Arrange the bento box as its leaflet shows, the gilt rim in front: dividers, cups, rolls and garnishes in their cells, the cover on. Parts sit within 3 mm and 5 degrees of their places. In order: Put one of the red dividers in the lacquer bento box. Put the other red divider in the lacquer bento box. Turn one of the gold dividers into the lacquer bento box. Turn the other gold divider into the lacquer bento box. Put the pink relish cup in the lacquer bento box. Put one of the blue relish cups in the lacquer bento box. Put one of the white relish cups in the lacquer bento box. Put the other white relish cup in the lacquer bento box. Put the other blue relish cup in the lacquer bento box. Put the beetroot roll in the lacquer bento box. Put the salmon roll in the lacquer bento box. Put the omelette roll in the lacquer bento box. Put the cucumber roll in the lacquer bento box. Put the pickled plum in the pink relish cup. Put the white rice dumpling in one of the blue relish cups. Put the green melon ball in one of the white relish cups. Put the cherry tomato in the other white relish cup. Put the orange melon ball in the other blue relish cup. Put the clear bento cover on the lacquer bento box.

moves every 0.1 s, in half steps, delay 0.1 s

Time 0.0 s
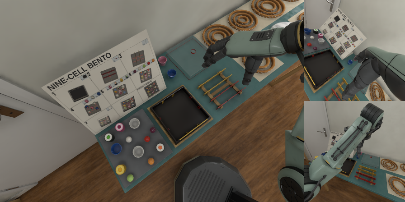C569 R554602314500600500417500555115t519487648i527625649m505626650r484626645e583594230

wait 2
Ri501500500m501500500r500488501
Ri502500500m502500500r500451492
Ri503500500m502500500r502429465
Rm502500500r503438437
Rr503470443
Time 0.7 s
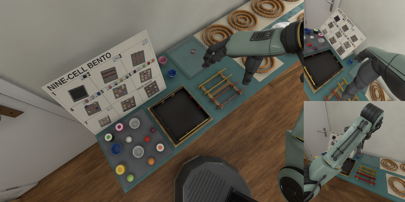C569 R554602314500600500417500555115t519487648i529625649m507626650r483578637e583594230

hold
Rr500500491
Ri500499500r500500498
R504506499500502500500t500504501i500494501m500496500
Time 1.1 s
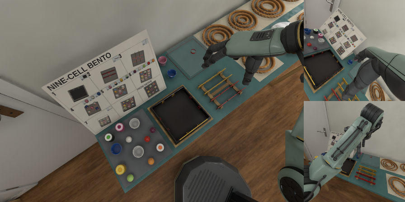C569 R554602314500600500417500555115t519487647i530625649m508626650r486548581e583594230

R512514499500504500500t500507501i500491501m500493500
R524526499500506500500t500510501i500489500m500490500
R536538498500510500500t500510500i500489500m500489500
R548554496500516500500t500511500i500489500m500489500
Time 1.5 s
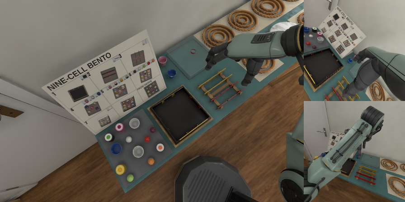C569 R557605314500600500418500558104t520494649i530615650m508619650r486548580e584595228

R558566493500518500500t500511500i501490500m500489500
R562570495500520500500t500511500i501489500m500489500
R565570496502520500500t500511500i500489500m500489500
R563572498502520498500t500511500i500489500m500489500
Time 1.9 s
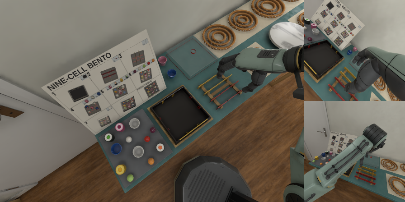C569 R569619313499600499427500568077t520507649i531602650m508605650r486548580e587599218

R561572499500520498500t500510500i500489500m500489500
R553564499500518500500t500510500i500489500m500488500
R545550498502514500500t500509500i500489500m500488500
R533534499502510498500t500509500i500495500m500489500
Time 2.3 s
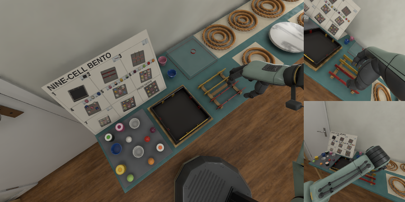C569 R582634313499600499438500578051t520520649i531588650m508591650r486548580e589602211

R520520498500506498500t500509500i500496500m500495500
R510510498t500499500m500499500
R502504500502502500500t500508498i499493498m500495498r500500498
R500500500t500501500i500499500m500499500r500500499
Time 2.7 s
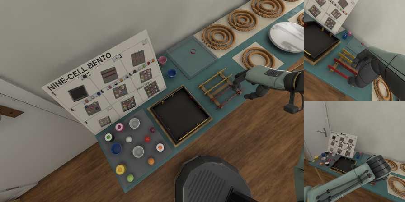C569 R588640313499600499442500581034t520529649i531581650m508582650r486548580e590602209

Rt500502500i500499500m500499500
Rt501508498i500497499m500497499r500500499
R500504500t500499500i500501500m501500500r500500501
R500510502t500500501
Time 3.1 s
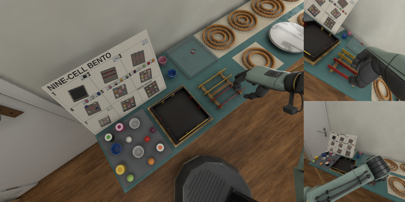C569 R588640313499600500442499582028t520532648i531578650m508580649r486548579e590602208

R498520502i500504501m500503501
R498530502
R498538502
R497542503
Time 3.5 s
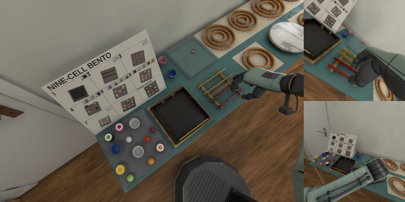C569 R588644313499600500442500582030t520531649i530580650m508581650r486548580e589602208

R497540503
R498534500
R498524500
R498516500
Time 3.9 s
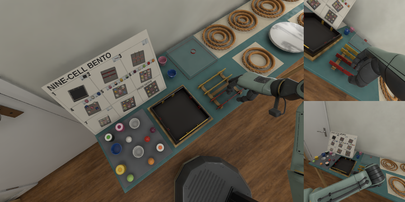C569 R587653314499600500442500582030t520531649i530581650m508581650r486548580e589602207

R500508500
hold
hold
hold
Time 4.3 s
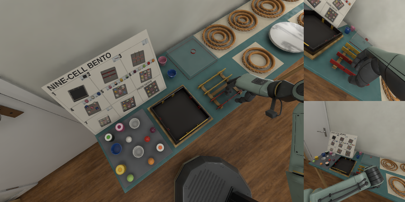C569 R587655314499600500442499582030t520531649i530581650m508581650r486548580e589603207

R500504498
R500508498500502500500
R498512498
R498514498
R500512498
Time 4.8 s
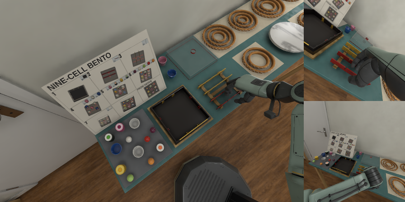C569 R587657314499600500443500582030t520531649i530581650m508581650r486548580e589603206

R500514498498500498500
R500514498
Rm500501501
hold
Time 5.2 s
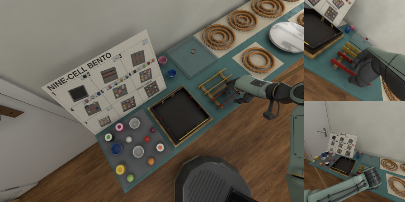C569 R587657314499600502443498582030t520531649i530581650m508580649r486548580e589603206

hold
Rt500506499i500497500m500499501
Rt500507500i500496500m500497501
Ri500496500
Rt500504500i500496500m500496501
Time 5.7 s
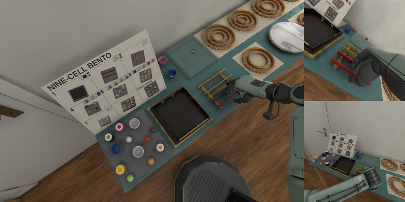C569 R587657314499600502443498582024t520535649i530578650m508579649r486548580e589603206

Rt500505499i500496500m500496500
Rt500505499i500496500m500496500
Rt500504500i500495500m500495500
Rt500503500i500495500m500496500
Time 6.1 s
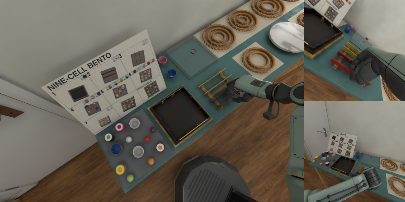C569 R587658313499600501443499582013t520541648i530574650m508574649r486548580e589603206

Rt500503500i500495500m500495500
Rt500504500i500495500m500495500
Ri500495500m500495500
Rt499503500i500495500m500495500
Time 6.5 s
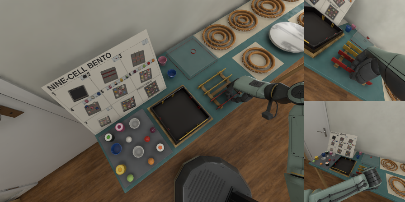C569 R587659313500600500443500582004t520545648i531568650m508569650r486548580e589603206

Rt499500500i500499500m500495500
Rt500503499i500498499m500499499
Rt501509497i499496498m500498498r500500497
Rt502515495i499493498m500496497r500500496
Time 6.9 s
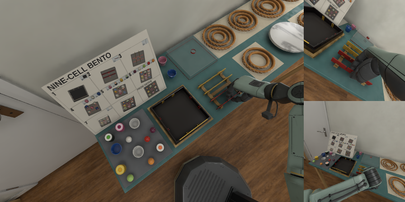C569 R587658314500600500443500582001t520545649i531565650m508565650r486548580e589603206

Rt502515495i498493498m499494497
Ri498492497r500500496
Rt501514495m499493497
Rr500500497
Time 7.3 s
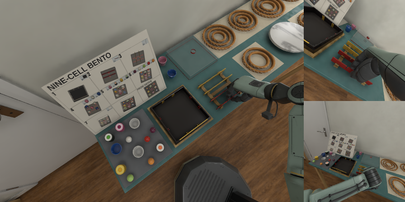C569 R587659314500600500443500582000t520548648i531565650m508565649r486548575e589603206

Rr500501497
R500496500
R500488500r500501497
R500476500
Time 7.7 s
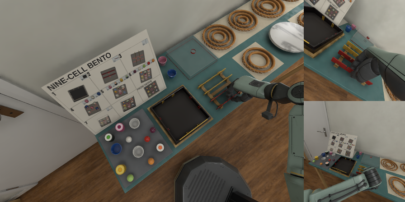C569 R587658314500600500443500582000t520548648i530565650m508565649r486549572e589603206

R500464500r500501497
R496452499
R485444497
R464454494t502514495r500501499
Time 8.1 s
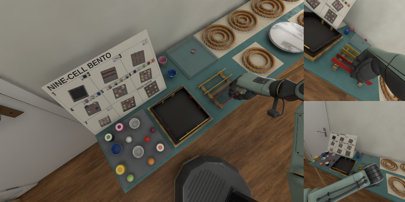C569 R586651313500600500443500582000t520548648i530565650m508565649r486550568e589603206

R436476489
R419492487
R411498487
R411500487
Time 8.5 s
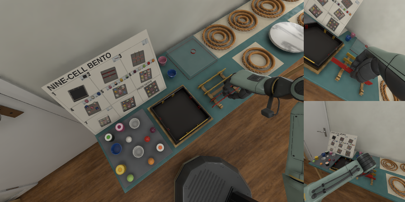C569 R574644311500600500443500582000t520548648i530564650m508565649r486551568e586603204

R415500486
R417500483
R415500484
R413498484
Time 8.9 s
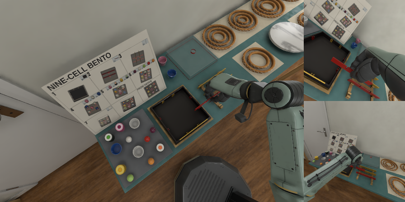C569 R555644308501600500443501582000t520548648i530564650m508565649r486551567e582604201

R415498488
R417498487
R415498486
R419502487
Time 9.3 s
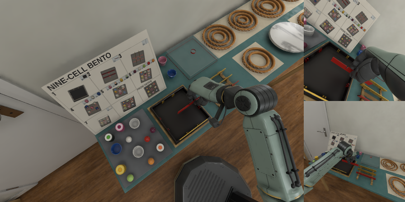C569 R536644305500600500443501582000t520548648i530564650m508565649r486551567e578604200

R428506489
R447514491
R472526494
R491530496
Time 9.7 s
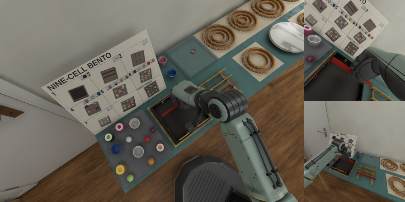C569 R520645302501600500443501582000t520548648i530564650m508565649r486551567e575604201

R500522498
R500510500
hold
hold
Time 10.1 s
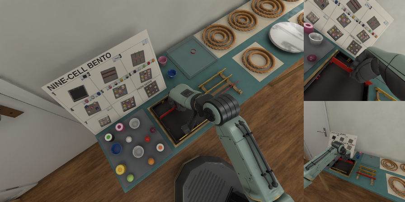C569 R519650301500600500443500582000t520548648i530564650m508565649r486551567e575604200

R502500500
hold
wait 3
R500500500502500502500
R500502500
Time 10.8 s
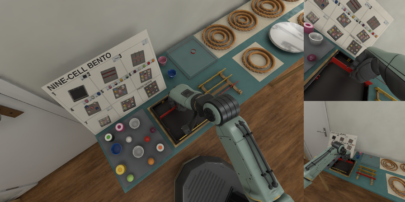C569 R519650301500600500443500582000t520548648i530564650m508565649r486551567e575604200

R502502500503500503500
R502504500505500503500
R502504500505502503500
R500502500505502503500
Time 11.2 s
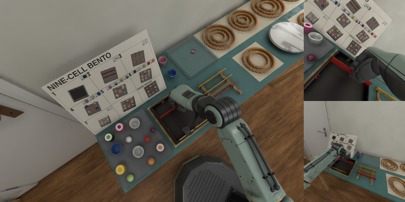C569 R519651302498600503443496582000t520548648i530564650m508565649r486551567e576604199

R500502502
R500502500502500502500
R500500500502500502500
hold
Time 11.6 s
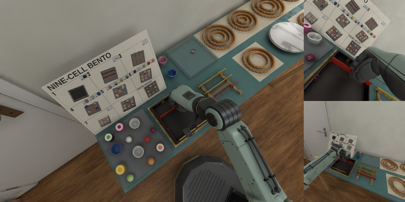C569 R519651302496600505444494583000t520548648i530564650m508565649r486551567e576604197

hold
hold
R500504500
R500506498
R500506500
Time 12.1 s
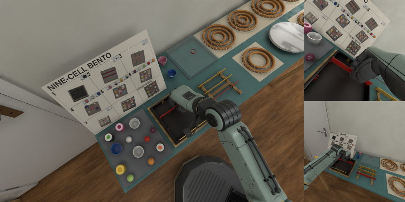C569 R519652302496600505444493583000t520548648i530564650m508565649r486551567e577605197

R500506500
R500508502
R500508502
R500506500
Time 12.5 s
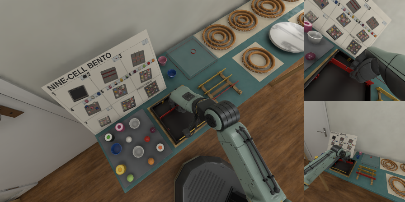C569 R519653302496600505444493582000t520548648i530565650m508565649r486551567e577605197

R502504500
hold
R500502500
hold
hold
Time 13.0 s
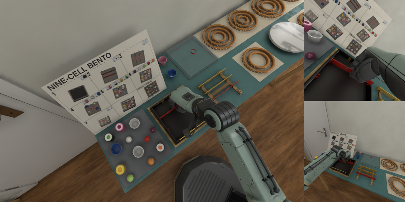C569 R519654302496600506444493582000t520548648i530565650m508565649r486551567e577605197

R500500500500498502500
R500498500
R500496500498500502500
R500496500497500505500
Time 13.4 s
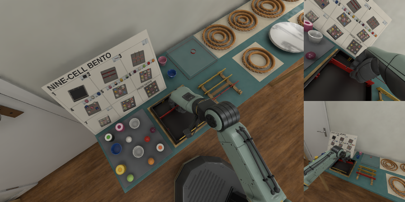C569 R519654302495600506443493582000t520548648i530565650m508565649r486551567e577605196

R500494500497500505500
R500494500497500505500
R500494500497500505500
R500496500497500505500
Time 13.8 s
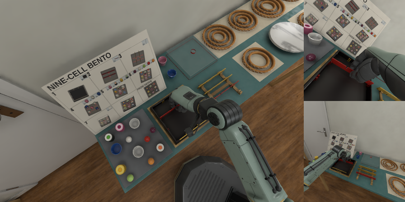C569 R519653302492600504444493582000t520548648i530565650m508565649r486551567e577605197

R500496500
R500498500498500502500
hold
hold
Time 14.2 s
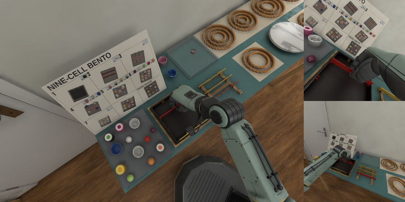C569 R519652302490599502444493582000t520548648i530565650m508565649r486551567e577604197

hold
R498500498502500500500
R498502498
R500506500
R500510500
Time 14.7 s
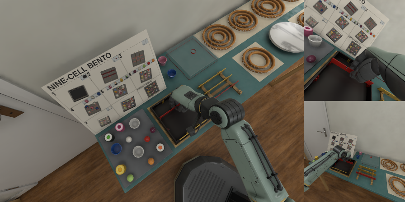C569 R519652302490599503444492582000t520548648i530564650m508565649r486551567e577605197

R500512500
R500512498
R500510498
R500510500
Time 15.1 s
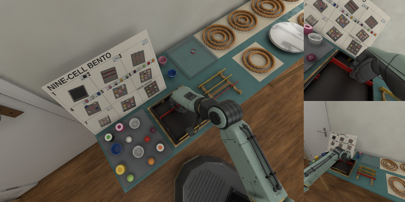C569 R519655302490599503444492582000t520548648i530564650m508565649r486551567e577605197

R500510500
R500508500
R500506500
R500504498
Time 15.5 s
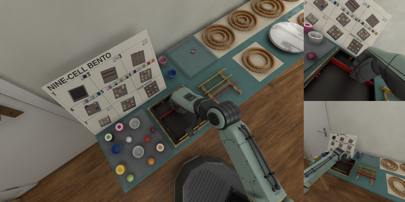C569 R519657302490599503444492582000t520548648i530564650m508565649r486551567e577605197

R500502498502500500500
R500500500
hold
hold
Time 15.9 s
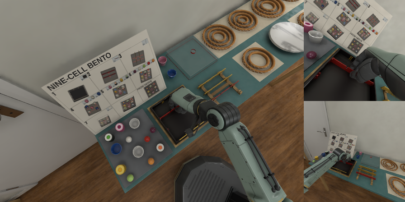C569 R519657302490599503444491582000t520548648i530565650m508565649r486551567e577605196

Rt501507498i499496499m500497499
Rt499500500i500499500m500499500
Rt500499500i500501500m500501500
hold
Rt500500499i500501500m500501500
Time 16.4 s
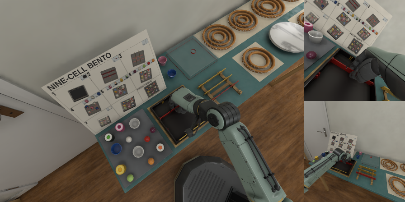C569 R519657302490599503444491582000t520546649i531565650m508566650r486551567e577605196

Rt500499500i500501500m500502500
Rt500495500i500505500m500505500r500500501
Rt500495500r500498506
Rr500499506
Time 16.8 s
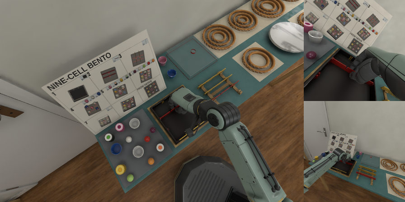C569 R519657302490599503444491582004t520544648i531567650m508568650r486551568e577605196

Ri500502500r500499506
Rr500499506
Rr500499506
Rr500499504
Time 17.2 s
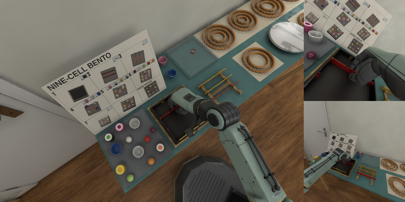C569 R519657302490599503444491582011t520541648i531571650m508571650r486550575e577605196

hold
Rr500500501
R500496500
R502488500
R502476500
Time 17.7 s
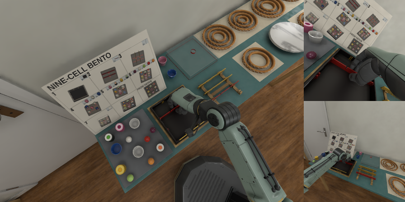C569 R519657302490599503444491582012t520541648i531572650m508571650r486549580e577605196

R500464500
R511458504
R535460511500500498500
R560472520
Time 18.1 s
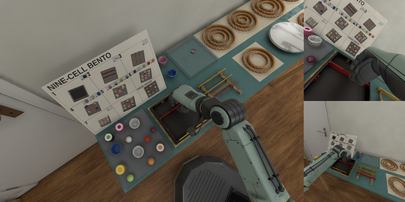C569 R520650302490599504444491582012t520541648i531572650m508571650r486549580e577605197

R577488526500500498500
R584498529
R584502529499500496500
R582500527501500496500
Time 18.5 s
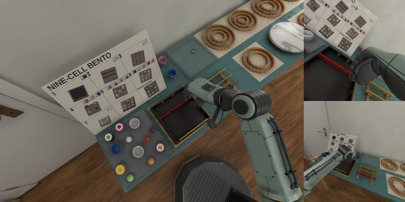C569 R536646307491600504444492582012t520541648i531572650m508571650r486549580e580604199

R584498527
R586500526501502496500
R584500527
R582500527
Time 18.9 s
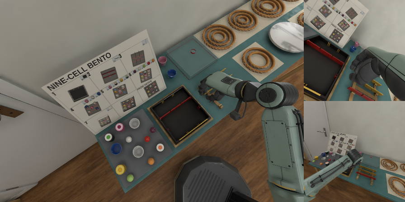C569 R555646314493600504444492582012t520541648i531572650m508571650r486549580e582604202

R584500529501500496500
R579502526
R571506523
R551516516
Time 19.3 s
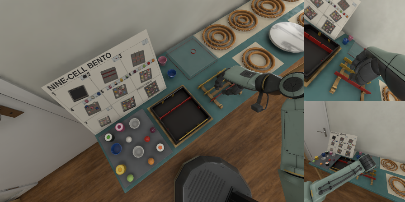C569 R573646320494600505443493582012t520541648i531572650m508571650r486549580e586602209

R528528508502502498500
R511530504
R502520502500500498500
R500510500
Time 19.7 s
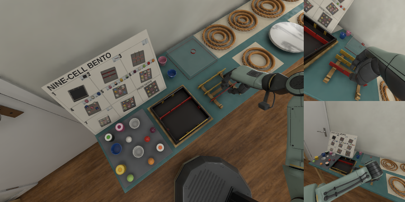C569 R581652322495600505444493583012t520541648i531572650m508571650r486549580e589601211

R500504500
hold
hold
R498504500
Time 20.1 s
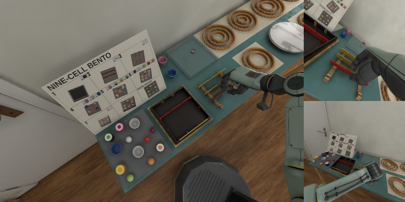C569 R581653322496600505444493582012t520541648i531572650m508571650r486549580e589601211

R498508500
R500514500
R500518500
R498518500
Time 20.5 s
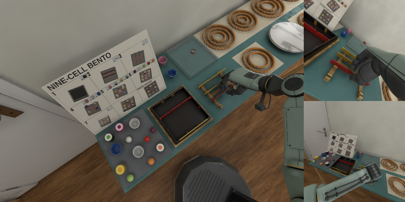C569 R580656322496600505444493582012t520541648i531572650m508571650r486549580e588601211

R498516500
R498510500
R498506500
hold
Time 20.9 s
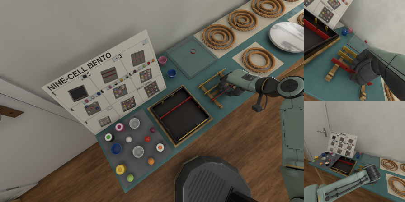C569 R580659323496600505444493582012t520541648i531572650m508571650r486549580e588601211

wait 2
Rt500502501i500496500m500497500
Rt500503501i500494500m500495500
Rt500504500
Rt500506500i500494500m500495500
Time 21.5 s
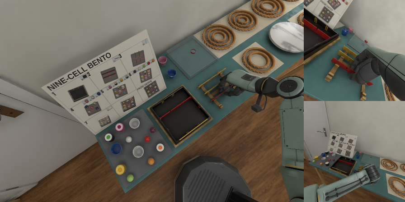C569 R580659323496600505444493582008t520542649i531569650m508569650r486549580e588601211

Rt500506500i500495500m500495500
hold
Rt500504498i499497498m500499498
Rt501511495i498494497m500496497r500500497
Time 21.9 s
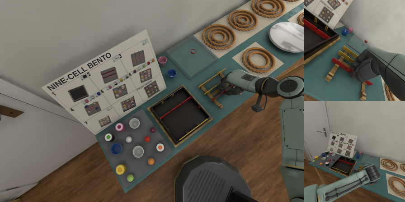C569 R580659323496600505444493582000t520545650i531564651m508565651r486549580e588601211

Rt502517493i498492496m499493496
Rt502518493i498491496r500500496
Rt502517494r500500497
R500496500r500500497
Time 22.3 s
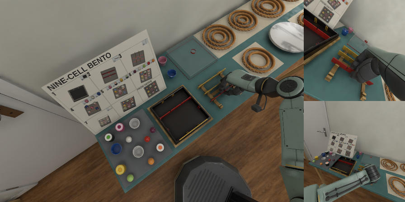C569 R580659323496600505444493582000t520547648i531563650m508564649r486549577e588601211

R500488500m500493496r500500497
R500478500r500501497
R500468500
R498456498r500501497
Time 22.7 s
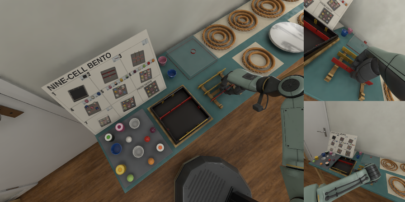C569 R580656323496600505444493582000t520547648i531563650m508564649r486549573e588601211

R493442495
R479448486m499493497r500501497
R457466471
R440486458500500498500
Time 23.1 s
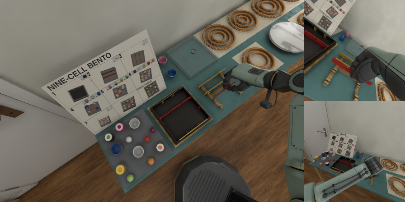C569 R578645321496600506444493582000t520547648i531563650m508564649r486550570e588602210

R433496455i498492497r500501498
R431500456
R429500456
R429500458500500500500
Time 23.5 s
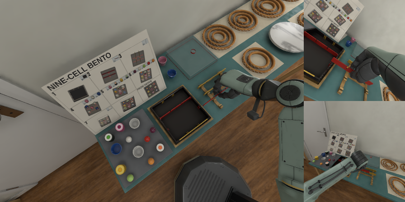C569 R564643312497600506444494583000t520547648i530564650m508564649r486552567e584604200

R429500458
R429500458
R431502458502498500500
R431502458
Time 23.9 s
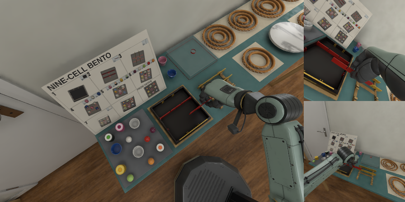C569 R548643302498600506444494583000t520547648i530564650m508564649r486552567e582605192

R433502457
R436502461
R443508465500500500500
R458518475
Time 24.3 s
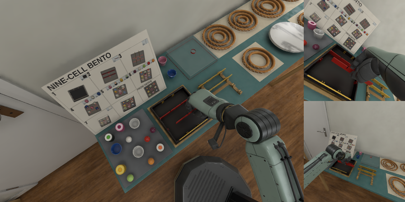C569 R533644293498600507443494582000t520547648i530564650m508564649r486552567e582606186

R479528486
R493528495
R500520498
R500508500
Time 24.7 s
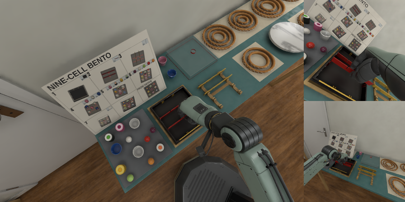C569 R527649289499600507444494582000t520547648i530564650m508564649r486552567e583606183

hold
R500500500
hold
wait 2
R500502498502500502500
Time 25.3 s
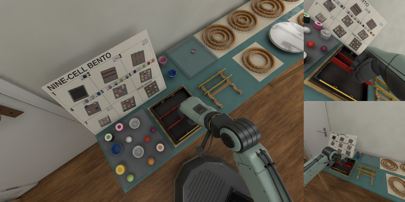C569 R527650289498600507444493582000t520547648i530564650m508564649r486552567e583606183

R500504498505500503500
R500504498
R502506500502502500500
R500508500
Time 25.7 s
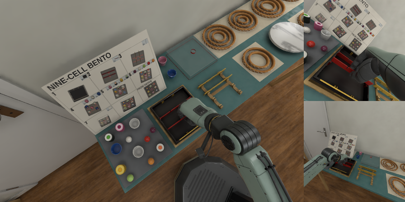C569 R527651289497600509444491582000t520547648i530564650m508564649r486552567e583606182

R500506500
R500502500
hold
R500500500
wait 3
R498500500500498502500
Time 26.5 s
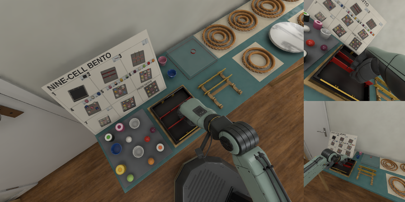C569 R527652289497600509444491583000t520547648i530564650m508564649r486552567e584606181

hold
hold
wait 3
R498500498
hold
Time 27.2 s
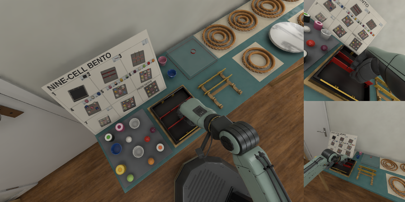C569 R527652289496599510444490582000t520547648i530564650m508564649r486552567e584606181

R498500498
hold
R498502500498500498500
R498504500
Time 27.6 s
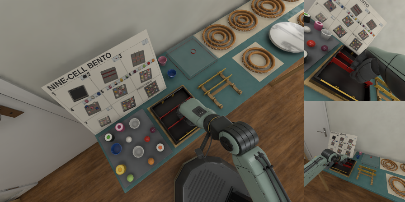C569 R527652289497600509444490582000t519547648i530564650m508564649r486552567e584606181

R498504500498500500500
R500506498
R500508498
R500508498
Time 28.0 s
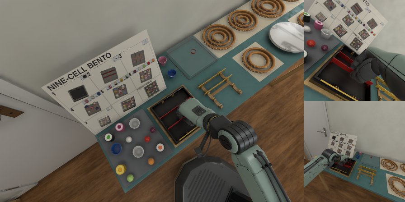C569 R527653289497600508444491582000t519547648i530564650m508564649r486552567e583606182

hold
hold
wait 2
R500502498500502500500
hold
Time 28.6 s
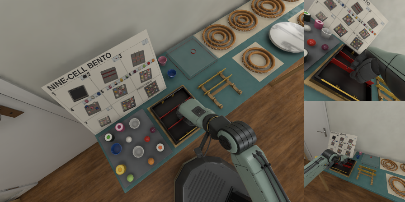C569 R527654289497600508444491582000t519547648i530564650m508564649r486552567e583606182

R500500498500502500500
hold
R500498500500502502500
hold
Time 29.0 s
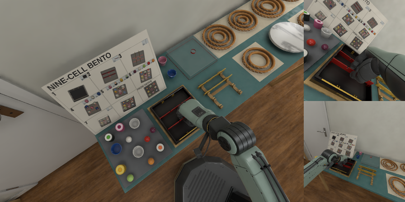C569 R527654288497600508445492583000t519547648i530564650m508564649r486552567e583606181

hold
hold
R500500500
hold
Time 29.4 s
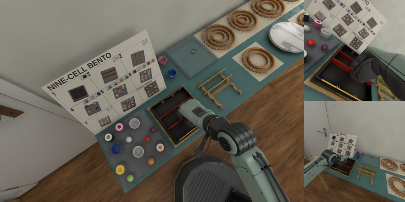C569 R527654288496600508445491583000t519547648i530564650m508564649r486552567e584606181

R500502500498500502500
R500504502
R500506502498500502500
R498506500
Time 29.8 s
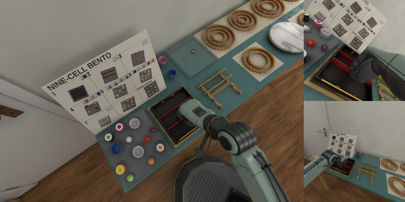C569 R527654289495600508445491583000t519547648i530564650m508564649r486552567e583606181

R500508500
R500508500
R500508500
R500508500
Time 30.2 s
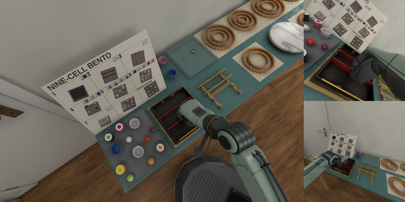C569 R527656289495600507445491583000t519547648i530563650m508564649r486552567e583606181

R500508500
R500506498
hold
R500502500
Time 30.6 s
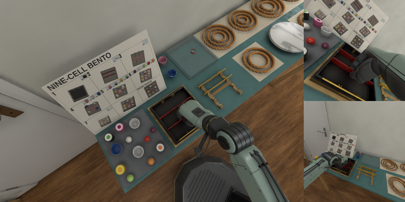C569 R527658289495600507445491583000t519547648i530563650m508564649r486552567e584606181

hold
R500500500
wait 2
R502502500
hold
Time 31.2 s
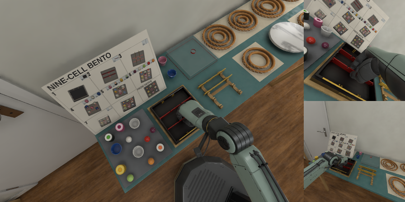C569 R527658289495600507445491583000t519547648i530563650m508564649r486552567e584606181

hold
Rt502512496i499494498m500494497
Rt501504499i500498499m500498499
Rt500499500i500501500m500501500
hold
Rt500499500i499501500m500501500
Rt500499500m500501500
Rt500497500i500503500m500503500
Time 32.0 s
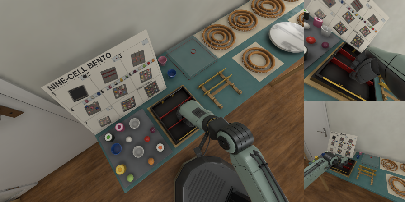C569 R527658289495600507445491583001t519545648i531565650m508566650r486552567e584606181

Rt500494500i500506500m500505500r500499504
Rt500493500r500497507
Rt500494500r500497508
Rt500495500r500498508
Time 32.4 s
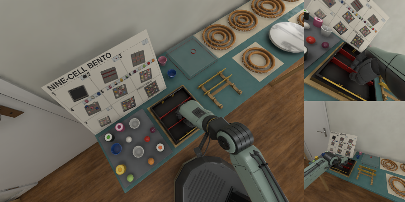C569 R527658289495600507445491583009t519542648i530570650m508570650r486550570e584606181

Rt500496501
Rr500500504
hold
R500502500t500498501
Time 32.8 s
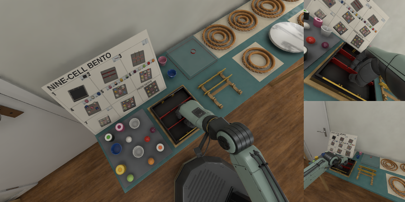C569 R527658289495600507445491583014t519538648i530571650m508571650r486548579e584606181

R500500500t500499501
R500494500
R500482500
R500464500t500502500
R505454505t500503499
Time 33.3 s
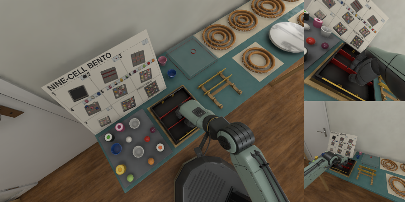C569 R527656289495600507445491583015t519537649i530571650m508571650r486548579e584606181

R523458522
R543466540
R561482556t500501500
R574494566
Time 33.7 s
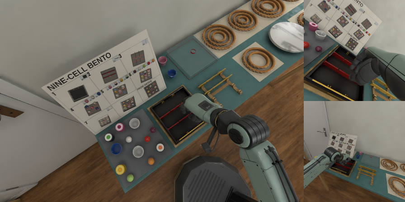C569 R532647293495600508445491583012t519540648i530572650m508571650r486548579e582606184

R575500570
R572502568
R572502566500500498500
R574502566
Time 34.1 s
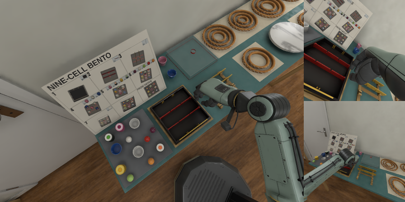C569 R548647309494600507445491583011t519541649i530572650m508571650r486548579e582605196

R574500566500500498500
R573500564
R567500561
R557504553
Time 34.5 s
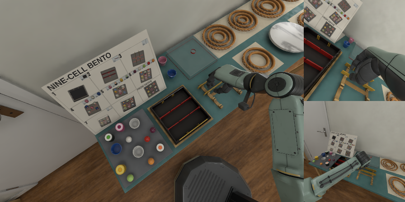C569 R565647323495600506445492583011t519541649i530572650m508571650r486548579e584602210

R536516535
R518530517
R507526505
R502516500
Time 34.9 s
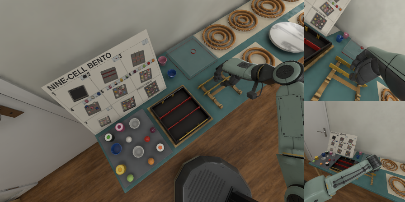C569 R573651332495600506445492583011t519541649i530572650m508571650r486548579e587599219

R500508498500498498500
hold
R500500500500500500500
hold
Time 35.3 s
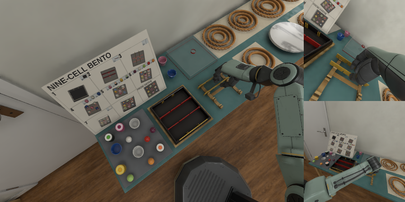C569 R574653332495600506444493583011t519541649i530572650m508571650r486548579e587599219

R500500500
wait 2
R500504500
R500508498
R498512498
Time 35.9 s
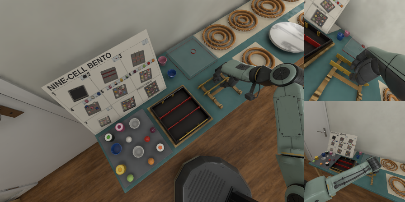C569 R574654332495600506444492583011t519541649i530572650m508571650r486548579e587599219

R498514498
R500516500
R500514500
R500510500
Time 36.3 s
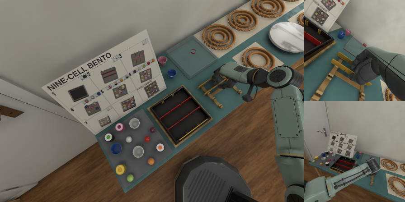C569 R573657332495600506444493583011t519541649i530572650m508571650r486548579e587599219

R500506500
hold
R500500500
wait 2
Rt500503500i501496500m500497500
Rt500505500i501495500m500495500
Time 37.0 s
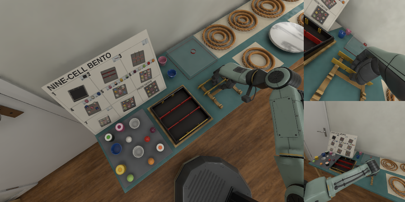C569 R573658332495600506444492583011t519541649i530571650m508571650r486548579e587599219

Ri500495500m500495500
Rt500505500i500494500m500495500
Rt500504500i500494500m500495500
Rt500501500i500497500m500498500
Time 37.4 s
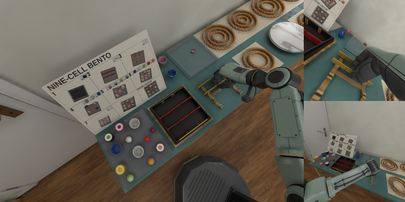C569 R573658332495600506444492583001t519545649i531565651m508566650r486548579e587599219

Rt501507497i499497498m500498498r500500499
Rt501514495i498495497m500495497r500500496
Rt502519493i498493497m499493496
Rt502517494i498492497r500500496
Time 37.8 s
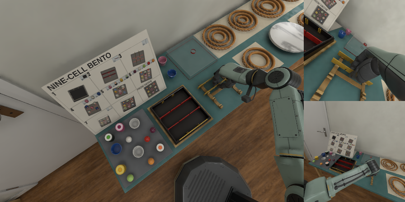C569 R573658332495600506444492583000t519547648i531564650m508565650r486548577e587599219

Ri498491497m499492496r500500497
Rr500500497
Rr500501497
Rr500501497
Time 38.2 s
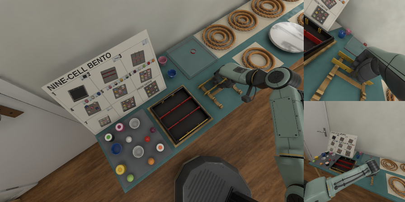C569 R573658332495600506444492583000t519547648i531564650m508565650r486549573e587599219

hold
R500496498r500501497
R502488498
R502476500
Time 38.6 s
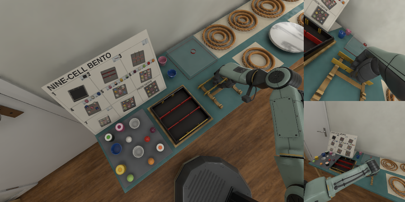C569 R573658331495600506444492583000t519547648i531564650m508565649r486550570e587599219

R500464500r500501498
R493454495
R481448488
R469454480500492500500
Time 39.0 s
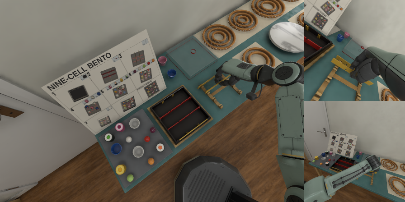C569 R572649331495600506444492583000t519547648i531564650m508565649r486551567e587599218

R459470472500478500500
R456486469500470500500
R457494471500466500500
R457498473500464502500
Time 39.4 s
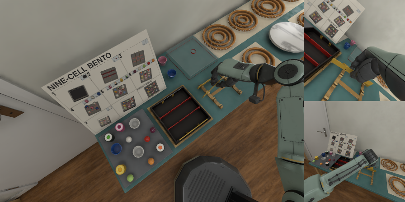C569 R563643324495600506431492572000t519547648i531564650m508565649r486551567e586600216

R459500472498464502500
R461502470498466500500
R461502472500466500500
R461502472500466502500
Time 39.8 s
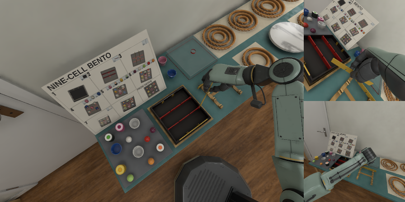C569 R554643318493600505414492551000t519547648i531564650m508565649r486551567e584600217

R461502472498466502500
R461500472498464500500
R459498472500464500500
R459500470500466500500
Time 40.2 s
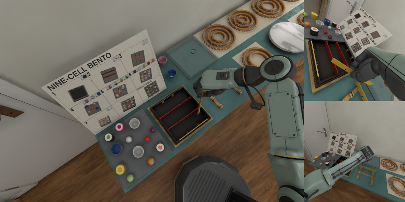C569 R545643311492600503404492526000t519547648i531564650m508565649r486551567e583599219

R459500470498466500500
R459500472498466502500
R460500474500466502500
R459500472500466500500
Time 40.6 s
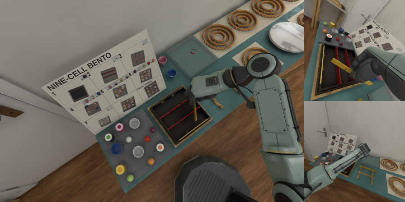C569 R535643304491600501400491500000t519547648i531564650m508565649r486551567e580598222

R459500472500466500500
R460500474500466500500
R458502475498466500500
R459502472498466500500
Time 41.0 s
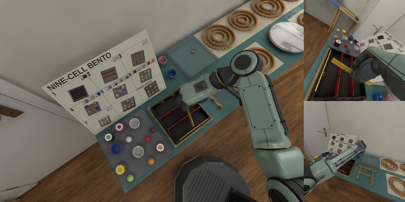C569 R526643298492600499404492474000t519547648i531564650m508565649r486551567e576596226

R461498472500466500500
R463500471500468502500
R466506475500472502500
R474518483500480500500
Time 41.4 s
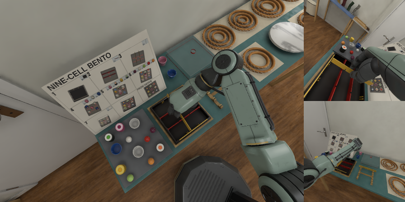C569 R517644291491600497414491450000t519547648i531564650m508565649r486551567e571594229

R486530493498490500500
R496532499
R500520500500500500500
R502508500
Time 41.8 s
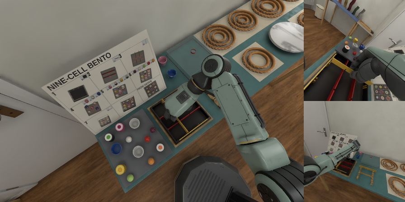C569 R515650289492600496418491444000t519547648i531564650m508565649r486551567e568592230

hold
R500500500
hold
R500500500
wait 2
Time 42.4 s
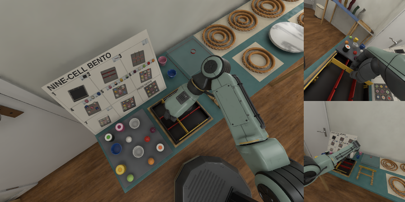C569 R515651289492600496417491444000t519547648i531564650m508565649r486551567e568593230

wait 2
R502502500498500500500
R502502502
R502502502498500498500
R502500502496500499500
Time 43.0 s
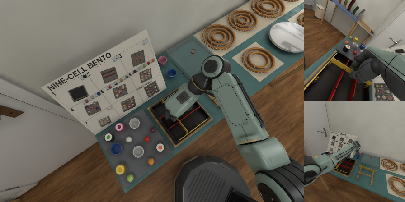C569 R515651289492600495417491444000t519547648i531564650m508565649r486551567e569592231

hold
R500500500
hold
hold
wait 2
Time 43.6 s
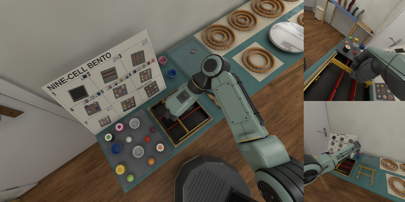C569 R515651289492599493417490445000t519547648i531564650m508565649r486551567e568592232

R500502500
R500504498
R500504498
R500504500
R500504500
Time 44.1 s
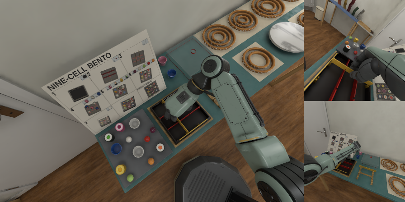C569 R515652289492599493417490445000t519547648i531564650m508565649r486551567e568592232

R500504500
R500506500
hold
R500502500
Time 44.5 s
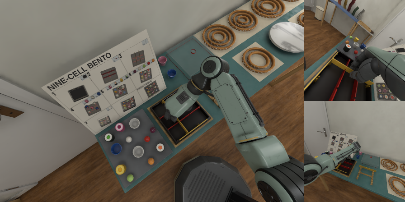C569 R515653289492599493417490445000t519547648i531564650m508564649r486551567e568592232

hold
hold
hold
R500500500498498500500
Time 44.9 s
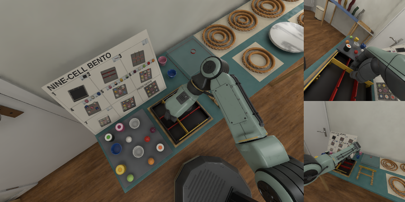C569 R515653289492599493417490445000t519547648i531564650m508565649r486551567e568592232

R498500498
hold
R498498498
hold
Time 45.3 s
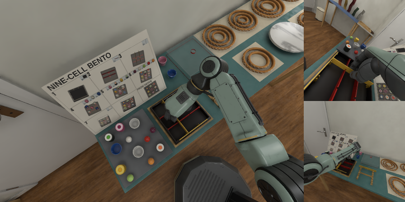C569 R515653289492599492418489444000t519547648i531564650m508564649r486551567e568591233

hold
R498500500
hold
hold
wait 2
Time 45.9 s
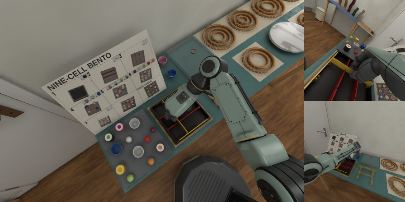C569 R515653289492599492418489444000t519547648i531564650m508564649r486551567e568591233

R500502500
R500504500498500502500
R500506500497500505500
R500506500
R500506500498500502500
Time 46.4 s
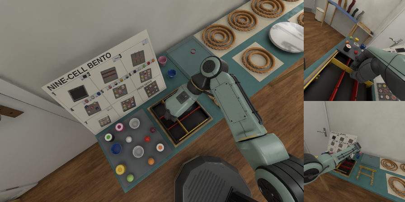C569 R515654289491599491418487444000t519547648i531564650m508564649r486551567e568591233

R498506500
R498506500
R500508500
R500508500
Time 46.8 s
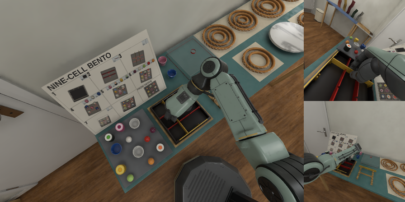C569 R515655289490599491418486444000t520547648i531564650m508564649r486551567e568590234

R498506500
R500506500
R500508500
R498508498
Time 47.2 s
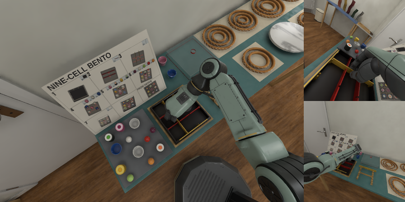C569 R515657289489599491418486444000t520547648i531564650m508564649r486551567e568590234

R498504498
Ri498491496m499494497r500501500
R498504498
hold
hold
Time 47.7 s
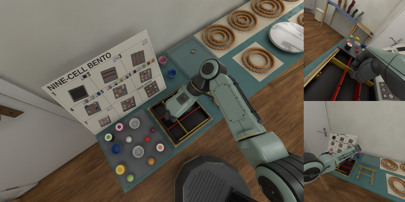C569 R515657289489599491418486444000t520547648i531564650m508564649r486552567e568590234

R500504500
R500506500
hold
R500508498
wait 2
Rt502512496i498493497m500495498
Rt501504499i499498499m500498499
Rt500499500i500501500m500501500
hold
Rt500499500i500501500m500501500
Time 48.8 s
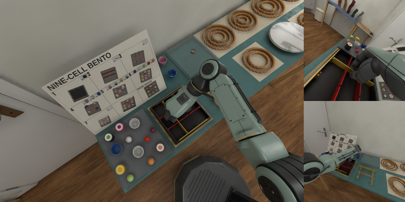C569 R515658289489599491418486444000t520546648i531565650m508566649r486552567e568590234

Rt500499500i500501500m500501500
Rt500497500i500503500m500503500
Rt500494500i500506500m500505500r500498503
Rt500492500i500505500r500497507
Rt500491501r500497509
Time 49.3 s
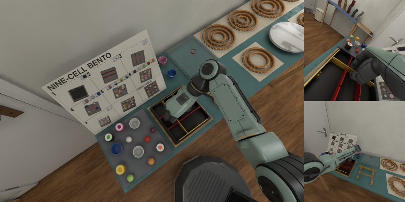C569 R515658289489599491418486444005t520545647i531569650m508570649r486551569e568590234

R500504500t500491502r500498508
Rr500499506
Rt499492502
Rt499492502
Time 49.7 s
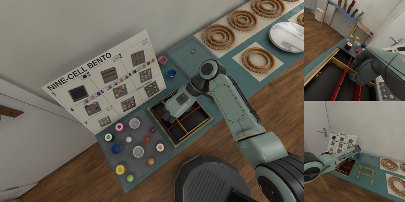C569 R515658289489599491418486444010t520542648i531571650m508571650r486548579e568590235

Rt499492502
R502504500t499491502
R502496500
R502484500t499492502
R502466500t499497501
R504454501500502500500t500505500
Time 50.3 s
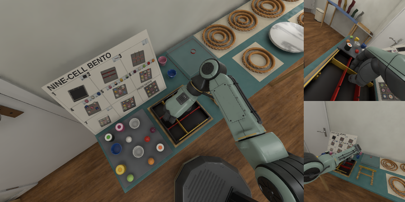C569 R515656289490599491418486444018t519534649i531571650m508571650r486548579e568590234

R513452512500510500500t501507499
R523460522500520500500
R534478532498528498500
R539494537498532498500
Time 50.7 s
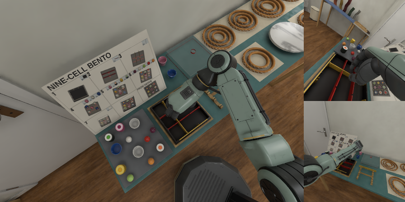C569 R518646292489599492414487451013t520539649i531571650m508571650r486548579e571592232

R539498539500534500500t500501500
R538498535502536500500
R539498537502536498500
R539502537500534498500
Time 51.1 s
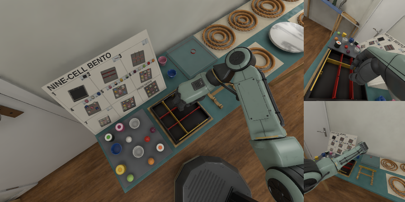C569 R526645301488599495404487475012t520540649i531571650m508571650r486548579e576593231

R539502539500534498500
R540500540502536498500
R539500539502536498500
R539500537502534498500
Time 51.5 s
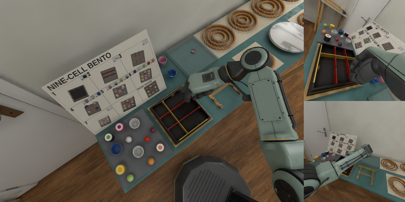C569 R535645310488599497401488502011t520541649i531571650m508571650r486548579e580594229

R539500537502534498500
R539500537502534498500
R539500539502536498500
R539500539502536498500
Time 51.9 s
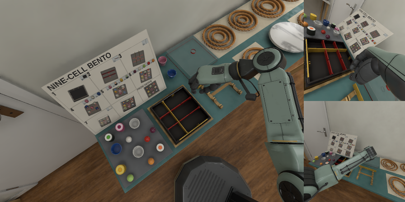C569 R544645319489599500405489528011t520541649i531571650m508571650r486548579e583595228

R539500537502534498500
R538500535502534498500
R538500535502536498500
R539500537502536498500
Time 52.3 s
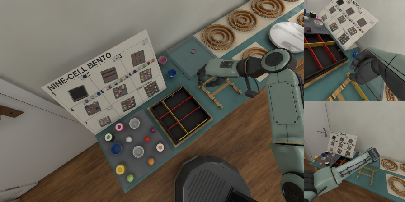C569 R554646328491600503416490553011t520541649i531571650m508571650r486548579e585596227

R537500537502534498500
R537500539502534498500
R535504537502532498500
R530508532502528498500
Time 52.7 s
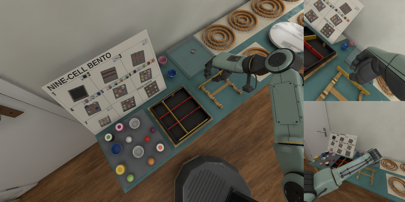C569 R562646336493600505433491574011t520541649i531571650m508571650r486548579e586595227

R519522520502518498500
R508534508502508498500
R500532500
R498520498
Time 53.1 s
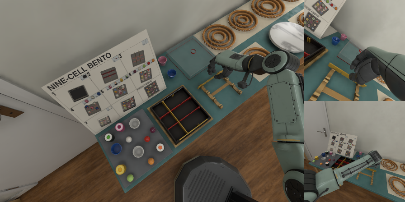C569 R567650341495600507445492583011t520541649i531571650m508571650r486548579e586595228

R500510498
hold
R500500500
hold
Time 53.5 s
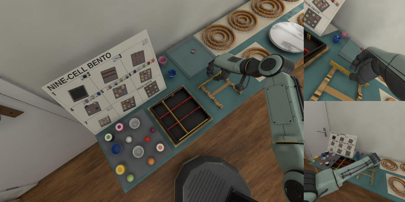C569 R567653341495600507445492583011t520541649i531571650m508571650r486548579e586595227

hold
R500502500
R500506500
R500512500
R500516500
R500516500
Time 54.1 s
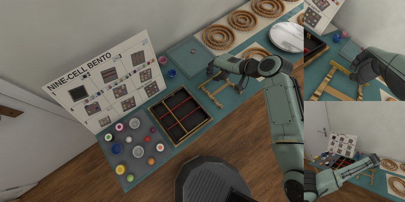C569 R567655341495600507445492583011t520541649i531571650m508571650r486548579e586595228

R502514498
R502510498
R500506500
hold
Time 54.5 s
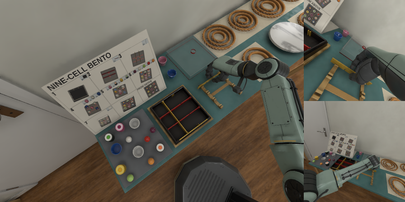C569 R568658341495600507445492583011t520541649i531571650m508571650r486548579e586595228

hold
hold
R500500498t500504500i500497500m500497500
Rt500505500i500495500m500496500
Rt500505500i500495500m500496500
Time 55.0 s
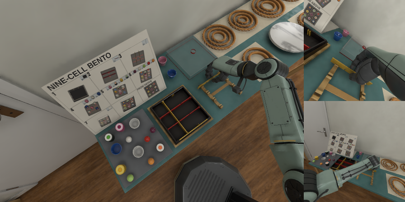C569 R567658341495600507445492583011t520541649i531571650m508571650r486548579e586595228

Rt500505500i500495500m500496500
Rt500505500i500495500m500496500
Rt500501500i500495500m500496500
Rt500504498i499498499m500499499
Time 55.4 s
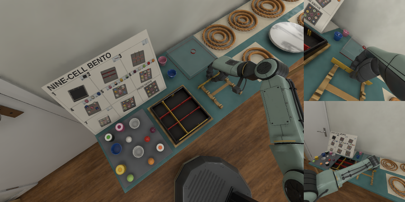C569 R567658341495600507445492583001t520546649i531565650m508566650r486548579e586595228

Rt501511496i498496498m500497498r500501498
Rt502519493i498494497m500495497r500500496
Rt502519493i498492496m500493496
Ri498491496r500500497
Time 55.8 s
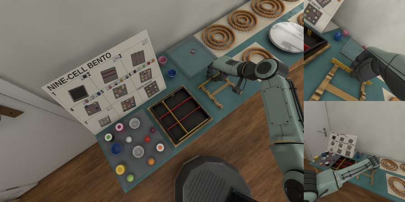C569 R567658341495600507445492583000t520548648i530565650m508566650r486549577e586595228

R500496500r500500497
R500488500r500500497
R500476500r500501497
R500464498m499492497r500501497
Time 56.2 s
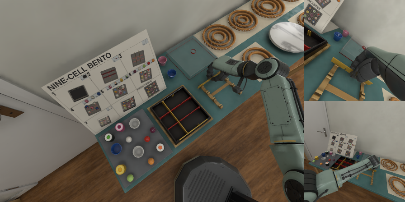C569 R567657341495600507445492583000t520548648i530565650m509565649r486548573e586595228

R496454491
R489448478r500501497
R481454467500492500500
R473474463498478502500
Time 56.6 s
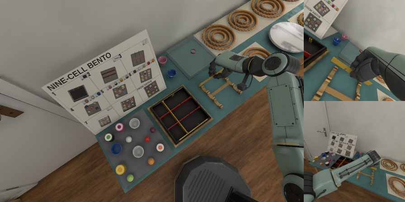C569 R566647339495600507445491583000t520548648i530565650m508565650r486549570e585596225

R470488466498470502500r500501498
R471498470498466500500
R472502473498464500500
R472500475498464502500
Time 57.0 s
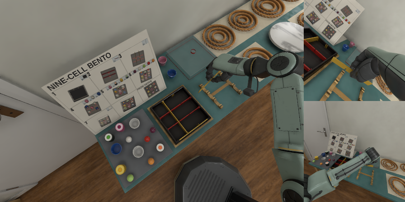C569 R560643331494600506429491570000t520548648i530565650m508565650r486551568e585597223

R472500473500466502500
R474498473500466500500
R474498473498466500500
R474500475498466500500
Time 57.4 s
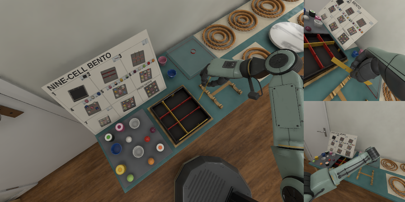C569 R553643325492600505413491549000t520548648i530565650m508565650r486551567e585597225

R472502475498466500500
R472500475498466502500
R474500475498466502500
R476500475500466500500
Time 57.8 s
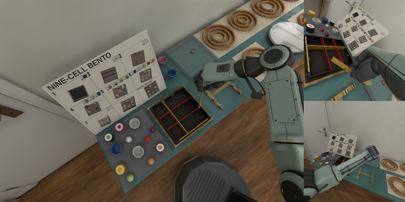C569 R547643319491600502403491524000t520548648i530565650m508565650r486551567e583595228

R474498473500466500500
R474498475498466500500
R474500473498466500500
R473500471498466500500
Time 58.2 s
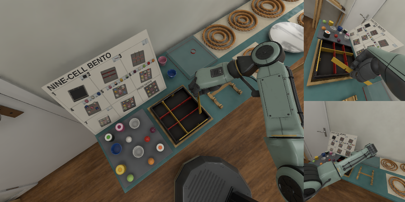C569 R541643313491600500400491498000t520548648i530565650m508565650r486551567e581593232

R474500473498466500500
R472500473500466500500
R472500473500466500500
R472498473498466500500
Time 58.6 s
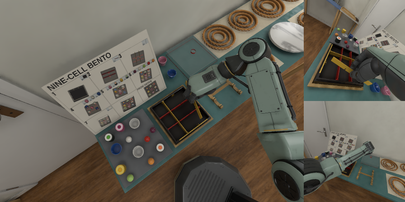C569 R535643306491600497405491472000t520548648i530565650m508565650r486551567e578591235

R476500475498470500500
R478506476500472500500t502516494i499492497m499492495r500501500
R482514483500478500500
R490524490500488500500
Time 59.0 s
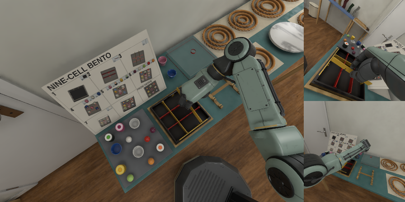C569 R529644300492600495414491450000t520548648i530565650m508565649r486551567e574589237

R497528495
R500522498
R500510500
hold
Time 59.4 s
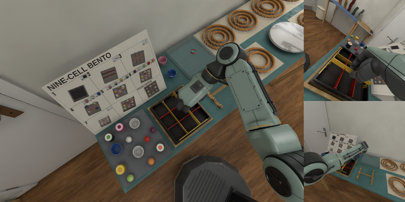C569 R528649298492600494417490445000t520548648i531565650m508565649r486552567e573588238

R500500500
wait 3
R500502502500498500500
R498504502
R498504502
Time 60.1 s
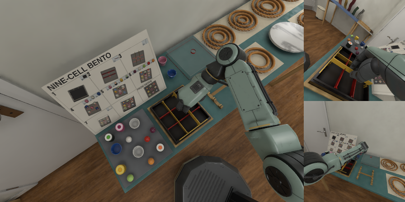C569 R528650298492600494417490445000t520548648i531565650m508565649r486552567e572588238

R500504500500498498500
R500502500
R498502500
hold
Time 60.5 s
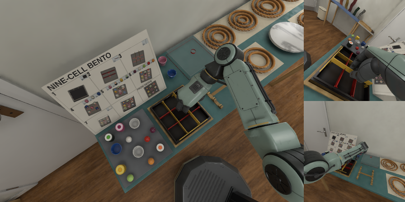C569 R528651299493600494418491444000t520548648i531565650m508565649r486552567e572588239

hold
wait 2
R500502500
hold
R500504500
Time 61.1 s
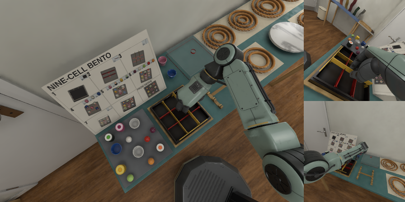C569 R528651299493600494418491444000t520548648i531565650m508565649r486552567e572587240

R500504500
R500504500
R500504500
R500504500
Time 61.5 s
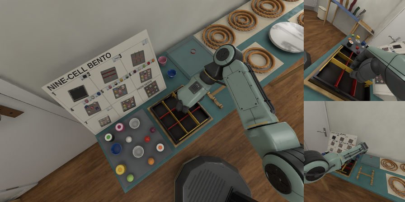C569 R528652299493600494418491444000t520548648i531565650m508565649r486552567e572587240

hold
hold
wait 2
R500502500
hold
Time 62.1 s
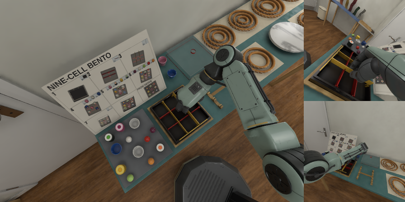C569 R528652299493600494418491444000t520548648i531565650m508565649r486552567e572587240

hold
R502500500
R502498500
hold
hold
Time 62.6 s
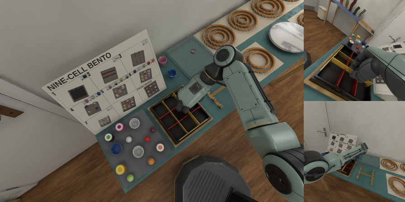C569 R528653299493600494418491444000t520548648i531565650m508565649r486552567e572587239

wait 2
R500502500
hold
R500504500
R500506500
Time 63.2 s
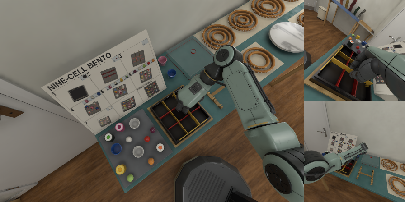C569 R528653299493600494418491444000t520548648i531565650m508565649r486552567e572587240

R500508498t503516494m499493497
R500508498
R500510500
R500508500
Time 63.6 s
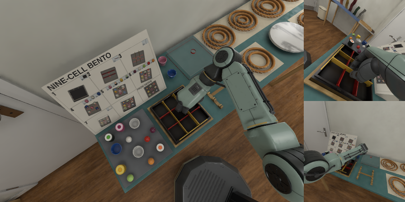C569 R528654299493600494418491444000t520548648i531565650m508565649r486552567e572587240

R500508500
R500508500
R500506500
R500504500
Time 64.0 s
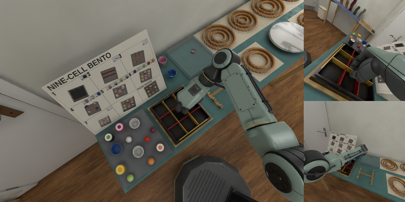C569 R528656299493600494418491444000t520548648i531565650m508565649r486552567e572587240

R500504500
hold
R500502498
hold
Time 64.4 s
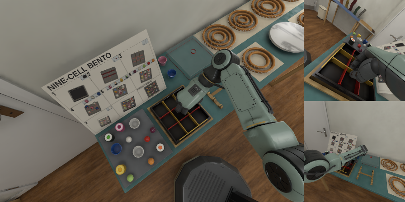C569 R528657299493600494418491444000t520548648i531565650m508565649r486552567e572587240

hold
Rt502512496i498493498m499494498
Rt500504499i499498499m500498499
Rt500499500i500501500m500501500
hold
Rt500499500i500501500m500501500
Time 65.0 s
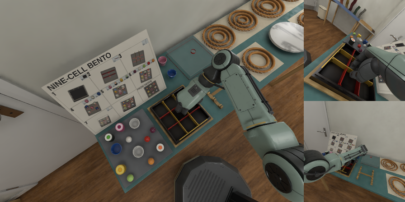C569 R528657298493600494418491444000t520547649i531566650m508566649r486552567e572587240

Ri500501500m500501500
Rt500497500i500503500m500503500
Rt501496500i500503500m500504500
Rm500503500
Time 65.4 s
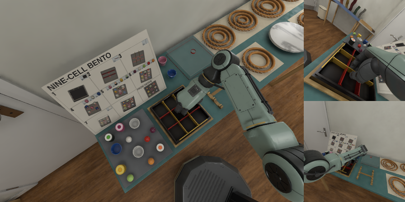C569 R528658298493600494418491444004t520545649i531568650m508569649r486552567e572587240

Rt500498500i500502500m500501500r500498505
Rt499499500r500497508
Rt499499500r500497509
Rm500500501r500499507
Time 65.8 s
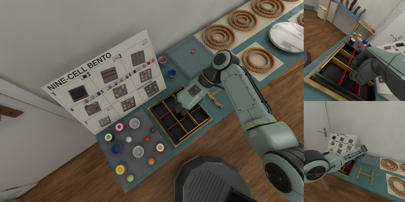C569 R528658298493600494418491444009t520542649i531570650m508570649r486549573e572587240

Rm500501501r500500505
Rr500500503
R500498500
R500490500
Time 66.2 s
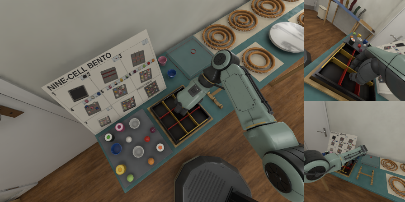C569 R528658298493600494418491444010t520541649i531571650m508571650r486549579e572587240

R500480500
R500468500
R500456500
R498452500
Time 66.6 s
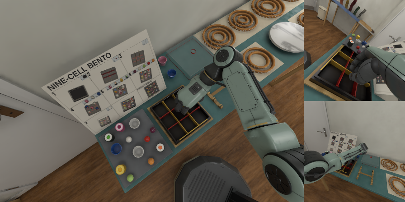C569 R528652299493600494418491444010t520541649i531571650m508571650r486549579e572588239

R498458500
R500470500
R500482500
hold
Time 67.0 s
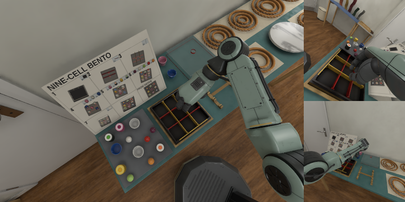C569 R528644299493600494418491444010t520541649i531571650m508571650r486549579e572588239

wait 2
Rt500498501i500503501m500499499
Rt499487503i499516504m499492493
Rt499468503i498534503m499480471
Rt500458500i490544499m499482453
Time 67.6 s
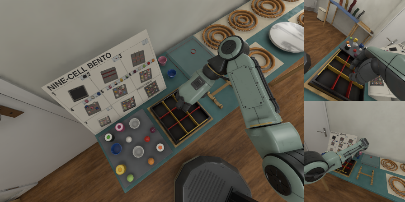C569 R528643299493600494418491444015t519538650i531575652m508569648r486549579e572588239

Rt501459496i491539495m501491451
Rt501473496i492523495m501499471
Ri496509497m501500489
Rm500501495
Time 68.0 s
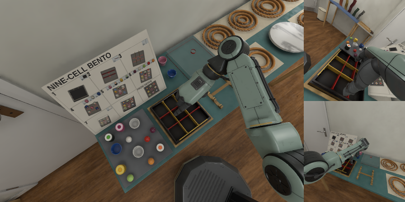C569 R528643299493600494418491444076t520492649i522623649m507552594r486549579e572588239

hold
R500498502500502500500t500507501i500497501
R501498504500506498500t500510501i500493502
R500496508500510498500t500513501i500490502
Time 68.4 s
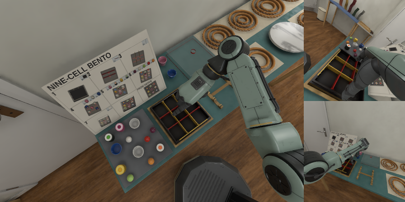C569 R528643299493600494418491444081t520489648i520625648m507553590r486549579e572588239

R498494511500514500500t500511500i500489501
R500492516500520500500t500511500i500490500
R498492521500524498500t500511500i500491500
R499490525500528498500t499511500i499490500
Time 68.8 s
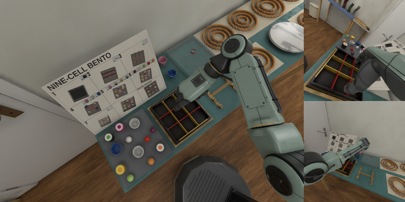C569 R528642302494600494412492454059t520504649i520611650m507553589r486549579e573588238

R500488527500532498500t500511500i500490500
R498488527500534498500t500503500i500491500
R496488529502534500500t500502500i500492500
R498488529502534500500t500502500i500497500
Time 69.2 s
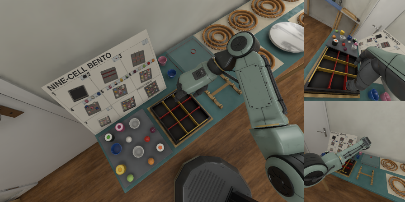C569 R527639308494600495403493476041t520516649i520599650m507553589r486549579e574589237

R500488529502534498500i500497500
R500488529502534498500t500501500i500497500
R498486529500534498500t500506499i501491499m500500498r500500499
R498486529500534498500t500499500i500499500m501500500r500500501
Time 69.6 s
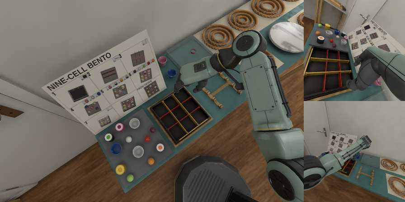C569 R527637315495600497400495503037t520517649i520595651m507553589r486549579e575590235

R498486529502534498500t500501500m500500501
R498486529502534498500i499504500r500500501
R499488531502534498500
R499488531502534498500
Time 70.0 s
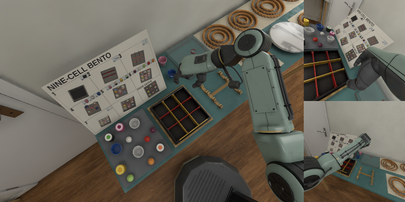C569 R527634322496600498404496529035t520518649i520593650m508553590r486548580e575591234

R499488531502534498500
R499488531502534498500
R498488529502534498500
R498488527502534498500
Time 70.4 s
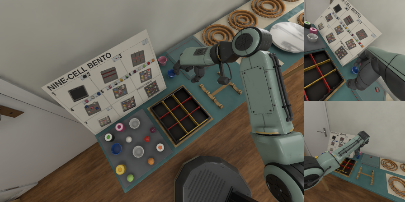C569 R527631329497600499415498553035t519519649i519594650m508553590r486548580e573591234

R498486529502534498500
R499486531502534498500
R497486531502534498500
R487488542502532498500
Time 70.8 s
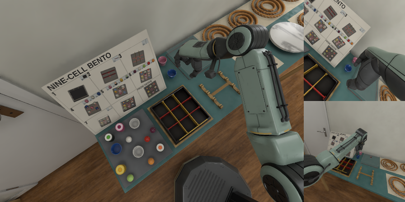C569 R527628336498600499432499574035t519519649i519594650m508553590r486548580e571591234

R471488562500528498500
R457492573500518498500
R447496575502508498500
R448498569
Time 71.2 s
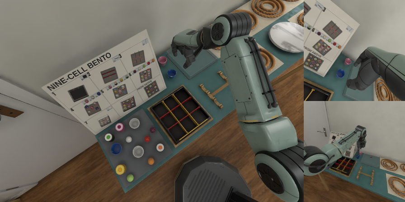C569 R522626348499600499449501586035t519519649i519594650m508553590r486548580e565584243

R454496561
R461498554502500502500
R467498544
R472500533
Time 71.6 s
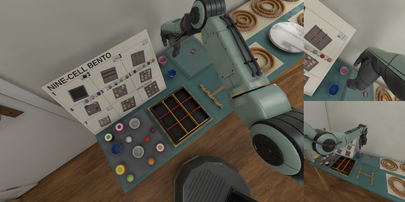C569 R511626362500600499450501587035t519519649i519594650m508553590r486548580e558569257

R480500521
R488500511
hold
hold
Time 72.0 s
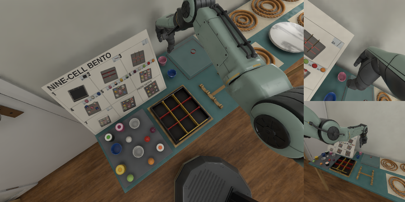C569 R507626368500600499450501587035t519519649i519594650m508553590r486548580e555560262

hold
R500506500
R500520500e500518500
R500534500e500538498
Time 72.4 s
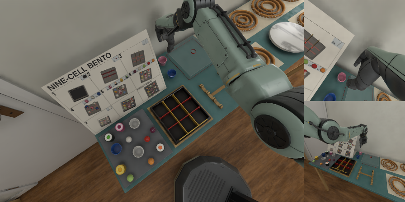C569 R507626368500600500450500586035t519519649i519594650m508553590r486548580e555560262

R500546500e500546498
R498552500e498540500
R500546500e500540500
R500538500e500542500
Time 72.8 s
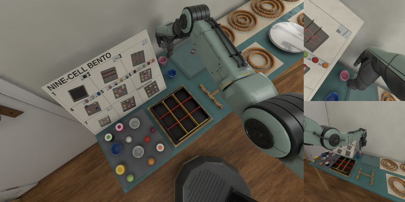C569 R507636368500600499450500586035t519519649i519594650m508553590r486548580e554569262

R500538500e500542500
R500542500e500542500
R500536500e500544498
R500522500e500538498
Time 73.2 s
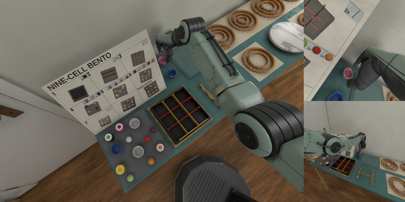C569 R507645368500600500450500586035t519519649i519594650m508553590r486548580e554578262

hold
hold
hold
hold
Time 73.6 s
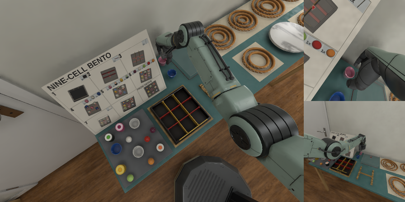C569 R507648368500600500450500586035t519519649i519594650m508553590r486548580e555583262

hold
R498504500
R497508503
R494510510
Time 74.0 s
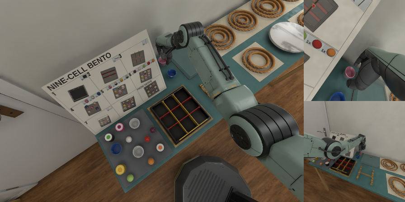C569 R506649368500600499450500586035t519519649i519594650m508553590r486548580e554583262

R492512512
R493516508
R497520505
R500520500
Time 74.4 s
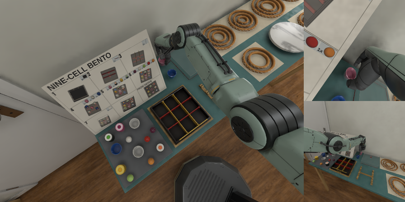C569 R505652370500600499450500586035t519519649i519594650m508553590r486548580e553577266

R502516500
R500514500
R498506502
hold
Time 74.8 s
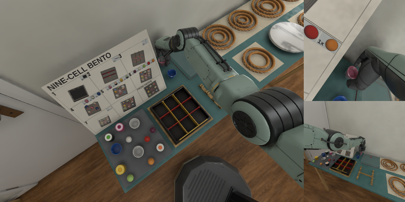C569 R505655370500600499450500586035t519519649i519594650m508553590r486548580e552573268

hold
hold
R500500498t500504500i500496500
Rt500506500i500495500
R500500498i500495500
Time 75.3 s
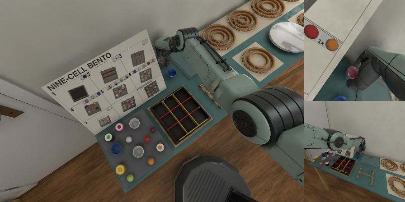C569 R505655370500600500450500586035t520519649i519593650m508553590r486548580e552573268

R500500498t500505500i500495500
Rt500504500i500495500
Rt500504500i500495500
Rt499500500i500494500
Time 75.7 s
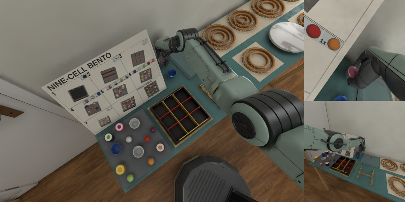C569 R505656370500600500450500586025t520525649i520588650m508553590r486548580e552574267

Rt500502499i500497499m500500499r500500499
Rt501507499i501493499m500500497r500500497
Rt501509498m500500496r500500496
R500498500t501509499i501493499m500500496
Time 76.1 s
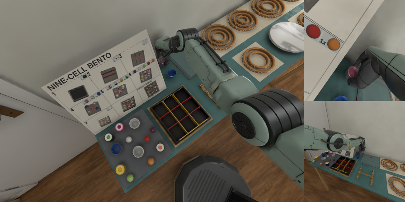C569 R505656370500600500450500586024t519526649i520585650m508553589r486549579e552574267

R500492500t501509499i501492499m500500496r500500496
R500482500m500500496
R500470498m500500496r500500497
R501460496m500500496r500501497
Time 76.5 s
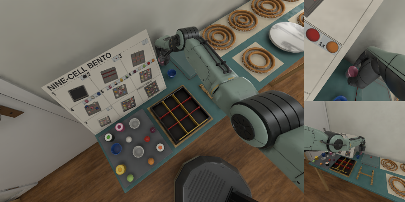C569 R505654370499600500450500586023t520527649i520586650m508553583r486549574e553576266

R506452489
R510448481500498500500m500500497r500501497
R518460469500496500500m500500497r500501497
R527478455498496500500
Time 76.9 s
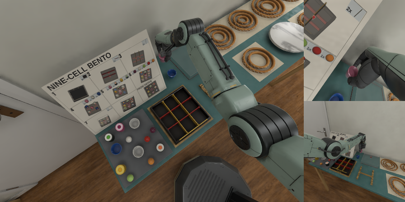C569 R506644368499600500449499586023t520527649i520586650m508553579r486550571e555584261

R533492446498494498500m500501498r500501498
R537498437498492498500
R539502428498492500500
R538502422498488500500
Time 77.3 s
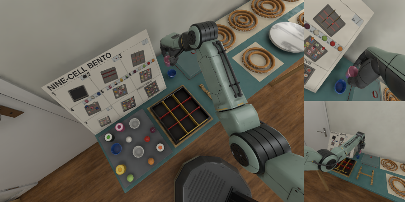C569 R513640356500600501446499584023t520527649i520586650m508554576r486551568e560598251

R531500419498482498500
R520500422498474498500
R510502424498468498500
R506502425496464499500
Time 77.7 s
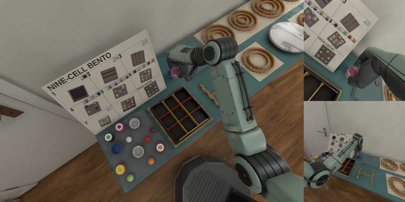C569 R520640339500600501435499576023t520527649i520586650m508554576r486551568e566610239

R504502425496464501500
R504500423498464500500
R504502423498464500500
R504502425496466501500
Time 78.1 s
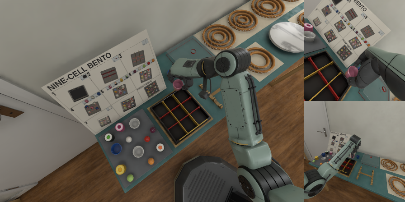C569 R520640322500600501417499556023t520527649i520586650m508554576r486551568e570615230

R503504428496466499500
R503504428498464498500
R501506428498466500500
R502522442496474501500
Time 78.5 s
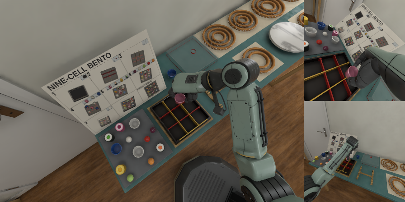C569 R521640305500600501405500532023t520527649i520586650m508554576r486551568e572619223

R502538461496482501500
R500544482498490500500
R501540496
R500528500
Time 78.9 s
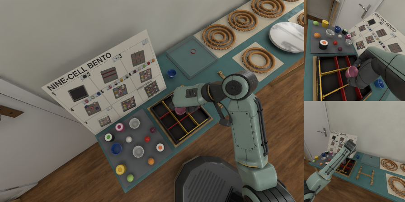C569 R521647296500600500402500518023t520527649i520586650m508554576r486551568e574622217

R502516500
hold
hold
hold
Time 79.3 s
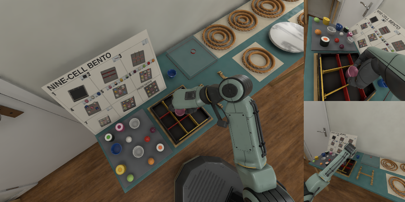C569 R521651296500600500402500518023t520527649i520586650m508554576r486551568e574622216

R500502498
hold
R502504498
R502506500
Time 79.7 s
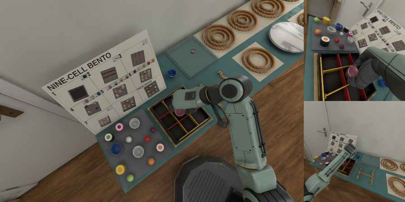C569 R521652295500600500402500518023t520527649i520586650m508554576r486551568e574622215

R502508500
R502506502
R500504502
R500502500
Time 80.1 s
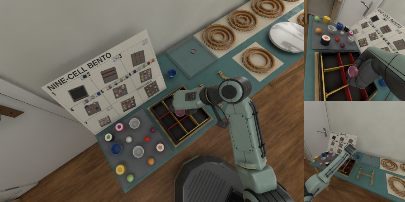C569 R522653295500600500402500518023t520527649i520586650m508554576r486551568e575623215

R500502500
hold
hold
R500502500
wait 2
Rt501504499i500496499
Rt501500500i500499500
Rt500499500i500501500
hold
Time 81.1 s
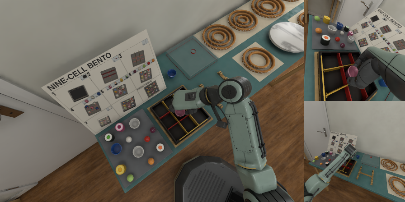C569 R522654295500600500402500518024t520527649i520586650m508554576r486551568e575623215

Rt499499500i500501500
Rt500498500i500502500
Rt499495500i500504500
Rt499494500i500505500
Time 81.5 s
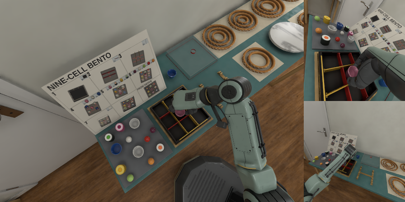C569 R522654295500600500402500518025t520527649i520587650m508554576r486551568e575623215

Rt499494500i500505500
Rt499493500i500505500
Ri499506500
Rt499492501
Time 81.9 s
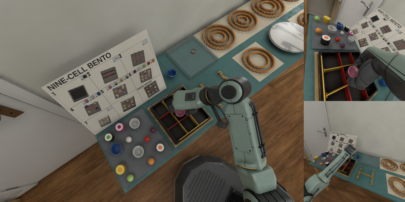C569 R522654295500600500402500518026t520526648i521588650m508554576r486551568e575623215

Ri499507501
Rt499491501
Rt499490501i499507501
R500498502t499486501i499511500m500499505r500499504
R500490502t498484501i498513500m500498508r500498507
R500480502t498483500i498514499m500498509r500497508
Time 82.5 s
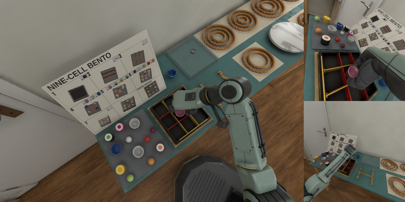C569 R522653295500600500402500518027t520525649i520589650m508553577r486551569e575623215

R502468500t499488500i499509500m500500507r500499507
R500460508500504500500t500503500i500497500m500501505r500500505
R495462526500508500500t501508500i501493500
R492472549500516500500t501508500i501493500m500500502
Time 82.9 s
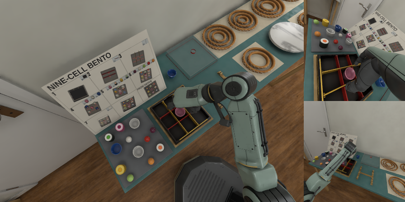C569 R522647296500600500402500519048t518510649i519601650m508552587r486548578e574622217

R492488574500524498500
R490498586500528500500t500502500m500500501
R491500590500530500500
R492498592502532500500
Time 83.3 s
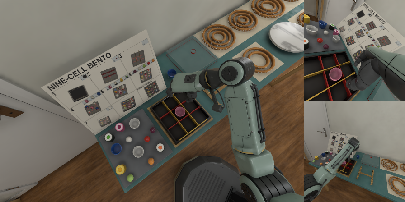C569 R520643311500600499406500535037t519517649i520594650m508552589r486549579e571617227

R490496594502532502500
R490498594502530502500
R490498592504530499500
R492500584504528499500
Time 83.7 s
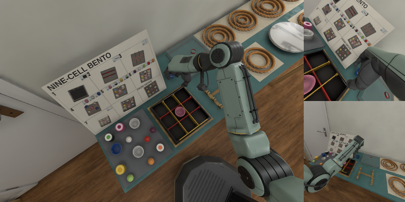C569 R518643332500600498417501556036t519518649i520594650m508553589r486549579e568610239

R493504571504524499500
R496514548504516499500
R497528525502508502500
R498532509502504502500
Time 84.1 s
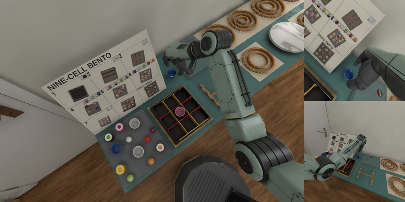C569 R517644347500600499428501569036t519518649i520594650m508553589r486549579e565602248

R500522502
R500512498
hold
hold
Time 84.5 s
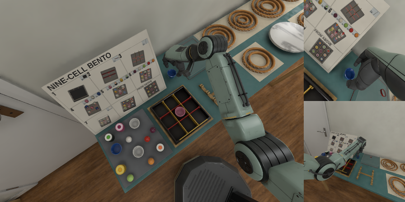C569 R517649349500600499429500571036t519518649i520594650m508553589r486549579e565603247

hold
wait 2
R500504500
R500508498
R498514498
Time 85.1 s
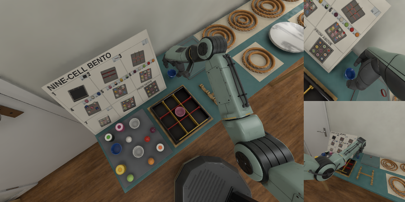C569 R517650349500600500429500571036t519518649i520594650m508553589r486549579e565603247

R498518498
R500518500
R500516500
R500510500
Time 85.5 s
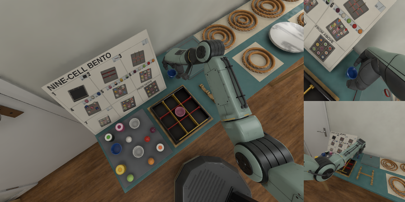C569 R516654348500600500429500571036t519518649i520594650m508553589r486549579e565603247

R500506500
hold
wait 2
Rt501503500i500497500
Rt501504500i500495500
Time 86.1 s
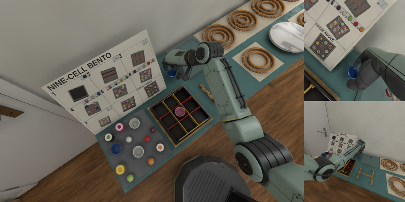C569 R516655348500600500429500571036t519518649i520594650m508553589r486549579e565603247

Rt500504500
Rt500504500i500495500
Rt500504500i500495500
Rt500505500i500495500
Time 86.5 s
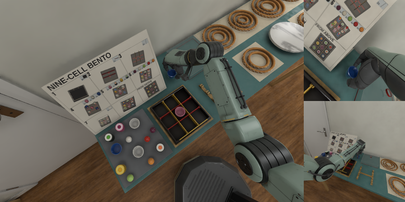C569 R516655348500600500429500571029t520522649i520589650m508553589r486549579e565603247

Rt500505500i500495500
Rt500505500i500499500
Rt500503499i500496499
Rt500506498i500492498m500500497r500500497
Rt500506498i501491498m500500496
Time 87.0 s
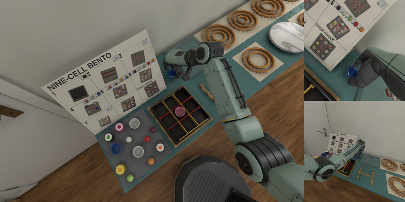C569 R516655348500600500429500571024t520526649i520587650m508553589r486549579e565603247

Rt500508499r500500496
Rm500500496r500500497
R500496500m500500496r500500497
R498490500r500500497
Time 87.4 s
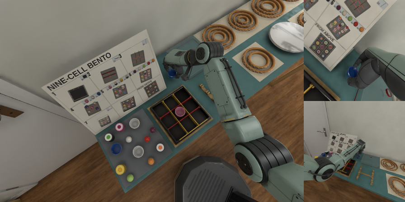C569 R516655348500600500429500571024t519526649i520585650m508553585r486549575e565603247

R498482500m500500496r500501497
R500472500
R500462498m500500496r500501497
R502450498
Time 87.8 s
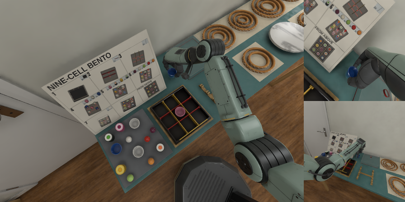C569 R516651348500600500429500571024t519526649i520585650m508553580r486550572e565603247

R506450482500496500500m500501497r500501497
R516460462500488500500
R526478441498482500500
R534490431498478498500m500501499r500501499
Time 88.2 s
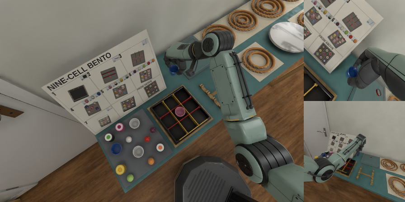C569 R518641344500600501426499568024t519526649i520585650m508554577r486551569e566605245

R537498424498476498500
R537500424498476500500
R537500424498478500500
R537500424498478498500
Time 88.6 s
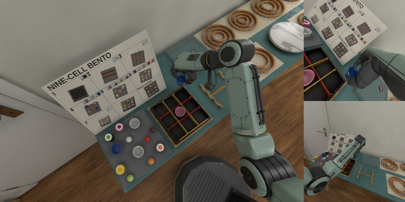C569 R525640328500600501416499554025t519526649i520585650m508554576r486552568e571613235

R539502424498476498500
R539504426496476501500
R539502426496476501500
R539500424498476498500
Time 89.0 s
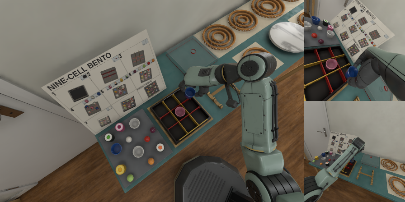C569 R534640312499600501408499539025t519526649i520585650m508554576r486552568e576618225

R537502426498478498500
R532506432496478499500
R523520446496482499500
R514538468498490500500
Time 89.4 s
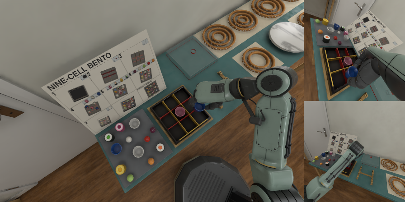C569 R542640296500600501403500523025t519526649i520585650m508554576r486552568e580622216

R509544486
R505538495
R502528500498500498500
R500518500
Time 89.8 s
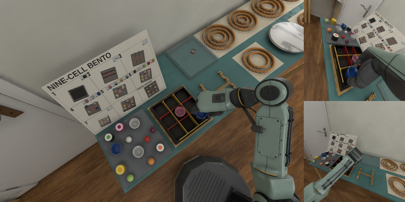C569 R544648291499600500402499518025t519526649i520585650m508554576r486552568e581624210

R498508500
hold
hold
hold
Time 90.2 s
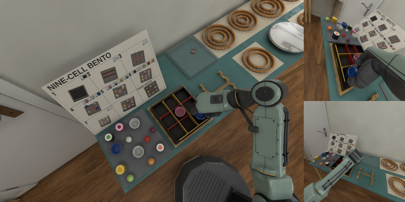C569 R544651291500600499402500518025t519526649i520585650m508554576r486552568e581625210

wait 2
R500502500
R500504500
R500506500
R500506500
R500506500
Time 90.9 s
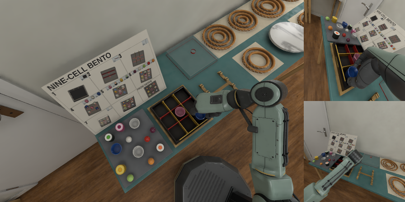C569 R544652291500600499402500518025t519526649i520585650m508554576r486552568e581625210

R500506500
R500504500
R500504500
hold
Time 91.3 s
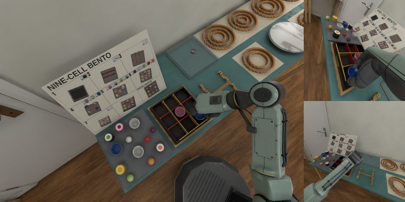C569 R544653291500600499402500518024t519526649i520585650m508554576r486552568e581625209

hold
Rt501506499i500495500
Rt500502500i500498500
Rt500499500i500501500
hold
Rt500499500i500501500
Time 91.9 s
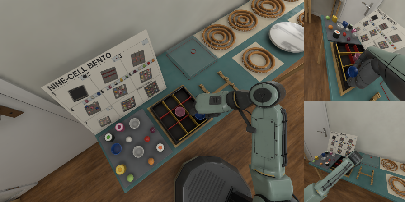C569 R544653291500600499402500518026t519526649i520586650m508554576r486552568e581625209

Rt500498500i500501500
Rt500497500
Ri500501500
hold
Rt500496500
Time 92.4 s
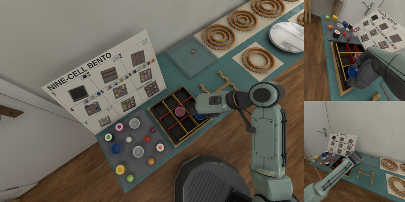C569 R543654291500600499402500518027t519525649i520588650m508554576r486552568e581625209

Ri500499500
hold
Rt500495501
hold
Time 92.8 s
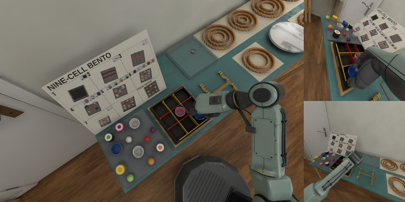C569 R543654291500600499402500518027t519525648i520587650m508554576r486552568e581625209

R502498500t500494501i500501500
R502492500t500489500i500505500m500499503r500499503
R500484500t501489500i500506500m500499507r500498507
R500474500t501489500r500497508
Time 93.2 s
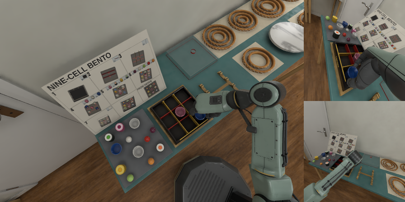C569 R543652291500600499402500518032t519521649i520590650m508554577r486551569e581625209

R496464499t501496500m500500507r500498508
R481458498t500503500i500501500m500500506r500499505
R462462496t500505500m500499506r500500503
R439480495r500500502
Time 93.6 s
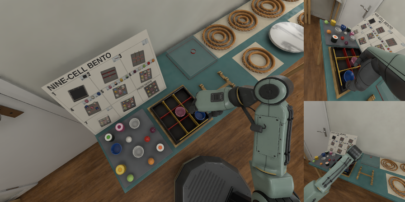C569 R541644291500600499402500519039t520515649i520593650m508553586r486548578e580624212

R418496491
R408502490m500500501
R406502492502498502500
R408502490
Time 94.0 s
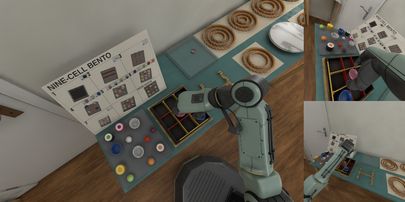C569 R523643289501600499402501518036t520518649i520593650m508552589r486548580e575623213

R411500487500500502500t500501500
R412500489
R410500491
R408500492
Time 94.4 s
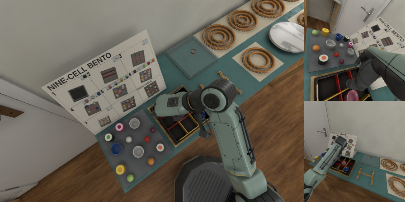C569 R503643286501600499402501518035t520518649i520593650m508552589r486548580e568622215

R408500492
R412500491
R416498490
R425500492
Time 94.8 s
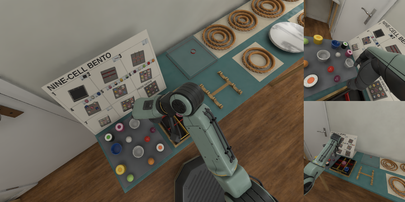C569 R483643284501600499402501518035t520518649i520593650m508552589r486548580e560619217

R438504495500498502500
R458516497
R479526496
R494522499
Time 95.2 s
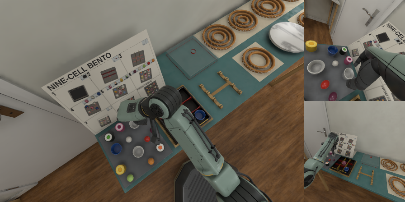C569 R471646283501600499401501517035t520518649i520593650m508552589r486548580e553617219

R500514500
hold
hold
R500500500
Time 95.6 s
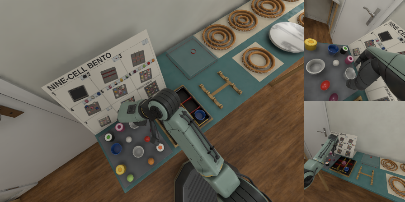C569 R470648283500600499401500517035t520518649i520593650m508552589r486548580e554617218

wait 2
R498502500
R498506500
R498510500
R498516498
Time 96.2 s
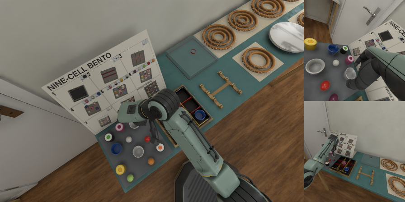C569 R470649283500600499401500517035t520518649i520593650m508552589r486548580e554617218

R498518498
R500516500
R500510500
R500506500
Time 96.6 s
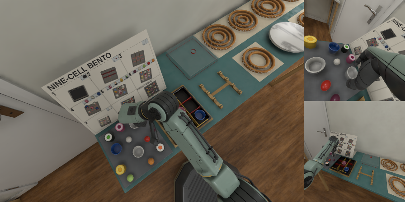C569 R470653283500600499401500517035t520518649i520593650m508552589r486548580e554617218

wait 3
Rt500503500i500497500
Rt500505500i500495500
hold
Rt500504500i500495500
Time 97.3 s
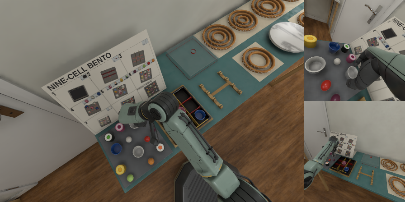C569 R470653283500600499401500517032t520521649i520591650m508552589r486548580e554618217

Rt500504500i500496500
Rt500504500i500496500
Rt499504500i500496500
Rt500501500i500499500
Rt500504499i500496499m500500499r500500499
Rt501508498i501493498m500500496r500500496
Ri501493499
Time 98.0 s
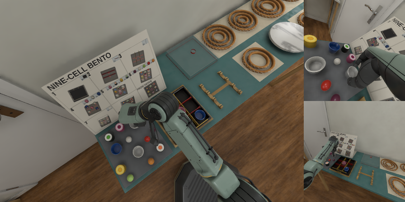C569 R470653283500600499401500517025t520525649i520586650m508552589r486548580e554618217

Ri501493499m500500496r500500496
Rt500507499m500500496r500500497
Ri501492499m500500496r500500497
Rm500500496r500501497
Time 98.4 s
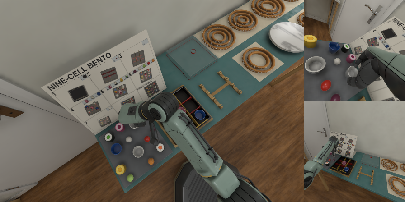C569 R470653283500600499401500517023t520527648i520586650m508553584r486548575e554618217

R500496500m500500496r500501497
R500490500
R500480502m500500497r500501497
R500470502m500501497r500501497
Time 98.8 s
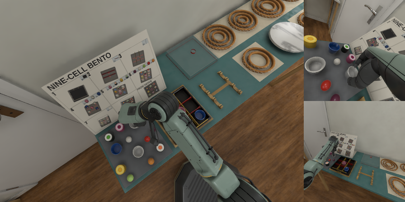C569 R470652283500600499401500517023t520526649i520585650m508553579r486549571e554618217

R502460502
R506452501m500501498r500501498
R523458509
R544472525
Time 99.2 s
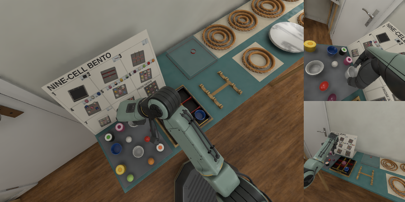C569 R470644283500600500401500517024t520526649i520585650m508554576r486551568e553616219

R562488538
R571498542
R575500541
R575500543
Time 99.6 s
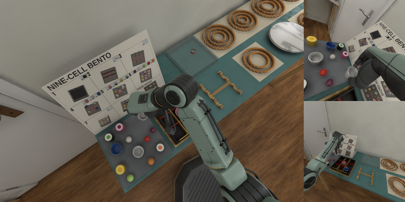C569 R483640290499600499401500517024t520526649i520585650m508554576r486551567e557616222

R573500543500502498500
R571500544
R571500544
R573500541
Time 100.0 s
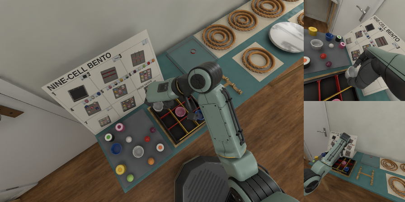C569 R499640300500600499402500518024t520526649i520585650m508554576r486551567e563616226

R572498539
R570498540
R568502540
R566506539
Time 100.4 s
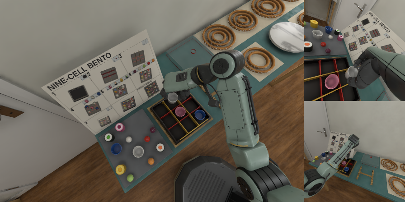C569 R515640309500600499402500518024t520526649i520585650m508554576r486551567e569615231

R550520530
R529534518
R510540506
R500538500
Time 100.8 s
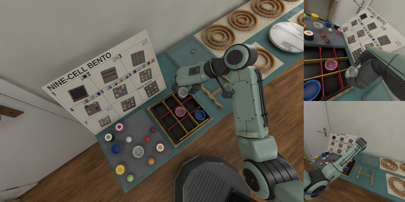C569 R526645316500600499402500518024t520526649i520585650m508554576r486551567e573613235

R498528500
R498516500
R500508500
hold
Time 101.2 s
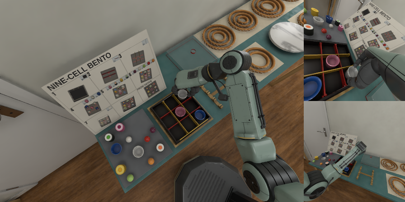C569 R526651316500600499402500518024t520526649i520585650m508554576r486551567e573614233

hold
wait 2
Rt501507499i500493499r500501500
hold
hold
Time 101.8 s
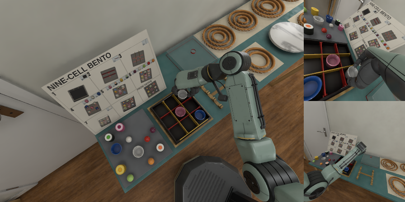C569 R526652316500600499402500518024t520526649i520585650m508554576r486551567e573614233

R500500502
R500502502
R500502502
R500504502
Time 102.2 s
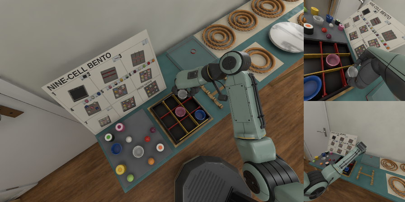C569 R526652317500600499402500518024t520526649i520585650m508554576r486552567e573614233

R500504502
hold
hold
R500502500t501505499i501495499
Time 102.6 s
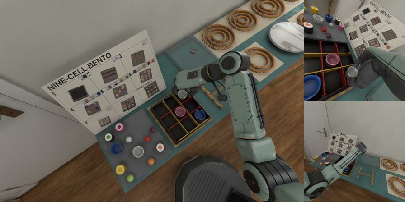C569 R526653317500600499402500518024t520526649i520585650m508554576r486552567e573614234

Rt500502500i500498500
Rt500499500i500501500
hold
Rt500499500i500501500
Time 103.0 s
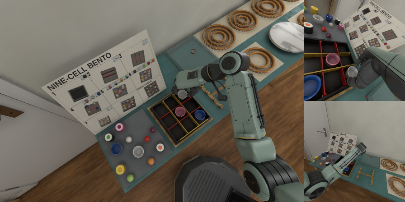C569 R526653317500600499402500518025t520525649i519586650m508554576r486552567e573614234

Rt500499500i500501500
Ri500501500
Ri500501500
hold
Ri500501500m500499504r500498503
hold
R500498500t500499500i500502500r500499503
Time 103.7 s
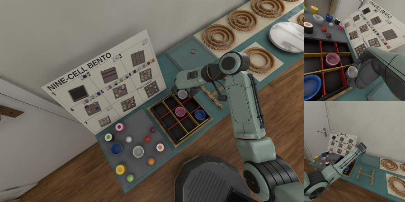C569 R526653317500600499402500518027t520524649i519588650m508553577r486551569e573614233

R500492500t500495500i500506500m500500503r500499503
R500482500t499495500i500506500m500500506r500499506
R500470500m500500507r500499506
R497460497m500500507r500499506
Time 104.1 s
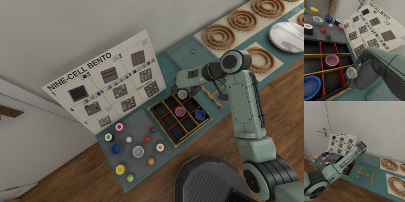C569 R526650317500600499402500518034t520520649i519593650m508553583r486549574e573614234

R484462483
R468470464m500500503r500500503
R452484441500500500500
R443494427r500500501
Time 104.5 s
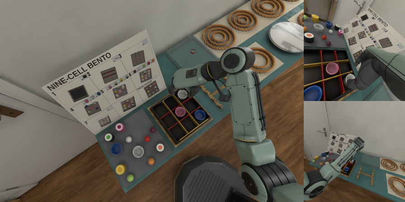C569 R521643312500600500402500518035t519519649i519594650m508553589r486549579e572614233

R440498421
R437498420
R437500418
R437502418
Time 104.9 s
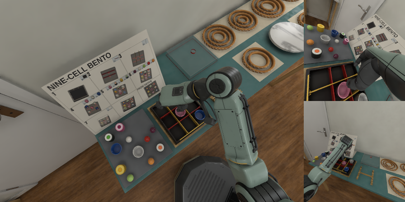C569 R508642294500600500402500518035t519519649i519594650m508553589r486549580e569620221

R436502422
R434502424
R436502424
R436502424
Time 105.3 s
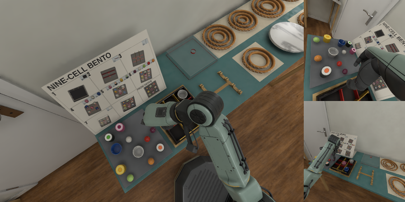C569 R493642276501600500402501518035t519519649i519594650m508553589r486549580e566623210

R438500423
R443498427
R449500437500498502500
R458504450
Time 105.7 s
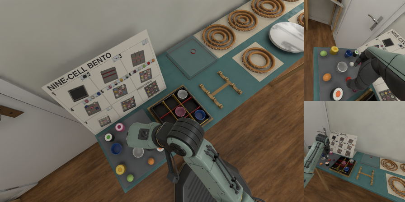C569 R480642259501600500402500518035t519519649i519594650m508553589r486549580e564624203

R474516465
R486526481
R494524493
R500514498
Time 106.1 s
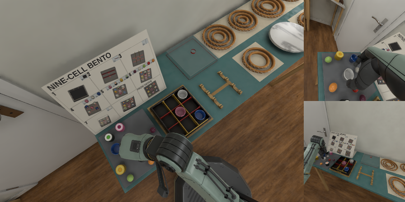C569 R475646252500600500401500517035t519519649i519594650m508553589r486549580e564625199

R500508500
hold
hold
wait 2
R502502500
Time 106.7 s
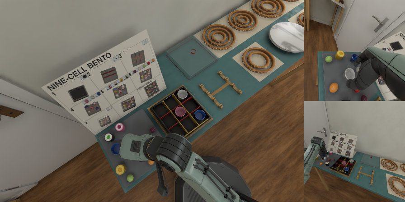C569 R475648252500600500401500517035t519519649i519594650m508553589r486549580e565625199

R502508500
R502514502
R502516502
R500516500
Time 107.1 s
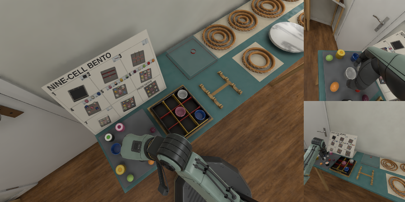C569 R475650252500600500401500517035t519519649i519594650m508553589r486549580e566626198

R500516500
R500512500
R500508500
hold
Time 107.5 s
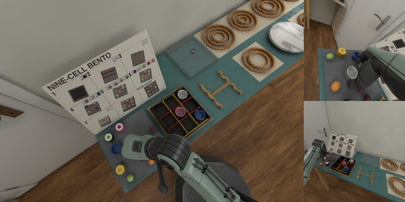C569 R475653253500600500401500517035t519519649i519594650m508553589r486549580e566626197

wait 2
Rt500503500i500496500
Rt500505500i500495500
Ri500495500
Rt500504500i500495500
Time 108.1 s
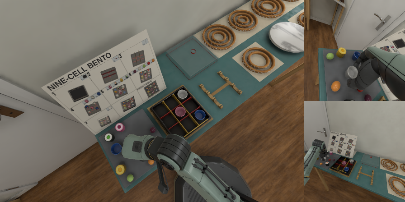C569 R475653253500600500401500517030t519522649i520590650m508553589r486549580e567626197

Rt500504500i500495500
Ri500495500
Rt500504500i500495500
Rt500501500i500497500
Rt500505499i501494499m500500498r500500498
Rt500507498i501492498m500500496r500500496
hold
Rt501509499i501492499m500500496r500500496
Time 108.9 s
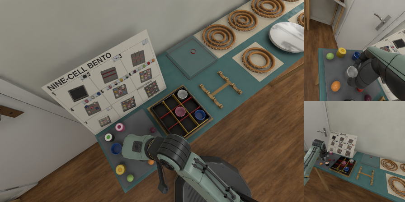C569 R475653253500600500401500517024t520525649i520585650m508553588r486549578e567626197

Ri501492499m500500496r500500497
Rm500500496r500500497
Rm500500496r500501497
R500496500
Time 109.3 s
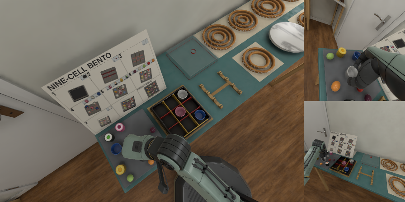C569 R475653253500600500401500517024t520526649i520585650m508553582r486549573e567626197

R500490500m500500496r500501497
R502482500
R502472498m500500497r500501497
R504462499m500501498
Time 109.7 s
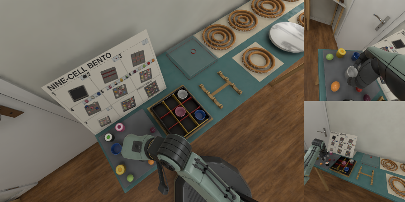C569 R475651252500600500401500517024t520526649i520585650m508553578r486550570e566626197

R507452505
R521458514m500501499r500501499
R544476525
R562492531
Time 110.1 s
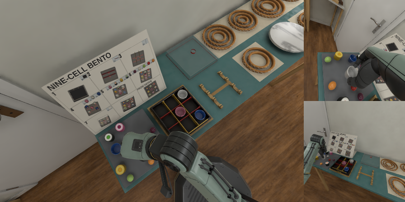C569 R478642254500600500401500517024t520526649i520585650m508554576r486551568e565625200

R573500533
R575500535
R576498537
R576498537500502498500
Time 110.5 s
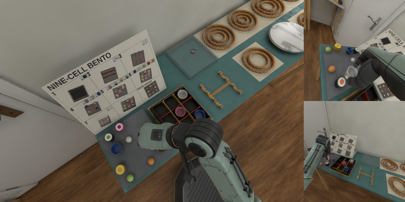C569 R493641261499600500401499517024t520526649i520585650m508554576r486551568e570626200

R578500536
R573504535
R569506534
R555516527
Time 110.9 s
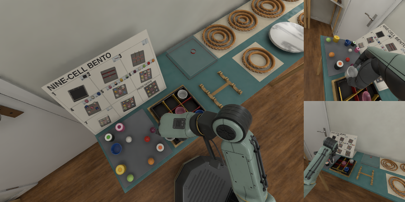C569 R510641269499600500402499518024t520526649i520585650m508554576r486551568e574626201

R532530515
R514538507
R505534503
R500526500
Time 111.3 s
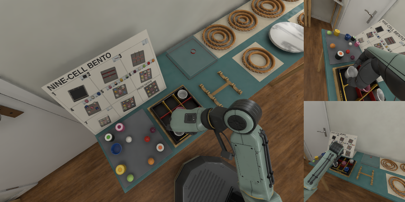C569 R518647274499600500402500518024t520526649i520585650m508554576r486551568e577627199

R500516498
R500508498
hold
hold
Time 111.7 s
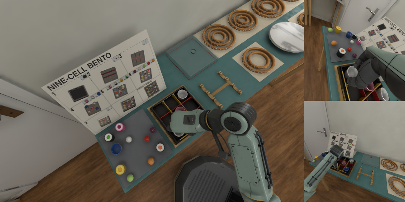C569 R518651273500600500402500518024t520526649i520585650m508554576r486551568e577627198

R500500500
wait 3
R500500500
R500502500
R500504500
R500506500
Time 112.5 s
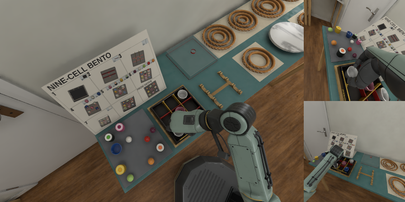C569 R518652274500600500402500518024t520526649i520585650m508554576r486551568e577627198

hold
R500502500
hold
hold
hold
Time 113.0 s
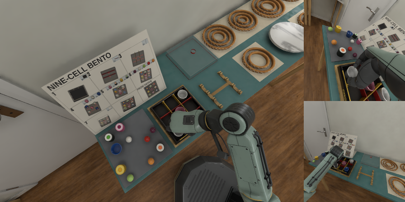C569 R518652274500600500402500518024t520526649i520585650m508554576r486551568e578627197

Rt500504499i501496499
Rt499500500i500499500
Rt500499500i500501500
hold
Rt501499500i500501500
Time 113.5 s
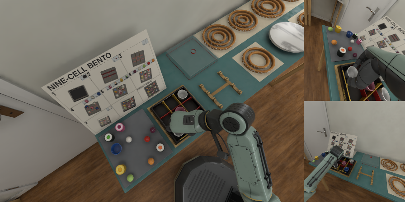C569 R518652274500600500402500518026t519525649i520586650m508554576r486551568e578627197

Rt500499500i500501500
Rt500498500i500502500
hold
Rt500499500m500499503r500499503
Rt500501500m500499508r500499506
Rt500501500m500498509r500499506
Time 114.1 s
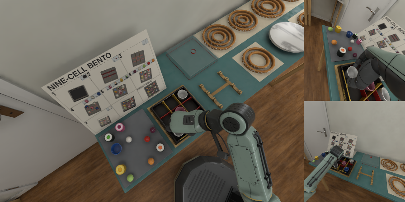C569 R518652274500600500402500518029t520523649i520589650m508554576r486551568e578627197

Rm500499509r500499507
Rm500500506r500499506
R500496500t500497500i500503500r500498505
R500490500t500495500i500505500m500501502r500499503
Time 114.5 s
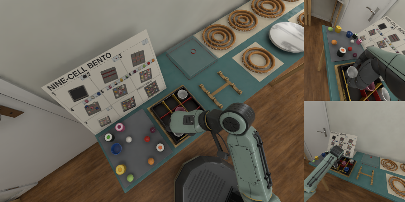C569 R518652274500600500402500518027t520524649i520589650m508552587r486549577e578627197

R500478500
R500464500
R487462495
R463470488
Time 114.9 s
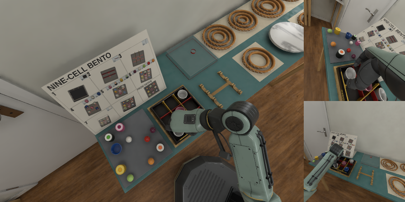C569 R518648274500600500402500518035t520519649i520593650m508553589r486548580e577627199

R439482483
R420494481
R410500481
R407500477
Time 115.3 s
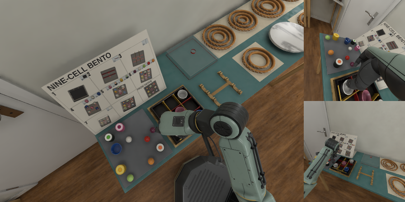C569 R506643270500600500402500518035t520519649i520594650m508553589r486548580e573626202

R406498473
R406500473
R406500473
R405498476500498502500
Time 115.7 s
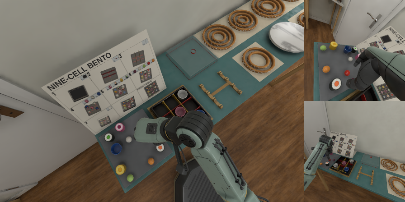C569 R485643264501600500402501518035t520519649i520594650m508553589r486548580e565624204

R407498477
R411498477
R418500479
R429500483
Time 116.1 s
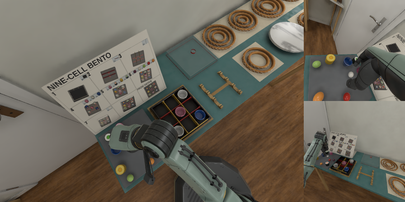C569 R465643259501600500401501517035t520519649i520594650m508553589r486548580e555621207

R446508487
R467520491
R485524497
R496518499
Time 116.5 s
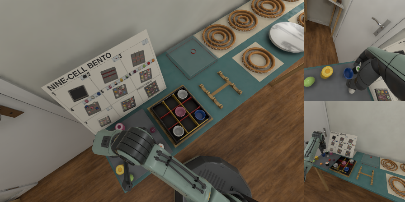C569 R452645256501600500401501517035t520519649i520594650m508553589r486548580e548619207

R500512500
hold
hold
hold
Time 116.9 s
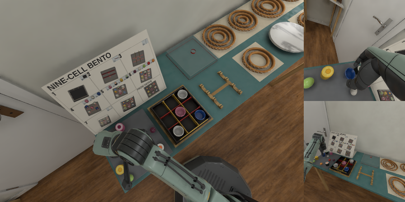C569 R452648255500600500401500517035t520519649i520594650m508553589r486548580e549619207

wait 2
R500502502
R500506500
R498512500
R498518500
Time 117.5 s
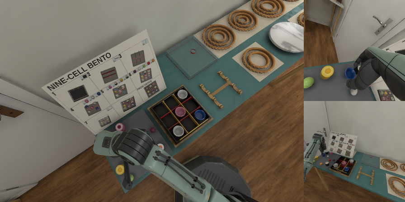C569 R452649256500600500401500517035t520519649i520594650m508553589r486548580e549619207

R498520500
R500516498
R500510500
R500506500
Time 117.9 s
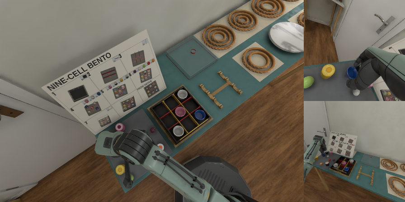C569 R451653255500600500401500517035t520519649i520594650m508553589r486548580e549620206

R500504500
hold
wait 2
Rt500505500i500496500
Rt500507500i500494500
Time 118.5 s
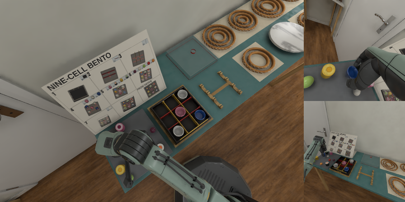C569 R451653256500600500401500517035t520519649i520594650m508553589r486548580e550620206

hold
Rt500505500i500494500
Rt500504500i500494500
Rt500500499i500498500
Rt500504499i500495499m500500499r500500499
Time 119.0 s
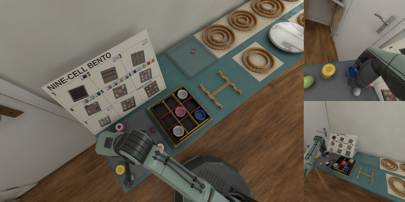C569 R451653256500600500401500517025t520525649i520587651m508553589r486548580e550620206

Rt500507498i501492498m500500496r500500496
Rt500508499
Rt500509499i501492499m500500496r500500496
Rm500500496r500500497
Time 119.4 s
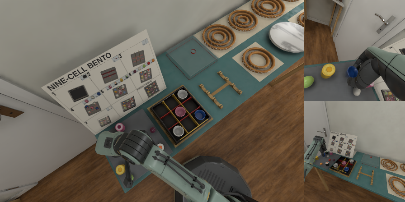C569 R451654256500600500401500517025t520525648i520586650m508553585r486549576e550620206

Rm500500496r500500497
Rm500500496r500501497
R500496500m500500496r500501497
R500490500
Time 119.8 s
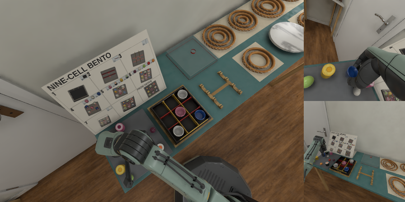C569 R451653256500600500401500517024t520526649i520586650m508553581r486549572e550620206

R500480500m500500497r500501497
R500472500m500501497r500501497
R503462503
R508454508r500501498
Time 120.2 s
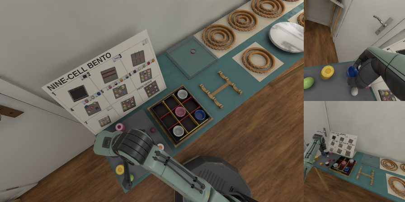C569 R451649256500600500401500517025t520526649i520586650m508554577r486550569e549619207

R523460520
R543478536
R555492547
R560496550
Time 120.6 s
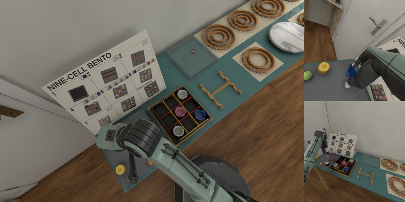C569 R458642262500600500401500517025t520526649i520586650m508554576r486551567e549619209

R563498552
R561500552
R559500553
R559500553
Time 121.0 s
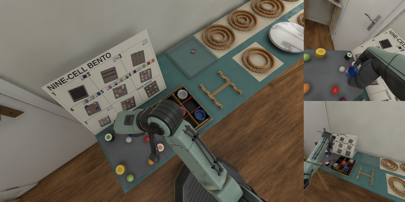C569 R473641275500600500401500517025t520526649i520586650m508554576r486551567e556619214

R559500553
R561500552
R561500554500502500500
R561502554
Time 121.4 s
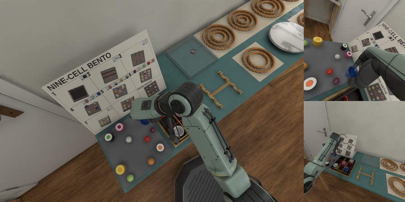C569 R485641285499600500401500517025t520526649i520586650m508554576r486551567e559619218

R558504551
R553504548
R543510538
R530528524
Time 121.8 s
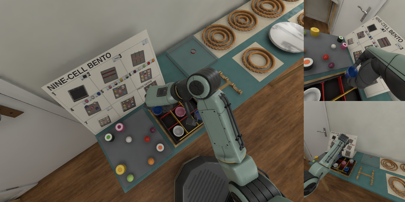C569 R497642297499600499402499518025t520526649i520586650m508554576r486551567e563618223

R517536513
R507534505
R500524500
R500516498
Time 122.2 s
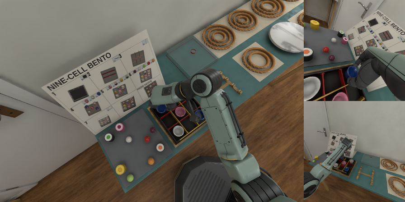C569 R501650299500600499402500518025t520526649i520586650m508554576r486551567e565618223

hold
R502502500
hold
R500500500
hold
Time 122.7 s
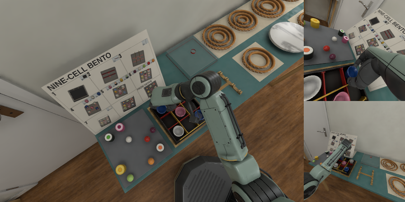C569 R501651299500600500402500518025t520526649i520586650m508554576r486551567e566619222

hold
R500500500
R498502502
hold
R500504502
R500506502
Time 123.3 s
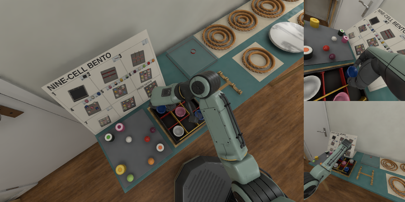C569 R500652299500600500402500518025t520526649i520586650m508554576r486551567e565618222

R500506500
R500504500
hold
R502502498
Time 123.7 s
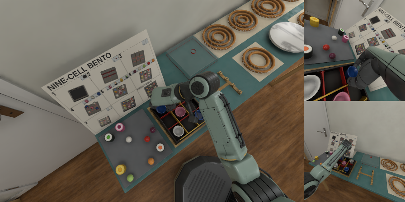C569 R500653300500600500402500518025t520526649i520586650m508554576r486551567e566618222

hold
R500502500
hold
Rt500505499i501494499
Rt500502500i500498500
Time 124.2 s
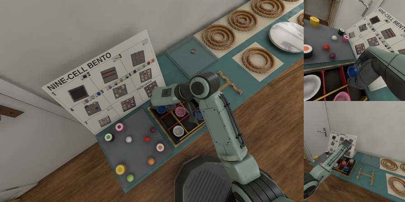C569 R501653300500600500402500518025t519526649i519586650m508554576r486551567e566619222

Rt500499500i500501500
hold
Rt500499500i500501500
Rt500499500i500501500
Rt500498500i500502500
Rt500497500i500503500
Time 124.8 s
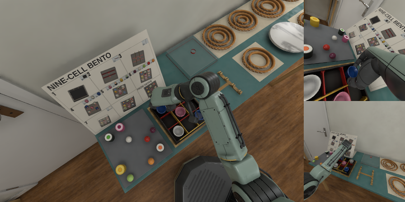C569 R501653299500600500402500518026t520525649i519587650m508554576r486551567e566619222

hold
Rt500497500
Ri499503500
Rt499497500
Rt499497500i499504500
Rt499495500i499506500
R500494500t499493500i500507500
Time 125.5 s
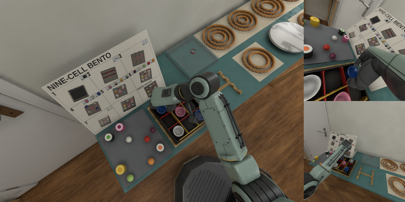C569 R501653299500600500402500518028t520524648i519588650m508554576r486551567e566619222

R500484500i500508500
R500472502t499494500
R498464500t500501500i500500501m500499504r500499504
R480464492t500504500i500497500m500498508r500499506
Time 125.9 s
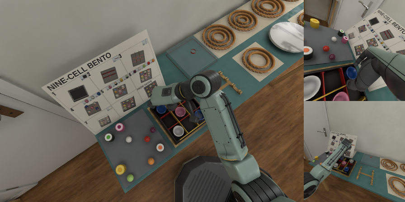C569 R501650299500600500402500518038t519517648i519595650m508554576r486551567e565618223

R460470484i500496500m500498509r500499506
R439484474i500497499m499500508r500499507
R423496468i500498500m499501506r500499506
R419502465r500499505
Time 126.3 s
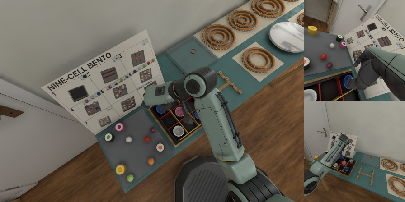C569 R492644296500600500402500518032t519521648i519592650m508552585r486550574e561617224

R417500465m500500502r500499503
R417498465
R419498465m500500501
R422500464
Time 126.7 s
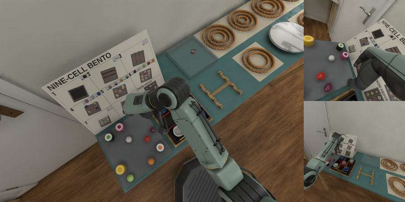C569 R474644288500600499402500518031t519521648i519591650m508552589r486548579e554616222

R427498465
R436500471
R448508477500498500500
R466518487
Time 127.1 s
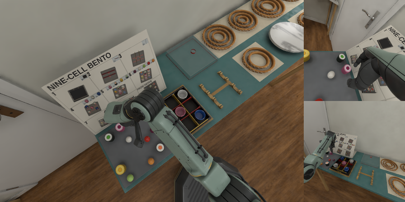C569 R458644280500600499402500518031t519521648i519591650m508552589r486548580e546613221

R482524494500500502500
R493520497
R500514500
hold
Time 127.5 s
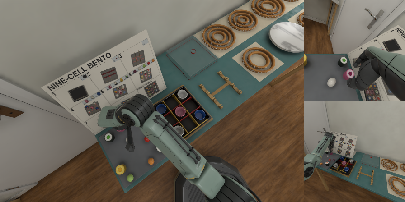C569 R453648278500600500401500517031t519521648i519591650m508552589r486548580e544613220

R500502500
hold
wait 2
R500502500
R498506502
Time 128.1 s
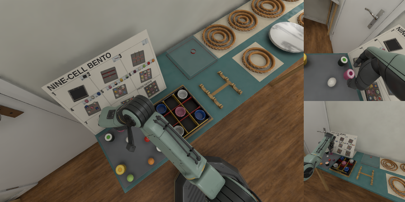C569 R453649278500600500401500517031t519521648i519591650m508552589r486548580e544613220

R497512503
R497518503
R498520500
R498516500
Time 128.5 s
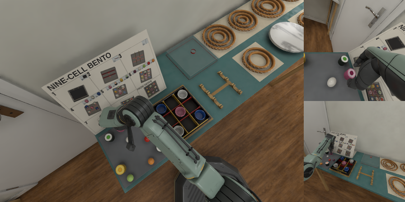C569 R452652279500600500401500517031t519521648i519591650m508552589r486548580e544613220

R500512500
R500508500
hold
hold
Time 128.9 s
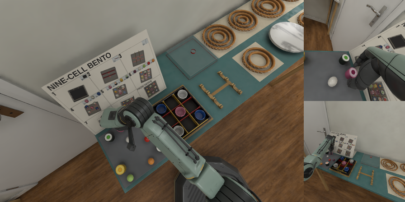C569 R452655279500600500401500517031t519521648i519591650m508552589r486548580e544613219

hold
Rt500503501i500496500
Rt500504501i500494500
Rt500504500
Rt500505500i500494500
Rt500505500i500494500
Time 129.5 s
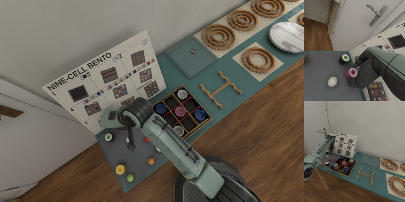C569 R452655279500600500401500517026t519525649i520587650m508552589r486548580e544613219

Ri500494500
Rt500505500i500494500
Rt500502499i500497499
Rt501505498i501494498m500500498r500500498
Rt501506498i501494498m500500496r500500496
Rt501507499i501494499
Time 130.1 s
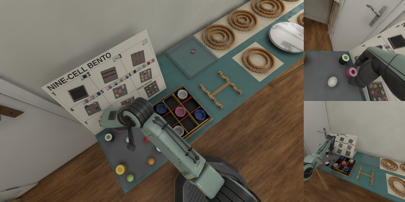C569 R452654279500600500401500517019t519529649i520581650m508552589r486548579e544613219

Rm500500496r500500496
Rm500500496r500500497
Rm500500496r500500497
Ri500493499m500500496r500501497
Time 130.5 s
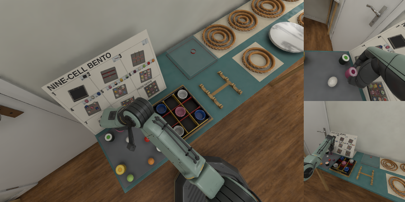C569 R452655279500600500401500517018t520529649i520581650m508553584r486548574e544613219

R502496500i501493499m500500496r500501497
R502488500
R500480500m500501498r500501498
R500470500
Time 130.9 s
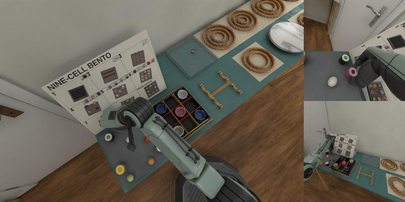C569 R452653279500600500401500517018t520529649i520581650m508553579r486549571e544613219

R502458500
R506448499
R524454499
R553470499
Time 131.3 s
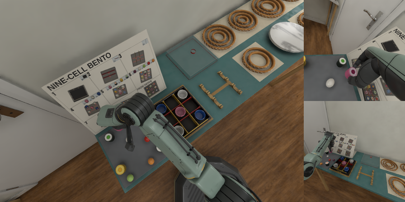C569 R453643279500600500401500517019t520529649i521581650m508554578r486550570e544613220

R574486500
R583498504
R587504503
R586504502
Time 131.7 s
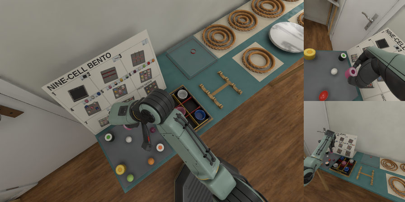C569 R467640279499600500402499517019t520529649i521581650m508554578r486550570e551616218

R588502501
R589500503
R589500503
R589500503
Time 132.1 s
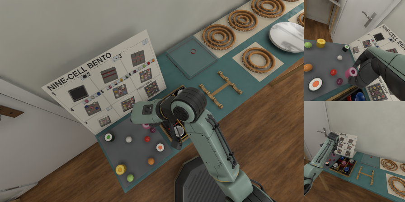C569 R487640280499600500402499517019t520529649i521581650m508554578r486550570e562621214

R591500503
R591500505
R591502505
R591504503
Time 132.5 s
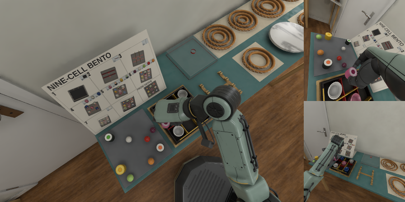C569 R507640281499600500402499517019t520529649i521581650m508554578r486550570e570623211

R586504502
R582508500
R564518502500502498500
R535534502
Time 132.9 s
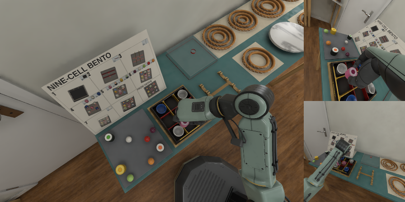C569 R526641281499600500401499517019t520529649i521581650m508554578r486550570e577625207

R515542501
R506540501
R502530502
R502518500
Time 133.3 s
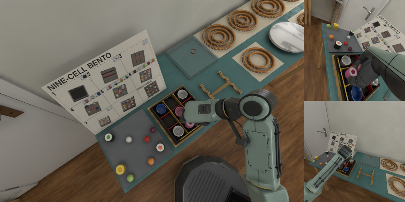C569 R531649282500600500402500518019t520529649i521581650m508554578r486550570e579626203

R500510500
R500504500
hold
hold
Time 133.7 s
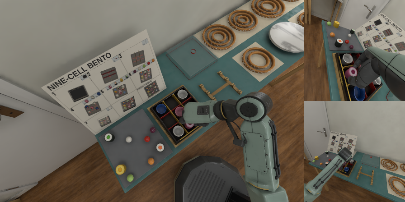C569 R531652282500600500402500518019t520529649i521581650m508554578r486550570e579626202

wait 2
R500500502
R501502504
R501502504
R501504504
R500506502
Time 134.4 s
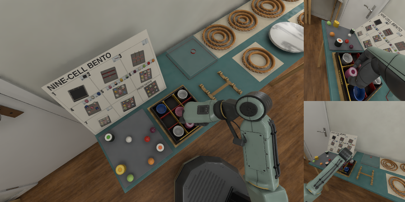C569 R531652282500600500402500518019t520529649i521581650m508554578r486550570e579626203

R498506502
R498506500
hold
hold
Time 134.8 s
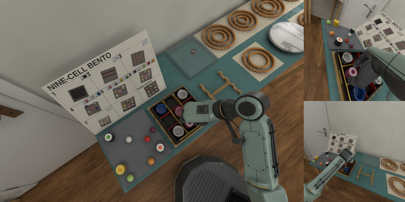C569 R531654283500600500402500518019t520529649i521581650m508554578r486550570e579626203

hold
Rt501503499i500497499
Rt501500500i500499500
Rt500499500i500501500
hold
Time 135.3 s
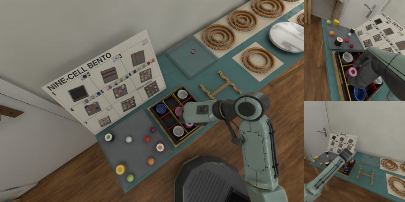C569 R531654283500600500402500518020t520528649i520582650m508554578r486550570e579626202

Rt499499500i500501500
Rt500499500i500501500
Rt500496500i500503500
hold
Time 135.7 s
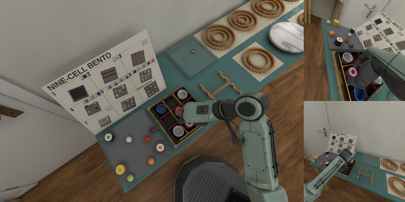C569 R531654283500600500402500518021t520528649i520583651m508554578r486550570e579626202

Rt499496500
Rt499496500
hold
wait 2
R502494500t498493500i499504499m500499503r500499503
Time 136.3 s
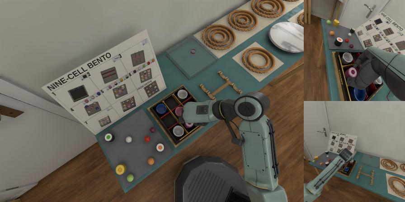C569 R531654283500600500402500518024t520526648i520585650m508554578r486550570e579626202

R502486500t498490500i499506499m500499506r500499506
R500474502t498489500i499505500m500499509r500499507
R498464498t500497500m500500507r500499506
R485460489t501503500m500500505r500499504
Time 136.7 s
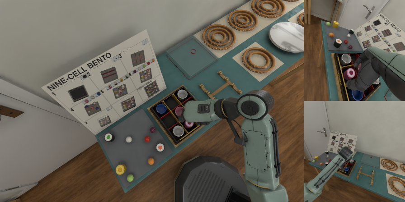C569 R531649283500600500402500518036t518516648i519591650m508552585r486549576e579626203

R468466476t501505500r500500503
R451480462m500500502
R437494448t500502500
R432500443498498500500
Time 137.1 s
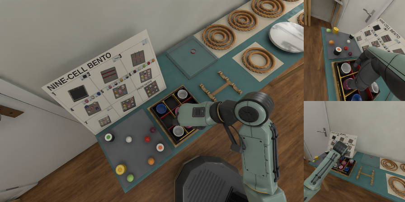C569 R523643276500600500402500518032t519520648i519591650m508552589r486549579e577626203

R430500444
R433500445
R435500447
R443502453
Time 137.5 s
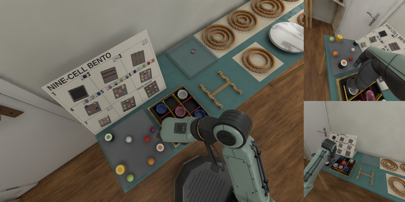C569 R508643264501600499402501517032t519521648i519591650m508552589r486549580e575627197

R453506463
R471516478
R485524489
R495522495
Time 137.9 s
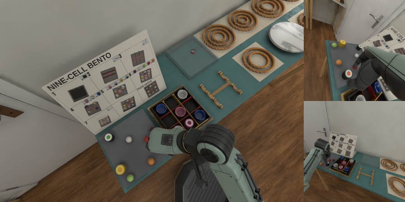C569 R499646257501600499402501517032t519521648i519591650m508552589r486549580e575627194

R498514498
R500506500
hold
hold
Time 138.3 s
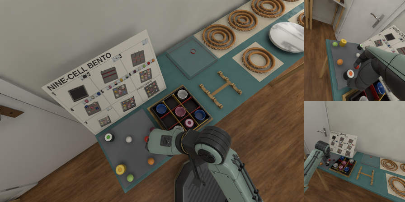C569 R498649256500600499402500517032t519521648i519591650m508552589r486549580e576628192

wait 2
R498504500
R498508502
R498514502
R498516502
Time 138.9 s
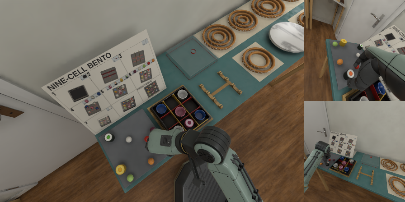C569 R498649256500600499402500517032t519521648i519591650m508552589r486549580e576628192

R498516500
R500514500
R500512498
R500508500
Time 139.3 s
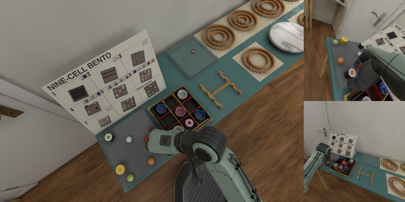C569 R498653257500600499401500517032t519521648i519591650m508552589r486549580e576628191

hold
R500500500
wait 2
Rt500503500i500495499
Rt500504500i500494499
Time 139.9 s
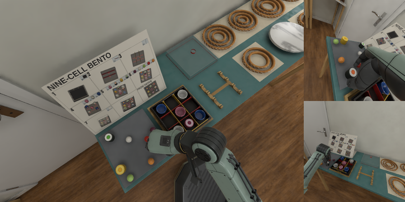C569 R498654257500600499402500517031t519521648i519591650m508552589r486549580e577628191

Rt500504500i500494500
Rt500504500i500496500
Rt500503500i500496500
Rt500503500i501495500
Rt500503500
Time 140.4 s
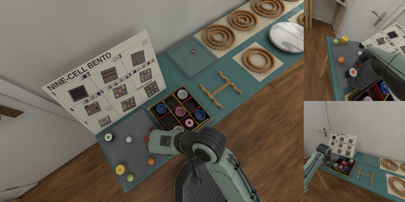C569 R498654257500600499402500517023t520526648i520585650m508552589r486549580e577628191

Rt500504500i501496500
Rt500504500i499500500
Rt500502500i500497500
Rt500505499i500493499m500500497r500500497
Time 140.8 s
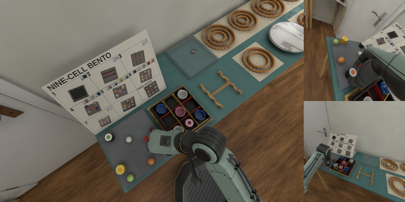C569 R498654257500600499402500517019t520529649i520582650m508552589r486549580e577628191

Rt500504499i501492498m500500496
Rt500507499i501491498r500500496
Rm500500496r500500497
Ri501494499m500500496r500500497
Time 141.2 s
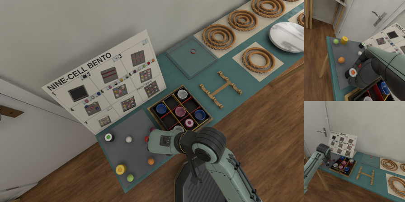C569 R498654257500600499402500517019t520528649i520580650m508552586r486549576e577628191

Rm500500496r500500497
Ri501493499m500500496r500501497
R500496500
R500490500m500501497r500501497
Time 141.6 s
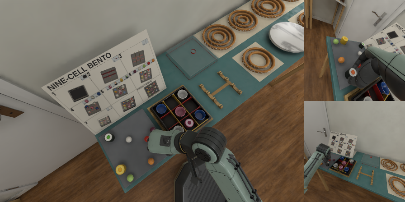C569 R498654257500600499402500517018t520529649i520580650m508552581r486549572e577628191

R500482500
R500474500
R500464502
R502454502
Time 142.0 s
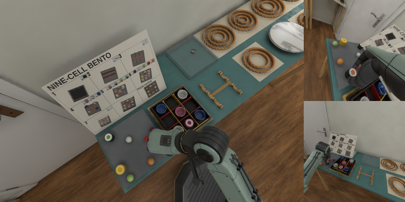C569 R498649257500600499402500517019t519529649i520580650m508553578r486550570e576628192

R513456513
R526466533
R540480551
R548492561
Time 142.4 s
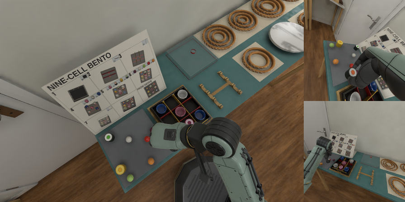C569 R502641262500600499402500517019t519529649i520580650m508553578r486550570e573627197

R551500563
R549500563
R549500563
R551498563
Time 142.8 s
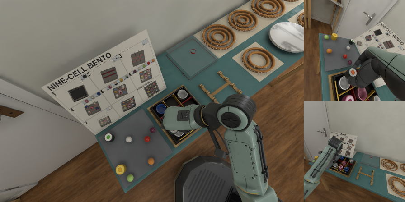C569 R513640276499600499401499517019t519529649i520580650m508553578r486550570e573625205

R551498563
R550498561
R550498561
R548498559502502500500
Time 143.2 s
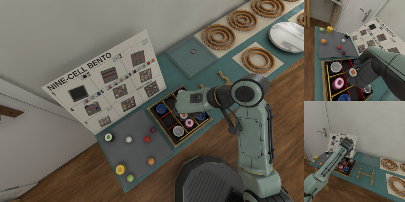C569 R524640290499600499401500517019t519529649i520580650m508553578r486550570e575623214

R547504555
R542512552
R531522538
R514536519
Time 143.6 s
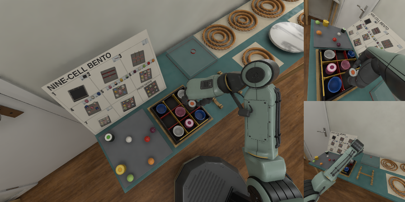C569 R534642302499600499402499518019t519529649i520580650m508553578r486550570e577620223

R505542505
R500536500
R500526500
R500518500
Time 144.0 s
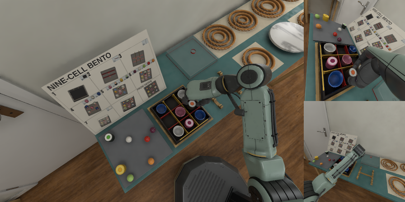C569 R535650304499600499402500518019t519529649i520580650m508553578r486550570e578620222

R500510500
hold
hold
hold
hold
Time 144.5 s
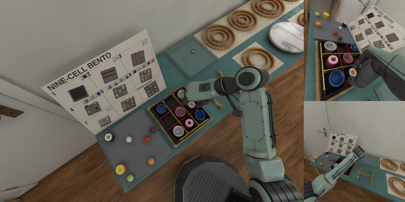C569 R535652304500600500402500518019t519529649i520580650m508553578r486550570e578621221

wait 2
R498500502
R498502502
R498504502
R498506500
hold
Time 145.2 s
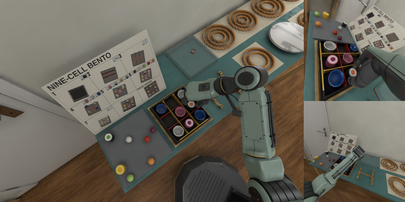C569 R535653304500600500402500518019t519529649i520580650m508553578r486550570e578620221

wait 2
Rt500504499i500496499
Rt499500500i500499500
Rt500499500i500501500
hold
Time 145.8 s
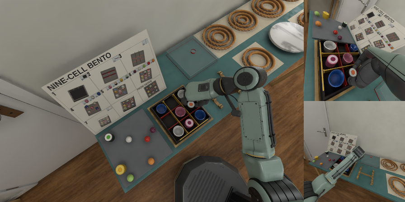C569 R535653304500600500402500518020t519528649i520581650m508553578r486550570e578621221

Rt500499500i500501500
Rt500499500i500501500
Rt500496500i499504500
Ri500503500
Rt500499500i499503500m500499503r500499503
Rt500501500m500499506r500499506
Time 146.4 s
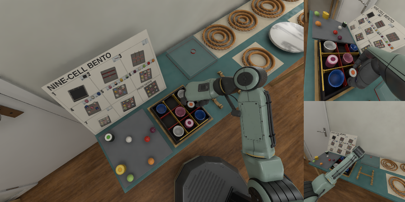C569 R535653304500600500402500518025t519524649i520585651m508553578r486550570e578620221

Rr500499505
Rt500502500m500500505r500500504
Rr500500504
Rm500500503
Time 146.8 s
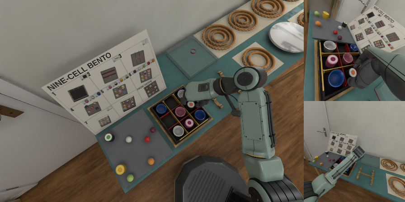C569 R535653304500600500402500518025t519525649i519586651m508552584r487549575e578620221

Rm500500503r500500503
R502496500t500498500i500502500
R502488500t500495500i500505500m499500503
R500476500
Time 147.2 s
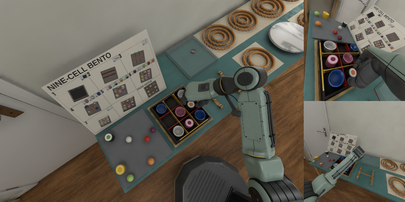C569 R535653304500600500402500518024t519526649i519587651m508552588r486549579e578620221

R498464500
R488462490
R472468473
R452480457500498498500
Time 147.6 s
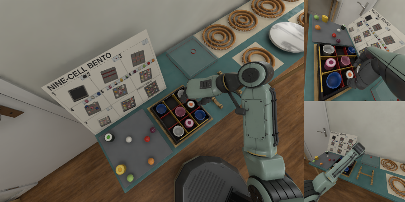C569 R534646303499600500402500518030t519522649i520591651m508552590r486549579e577620222

R434492443500496498500
R426498434500496500500
R426500434498496502500
R427500436498496502500
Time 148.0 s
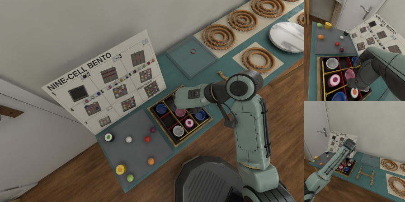C569 R521643291501600500401501516031t519522649i520591651m508552590r486549579e574622216

R424500435500496500500
R422500435500496500500
R422502435498496502500
R423502437498496502500
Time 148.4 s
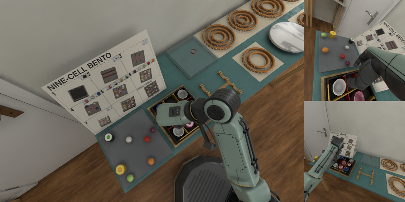C569 R504643277501600500401501513031t519522649i520591651m508552590r486549579e570624208

R426500434500496502500
R426498434500496502500
R425498437
R423496437498496502500
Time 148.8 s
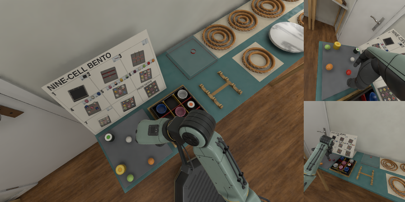C569 R487643262501600500401501510031t519522649i520591651m508552590r486549579e566625203

R427498436
R429498438500496502500
R429498438
R434500443500496502500
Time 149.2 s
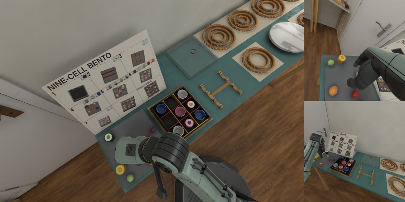C569 R471643248501600500400501508031t519522649i520591651m508552590r486549579e561624200

R444504451
R459510464498498502500
R477522478498498500500
R490526492
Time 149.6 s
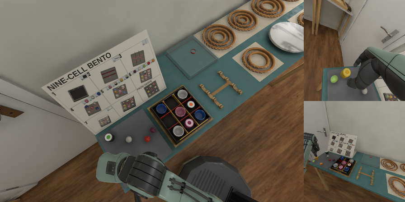C569 R458644236500600500400500506031t519522649i520591651m508552590r486549579e556623199

R497522497
R500512498
R500504500
hold
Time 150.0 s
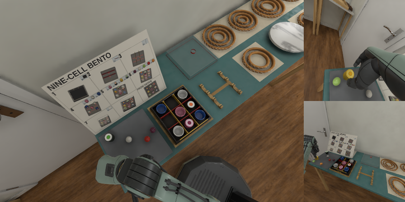C569 R457648235500600499400501505031t519522649i520591651m508552590r486549579e557624198

hold
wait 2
R500502500
R500506500
R500512500
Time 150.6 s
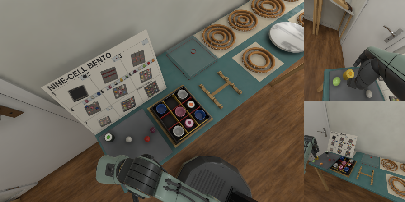C569 R457649235500600499400500505031t519522649i520591651m508552590r486549579e557624198

R498518500
R498518500
R500516500
R500514500
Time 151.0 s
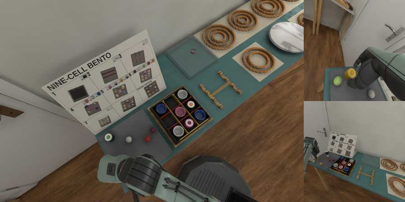C569 R457653235500600499400500505031t519522649i520591651m508552590r486549579e557624197

R500510500
hold
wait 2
Rt500506500i500494500
Rt500507500i500493500
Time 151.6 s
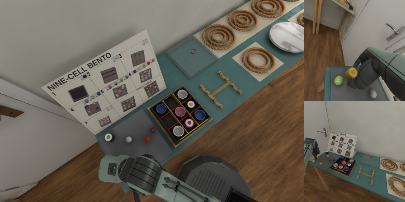C569 R457654235500600499400500505031t519522649i520591651m508552590r486549579e558624197

Ri500493500
Rt500505500i500492500
Rt500505500i501492500
Ri501492500
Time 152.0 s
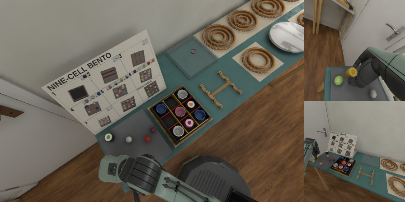C569 R457654235500600499400500505020t519528649i520584651m508552590r486549579e558624197

Rt501502499i501494498
Rt501506498i501491497m500500497r500500497
Rt501508498m501500496
Rt501510498r500500496
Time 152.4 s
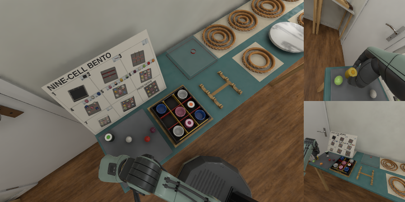C569 R457654235500600499400500505019t520528649i521580650m508552589r486549579e558624197

Rt501508499m500500496r500500497
Ri501493499m500500496r500500497
Rm500500496r500500497
R500496500m500500496r500501497
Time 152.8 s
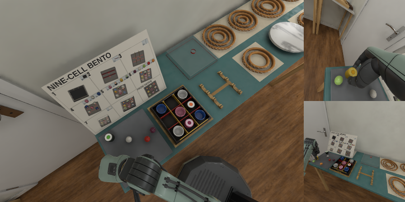C569 R457654235500600499400500505018t520528649i520580650m508552584r487549574e558624197

R500490500
R500480500m500501497r500501497
R500470500
R500460502
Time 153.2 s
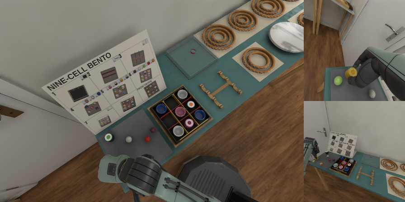C569 R457652235500600500400500505018t520529649i521580650m508552580r486550571e558624197

R503452503
R516456515
R536472533500502500500
R551486548500504500500
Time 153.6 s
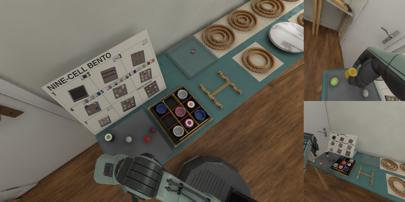C569 R458643237500600500400500505019t520529649i521580650m508553579r486550570e555623199

R559496555500504500500
R559500557500504498500
R557500555500504498500
R557500555500504500500
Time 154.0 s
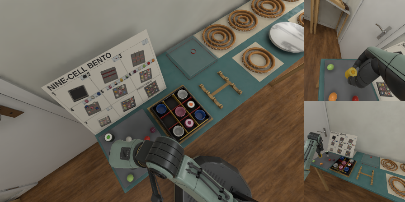C569 R470641248500600500400500508019t520529649i521580650m508553579r486550570e560624201

R559500557500504500500
R562500558500506498500
R563502556
R561502556502504498500
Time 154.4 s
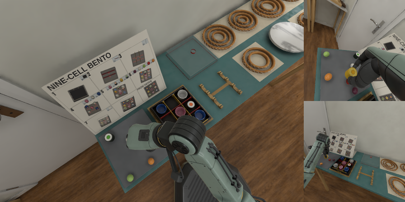C569 R483641261499600499401499512019t520529649i521580650m508553579r486550570e564624204

R560498559502504498500
R562498558500504498500
R562500558500506500500
R559504555
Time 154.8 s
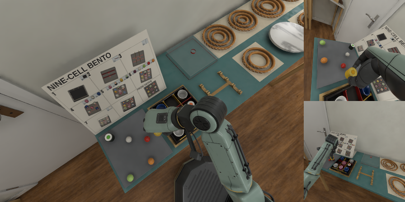C569 R497641274500600499401500514019t520529649i521580650m508553579r486550570e568624208

R552508550502504498500
R539518539
R521534522
R508540508
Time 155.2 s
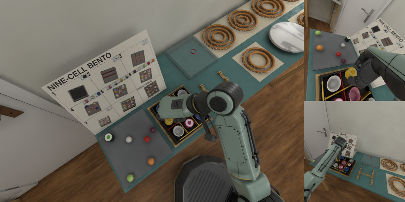C569 R509643285500600500402500518019t520529649i521580650m508553579r486550570e570623212

R502534502
R500524498500502500500
R500516498
R500508498
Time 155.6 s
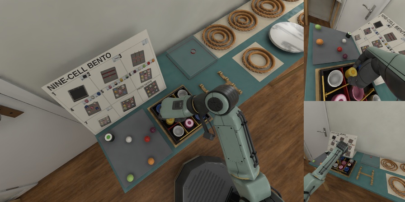C569 R510651286500600499402500518019t520529649i521580650m508553579r486550570e572624210

hold
R500500500
hold
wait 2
R498500502
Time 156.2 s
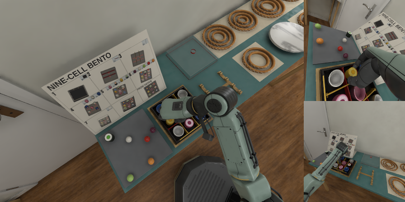C569 R510652286500600499402500518019t520529649i521580650m508553579r486550570e572624210

hold
R498502502
R498504502
R498506502
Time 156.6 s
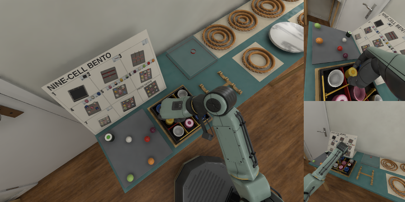C569 R509652287500600499402500518019t520529649i521580650m508553579r486550570e572624210

R498506502
hold
hold
R500500498
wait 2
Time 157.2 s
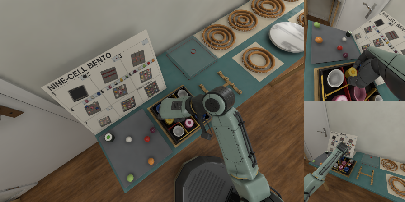C569 R509653287500600499402500518019t520529649i521580650m508553579r486550570e572624210

hold
Rt500504499i500496499
Rt500499500i500499500
Ri500501500
R500500500
Rt500499500i500501500
Ri500501500
Rt500496500i499504500
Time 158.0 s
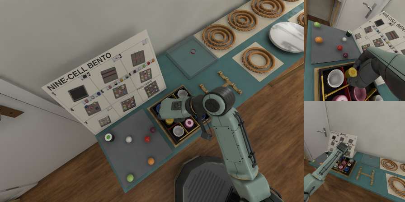C569 R509654287500600499402500518021t520527649i520582651m508553579r486550570e572624210

hold
Rt500498500i499504500m500500503r500499503
hold
Ri500503500
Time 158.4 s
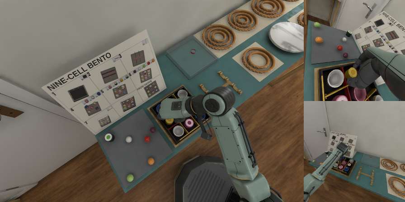C569 R509653287500600499402500518025t520525649i520584650m508553579r487550570e572624210

hold
Ri500503500
Ri500503500
hold
R500496500t499495500i499507500m500499503r500500503
R500490500t499493500i499509500m500499505r500499505
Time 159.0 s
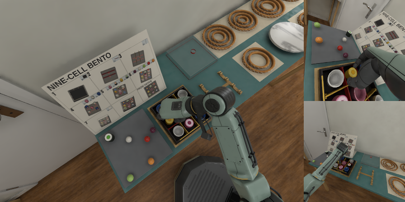C569 R509653287500600499402500518025t520525649i520586650m508553582r487549572e572624210

R500476502t499493499i499509499m500499506r500499505
R500462502t500495500i500505500m500500505r500500504
R487458497t500501500i500498500
R465464489t500503500r500500502
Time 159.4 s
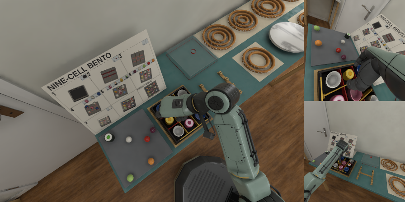C569 R509647287500600500402500518037t519518648i519595650m508552588r487548578e571623212

R441474482i500496500
R419490477500498500500
R407500475
R405500476t501501500
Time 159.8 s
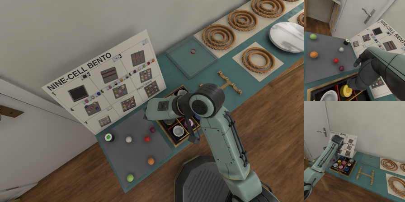C569 R494643282501600499402501518032t519521648i519591650m508552589r487548580e566622214

R404500474
R402500474
R402500472
R404498472
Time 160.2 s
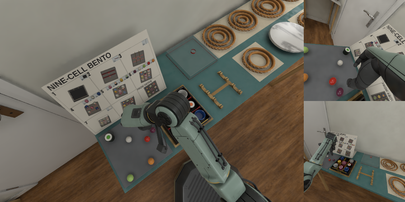C569 R473643277501600499402501517031t520521648i519591650m508552589r487548580e556619215

R406500473
R409500475
R415502476
R426504479
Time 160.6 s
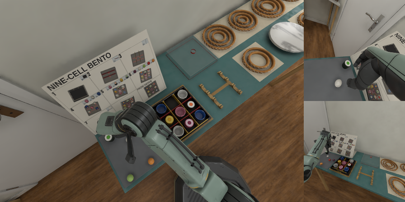C569 R452643270501600499402501517031t520521648i519591650m508552589r487548580e545615216

R448512485
R468522493
R485526497
R496518501
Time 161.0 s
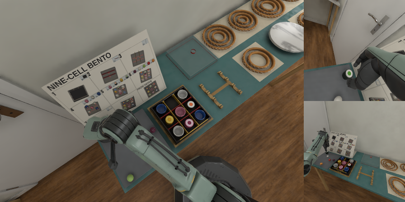C569 R442647267501600499402501517031t520521648i519591650m508552589r487548580e539612216

R500510500
hold
R500502500
hold
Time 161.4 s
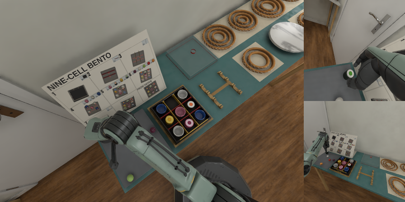C569 R441649267500600500402500518031t520521648i519591650m508552589r487548580e539612216

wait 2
R500502500
R498506500
R497514503
R497516503
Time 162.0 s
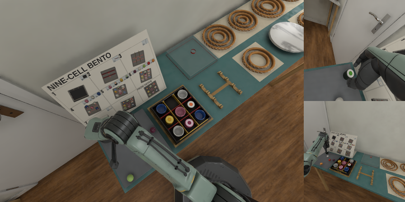C569 R441649268500600500402500518031t520521648i519591650m508552589r487548580e539612216

R498518500
R500518500
R502512498
R500508498
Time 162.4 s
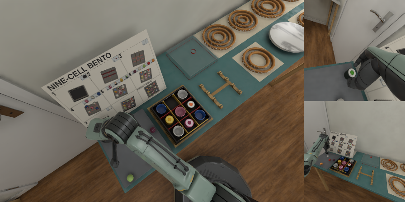C569 R441653268500600499402500518031t520521648i519591650m508552589r487548580e539612215

hold
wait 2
Rt500503500i500497500
Rt500504500i500495500
Ri500495500
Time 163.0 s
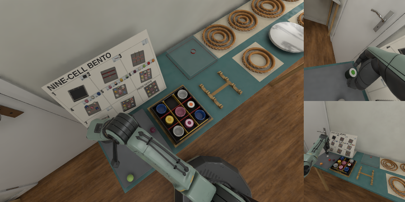C569 R441654268500600500402500518030t520522648i519590650m508552589r487548580e539612215

Rt499504500i500495500
Ri500495500
Rt500503500i501495500
Rt500503500i500495500
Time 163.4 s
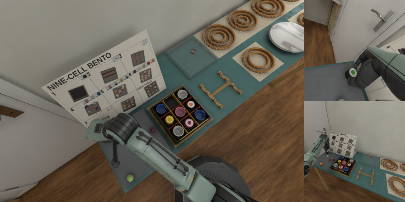C569 R441654268500600500402500518023t519526648i520584650m508552589r487548580e539612215

Rt500504500i500495500
Rt500499500i500499500
Rt501503500i501496499m500500499r500500499
Rt501505499i501494498m500500496r500500496
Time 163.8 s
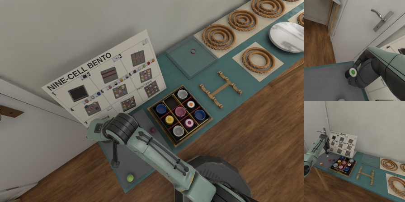C569 R441654268500600500402500518020t519527649i520581650m508552589r487548580e539612215

Rt501506499
Rt500507499i500494499m500500496r500500496
Rt500507499m500500496r500500497
Rm500500496r500500497
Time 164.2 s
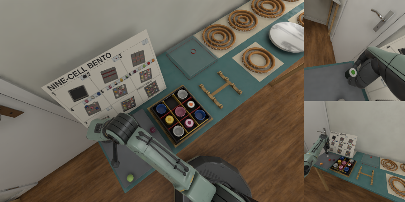C569 R441654268500600500402500518019t519528649i520580650m508552585r487548575e539612215

Ri501494499m500500496r500500497
Rm500500496r500501497
R502496500
R502490500
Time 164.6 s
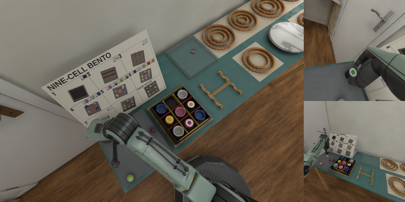C569 R441654268500600500402500518019t519528649i520580650m509552579r487549571e539612215

R500482498m500501499r500501498
R500470498
R502460500
R502450502
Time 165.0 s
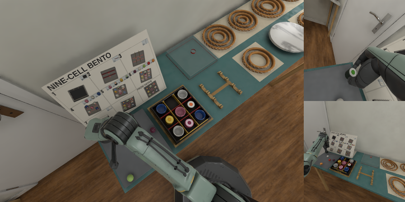C569 R441649267500600500402500518019t519528649i520580650m509553578r487550569e539612215

R517452511
R542466524
R562482531
R572492538
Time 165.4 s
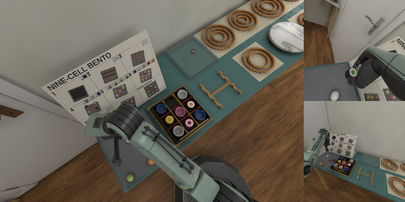C569 R447640271500600500402500518019t519528649i520580650m509553578r487550569e540612217

R575498541
R575500541
R574500539
R573500541
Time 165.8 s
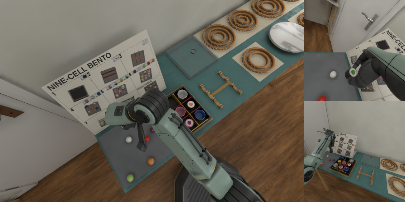C569 R464640280499600500402499518019t519528649i520580650m509553578r487550569e548615219

R571500542
R572502539
R572502539
R572500538
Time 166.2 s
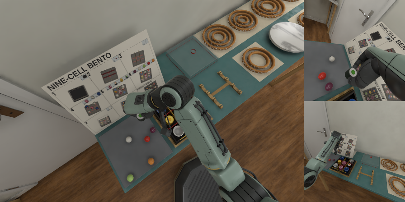C569 R480640289499600500402499518019t519529649i520580650m509553578r487550569e555616222

R572500539
R572502539
R575502541
R576500541
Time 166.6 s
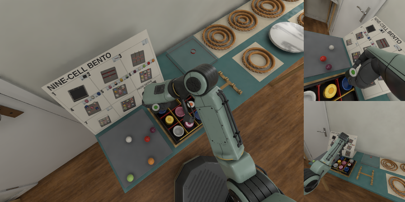C569 R496640298499600500402499518019t519529649i520580650m509553578r487550569e562616225

R574502539
R565508535
R549520526
R526534515
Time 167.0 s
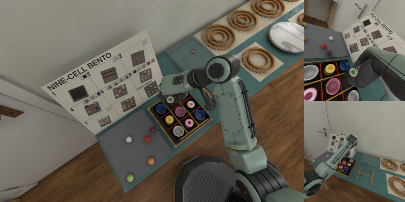C569 R511642307499600500402499518019t519529649i520580650m509553578r487550569e567616229

R510542506
R502538502
R500526500
R500516500
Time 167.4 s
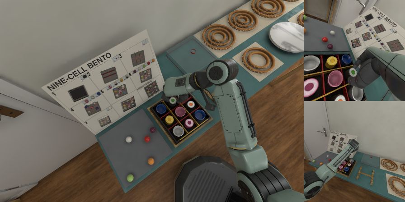C569 R514650308500600499402500517019t519529649i520580650m509553578r487550569e569616228

R500508500
R500504498
hold
hold
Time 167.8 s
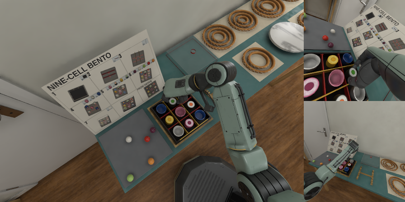C569 R514652308500600499402500518019t519529649i520580650m509553578r487550569e569617227

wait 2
R500500500
R498502500
R498504500t502506499r500501500
R498504500
R498506500
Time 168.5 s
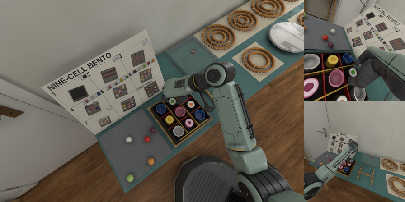C569 R513652308500600500402500518019t520528649i520580650m509553578r487551569e569617227

R500506500
hold
R500502500
hold
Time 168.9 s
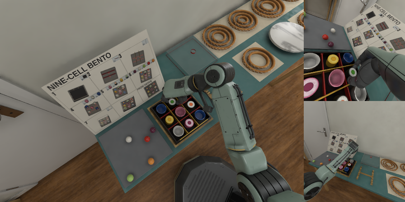C569 R513654308500600500402500518019t520528649i520580650m509553578r487551569e569617227

hold
Rt500505499i500495499
Rt500502500i500498500
Rt500499500i500501500
hold
Rt500499500i500501500
Rt500499500i500501500
Rt500497500i500503500
Ri500502500
Rt500499500i499503500m500500502r500499502
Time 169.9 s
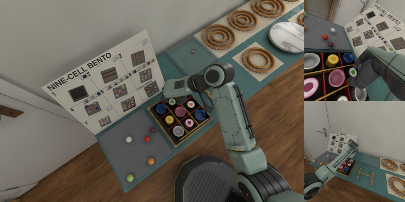C569 R513654308500600500402500518022t520526649i520582650m509553578r487551569e569617227

Rt500501500m500499506r500498505
hold
Ri500501500r500499504
Rm499500503r500500504
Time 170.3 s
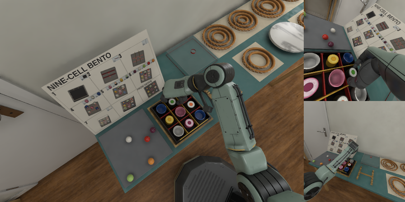C569 R513654308500600500402500518024t520526649i519585650m509552583r487549573e569617227

hold
Rt499501500m500500503
hold
R500494500m500500502
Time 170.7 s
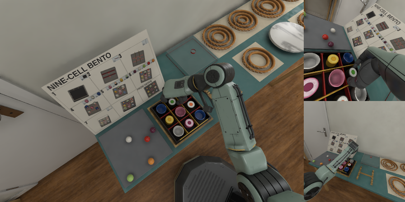C569 R513654308500600500402500518024t520526649i520586650m508552585r487549577e569617227

R500484500
R500474500
R500466498m500500501r500499501
R489464486m500500502r500499502
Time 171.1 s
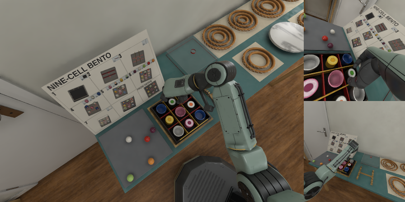C569 R513650308500600500402500518023t519527649i520586650m508552587r487549577e569617228

R475472471
R462484449
R455496434m500501501r500500501
R452502429
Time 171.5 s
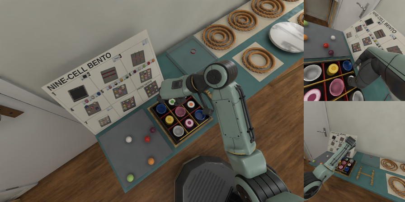C569 R508644301500600500402500518023t519527649i520586650m508552589r487548579e568618225

R450502429
R450500431
R455500436
R461506443
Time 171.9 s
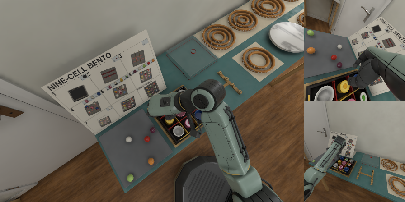C569 R497644286500600500402500518023t519527649i520586650m508552589r487548580e566622215

R469510453
R482520473
R492526492
R498524498
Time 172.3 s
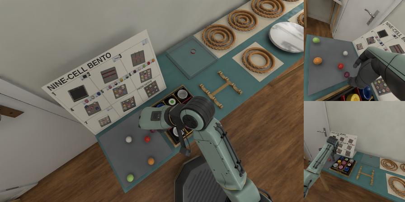C569 R491647276500600500402500518023t519527649i520586650m508552589r487548580e566623208

R500514500
hold
R500500500
hold
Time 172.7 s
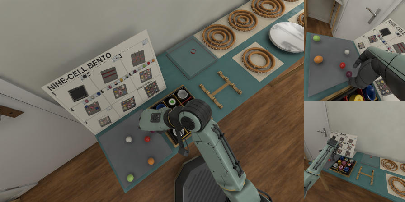C569 R490650275500600500402500518023t519527649i520586650m508552589r487548580e566624207

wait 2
R500504500
R498508500
R498514502
R498520502
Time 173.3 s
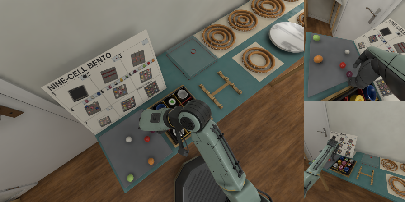C569 R490652276500600500402500518023t519527649i520586650m508552589r487548580e566624207

R500522500
R500518500
R500514500
R500510500
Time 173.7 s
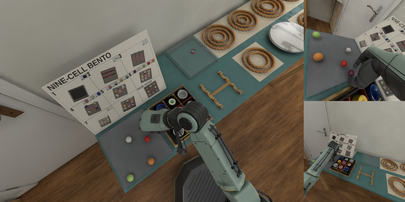C569 R490656276500600499402500518023t519527649i520586650m508552589r487548580e567624206

hold
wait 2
Rt500504500i500495500
Rt500505500i500494500
Rt500505500i500494500
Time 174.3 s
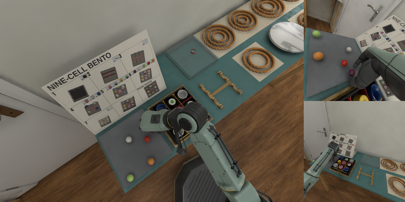C569 R490657276500600500402500518021t519528649i520584650m508552589r487548580e567624206

Rt500504500i501493500
Rt500504500i501493500
Rt500504500i501493500
Rt500504500i501493500
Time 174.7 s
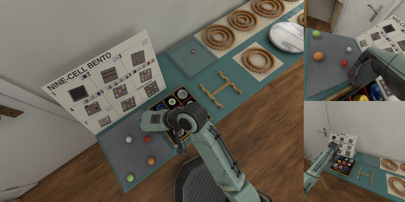C569 R490657276500600500402500518011t519534649i521576651m508553590r487548580e567624206

Rt500504500i501494500
Rt500502499i500496499
Rt500504499i500496498m500500497r500501497
Rm500499496r500500496
Rt501507499i501494499
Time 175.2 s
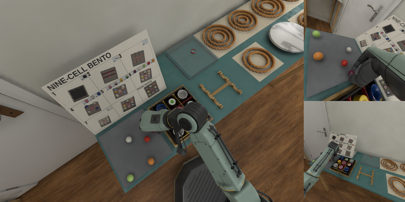C569 R490657276500600500402500518009t519535649i521572651m508553589r487548579e567624206

Rm500500496r500500497
hold
hold
R500498500t500505499i501494498m500500499r500501499
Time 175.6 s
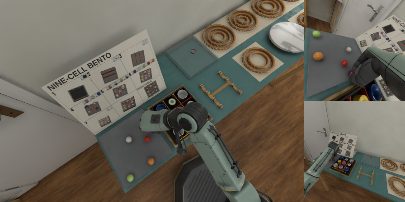C569 R490657276500600500402500518008t520536649i521572651m508552584r487549575e567624206

R500496500
R500490500
R500486500
R500490500
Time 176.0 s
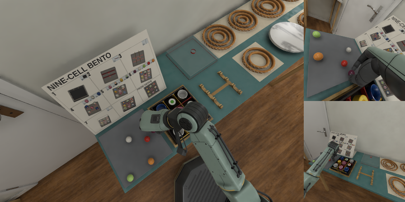C569 R490656276500600500402500518008t519535649i521572651m508553583r487550574e567624206

R500494498
hold
hold
hold
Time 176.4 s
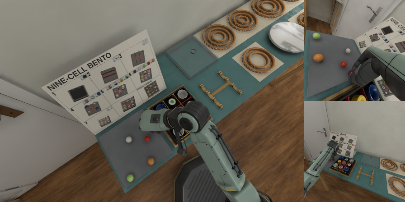C569 R490654276500600500402500518008t519535649i521572651m508553583r487550574e567624206

R500494502
R500486502
R500478500
R500470500
R502460502
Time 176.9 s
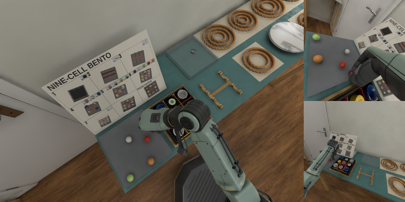C569 R490651276500600500402500518008t519535649i521572651m508553583r487550574e566624207

R510454506
R528466516
R547480529
R559492534
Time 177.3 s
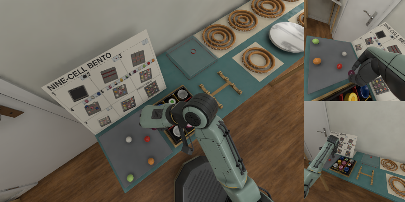C569 R493643278500600500402500518008t519535649i521572651m508553583r487550574e566623210

R563498537
R566500539
R564500539
R562502538
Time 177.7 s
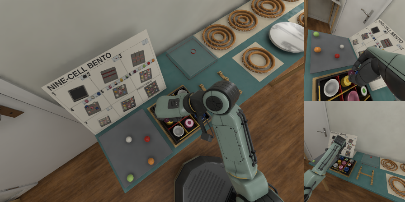C569 R507642286499600500402499518008t519535649i521572651m508553583r487550574e569622214

R557502535t501506499i500495499m500500499r500500499
R547506529
R536512523
R519520512
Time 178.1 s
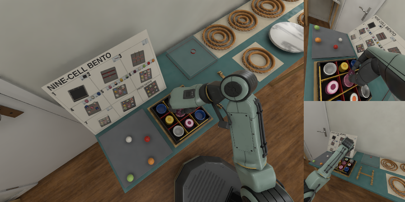C569 R519642294499600499402499517008t520536649i521572651m508553582r487550573e573621218

R507524503
R500520500
R500512500
hold
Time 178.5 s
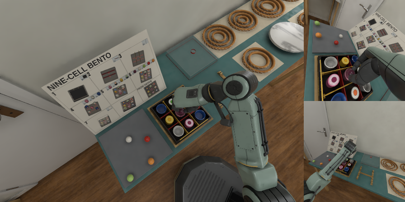C569 R522647295500600499402500518007t520536649i521572651m508553582r487550573e574622217

hold
hold
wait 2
R498502500
R498504502
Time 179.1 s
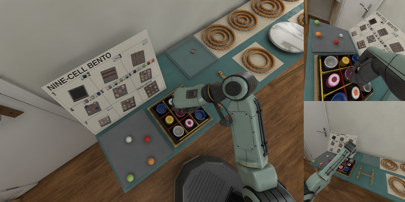C569 R522648295500600500402500518007t520536649i521572651m508553582r487550573e574622217

R498504502
R500504500
R500504500
R500504500
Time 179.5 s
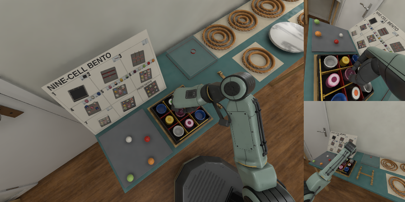C569 R522649296500600500402500518007t520536649i521572651m508553582r487550573e574622217

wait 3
Rt500503499i500497499
Rt500501500i500499500
Rt500499500i500501500
Rt500499500
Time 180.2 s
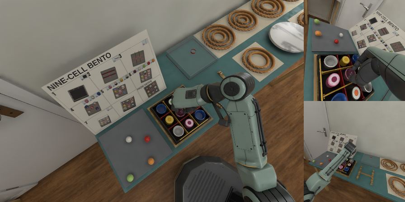C569 R522649296500600500402500518009t519535649i521573651m508553582r487550573e574622217

Rt500499500i500501500
Rt500499500i499502500
Rt500495500i499506500
Ri499510499m500500503r500499503
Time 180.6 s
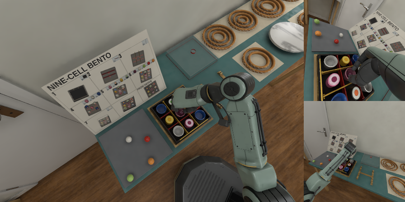C569 R522649296500600500402500518010t519534649i521574651m508553582r487550573e574622217

Rt500497499i499507499m500499504r500499505
Rt500501499i500503499m500499504r500499505
Ri500499500m500500504r500500504
hold
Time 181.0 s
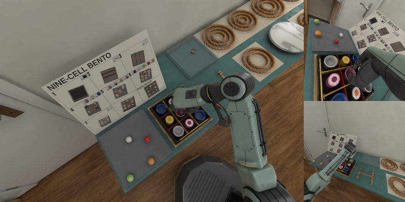C569 R522649296500600500402500518016t519531648i520581650m508552586r487548578e574622217

hold
Rm499501502
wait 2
R500492500t500496501i499504500
R500484498t500495501i499505500
R491480496t500496500
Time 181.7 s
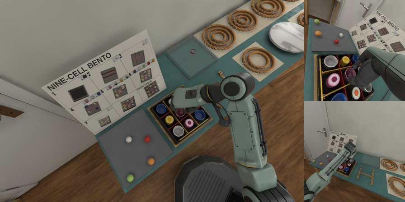C569 R522648296500600500402500518017t519531648i520581650m508553590r487549579e574622217

R479478490
R463486481
R449496472
R435500467
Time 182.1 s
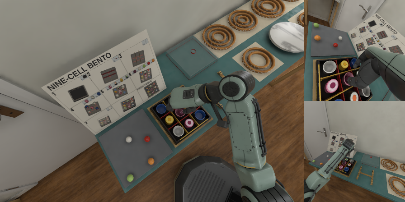C569 R516644292500600500402500518023t519527649i520585650m508553590r487549579e571622216

R426500463
R422500462
R418500461
R420500460
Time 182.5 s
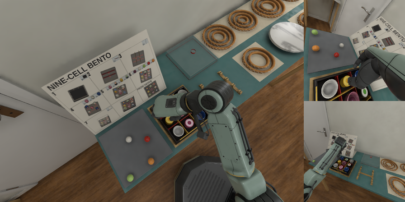C569 R501644285501600500402501518023t519527648i520585650m508553590r487549579e567622214

R422498460
R421500458
R419502458
R422502460
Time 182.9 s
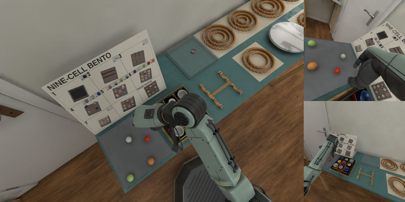C569 R484644276501600500402501518023t519527648i520585650m508553590r487549579e561622211

R428502462
R438504469
R450506478
R470518486
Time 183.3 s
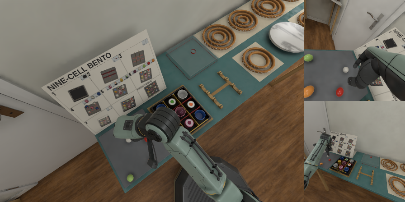C569 R468645268501600500402501518023t519527648i520585650m508553590r487549579e555620210

R490526494
R499522496
R500514498
hold
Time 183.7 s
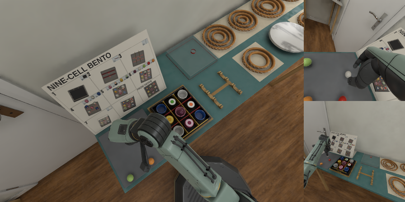C569 R463650266500600499402500518023t519527648i520585650m508553590r487549579e554620209

hold
hold
hold
hold
R498504500
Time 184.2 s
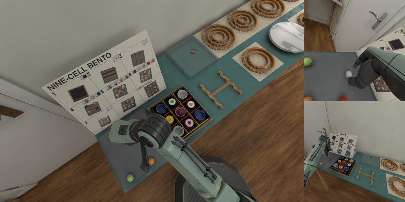C569 R463650265500600500402500518023t519527648i520585650m508553590r487549579e555621209

R496508501
R496514499
R498520498
R500522500
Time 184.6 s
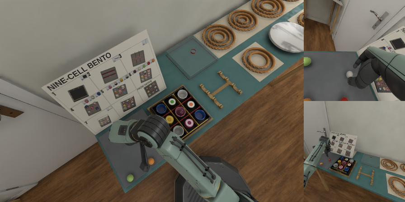C569 R463653265500600500402500518023t519527648i520585650m508553590r487549579e554621209

R502520502
R502514502
R500508500
hold
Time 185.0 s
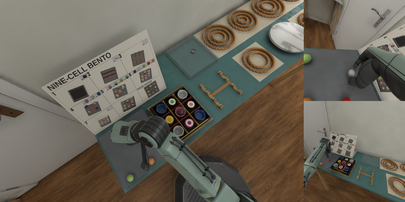C569 R463657266500600499402500518023t519527648i520585650m508553590r487549579e555621208

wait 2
Rt500504500i500495500
Rt500506500i500494500
Ri501493500
Rt500504500i501493500
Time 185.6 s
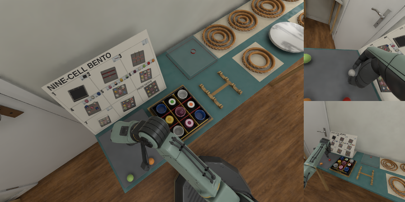C569 R463657266500600500402500518017t519531649i520581650m508553590r487549579e555621208

Rt500504500i501493500
Ri501494500
Rt500504500i501493500
Rt500499500i500498499
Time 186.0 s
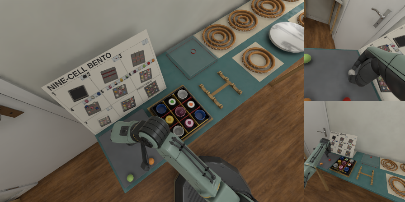C569 R463657266500600500402500518009t519535649i521574651m507553590r487549579e555621208

Rt500503499i500495498m500499498r500500499
Rm501499496r500500497
Rt501506499r500500496
Rm500500496
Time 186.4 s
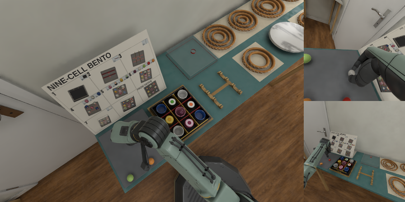C569 R463657266500600500402500518008t519535648i521572650m508552587r487549577e555621208

Rm500500497r500501497
Rm500500497
hold
R502498500
R502492500
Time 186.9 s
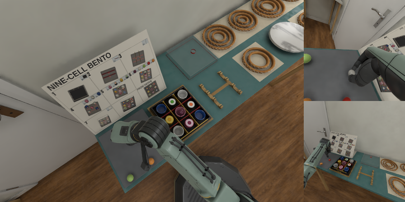C569 R463657266500600500402500518008t520535649i521572650m508552583r487550574e555621208

R502482500
R500472500
R498462500
R498452498
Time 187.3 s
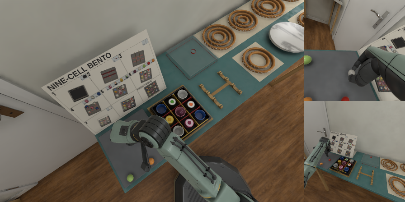C569 R463653265500600500402500518007t520535649i521572650m508552583r487550574e555621208

R511450504
R536458513
R557472518
R572488521
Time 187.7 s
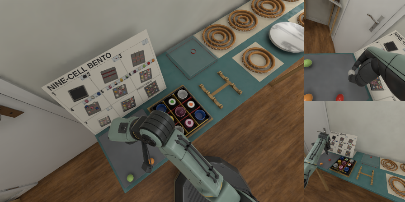C569 R466643267500600500402500518007t520536649i521572650m508552583r487550574e554620210

R577498524
R577502526
R577502526
R579504524
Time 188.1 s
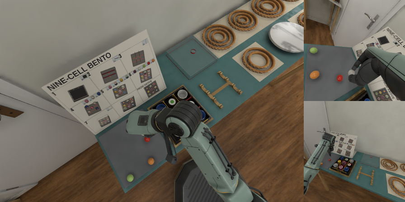C569 R483641272499600500402499518007t520536649i521572650m508552583r487550574e562622210

R579504524
R577500524
R579498524
R579498526
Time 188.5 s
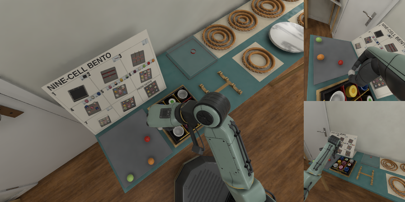C569 R500642277499600500402499518007t520536649i521572650m508552583r487550574e569624209

R579500526
R579500526
R577502524
R577502524
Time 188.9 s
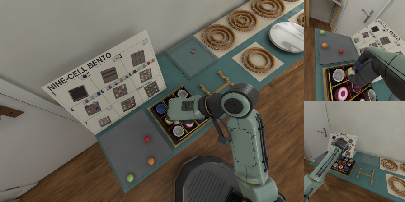C569 R518641283499600500402499518007t520536649i521572650m508552583r487550574e574624210

R575500525
R573498523
R564502521
R551508517
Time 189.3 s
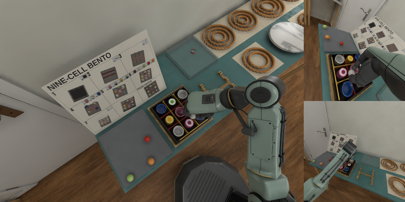C569 R535641289499600500402499518007t520536649i521572650m508552583r487550574e579624212

R535516511
R518524506
R507524503
R502516500
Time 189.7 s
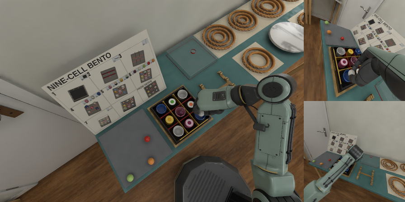C569 R543645291499600499402500518007t520536649i521572650m508552583r487550574e581624213

R500510500
R500504500
hold
hold
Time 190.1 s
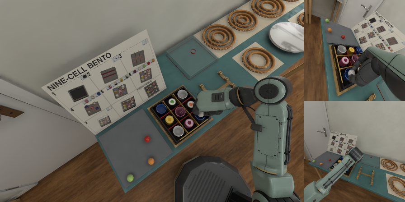C569 R543647292500600500402500518007t520536649i521572650m508552583r487550574e581624212

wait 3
R498504498
R498506498
R498508500
R500506500
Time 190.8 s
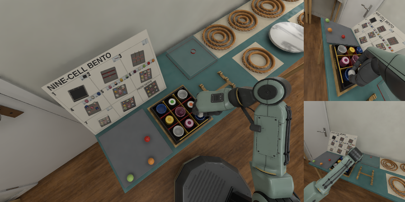C569 R543648291500600500402500518007t520536649i521572650m508552583r487550574e581624211

hold
hold
R500500500
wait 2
Rt500502500i500498500
Rt499500500i500499500
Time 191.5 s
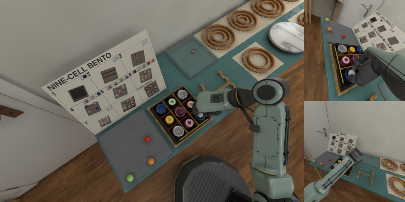C569 R543649291500600500402500518007t520536649i521572650m508552583r487550574e581624211

Rt500499500i500501500
hold
Rt501499500i500502500
Rt500498500i499504500m500500501r500500501
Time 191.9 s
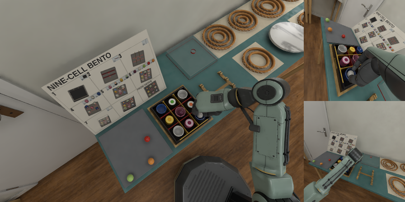C569 R543649291500600500402500518009t519535649i521573650m508552583r487550574e581624211

Rt500496500i499506500m500500503r500499503
Rt500498500i499506500r500499504
Rm500500503r500499504
Rm500500503r500500503
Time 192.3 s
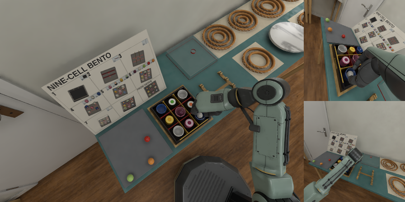C569 R543649291500600500402500518015t519532649i520579650m508552586r487549577e581624211

Rr500500502
Rm499500503
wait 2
R500492500t500497500i500503500
R500484498t500495500i499505500
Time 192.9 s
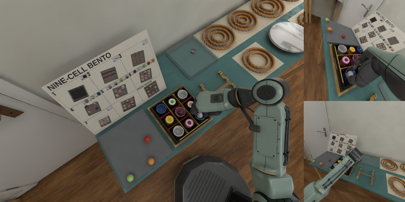C569 R543649291500600500402500518015t520532649i520581650m508552590r487549579e581624211

R492480492
R482480483
R467488472
R453496461
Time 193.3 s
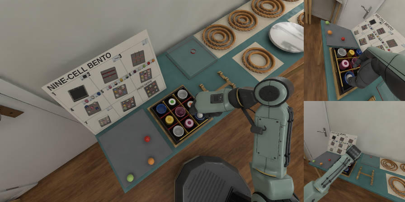C569 R540645289500600500402500518022t519527649i520585650m508552590r487549579e580624211

R438498450
R430498444
R429500440
R431502439
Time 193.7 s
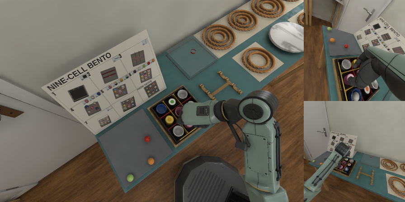C569 R526644277501600500402501518023t519527649i520585650m508552590r487549579e578626203

R432502441
R432500441
R432498443
R432500443
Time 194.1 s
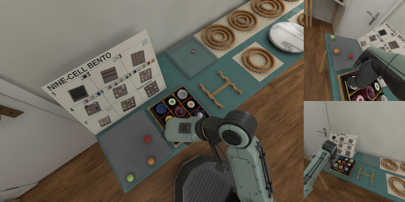C569 R511645264501600500402501518023t519527649i520585650m508552590r487549579e577627196

R432498441
R432500441
R428502442
R426500443
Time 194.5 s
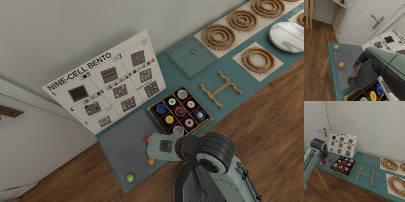C569 R496645251501600500402501518023t519527649i520585650m508552590r487549579e576628192

R428500442
R430500442
R430500444
R433498445
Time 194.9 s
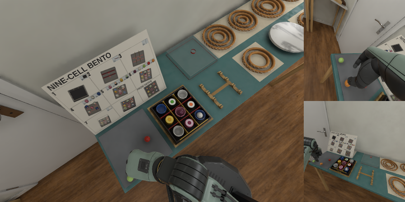C569 R480645238501600500402501518023t519527649i520585650m508552590r487549579e572627191

R440502452
R451510462
R471520478
R488526492
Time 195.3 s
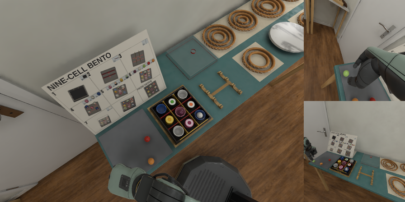C569 R468646228501600500402501518023t519527649i520585650m508552590r487549579e567627191

R498524498
R500514500
R500506500
hold
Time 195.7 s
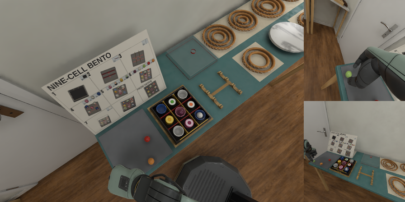C569 R467650227500600500402500518023t519527649i520585650m508552590r487549579e568627190

hold
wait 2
R500504500
R498506500
R498510498
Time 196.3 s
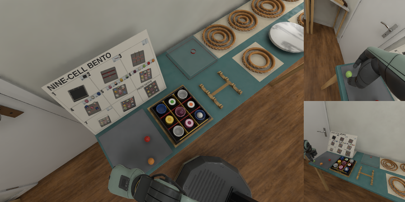C569 R467651227500600500402500518023t519527649i520585650m508552590r487549579e569627190

R498514498
R498516498
R500518498
R500518500
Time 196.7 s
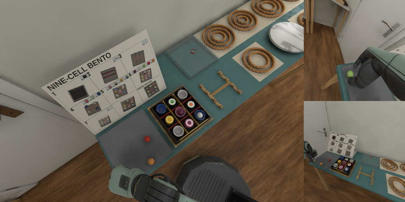C569 R466654227500600500402500518023t519527649i520585650m508552590r487549579e569627189

R500514500
R500508500
R500504500
hold
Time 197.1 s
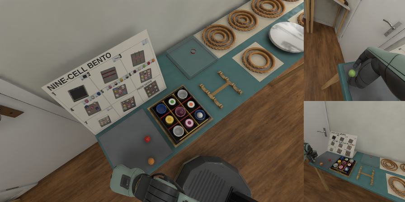C569 R466657227500600500402500518023t519527649i520585650m508552590r487549579e570627189

hold
Rt500505500i500495500
R500500500t500507500i501494500
Ri501494500
Rt500505500i501494500
Rt500504500i500494500
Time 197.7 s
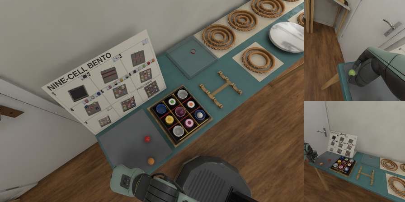C569 R466657227500600500402500518013t520533649i521580650m508552590r487549579e570627189

Rt500504500i500494500
Rt500504500i500494500
Rt500501499i500497499
Rt500504499i501495499m500500498r500500498
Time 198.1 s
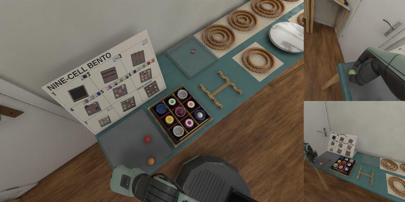C569 R466657227500600500402500518008t520536649i521575651m508552590r487549579e570627189

Ri501496498m501500496r500500496
Rt501506499i501495499
Rm500500496r500500497
Rt500505499m500500497r500501497
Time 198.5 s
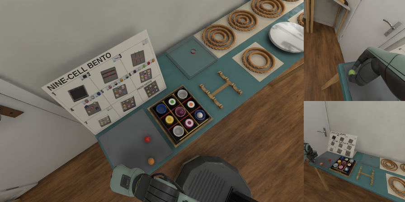C569 R466657227500600500402500518008t520536649i521574650m508552586r487549576e570627189

hold
hold
R500494500m500500498
R500486500
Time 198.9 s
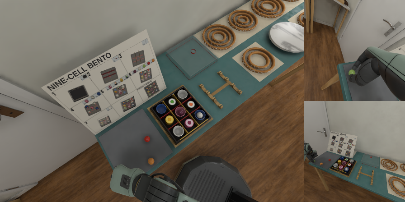C569 R466657227500600500402500518008t519536649i521574651m508552584r487550573e570627189

R500476500
R500466500
R500454502
R505448505
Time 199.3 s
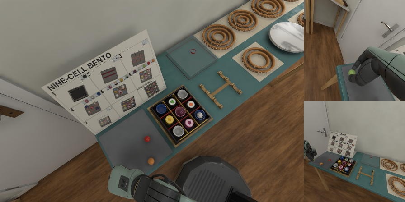C569 R466651227500600500402500518008t519536649i521574651m508552582r487550573e569627189

R520454518
R540468534
R555484547
R563496556
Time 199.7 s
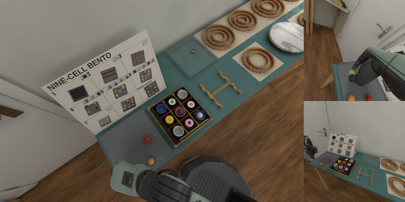C569 R473642232499600500402500518008t519536649i521574651m508552582r487550573e567627191

R564502558
R563500556t501505499
R561500556
R560500559
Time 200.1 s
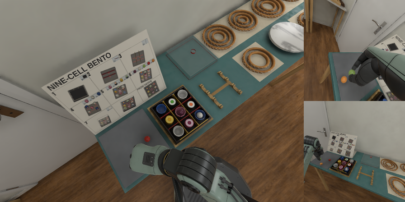C569 R487642245499600499402499517008t519536649i521574651m508552582r487550573e572627192

R562502558
R564502558
R564500558
R561500556
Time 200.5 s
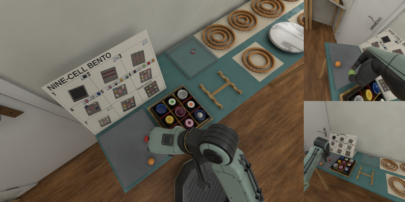C569 R501642258499600499402499517007t519536649i521574651m508552582r487550573e574627195

R561500554
R557500553
R547504545
R536510535
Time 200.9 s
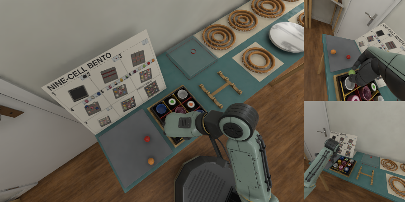C569 R514642270499600499402499518007t519536649i521574651m508552582r487550573e575627200

R523518520
R510524506
R504522499
R502514498
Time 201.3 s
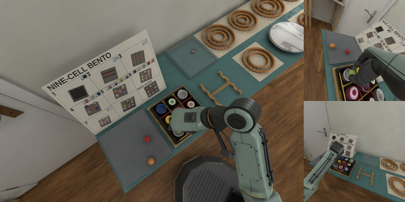C569 R518646274500600499402500517007t519536649i521574651m508552582r487550573e576626201

R500508500t502505499
hold
R500500500
hold
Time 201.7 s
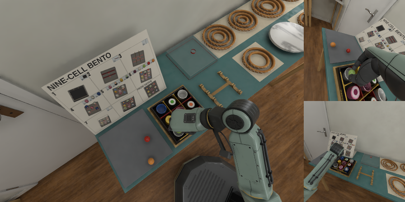C569 R518648274500600500402500518007t521536649i521574651m508552582r487550573e577627200

hold
R500500498
R498502498
R498506498
R500508500
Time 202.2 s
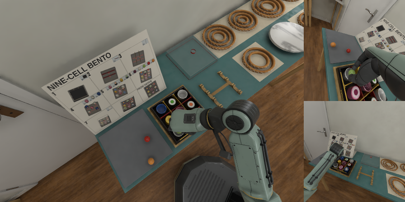C569 R518648274500600500402500518007t521536649i521574651m508552582r487550573e577627199

R500506500
R500504500
hold
hold
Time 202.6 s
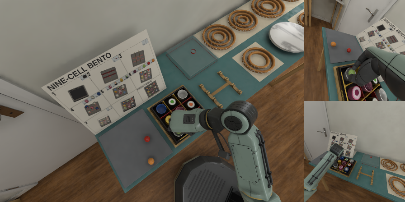C569 R518649274500600500402500518007t521536649i521574651m508552582r487550573e577627199

Rt500503499i500498499
Rt500499500i500499500
Ri500501500
Rt500499500i500501500
Rt500499500i500502500
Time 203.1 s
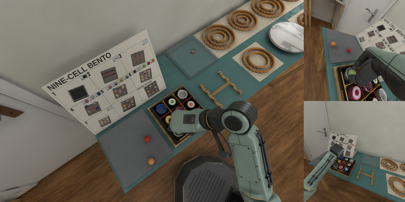C569 R518649274500600500402500518009t521535649i521574651m508552582r487550573e577627199

hold
Rt500495500i499507500
Rt500497500i499508500m500500503r500499503
Rm500499504r500499505
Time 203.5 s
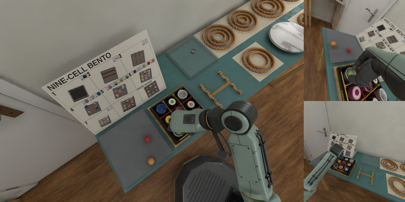C569 R518649274500600500402500518014t520532649i521578650m508552582r487550573e577627199

Rt499501500i499501500m500499504r500499505
Rm500500503
Rm500500503r500500502
hold
Ri500499500m499501502
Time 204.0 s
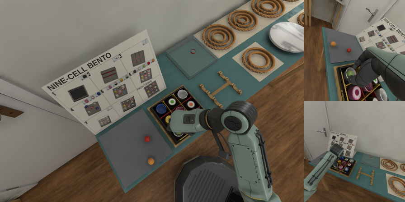C569 R518649274500600500402500518015t520532649i520581650m508551588r487548579e577627199

hold
R500496500t500497500i500502500
R500490500t500494500i500505500
R493482497
R485476497
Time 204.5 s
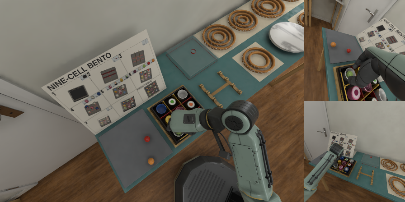C569 R518648274500600500402500518020t519529649i520584650m508553589r487549580e577627199

R472480494
R454492488
R437498483
R425498484
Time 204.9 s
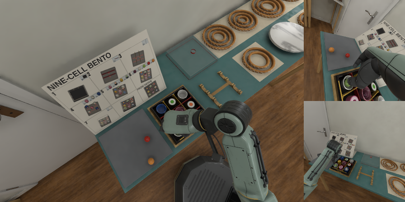C569 R510645271500600499402500518023t519526649i520586651m507553589r487549580e575626201

R421498485
R421500485
R427502485
R438506487
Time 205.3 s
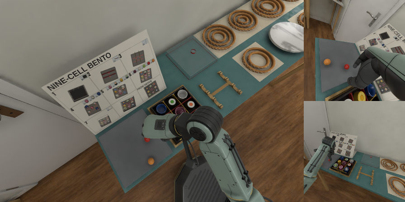C569 R492645268501600499402501518023t519526649i520586651m507553589r487549580e569625203

R457514489
R480524494
R496528499
R500520500
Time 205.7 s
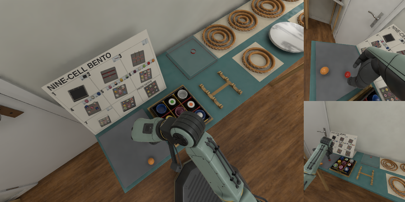C569 R484649266501600499402501518023t519526649i520586651m507553589r487549580e566625204

R500510500
hold
hold
hold
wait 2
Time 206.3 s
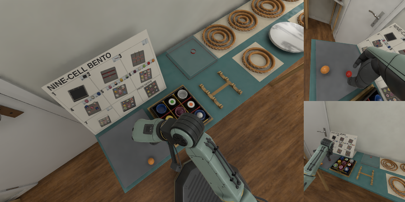C569 R484651266500600500402500518023t519526649i520586651m507553589r487549580e566625203

R500502500
R498506498
R496510499
R496512499
R500516500
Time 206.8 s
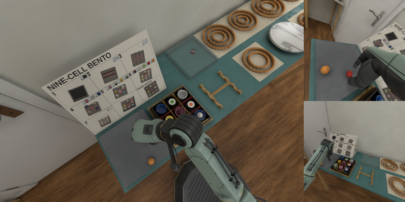C569 R484652266500600500402500518023t519526649i520586651m507553589r487549580e566625202

R502518500
R502518498
R500514498
R500510500
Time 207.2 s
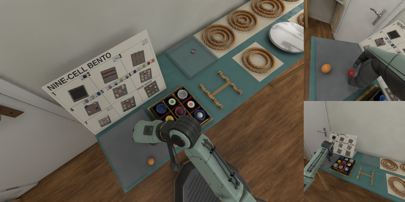C569 R484656265500600499402500518023t519526649i520586651m507553589r487549580e567625201

hold
R500502500
hold
hold
hold
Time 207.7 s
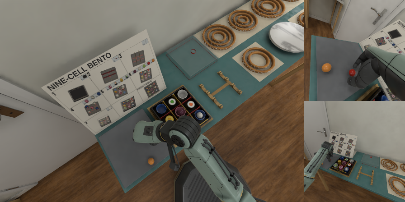C569 R484657266500600500402500518023t519526649i520586651m507553589r487549580e568625201

Rt500506500i500494500
Rt500508500i500493500
Ri500493500
Rt500506500i500493500
Rt500505500i501493500
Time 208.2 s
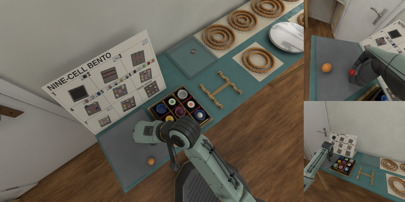C569 R484657266500600500402500518013t520534649i520579651m507553589r487549580e568625201

Rt500505500i501493500
Rt500501499i500497499
Rt500504498i500494498m500500499r500500499
Rm501500496r500500497
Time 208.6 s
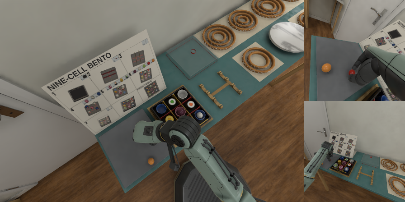C569 R484657266500600500402500518009t519536649i521575651m507553589r487549580e568625201

Rt501506499r500500496
Ri501495499m500500496
Rm500500497r500501497
hold
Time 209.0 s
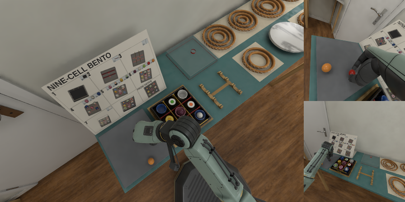C569 R484657266500600500402500518008t520536649i521574651m508553585r487549576e568625201

R500496500
R500492500
R500482500
R500470500
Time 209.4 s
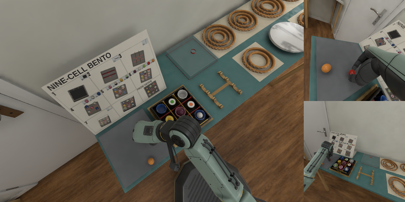C569 R484656266500600500402500518008t520536649i521574651m508553583r487550574e567625201

R500460500
R500452500
R509452512
R523460532
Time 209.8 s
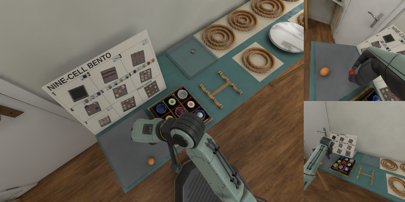C569 R484646266500600500402500518008t520536649i521574651m508553583r487550574e566625203

R539474547
R547488555
R552496560
R553498564
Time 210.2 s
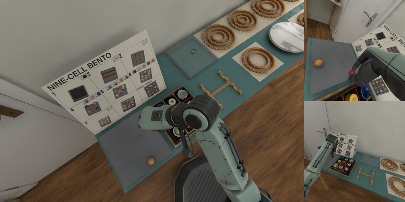C569 R493642277500600499402500517008t520536649i521574651m508553583r487550574e565623209

R551498565
R551500563
R551500563
R554500562
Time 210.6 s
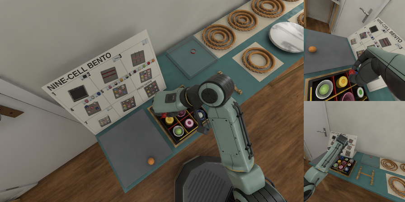C569 R504641291500600499402500517008t520536649i521574651m508553583r487550574e567621217

R554500562
R554500562
R552500560
R550500559
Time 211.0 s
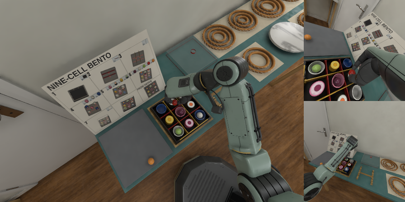C569 R516641305500600499402500517008t520536649i521574651m508553583r487550574e570617226

R543502554
R534506544
R525514529
R513524513
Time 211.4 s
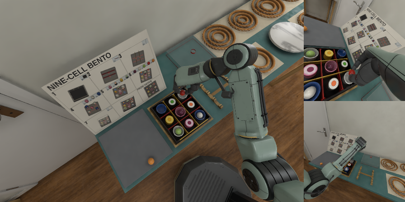C569 R525643316500600499402500517008t520536649i521574651m508553583r487550574e572613235

R505524503
R502518500
R500510498
hold
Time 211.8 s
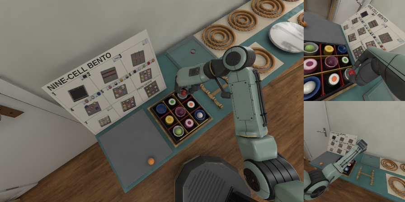C569 R526647317500600499402500518008t520536649i521574651m508553583r487550574e573613235

hold
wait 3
R498500500
R496500501
R496502501
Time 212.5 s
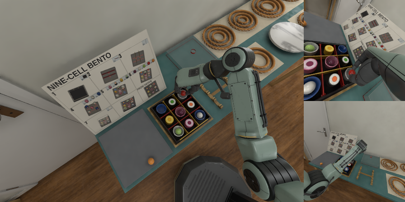C569 R526648317500600500402500518008t520536649i521574651m508553583r487550574e573613234

R496504501
R498506500
R500506500
R500506500
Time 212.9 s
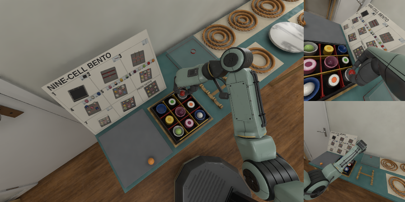C569 R525648317500600500402500518008t520536649i521574651m508553583r487550574e573613234

hold
hold
hold
Rt501503499i500498499
Rt500499500i500499500
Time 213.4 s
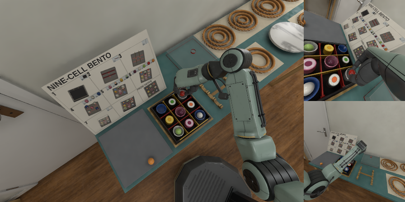C569 R525649317500600500402500518008t520536649i521574651m508553583r487550574e573613234

Ri500501500
Rt500499500
Rt500499500i500501500
Rt500498500i500504500m500500501r500500501
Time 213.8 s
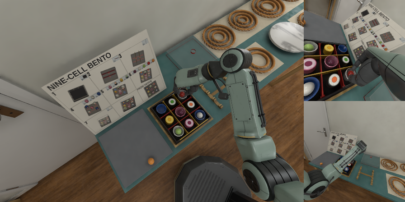C569 R525649317500600500402500518010t520535649i521575651m508553583r487550574e573613234

Rt500496500i499506500m500500503r500499503
Rt500497500m500499504r500499504
Rt500499500m500499504r500499504
Rm500500503
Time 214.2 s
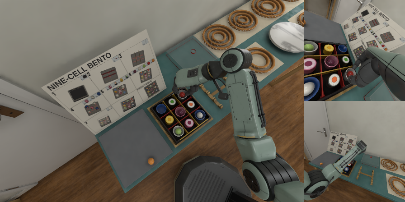C569 R525649317500600500402500518015t520531649i521580651m508552587r487549577e573613234

Rr500500502
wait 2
R502494500t500498500i500501500
R502486498t500495500i499505499
R495478489
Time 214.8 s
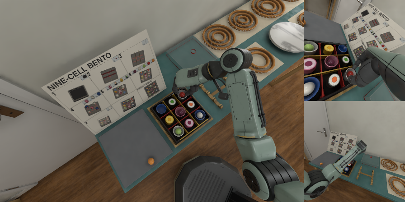C569 R526649317500600500402500518016t520532649i520581651m508552589r487548580e573613234

R487474476
R477484460
R467496444
R459500427
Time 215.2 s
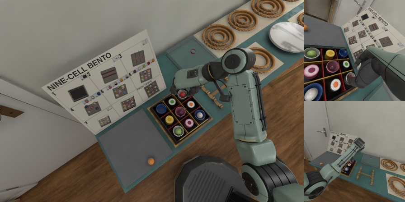C569 R523644312500600500402500518023t519527649i520586650m508553589r487548580e572615231

R457500417
R457500415
R456500413
R458502413
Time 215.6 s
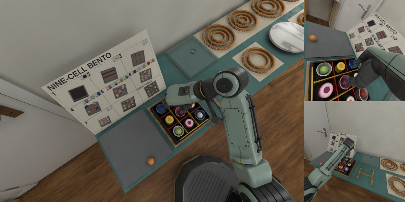C569 R514644295500600500402500518023t519527649i520586650m508553589r487548580e571621218

R458502413
R457502415
R455502418
R455500418
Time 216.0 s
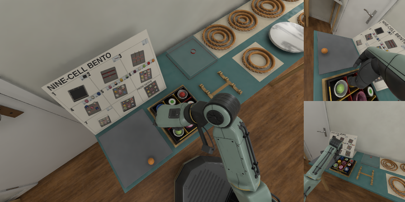C569 R505644275500600500402500518023t519527649i520586650m508553589r487548580e571625205

R459498417
R459498417
R458500421
R464502430
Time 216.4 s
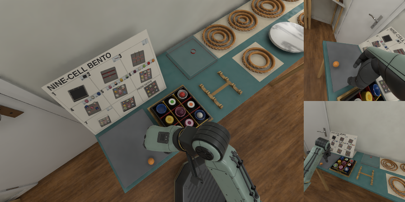C569 R495644256500600500402500518023t519527649i520586650m508553589r487548580e573627195

R473508442
R484518465
R492528483
R497526495
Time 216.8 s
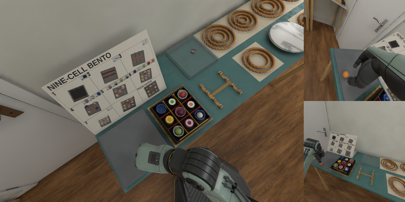C569 R489646244500600500402500518023t520527649i520586650m508553589r487548580e576628189

R500518498
R500508500
hold
hold
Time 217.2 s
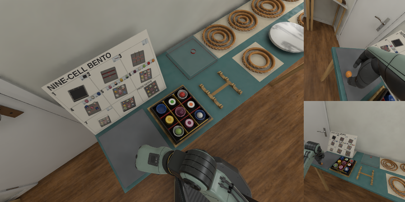C569 R489650243500600500402500518023t519527649i520586650m508553589r487548580e577628188

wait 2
R500502500
R498506498
R498512498
R498514498
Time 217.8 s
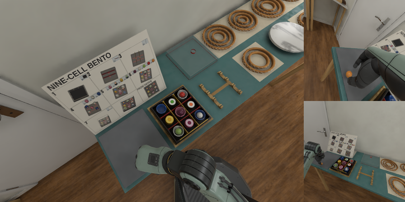C569 R488651243500600500402500518023t519527649i520586650m508553589r487548580e577628188

R500516498
R500518498
R500516500
R500514500
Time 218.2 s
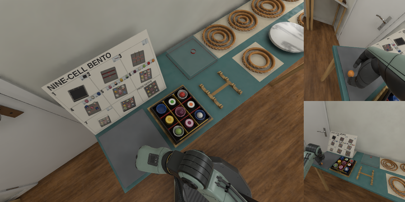C569 R488655243500600500402500518023t519527649i520586650m508553589r487548580e578628187

R500510500
R500506500
R500504500
hold
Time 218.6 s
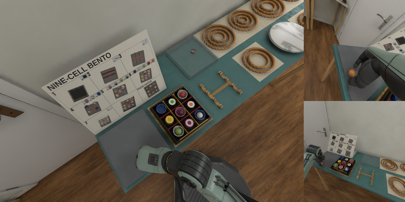C569 R488657243500600500402500518023t519527649i520586650m508553589r487548580e579628186

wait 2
Rt500506500i500498500
Rt500507500i500496501
Rt500507500
Rt500506500i501495500
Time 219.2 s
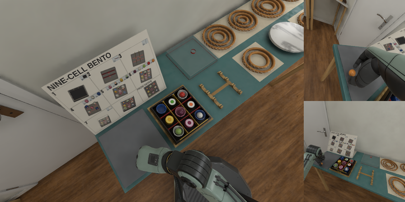C569 R488657243500600500402500518018t520531649i520584650m508552589r487548580e579628186

Rt500505500i501493500
Rt500504500i501492500
Rt500505500
Rt500501499i500497499
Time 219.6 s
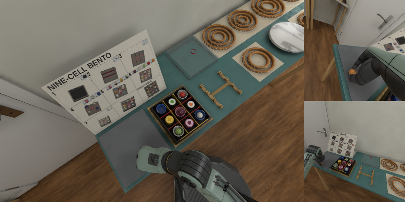C569 R488657243500600500402500518009t520537649i521578651m508552589r487548580e579628186

Rt500505498i501495498m500500499r500500498
Rm500500497r500500496
Rt500506499i501495499m500500496
Rm500500496r500500497
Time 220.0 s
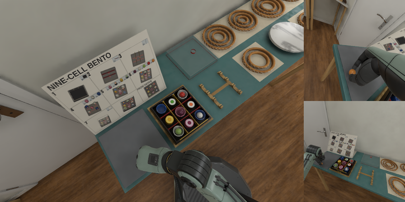C569 R488657243500600500402500518007t520538648i521576650m508553587r487549577e579628186

Rm500500496r500501497
hold
hold
R500494500
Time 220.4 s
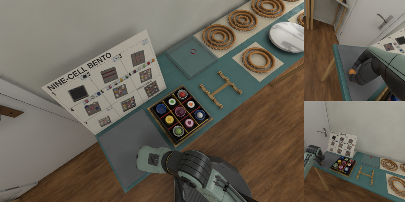C569 R488657243500600500402500518007t519538649i521576650m508553583r487549574e579628186

R500486500
R500474500
R500464500
R500454500
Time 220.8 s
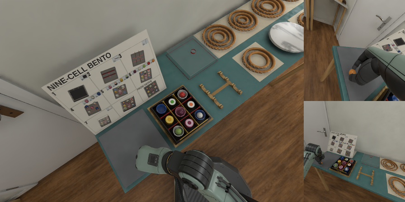C569 R488653243500600500402500518007t519538649i521576650m508553583r487550574e578628187

R501448506
R506454527
R511464551
R515480568
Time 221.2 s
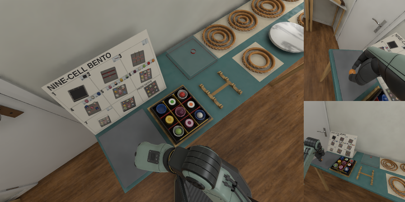C569 R489643247500600500402500518007t519538649i521576650m508553583r487550574e574628191

R517494578
R516498581
R516498581
R518500580
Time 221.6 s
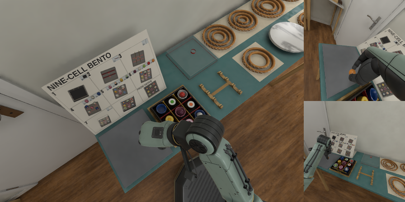C569 R492641264500600499402500517007t519538649i521576650m508553583r487550573e569626201

R520502580t501505499
R520502580
R519500578
R519500576
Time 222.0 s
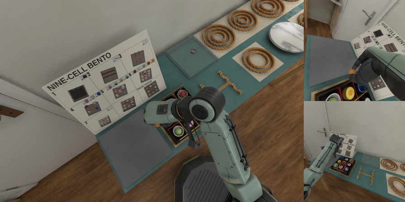C569 R496641282500600499402500517007t520538649i521576650m508553583r487550574e566622212

R517502570
R513506561
R511512549
R506520527
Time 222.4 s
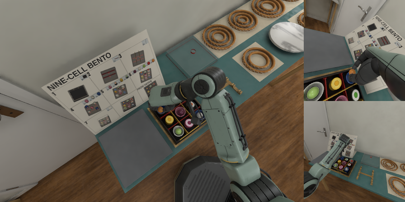C569 R500643297500600499402500517007t520538649i521576650m508553583r487550574e564618223

R502524510
R500520500
R500512500
R500506500
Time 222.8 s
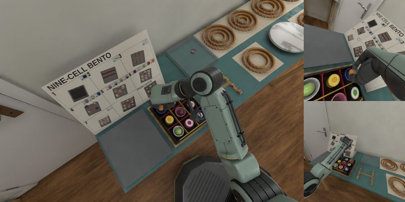C569 R500647299500600499402500518007t520538649i521576650m508553583r487550574e565618224

hold
R500500500
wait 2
R500502500
R502502502
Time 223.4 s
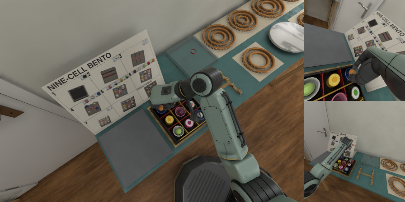C569 R500648299500600500402500518007t520538649i521576650m508553583r487550574e565618223

R502504502
R500504502t502505499i500495499
R500504500
R500504500
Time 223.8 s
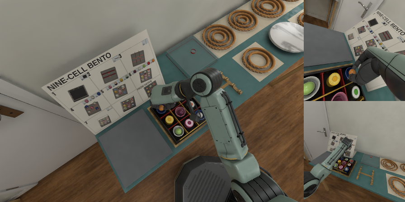C569 R501649299500600500402500518007t520538649i521576651m508553583r487550574e565618223

R500504500
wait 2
Rt500504499i500496499
Rt500501500i500499500
Rt500499500i500501500
hold
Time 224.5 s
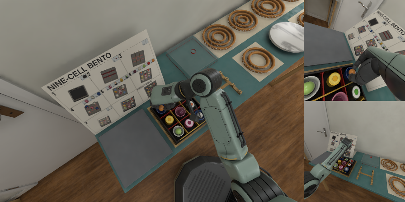C569 R501649299500600500402500518008t521538649i520577651m508553583r487550573e565618223

Rt500499500i500501500
Rt500498500i500502500m500500501r500500501
Rt499495500i499504500m500500503r500499503
Rm500499504r500499505
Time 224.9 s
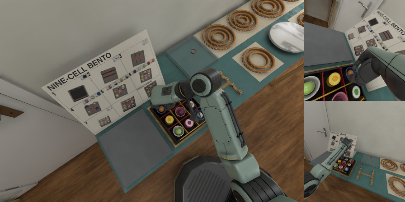C569 R501649299500600500402500518010t521536649i521578651m508553583r487550574e565618223

Ri500502499m500499504
Rm499500503r500500503
Rm499500503
Rr500500501
Rm500500501
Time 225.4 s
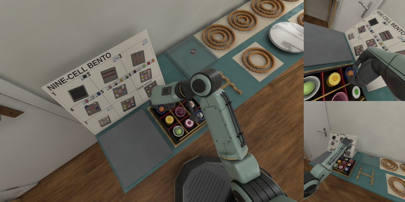C569 R501649299500600500402500518015t520532649i521581650m508552589r487549579e565618223

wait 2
R500492500
R500482502
R503470503500502500500
R507464505
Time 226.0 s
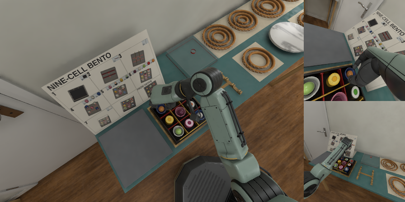C569 R501647300500600500402500518015t520532649i521581650m508552589r487549579e565618224

R523470520500508500500
R541480538500514500500
R556488551500518500500
R564496560500520500500
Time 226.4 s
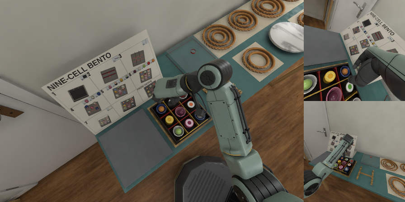C569 R506641304500600500403500524015t520532649i521581650m508552589r487549579e566616227

R571498560500522500500
R573496560500524498500
R569494561500524498500
R562496566502522500500
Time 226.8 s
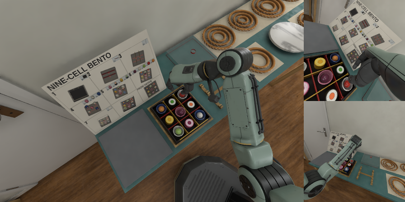C569 R521640318500600499408500540015t520532649i521581650m508552589r487549579e571614232

R551500573502522500500
R540500581502522500500
R531502585502522500500
R528502588502524500500
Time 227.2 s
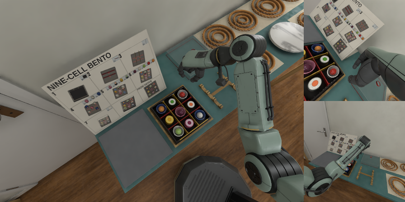C569 R533640334499600499416500555015t520532649i521581650m508552589r487549579e574610240

R528502588502524498500
R526500589502522500500
R525502587502522500500
R525502585502520500500
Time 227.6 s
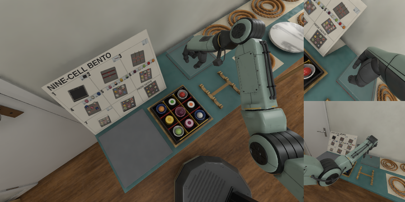C569 R539640354500600498427501569015t520532649i521581650m508552589r487549579e575600253

R521502575504518499500
R516502562504516499500
R510502547504514499500
R508500537504510499500
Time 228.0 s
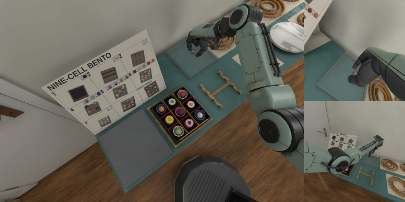C569 R544641371500600498438501578015t520532649i521581650m508552589r487549579e575587264

R506500525502506500500
R503500516502504500500
R502500508
hold
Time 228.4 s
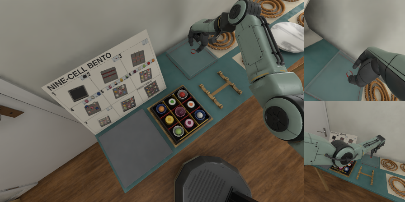C569 R546641377500600499442501582015t520532649i521581650m508552589r487549579e575580269

hold
hold
hold
Rt499495501i500506502m500500506
Rt499482502i500521503m499506526
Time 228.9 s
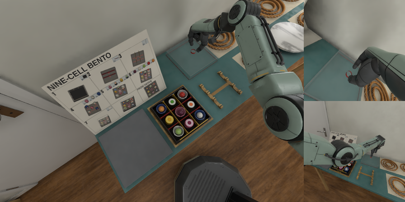C569 R546641378500600500442500582015t520532649i521581650m508552589r487549579e575580269

Rt499467501i506534501m497533551
Rt501465499i507533499m498560553
Rt501471496i507522497m499567533
Ri506513497m503538510
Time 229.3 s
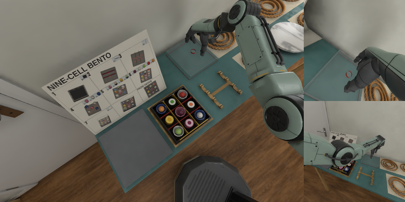C569 R546641377500600500442500582098t520495650i527619651m505605650r487549579e575580269

Rm503521500
hold
hold
hold
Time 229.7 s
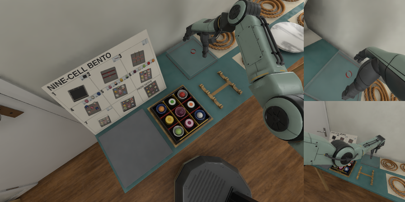C569 R546641377500600500442500582115t520487647i531625649m508625650r487549579e575580269

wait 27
Rt500502501i500498501m500499500
R498502500t500509501i500493501m500496500
R498506500t500512501i500489501m500492500
R498508500t500514500i500488500m500490500
R498512500t500511500i500490500m500489500
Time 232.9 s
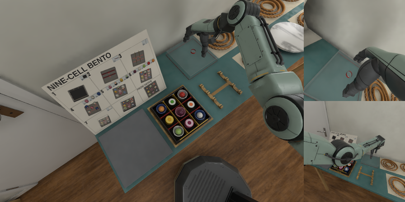C569 R546642378500600500442500582106t520495649i531618650m508622650r487549579e575580269

R498514502t500511500i500490500m500489500
R500518500t500511500i500489500m500489500
R500520500t500512500i500489500m500489500
R500520500t500512500i500489500m500489500
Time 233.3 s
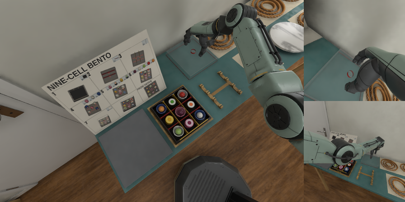C569 R546645378500600500442500582078t520509649i531605650m508608650r487549579e575579269

R500514502t500511500i500489500m500489500
R502512500t500509500i500489500m500488500
R502508500t500508500i500495500m500488500
R500506500t500501500i500495500m500494500
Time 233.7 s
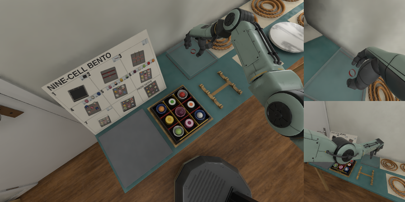C569 R546649378500600499442500582051t520522649i531591650m508594650r487549579e575577270

Rt500502500i500496500m500496500
Rt500499500i500498500m501500500
Rt500503500i500498500m500498500r500500498
Rt500501500m500498500r500500501
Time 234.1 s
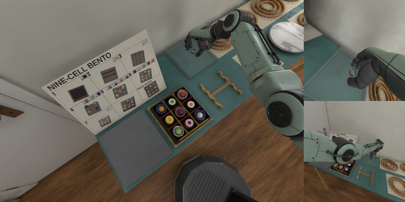C569 R546650378500600500442500582042t520525649i531586650m508587650r487549579e575577270

Rt500502500i500498500m500499500r500500501
Rt500503500i500498500m500499500r500500499
Rt500501500i500500499r500500501
Ri500501500r500500501
Rt500501500i500498500m500499500r500500501
Rt500504500i500496500m500496500
Ri500495500m500496500
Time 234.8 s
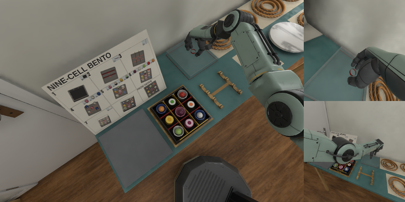C569 R546650378500600500442500582038t520528649i531584650m508585650r487548580e575577270

Rt499505500i500495500m500496500
Rt499504500i500496500m500496500
Rt500504500i500495500m500496500
Rt500504500i500495500m500496500
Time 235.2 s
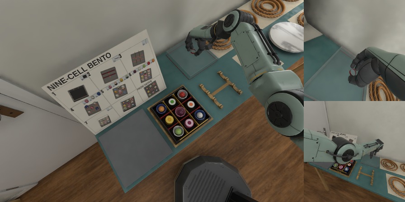C569 R546650378500600500442500582027t519533649i531578650m508580650r487549580e575577270

Rt500504500i500495500m500496500
Rt500499500i500495500m500496500
Ri500499500m500496500
Rm500495501
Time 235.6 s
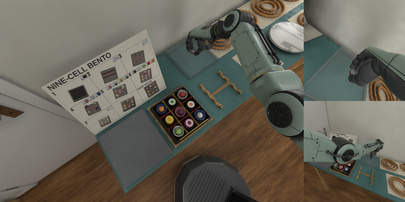C569 R546650378500600500442500582020t519535649i531574650m508575650r487549580e575577270

Ri500501499m500495500
Rt500504499i500497499m500499499
Rt501510498i499495499m500498498r500500498
Rt501515496i499493498m499497497r500500496
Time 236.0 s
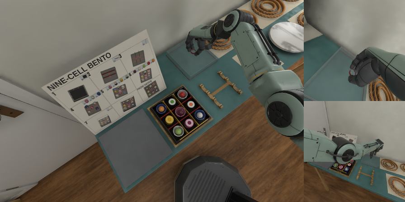C569 R546650378500600500442500582020t519533649i531573650m508572650r487549580e575577270

Rt501512497i499494499
R500498500r500500496
R500496500r500500497
R498492500i499494498m500497499r500500497
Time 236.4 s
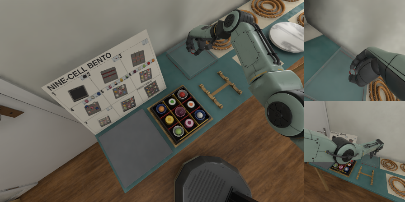C569 R546650378500600500442500582017t519536648i531572650m507572649r487549576e575577270

R498490500r500501497
R498486500t501511497r500501497
R500484498t501510498r500501497
R500484498t501512498i498493498m500496499r500501497
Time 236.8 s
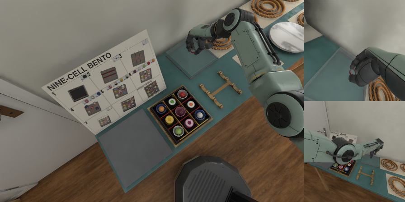C569 R546648378500600500442500582017t519536648i531572650m507572649r487549572e575578270

R500484500t501510498m500497499r500501497
R500486500t502511497m500496499
R500488500t502513496i499491497m500495498r500501498
R502492500t502514496
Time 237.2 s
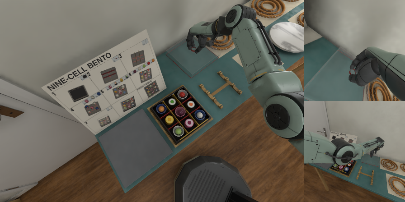C569 R546645378500600500442500582017t519536649i531572650m507572649r487551568e575579269

Ri498490497
R500496500
hold
hold
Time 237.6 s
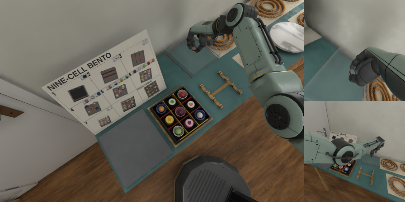C569 R546644378500600500442500582016t519537648i531572650m508572649r487551567e575579269

hold
hold
R500494498
R502490498
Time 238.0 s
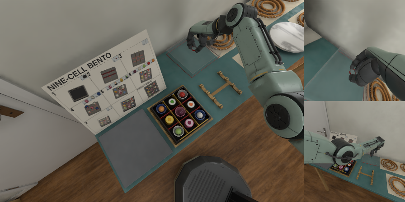C569 R546644378500600500442500582016t519537648i531572650m508572649r487551567e575579269

R503484495
R505478493500502502500
R506472490502502502500
R506470489502502500500
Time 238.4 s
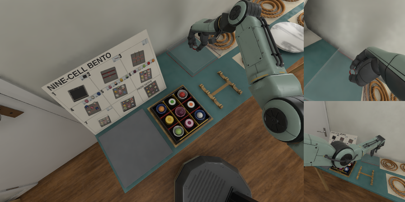C569 R546640377499600500443499582016t519537648i531572650m508572649r487551567e575581268

R508468480500502500500
R510470469500502500500
R513478458500502502500
R513486446500502502500
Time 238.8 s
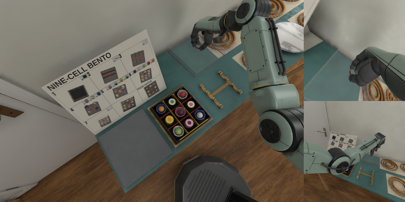C569 R548634372499600502444498583016t519537648i531572650m508572649r487551567e576588263

R513492436
R512496432
R513500428498502500500
R513500428i498489496m500496499
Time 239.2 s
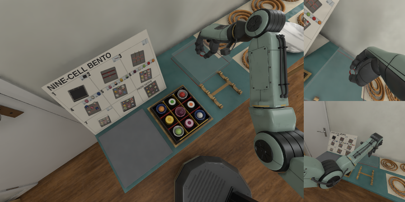C569 R551632358498600503445497584016t519537648i531572650m508572649r487551567e578601252

R513502428
R513502428498500500500
R513500428
R511498430500502500500
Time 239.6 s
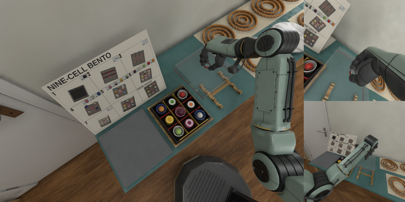C569 R554633342498600503446496584016t518537648i531572650m508572650r487551567e580611239

R505500429
R497502429
R481502432
R468500437
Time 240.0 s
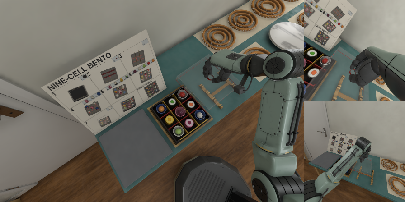C569 R555633326498600504447495585016t518537648i531572650m508572650r487551567e581618226

R455500444
R448500448
R444500449
R444500449
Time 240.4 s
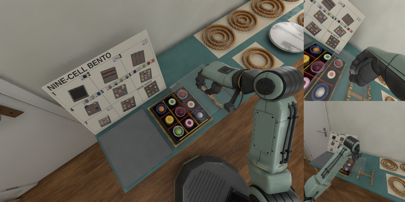C569 R545633314498600504447496585016t518537648i531572650m508572650r487551567e578622216

R447498452
R449496454
R450496460
R455498465
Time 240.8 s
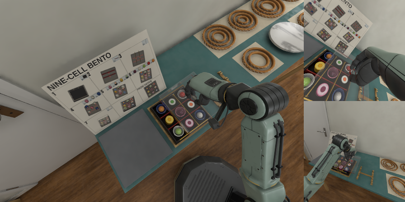C569 R533633303498600503447496585016t518537648i531572650m508572650r487551567e575624209

R463502469
R471508472
R479514480
R485518487
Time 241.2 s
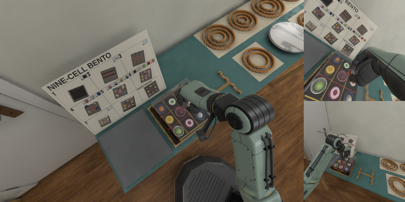C569 R525634296498600503447496585016t518537648i531572650m508572650r487551567e574625205

R492520493
R498518498
R500512500
R500506500
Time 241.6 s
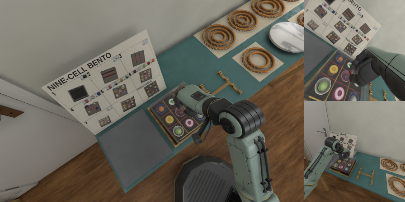C569 R524639295498600503447497585016t518537648i531572650m508572650r487551567e575626202

hold
hold
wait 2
Rt504514497
hold
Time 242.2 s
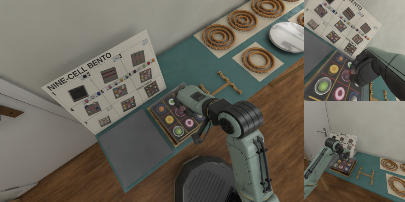C569 R524639295498600503447496585016t518537648i531572650m508572650r487551567e575626201

hold
hold
R498500500500502500500
hold
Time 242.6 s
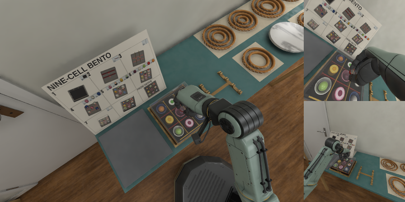C569 R524639295498600503447496585016t519537649i531572650m508572650r487551567e575626201

R498500500502504498500
R498502500
R498502500502502500500
R498500500502502500500
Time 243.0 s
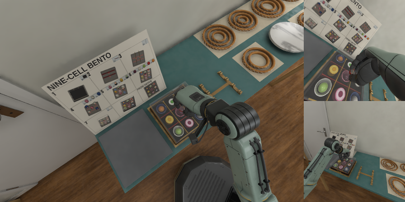C569 R523640295499600504449496586016t519537649i531572650m508572650r487551567e574626201

R500500498
R500500498500502500500t502514496m500497499
R500498500
hold
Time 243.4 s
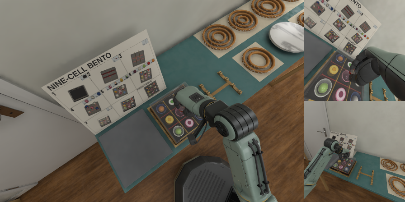C569 R523640295499600504451496587016t519537649i531572650m508572650r487551567e575626200

hold
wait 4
R500500500500498500500
hold
hold
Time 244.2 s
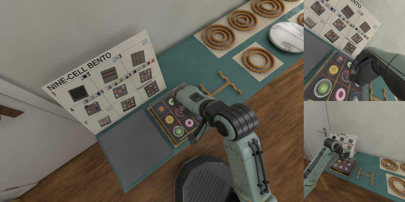C569 R523640295499600504450496586016t519537649i531572650m508572650r487551567e574626200

hold
hold
R500500502498498498500
hold
R502498500
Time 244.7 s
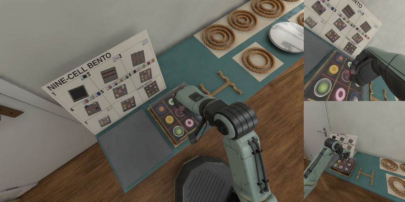C569 R523641296500600503449497586016t519537649i531572650m508572650r487551567e574626201

hold
hold
hold
hold
hold
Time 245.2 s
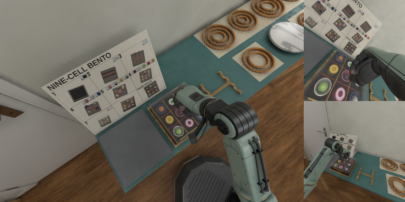C569 R523640296500600503449497586016t519537649i531572650m508572650r487551567e574626201

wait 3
R500500498
hold
hold
R498500498500502500500
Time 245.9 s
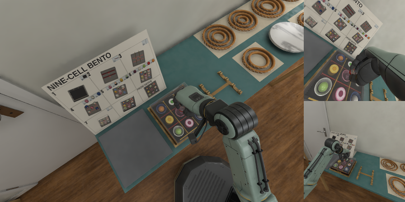C569 R523641295500600503449497586016t519537649i531572650m508572650r487551567e574626201

hold
R500500500
R500500500
R500502500
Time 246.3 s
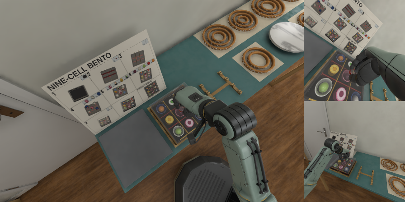C569 R523641295500600503450497586016t519537649i531572650m508572650r487551567e574626201

hold
R500500500
hold
R500500500
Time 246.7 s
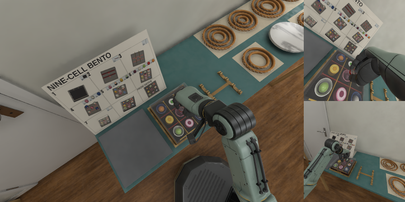C569 R523642295500600503450497586016t519537649i531572650m508572650r487551567e574626200

R500500500
R500500500
R500500500
hold
hold
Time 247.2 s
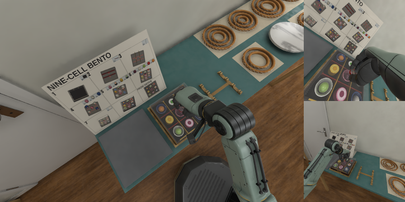C569 R523642295500600503450497586016t519537649i531572650m508572650r487551567e574626200

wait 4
R502500500
hold
R500500500
R500502500
hold
R500504500
R500506500
R500506500
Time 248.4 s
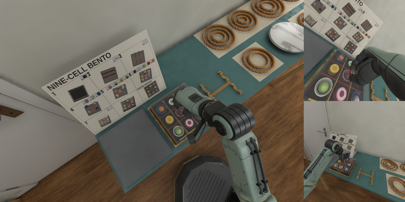C569 R523643295500600504450497586016t519537649i530571650m508572650r487551567e575626200

R500508500
hold
R500508500
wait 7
R500506500
R500504500
R500502500
hold
R500500500
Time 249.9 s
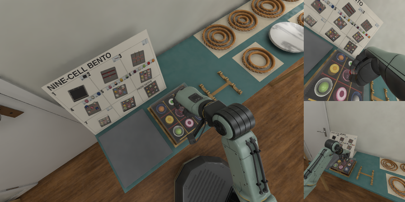C569 R523642295500600503450497586016t519536649i530571650m508572650r487551567e575626200

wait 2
R500502500t502507498i499495498m500499499
Rt500501500i500500501m500499500
Rt500499500i500501500m500501500
Rm500501500
Rt500499500i500501499m500502500
Rt500499500
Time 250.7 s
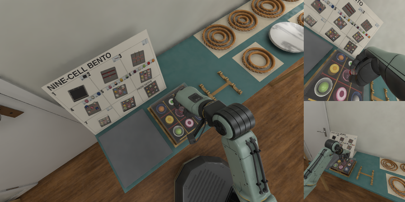C569 R523643296500600503450497586019t518534649i531573650m508573650r487551567e575626200

Rt500495500i500505500m500506500r500500501
Rt501492500i500511500m500509500r500498506
Rt501493500m500509500r500497508
Rt501498500i500506500r500497508
Rr500499507
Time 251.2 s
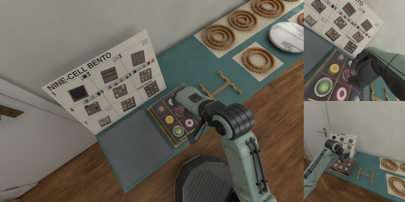C569 R523643296500600503450497586035t519528649i531582650m508582650r487549572e575626200

hold
hold
Rm501500500r500500501
Rr500500501
hold
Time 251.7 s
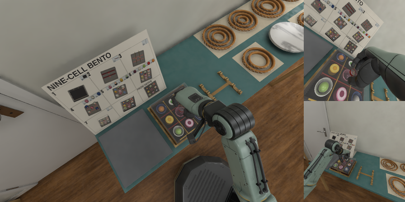C569 R523643295500600503450497586036t519528649i531584650m508584650r487548579e575626200

hold
R500496500t500497500i500503500m500503500
R500490500t500494500i500506500m500506500
R500482500t500491500i500509500m500509500
R498474500t500489500i500511500m500511500
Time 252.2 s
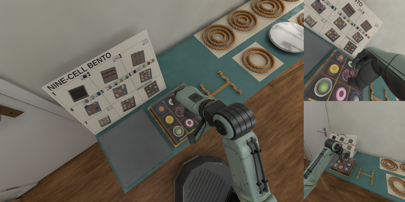C569 R523641295500600503450497586044t519525649i531588650m509588650r487548580e574626200

R500468498t500488500i500511500m500511500
R503464495t500488500i500512500m500511500
R507458486t500488500i500511500m500511500
R509452477t500488500i500511500m500511500
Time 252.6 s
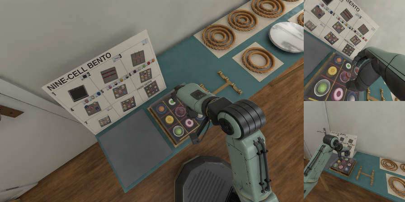C569 R524634295500600503450497586072t519511649i531602650m509602650r487548580e573626203

R510454473t500488500i500511500m500512500
R510460471t500489500i500511500m500511500
R510466473t500489499i500508500m499511499
R509472477t501490498i500510499m499511499
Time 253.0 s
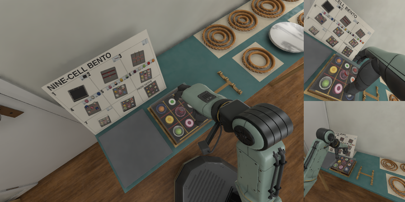C569 R526624289500600504450497586101t519496649i531616650m509616650r487548580e573625204

R508478482t501492499i500508499m500508500
R507482484
R506488489t500498500
R503492493
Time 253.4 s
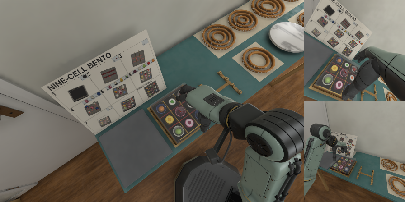C569 R528619285500600504450497586115t520487647i531626649m508625650r487548580e572625205

hold
hold
hold
hold
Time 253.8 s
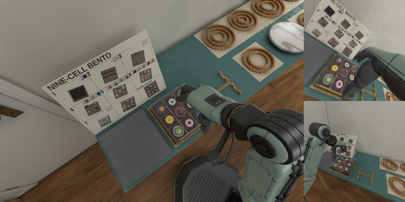C569 R528619284500600503450497586115t520487647i531626649m508625650r487548580e572625205

hold
hold
hold
hold
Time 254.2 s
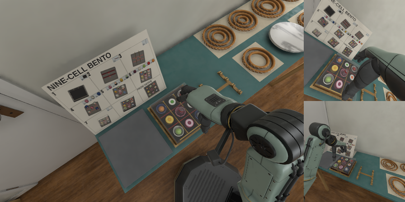C569 R528619284500600503450497586115t520487647i531626649m508625650r487548580e572625205

hold
hold
hold
hold
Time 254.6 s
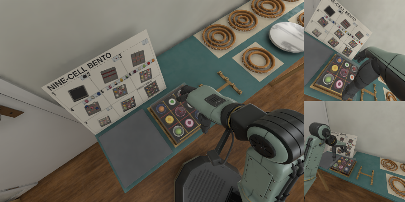C569 R528619284500600503450497586115t520487647i531626649m508625650r487548580e572625205

done
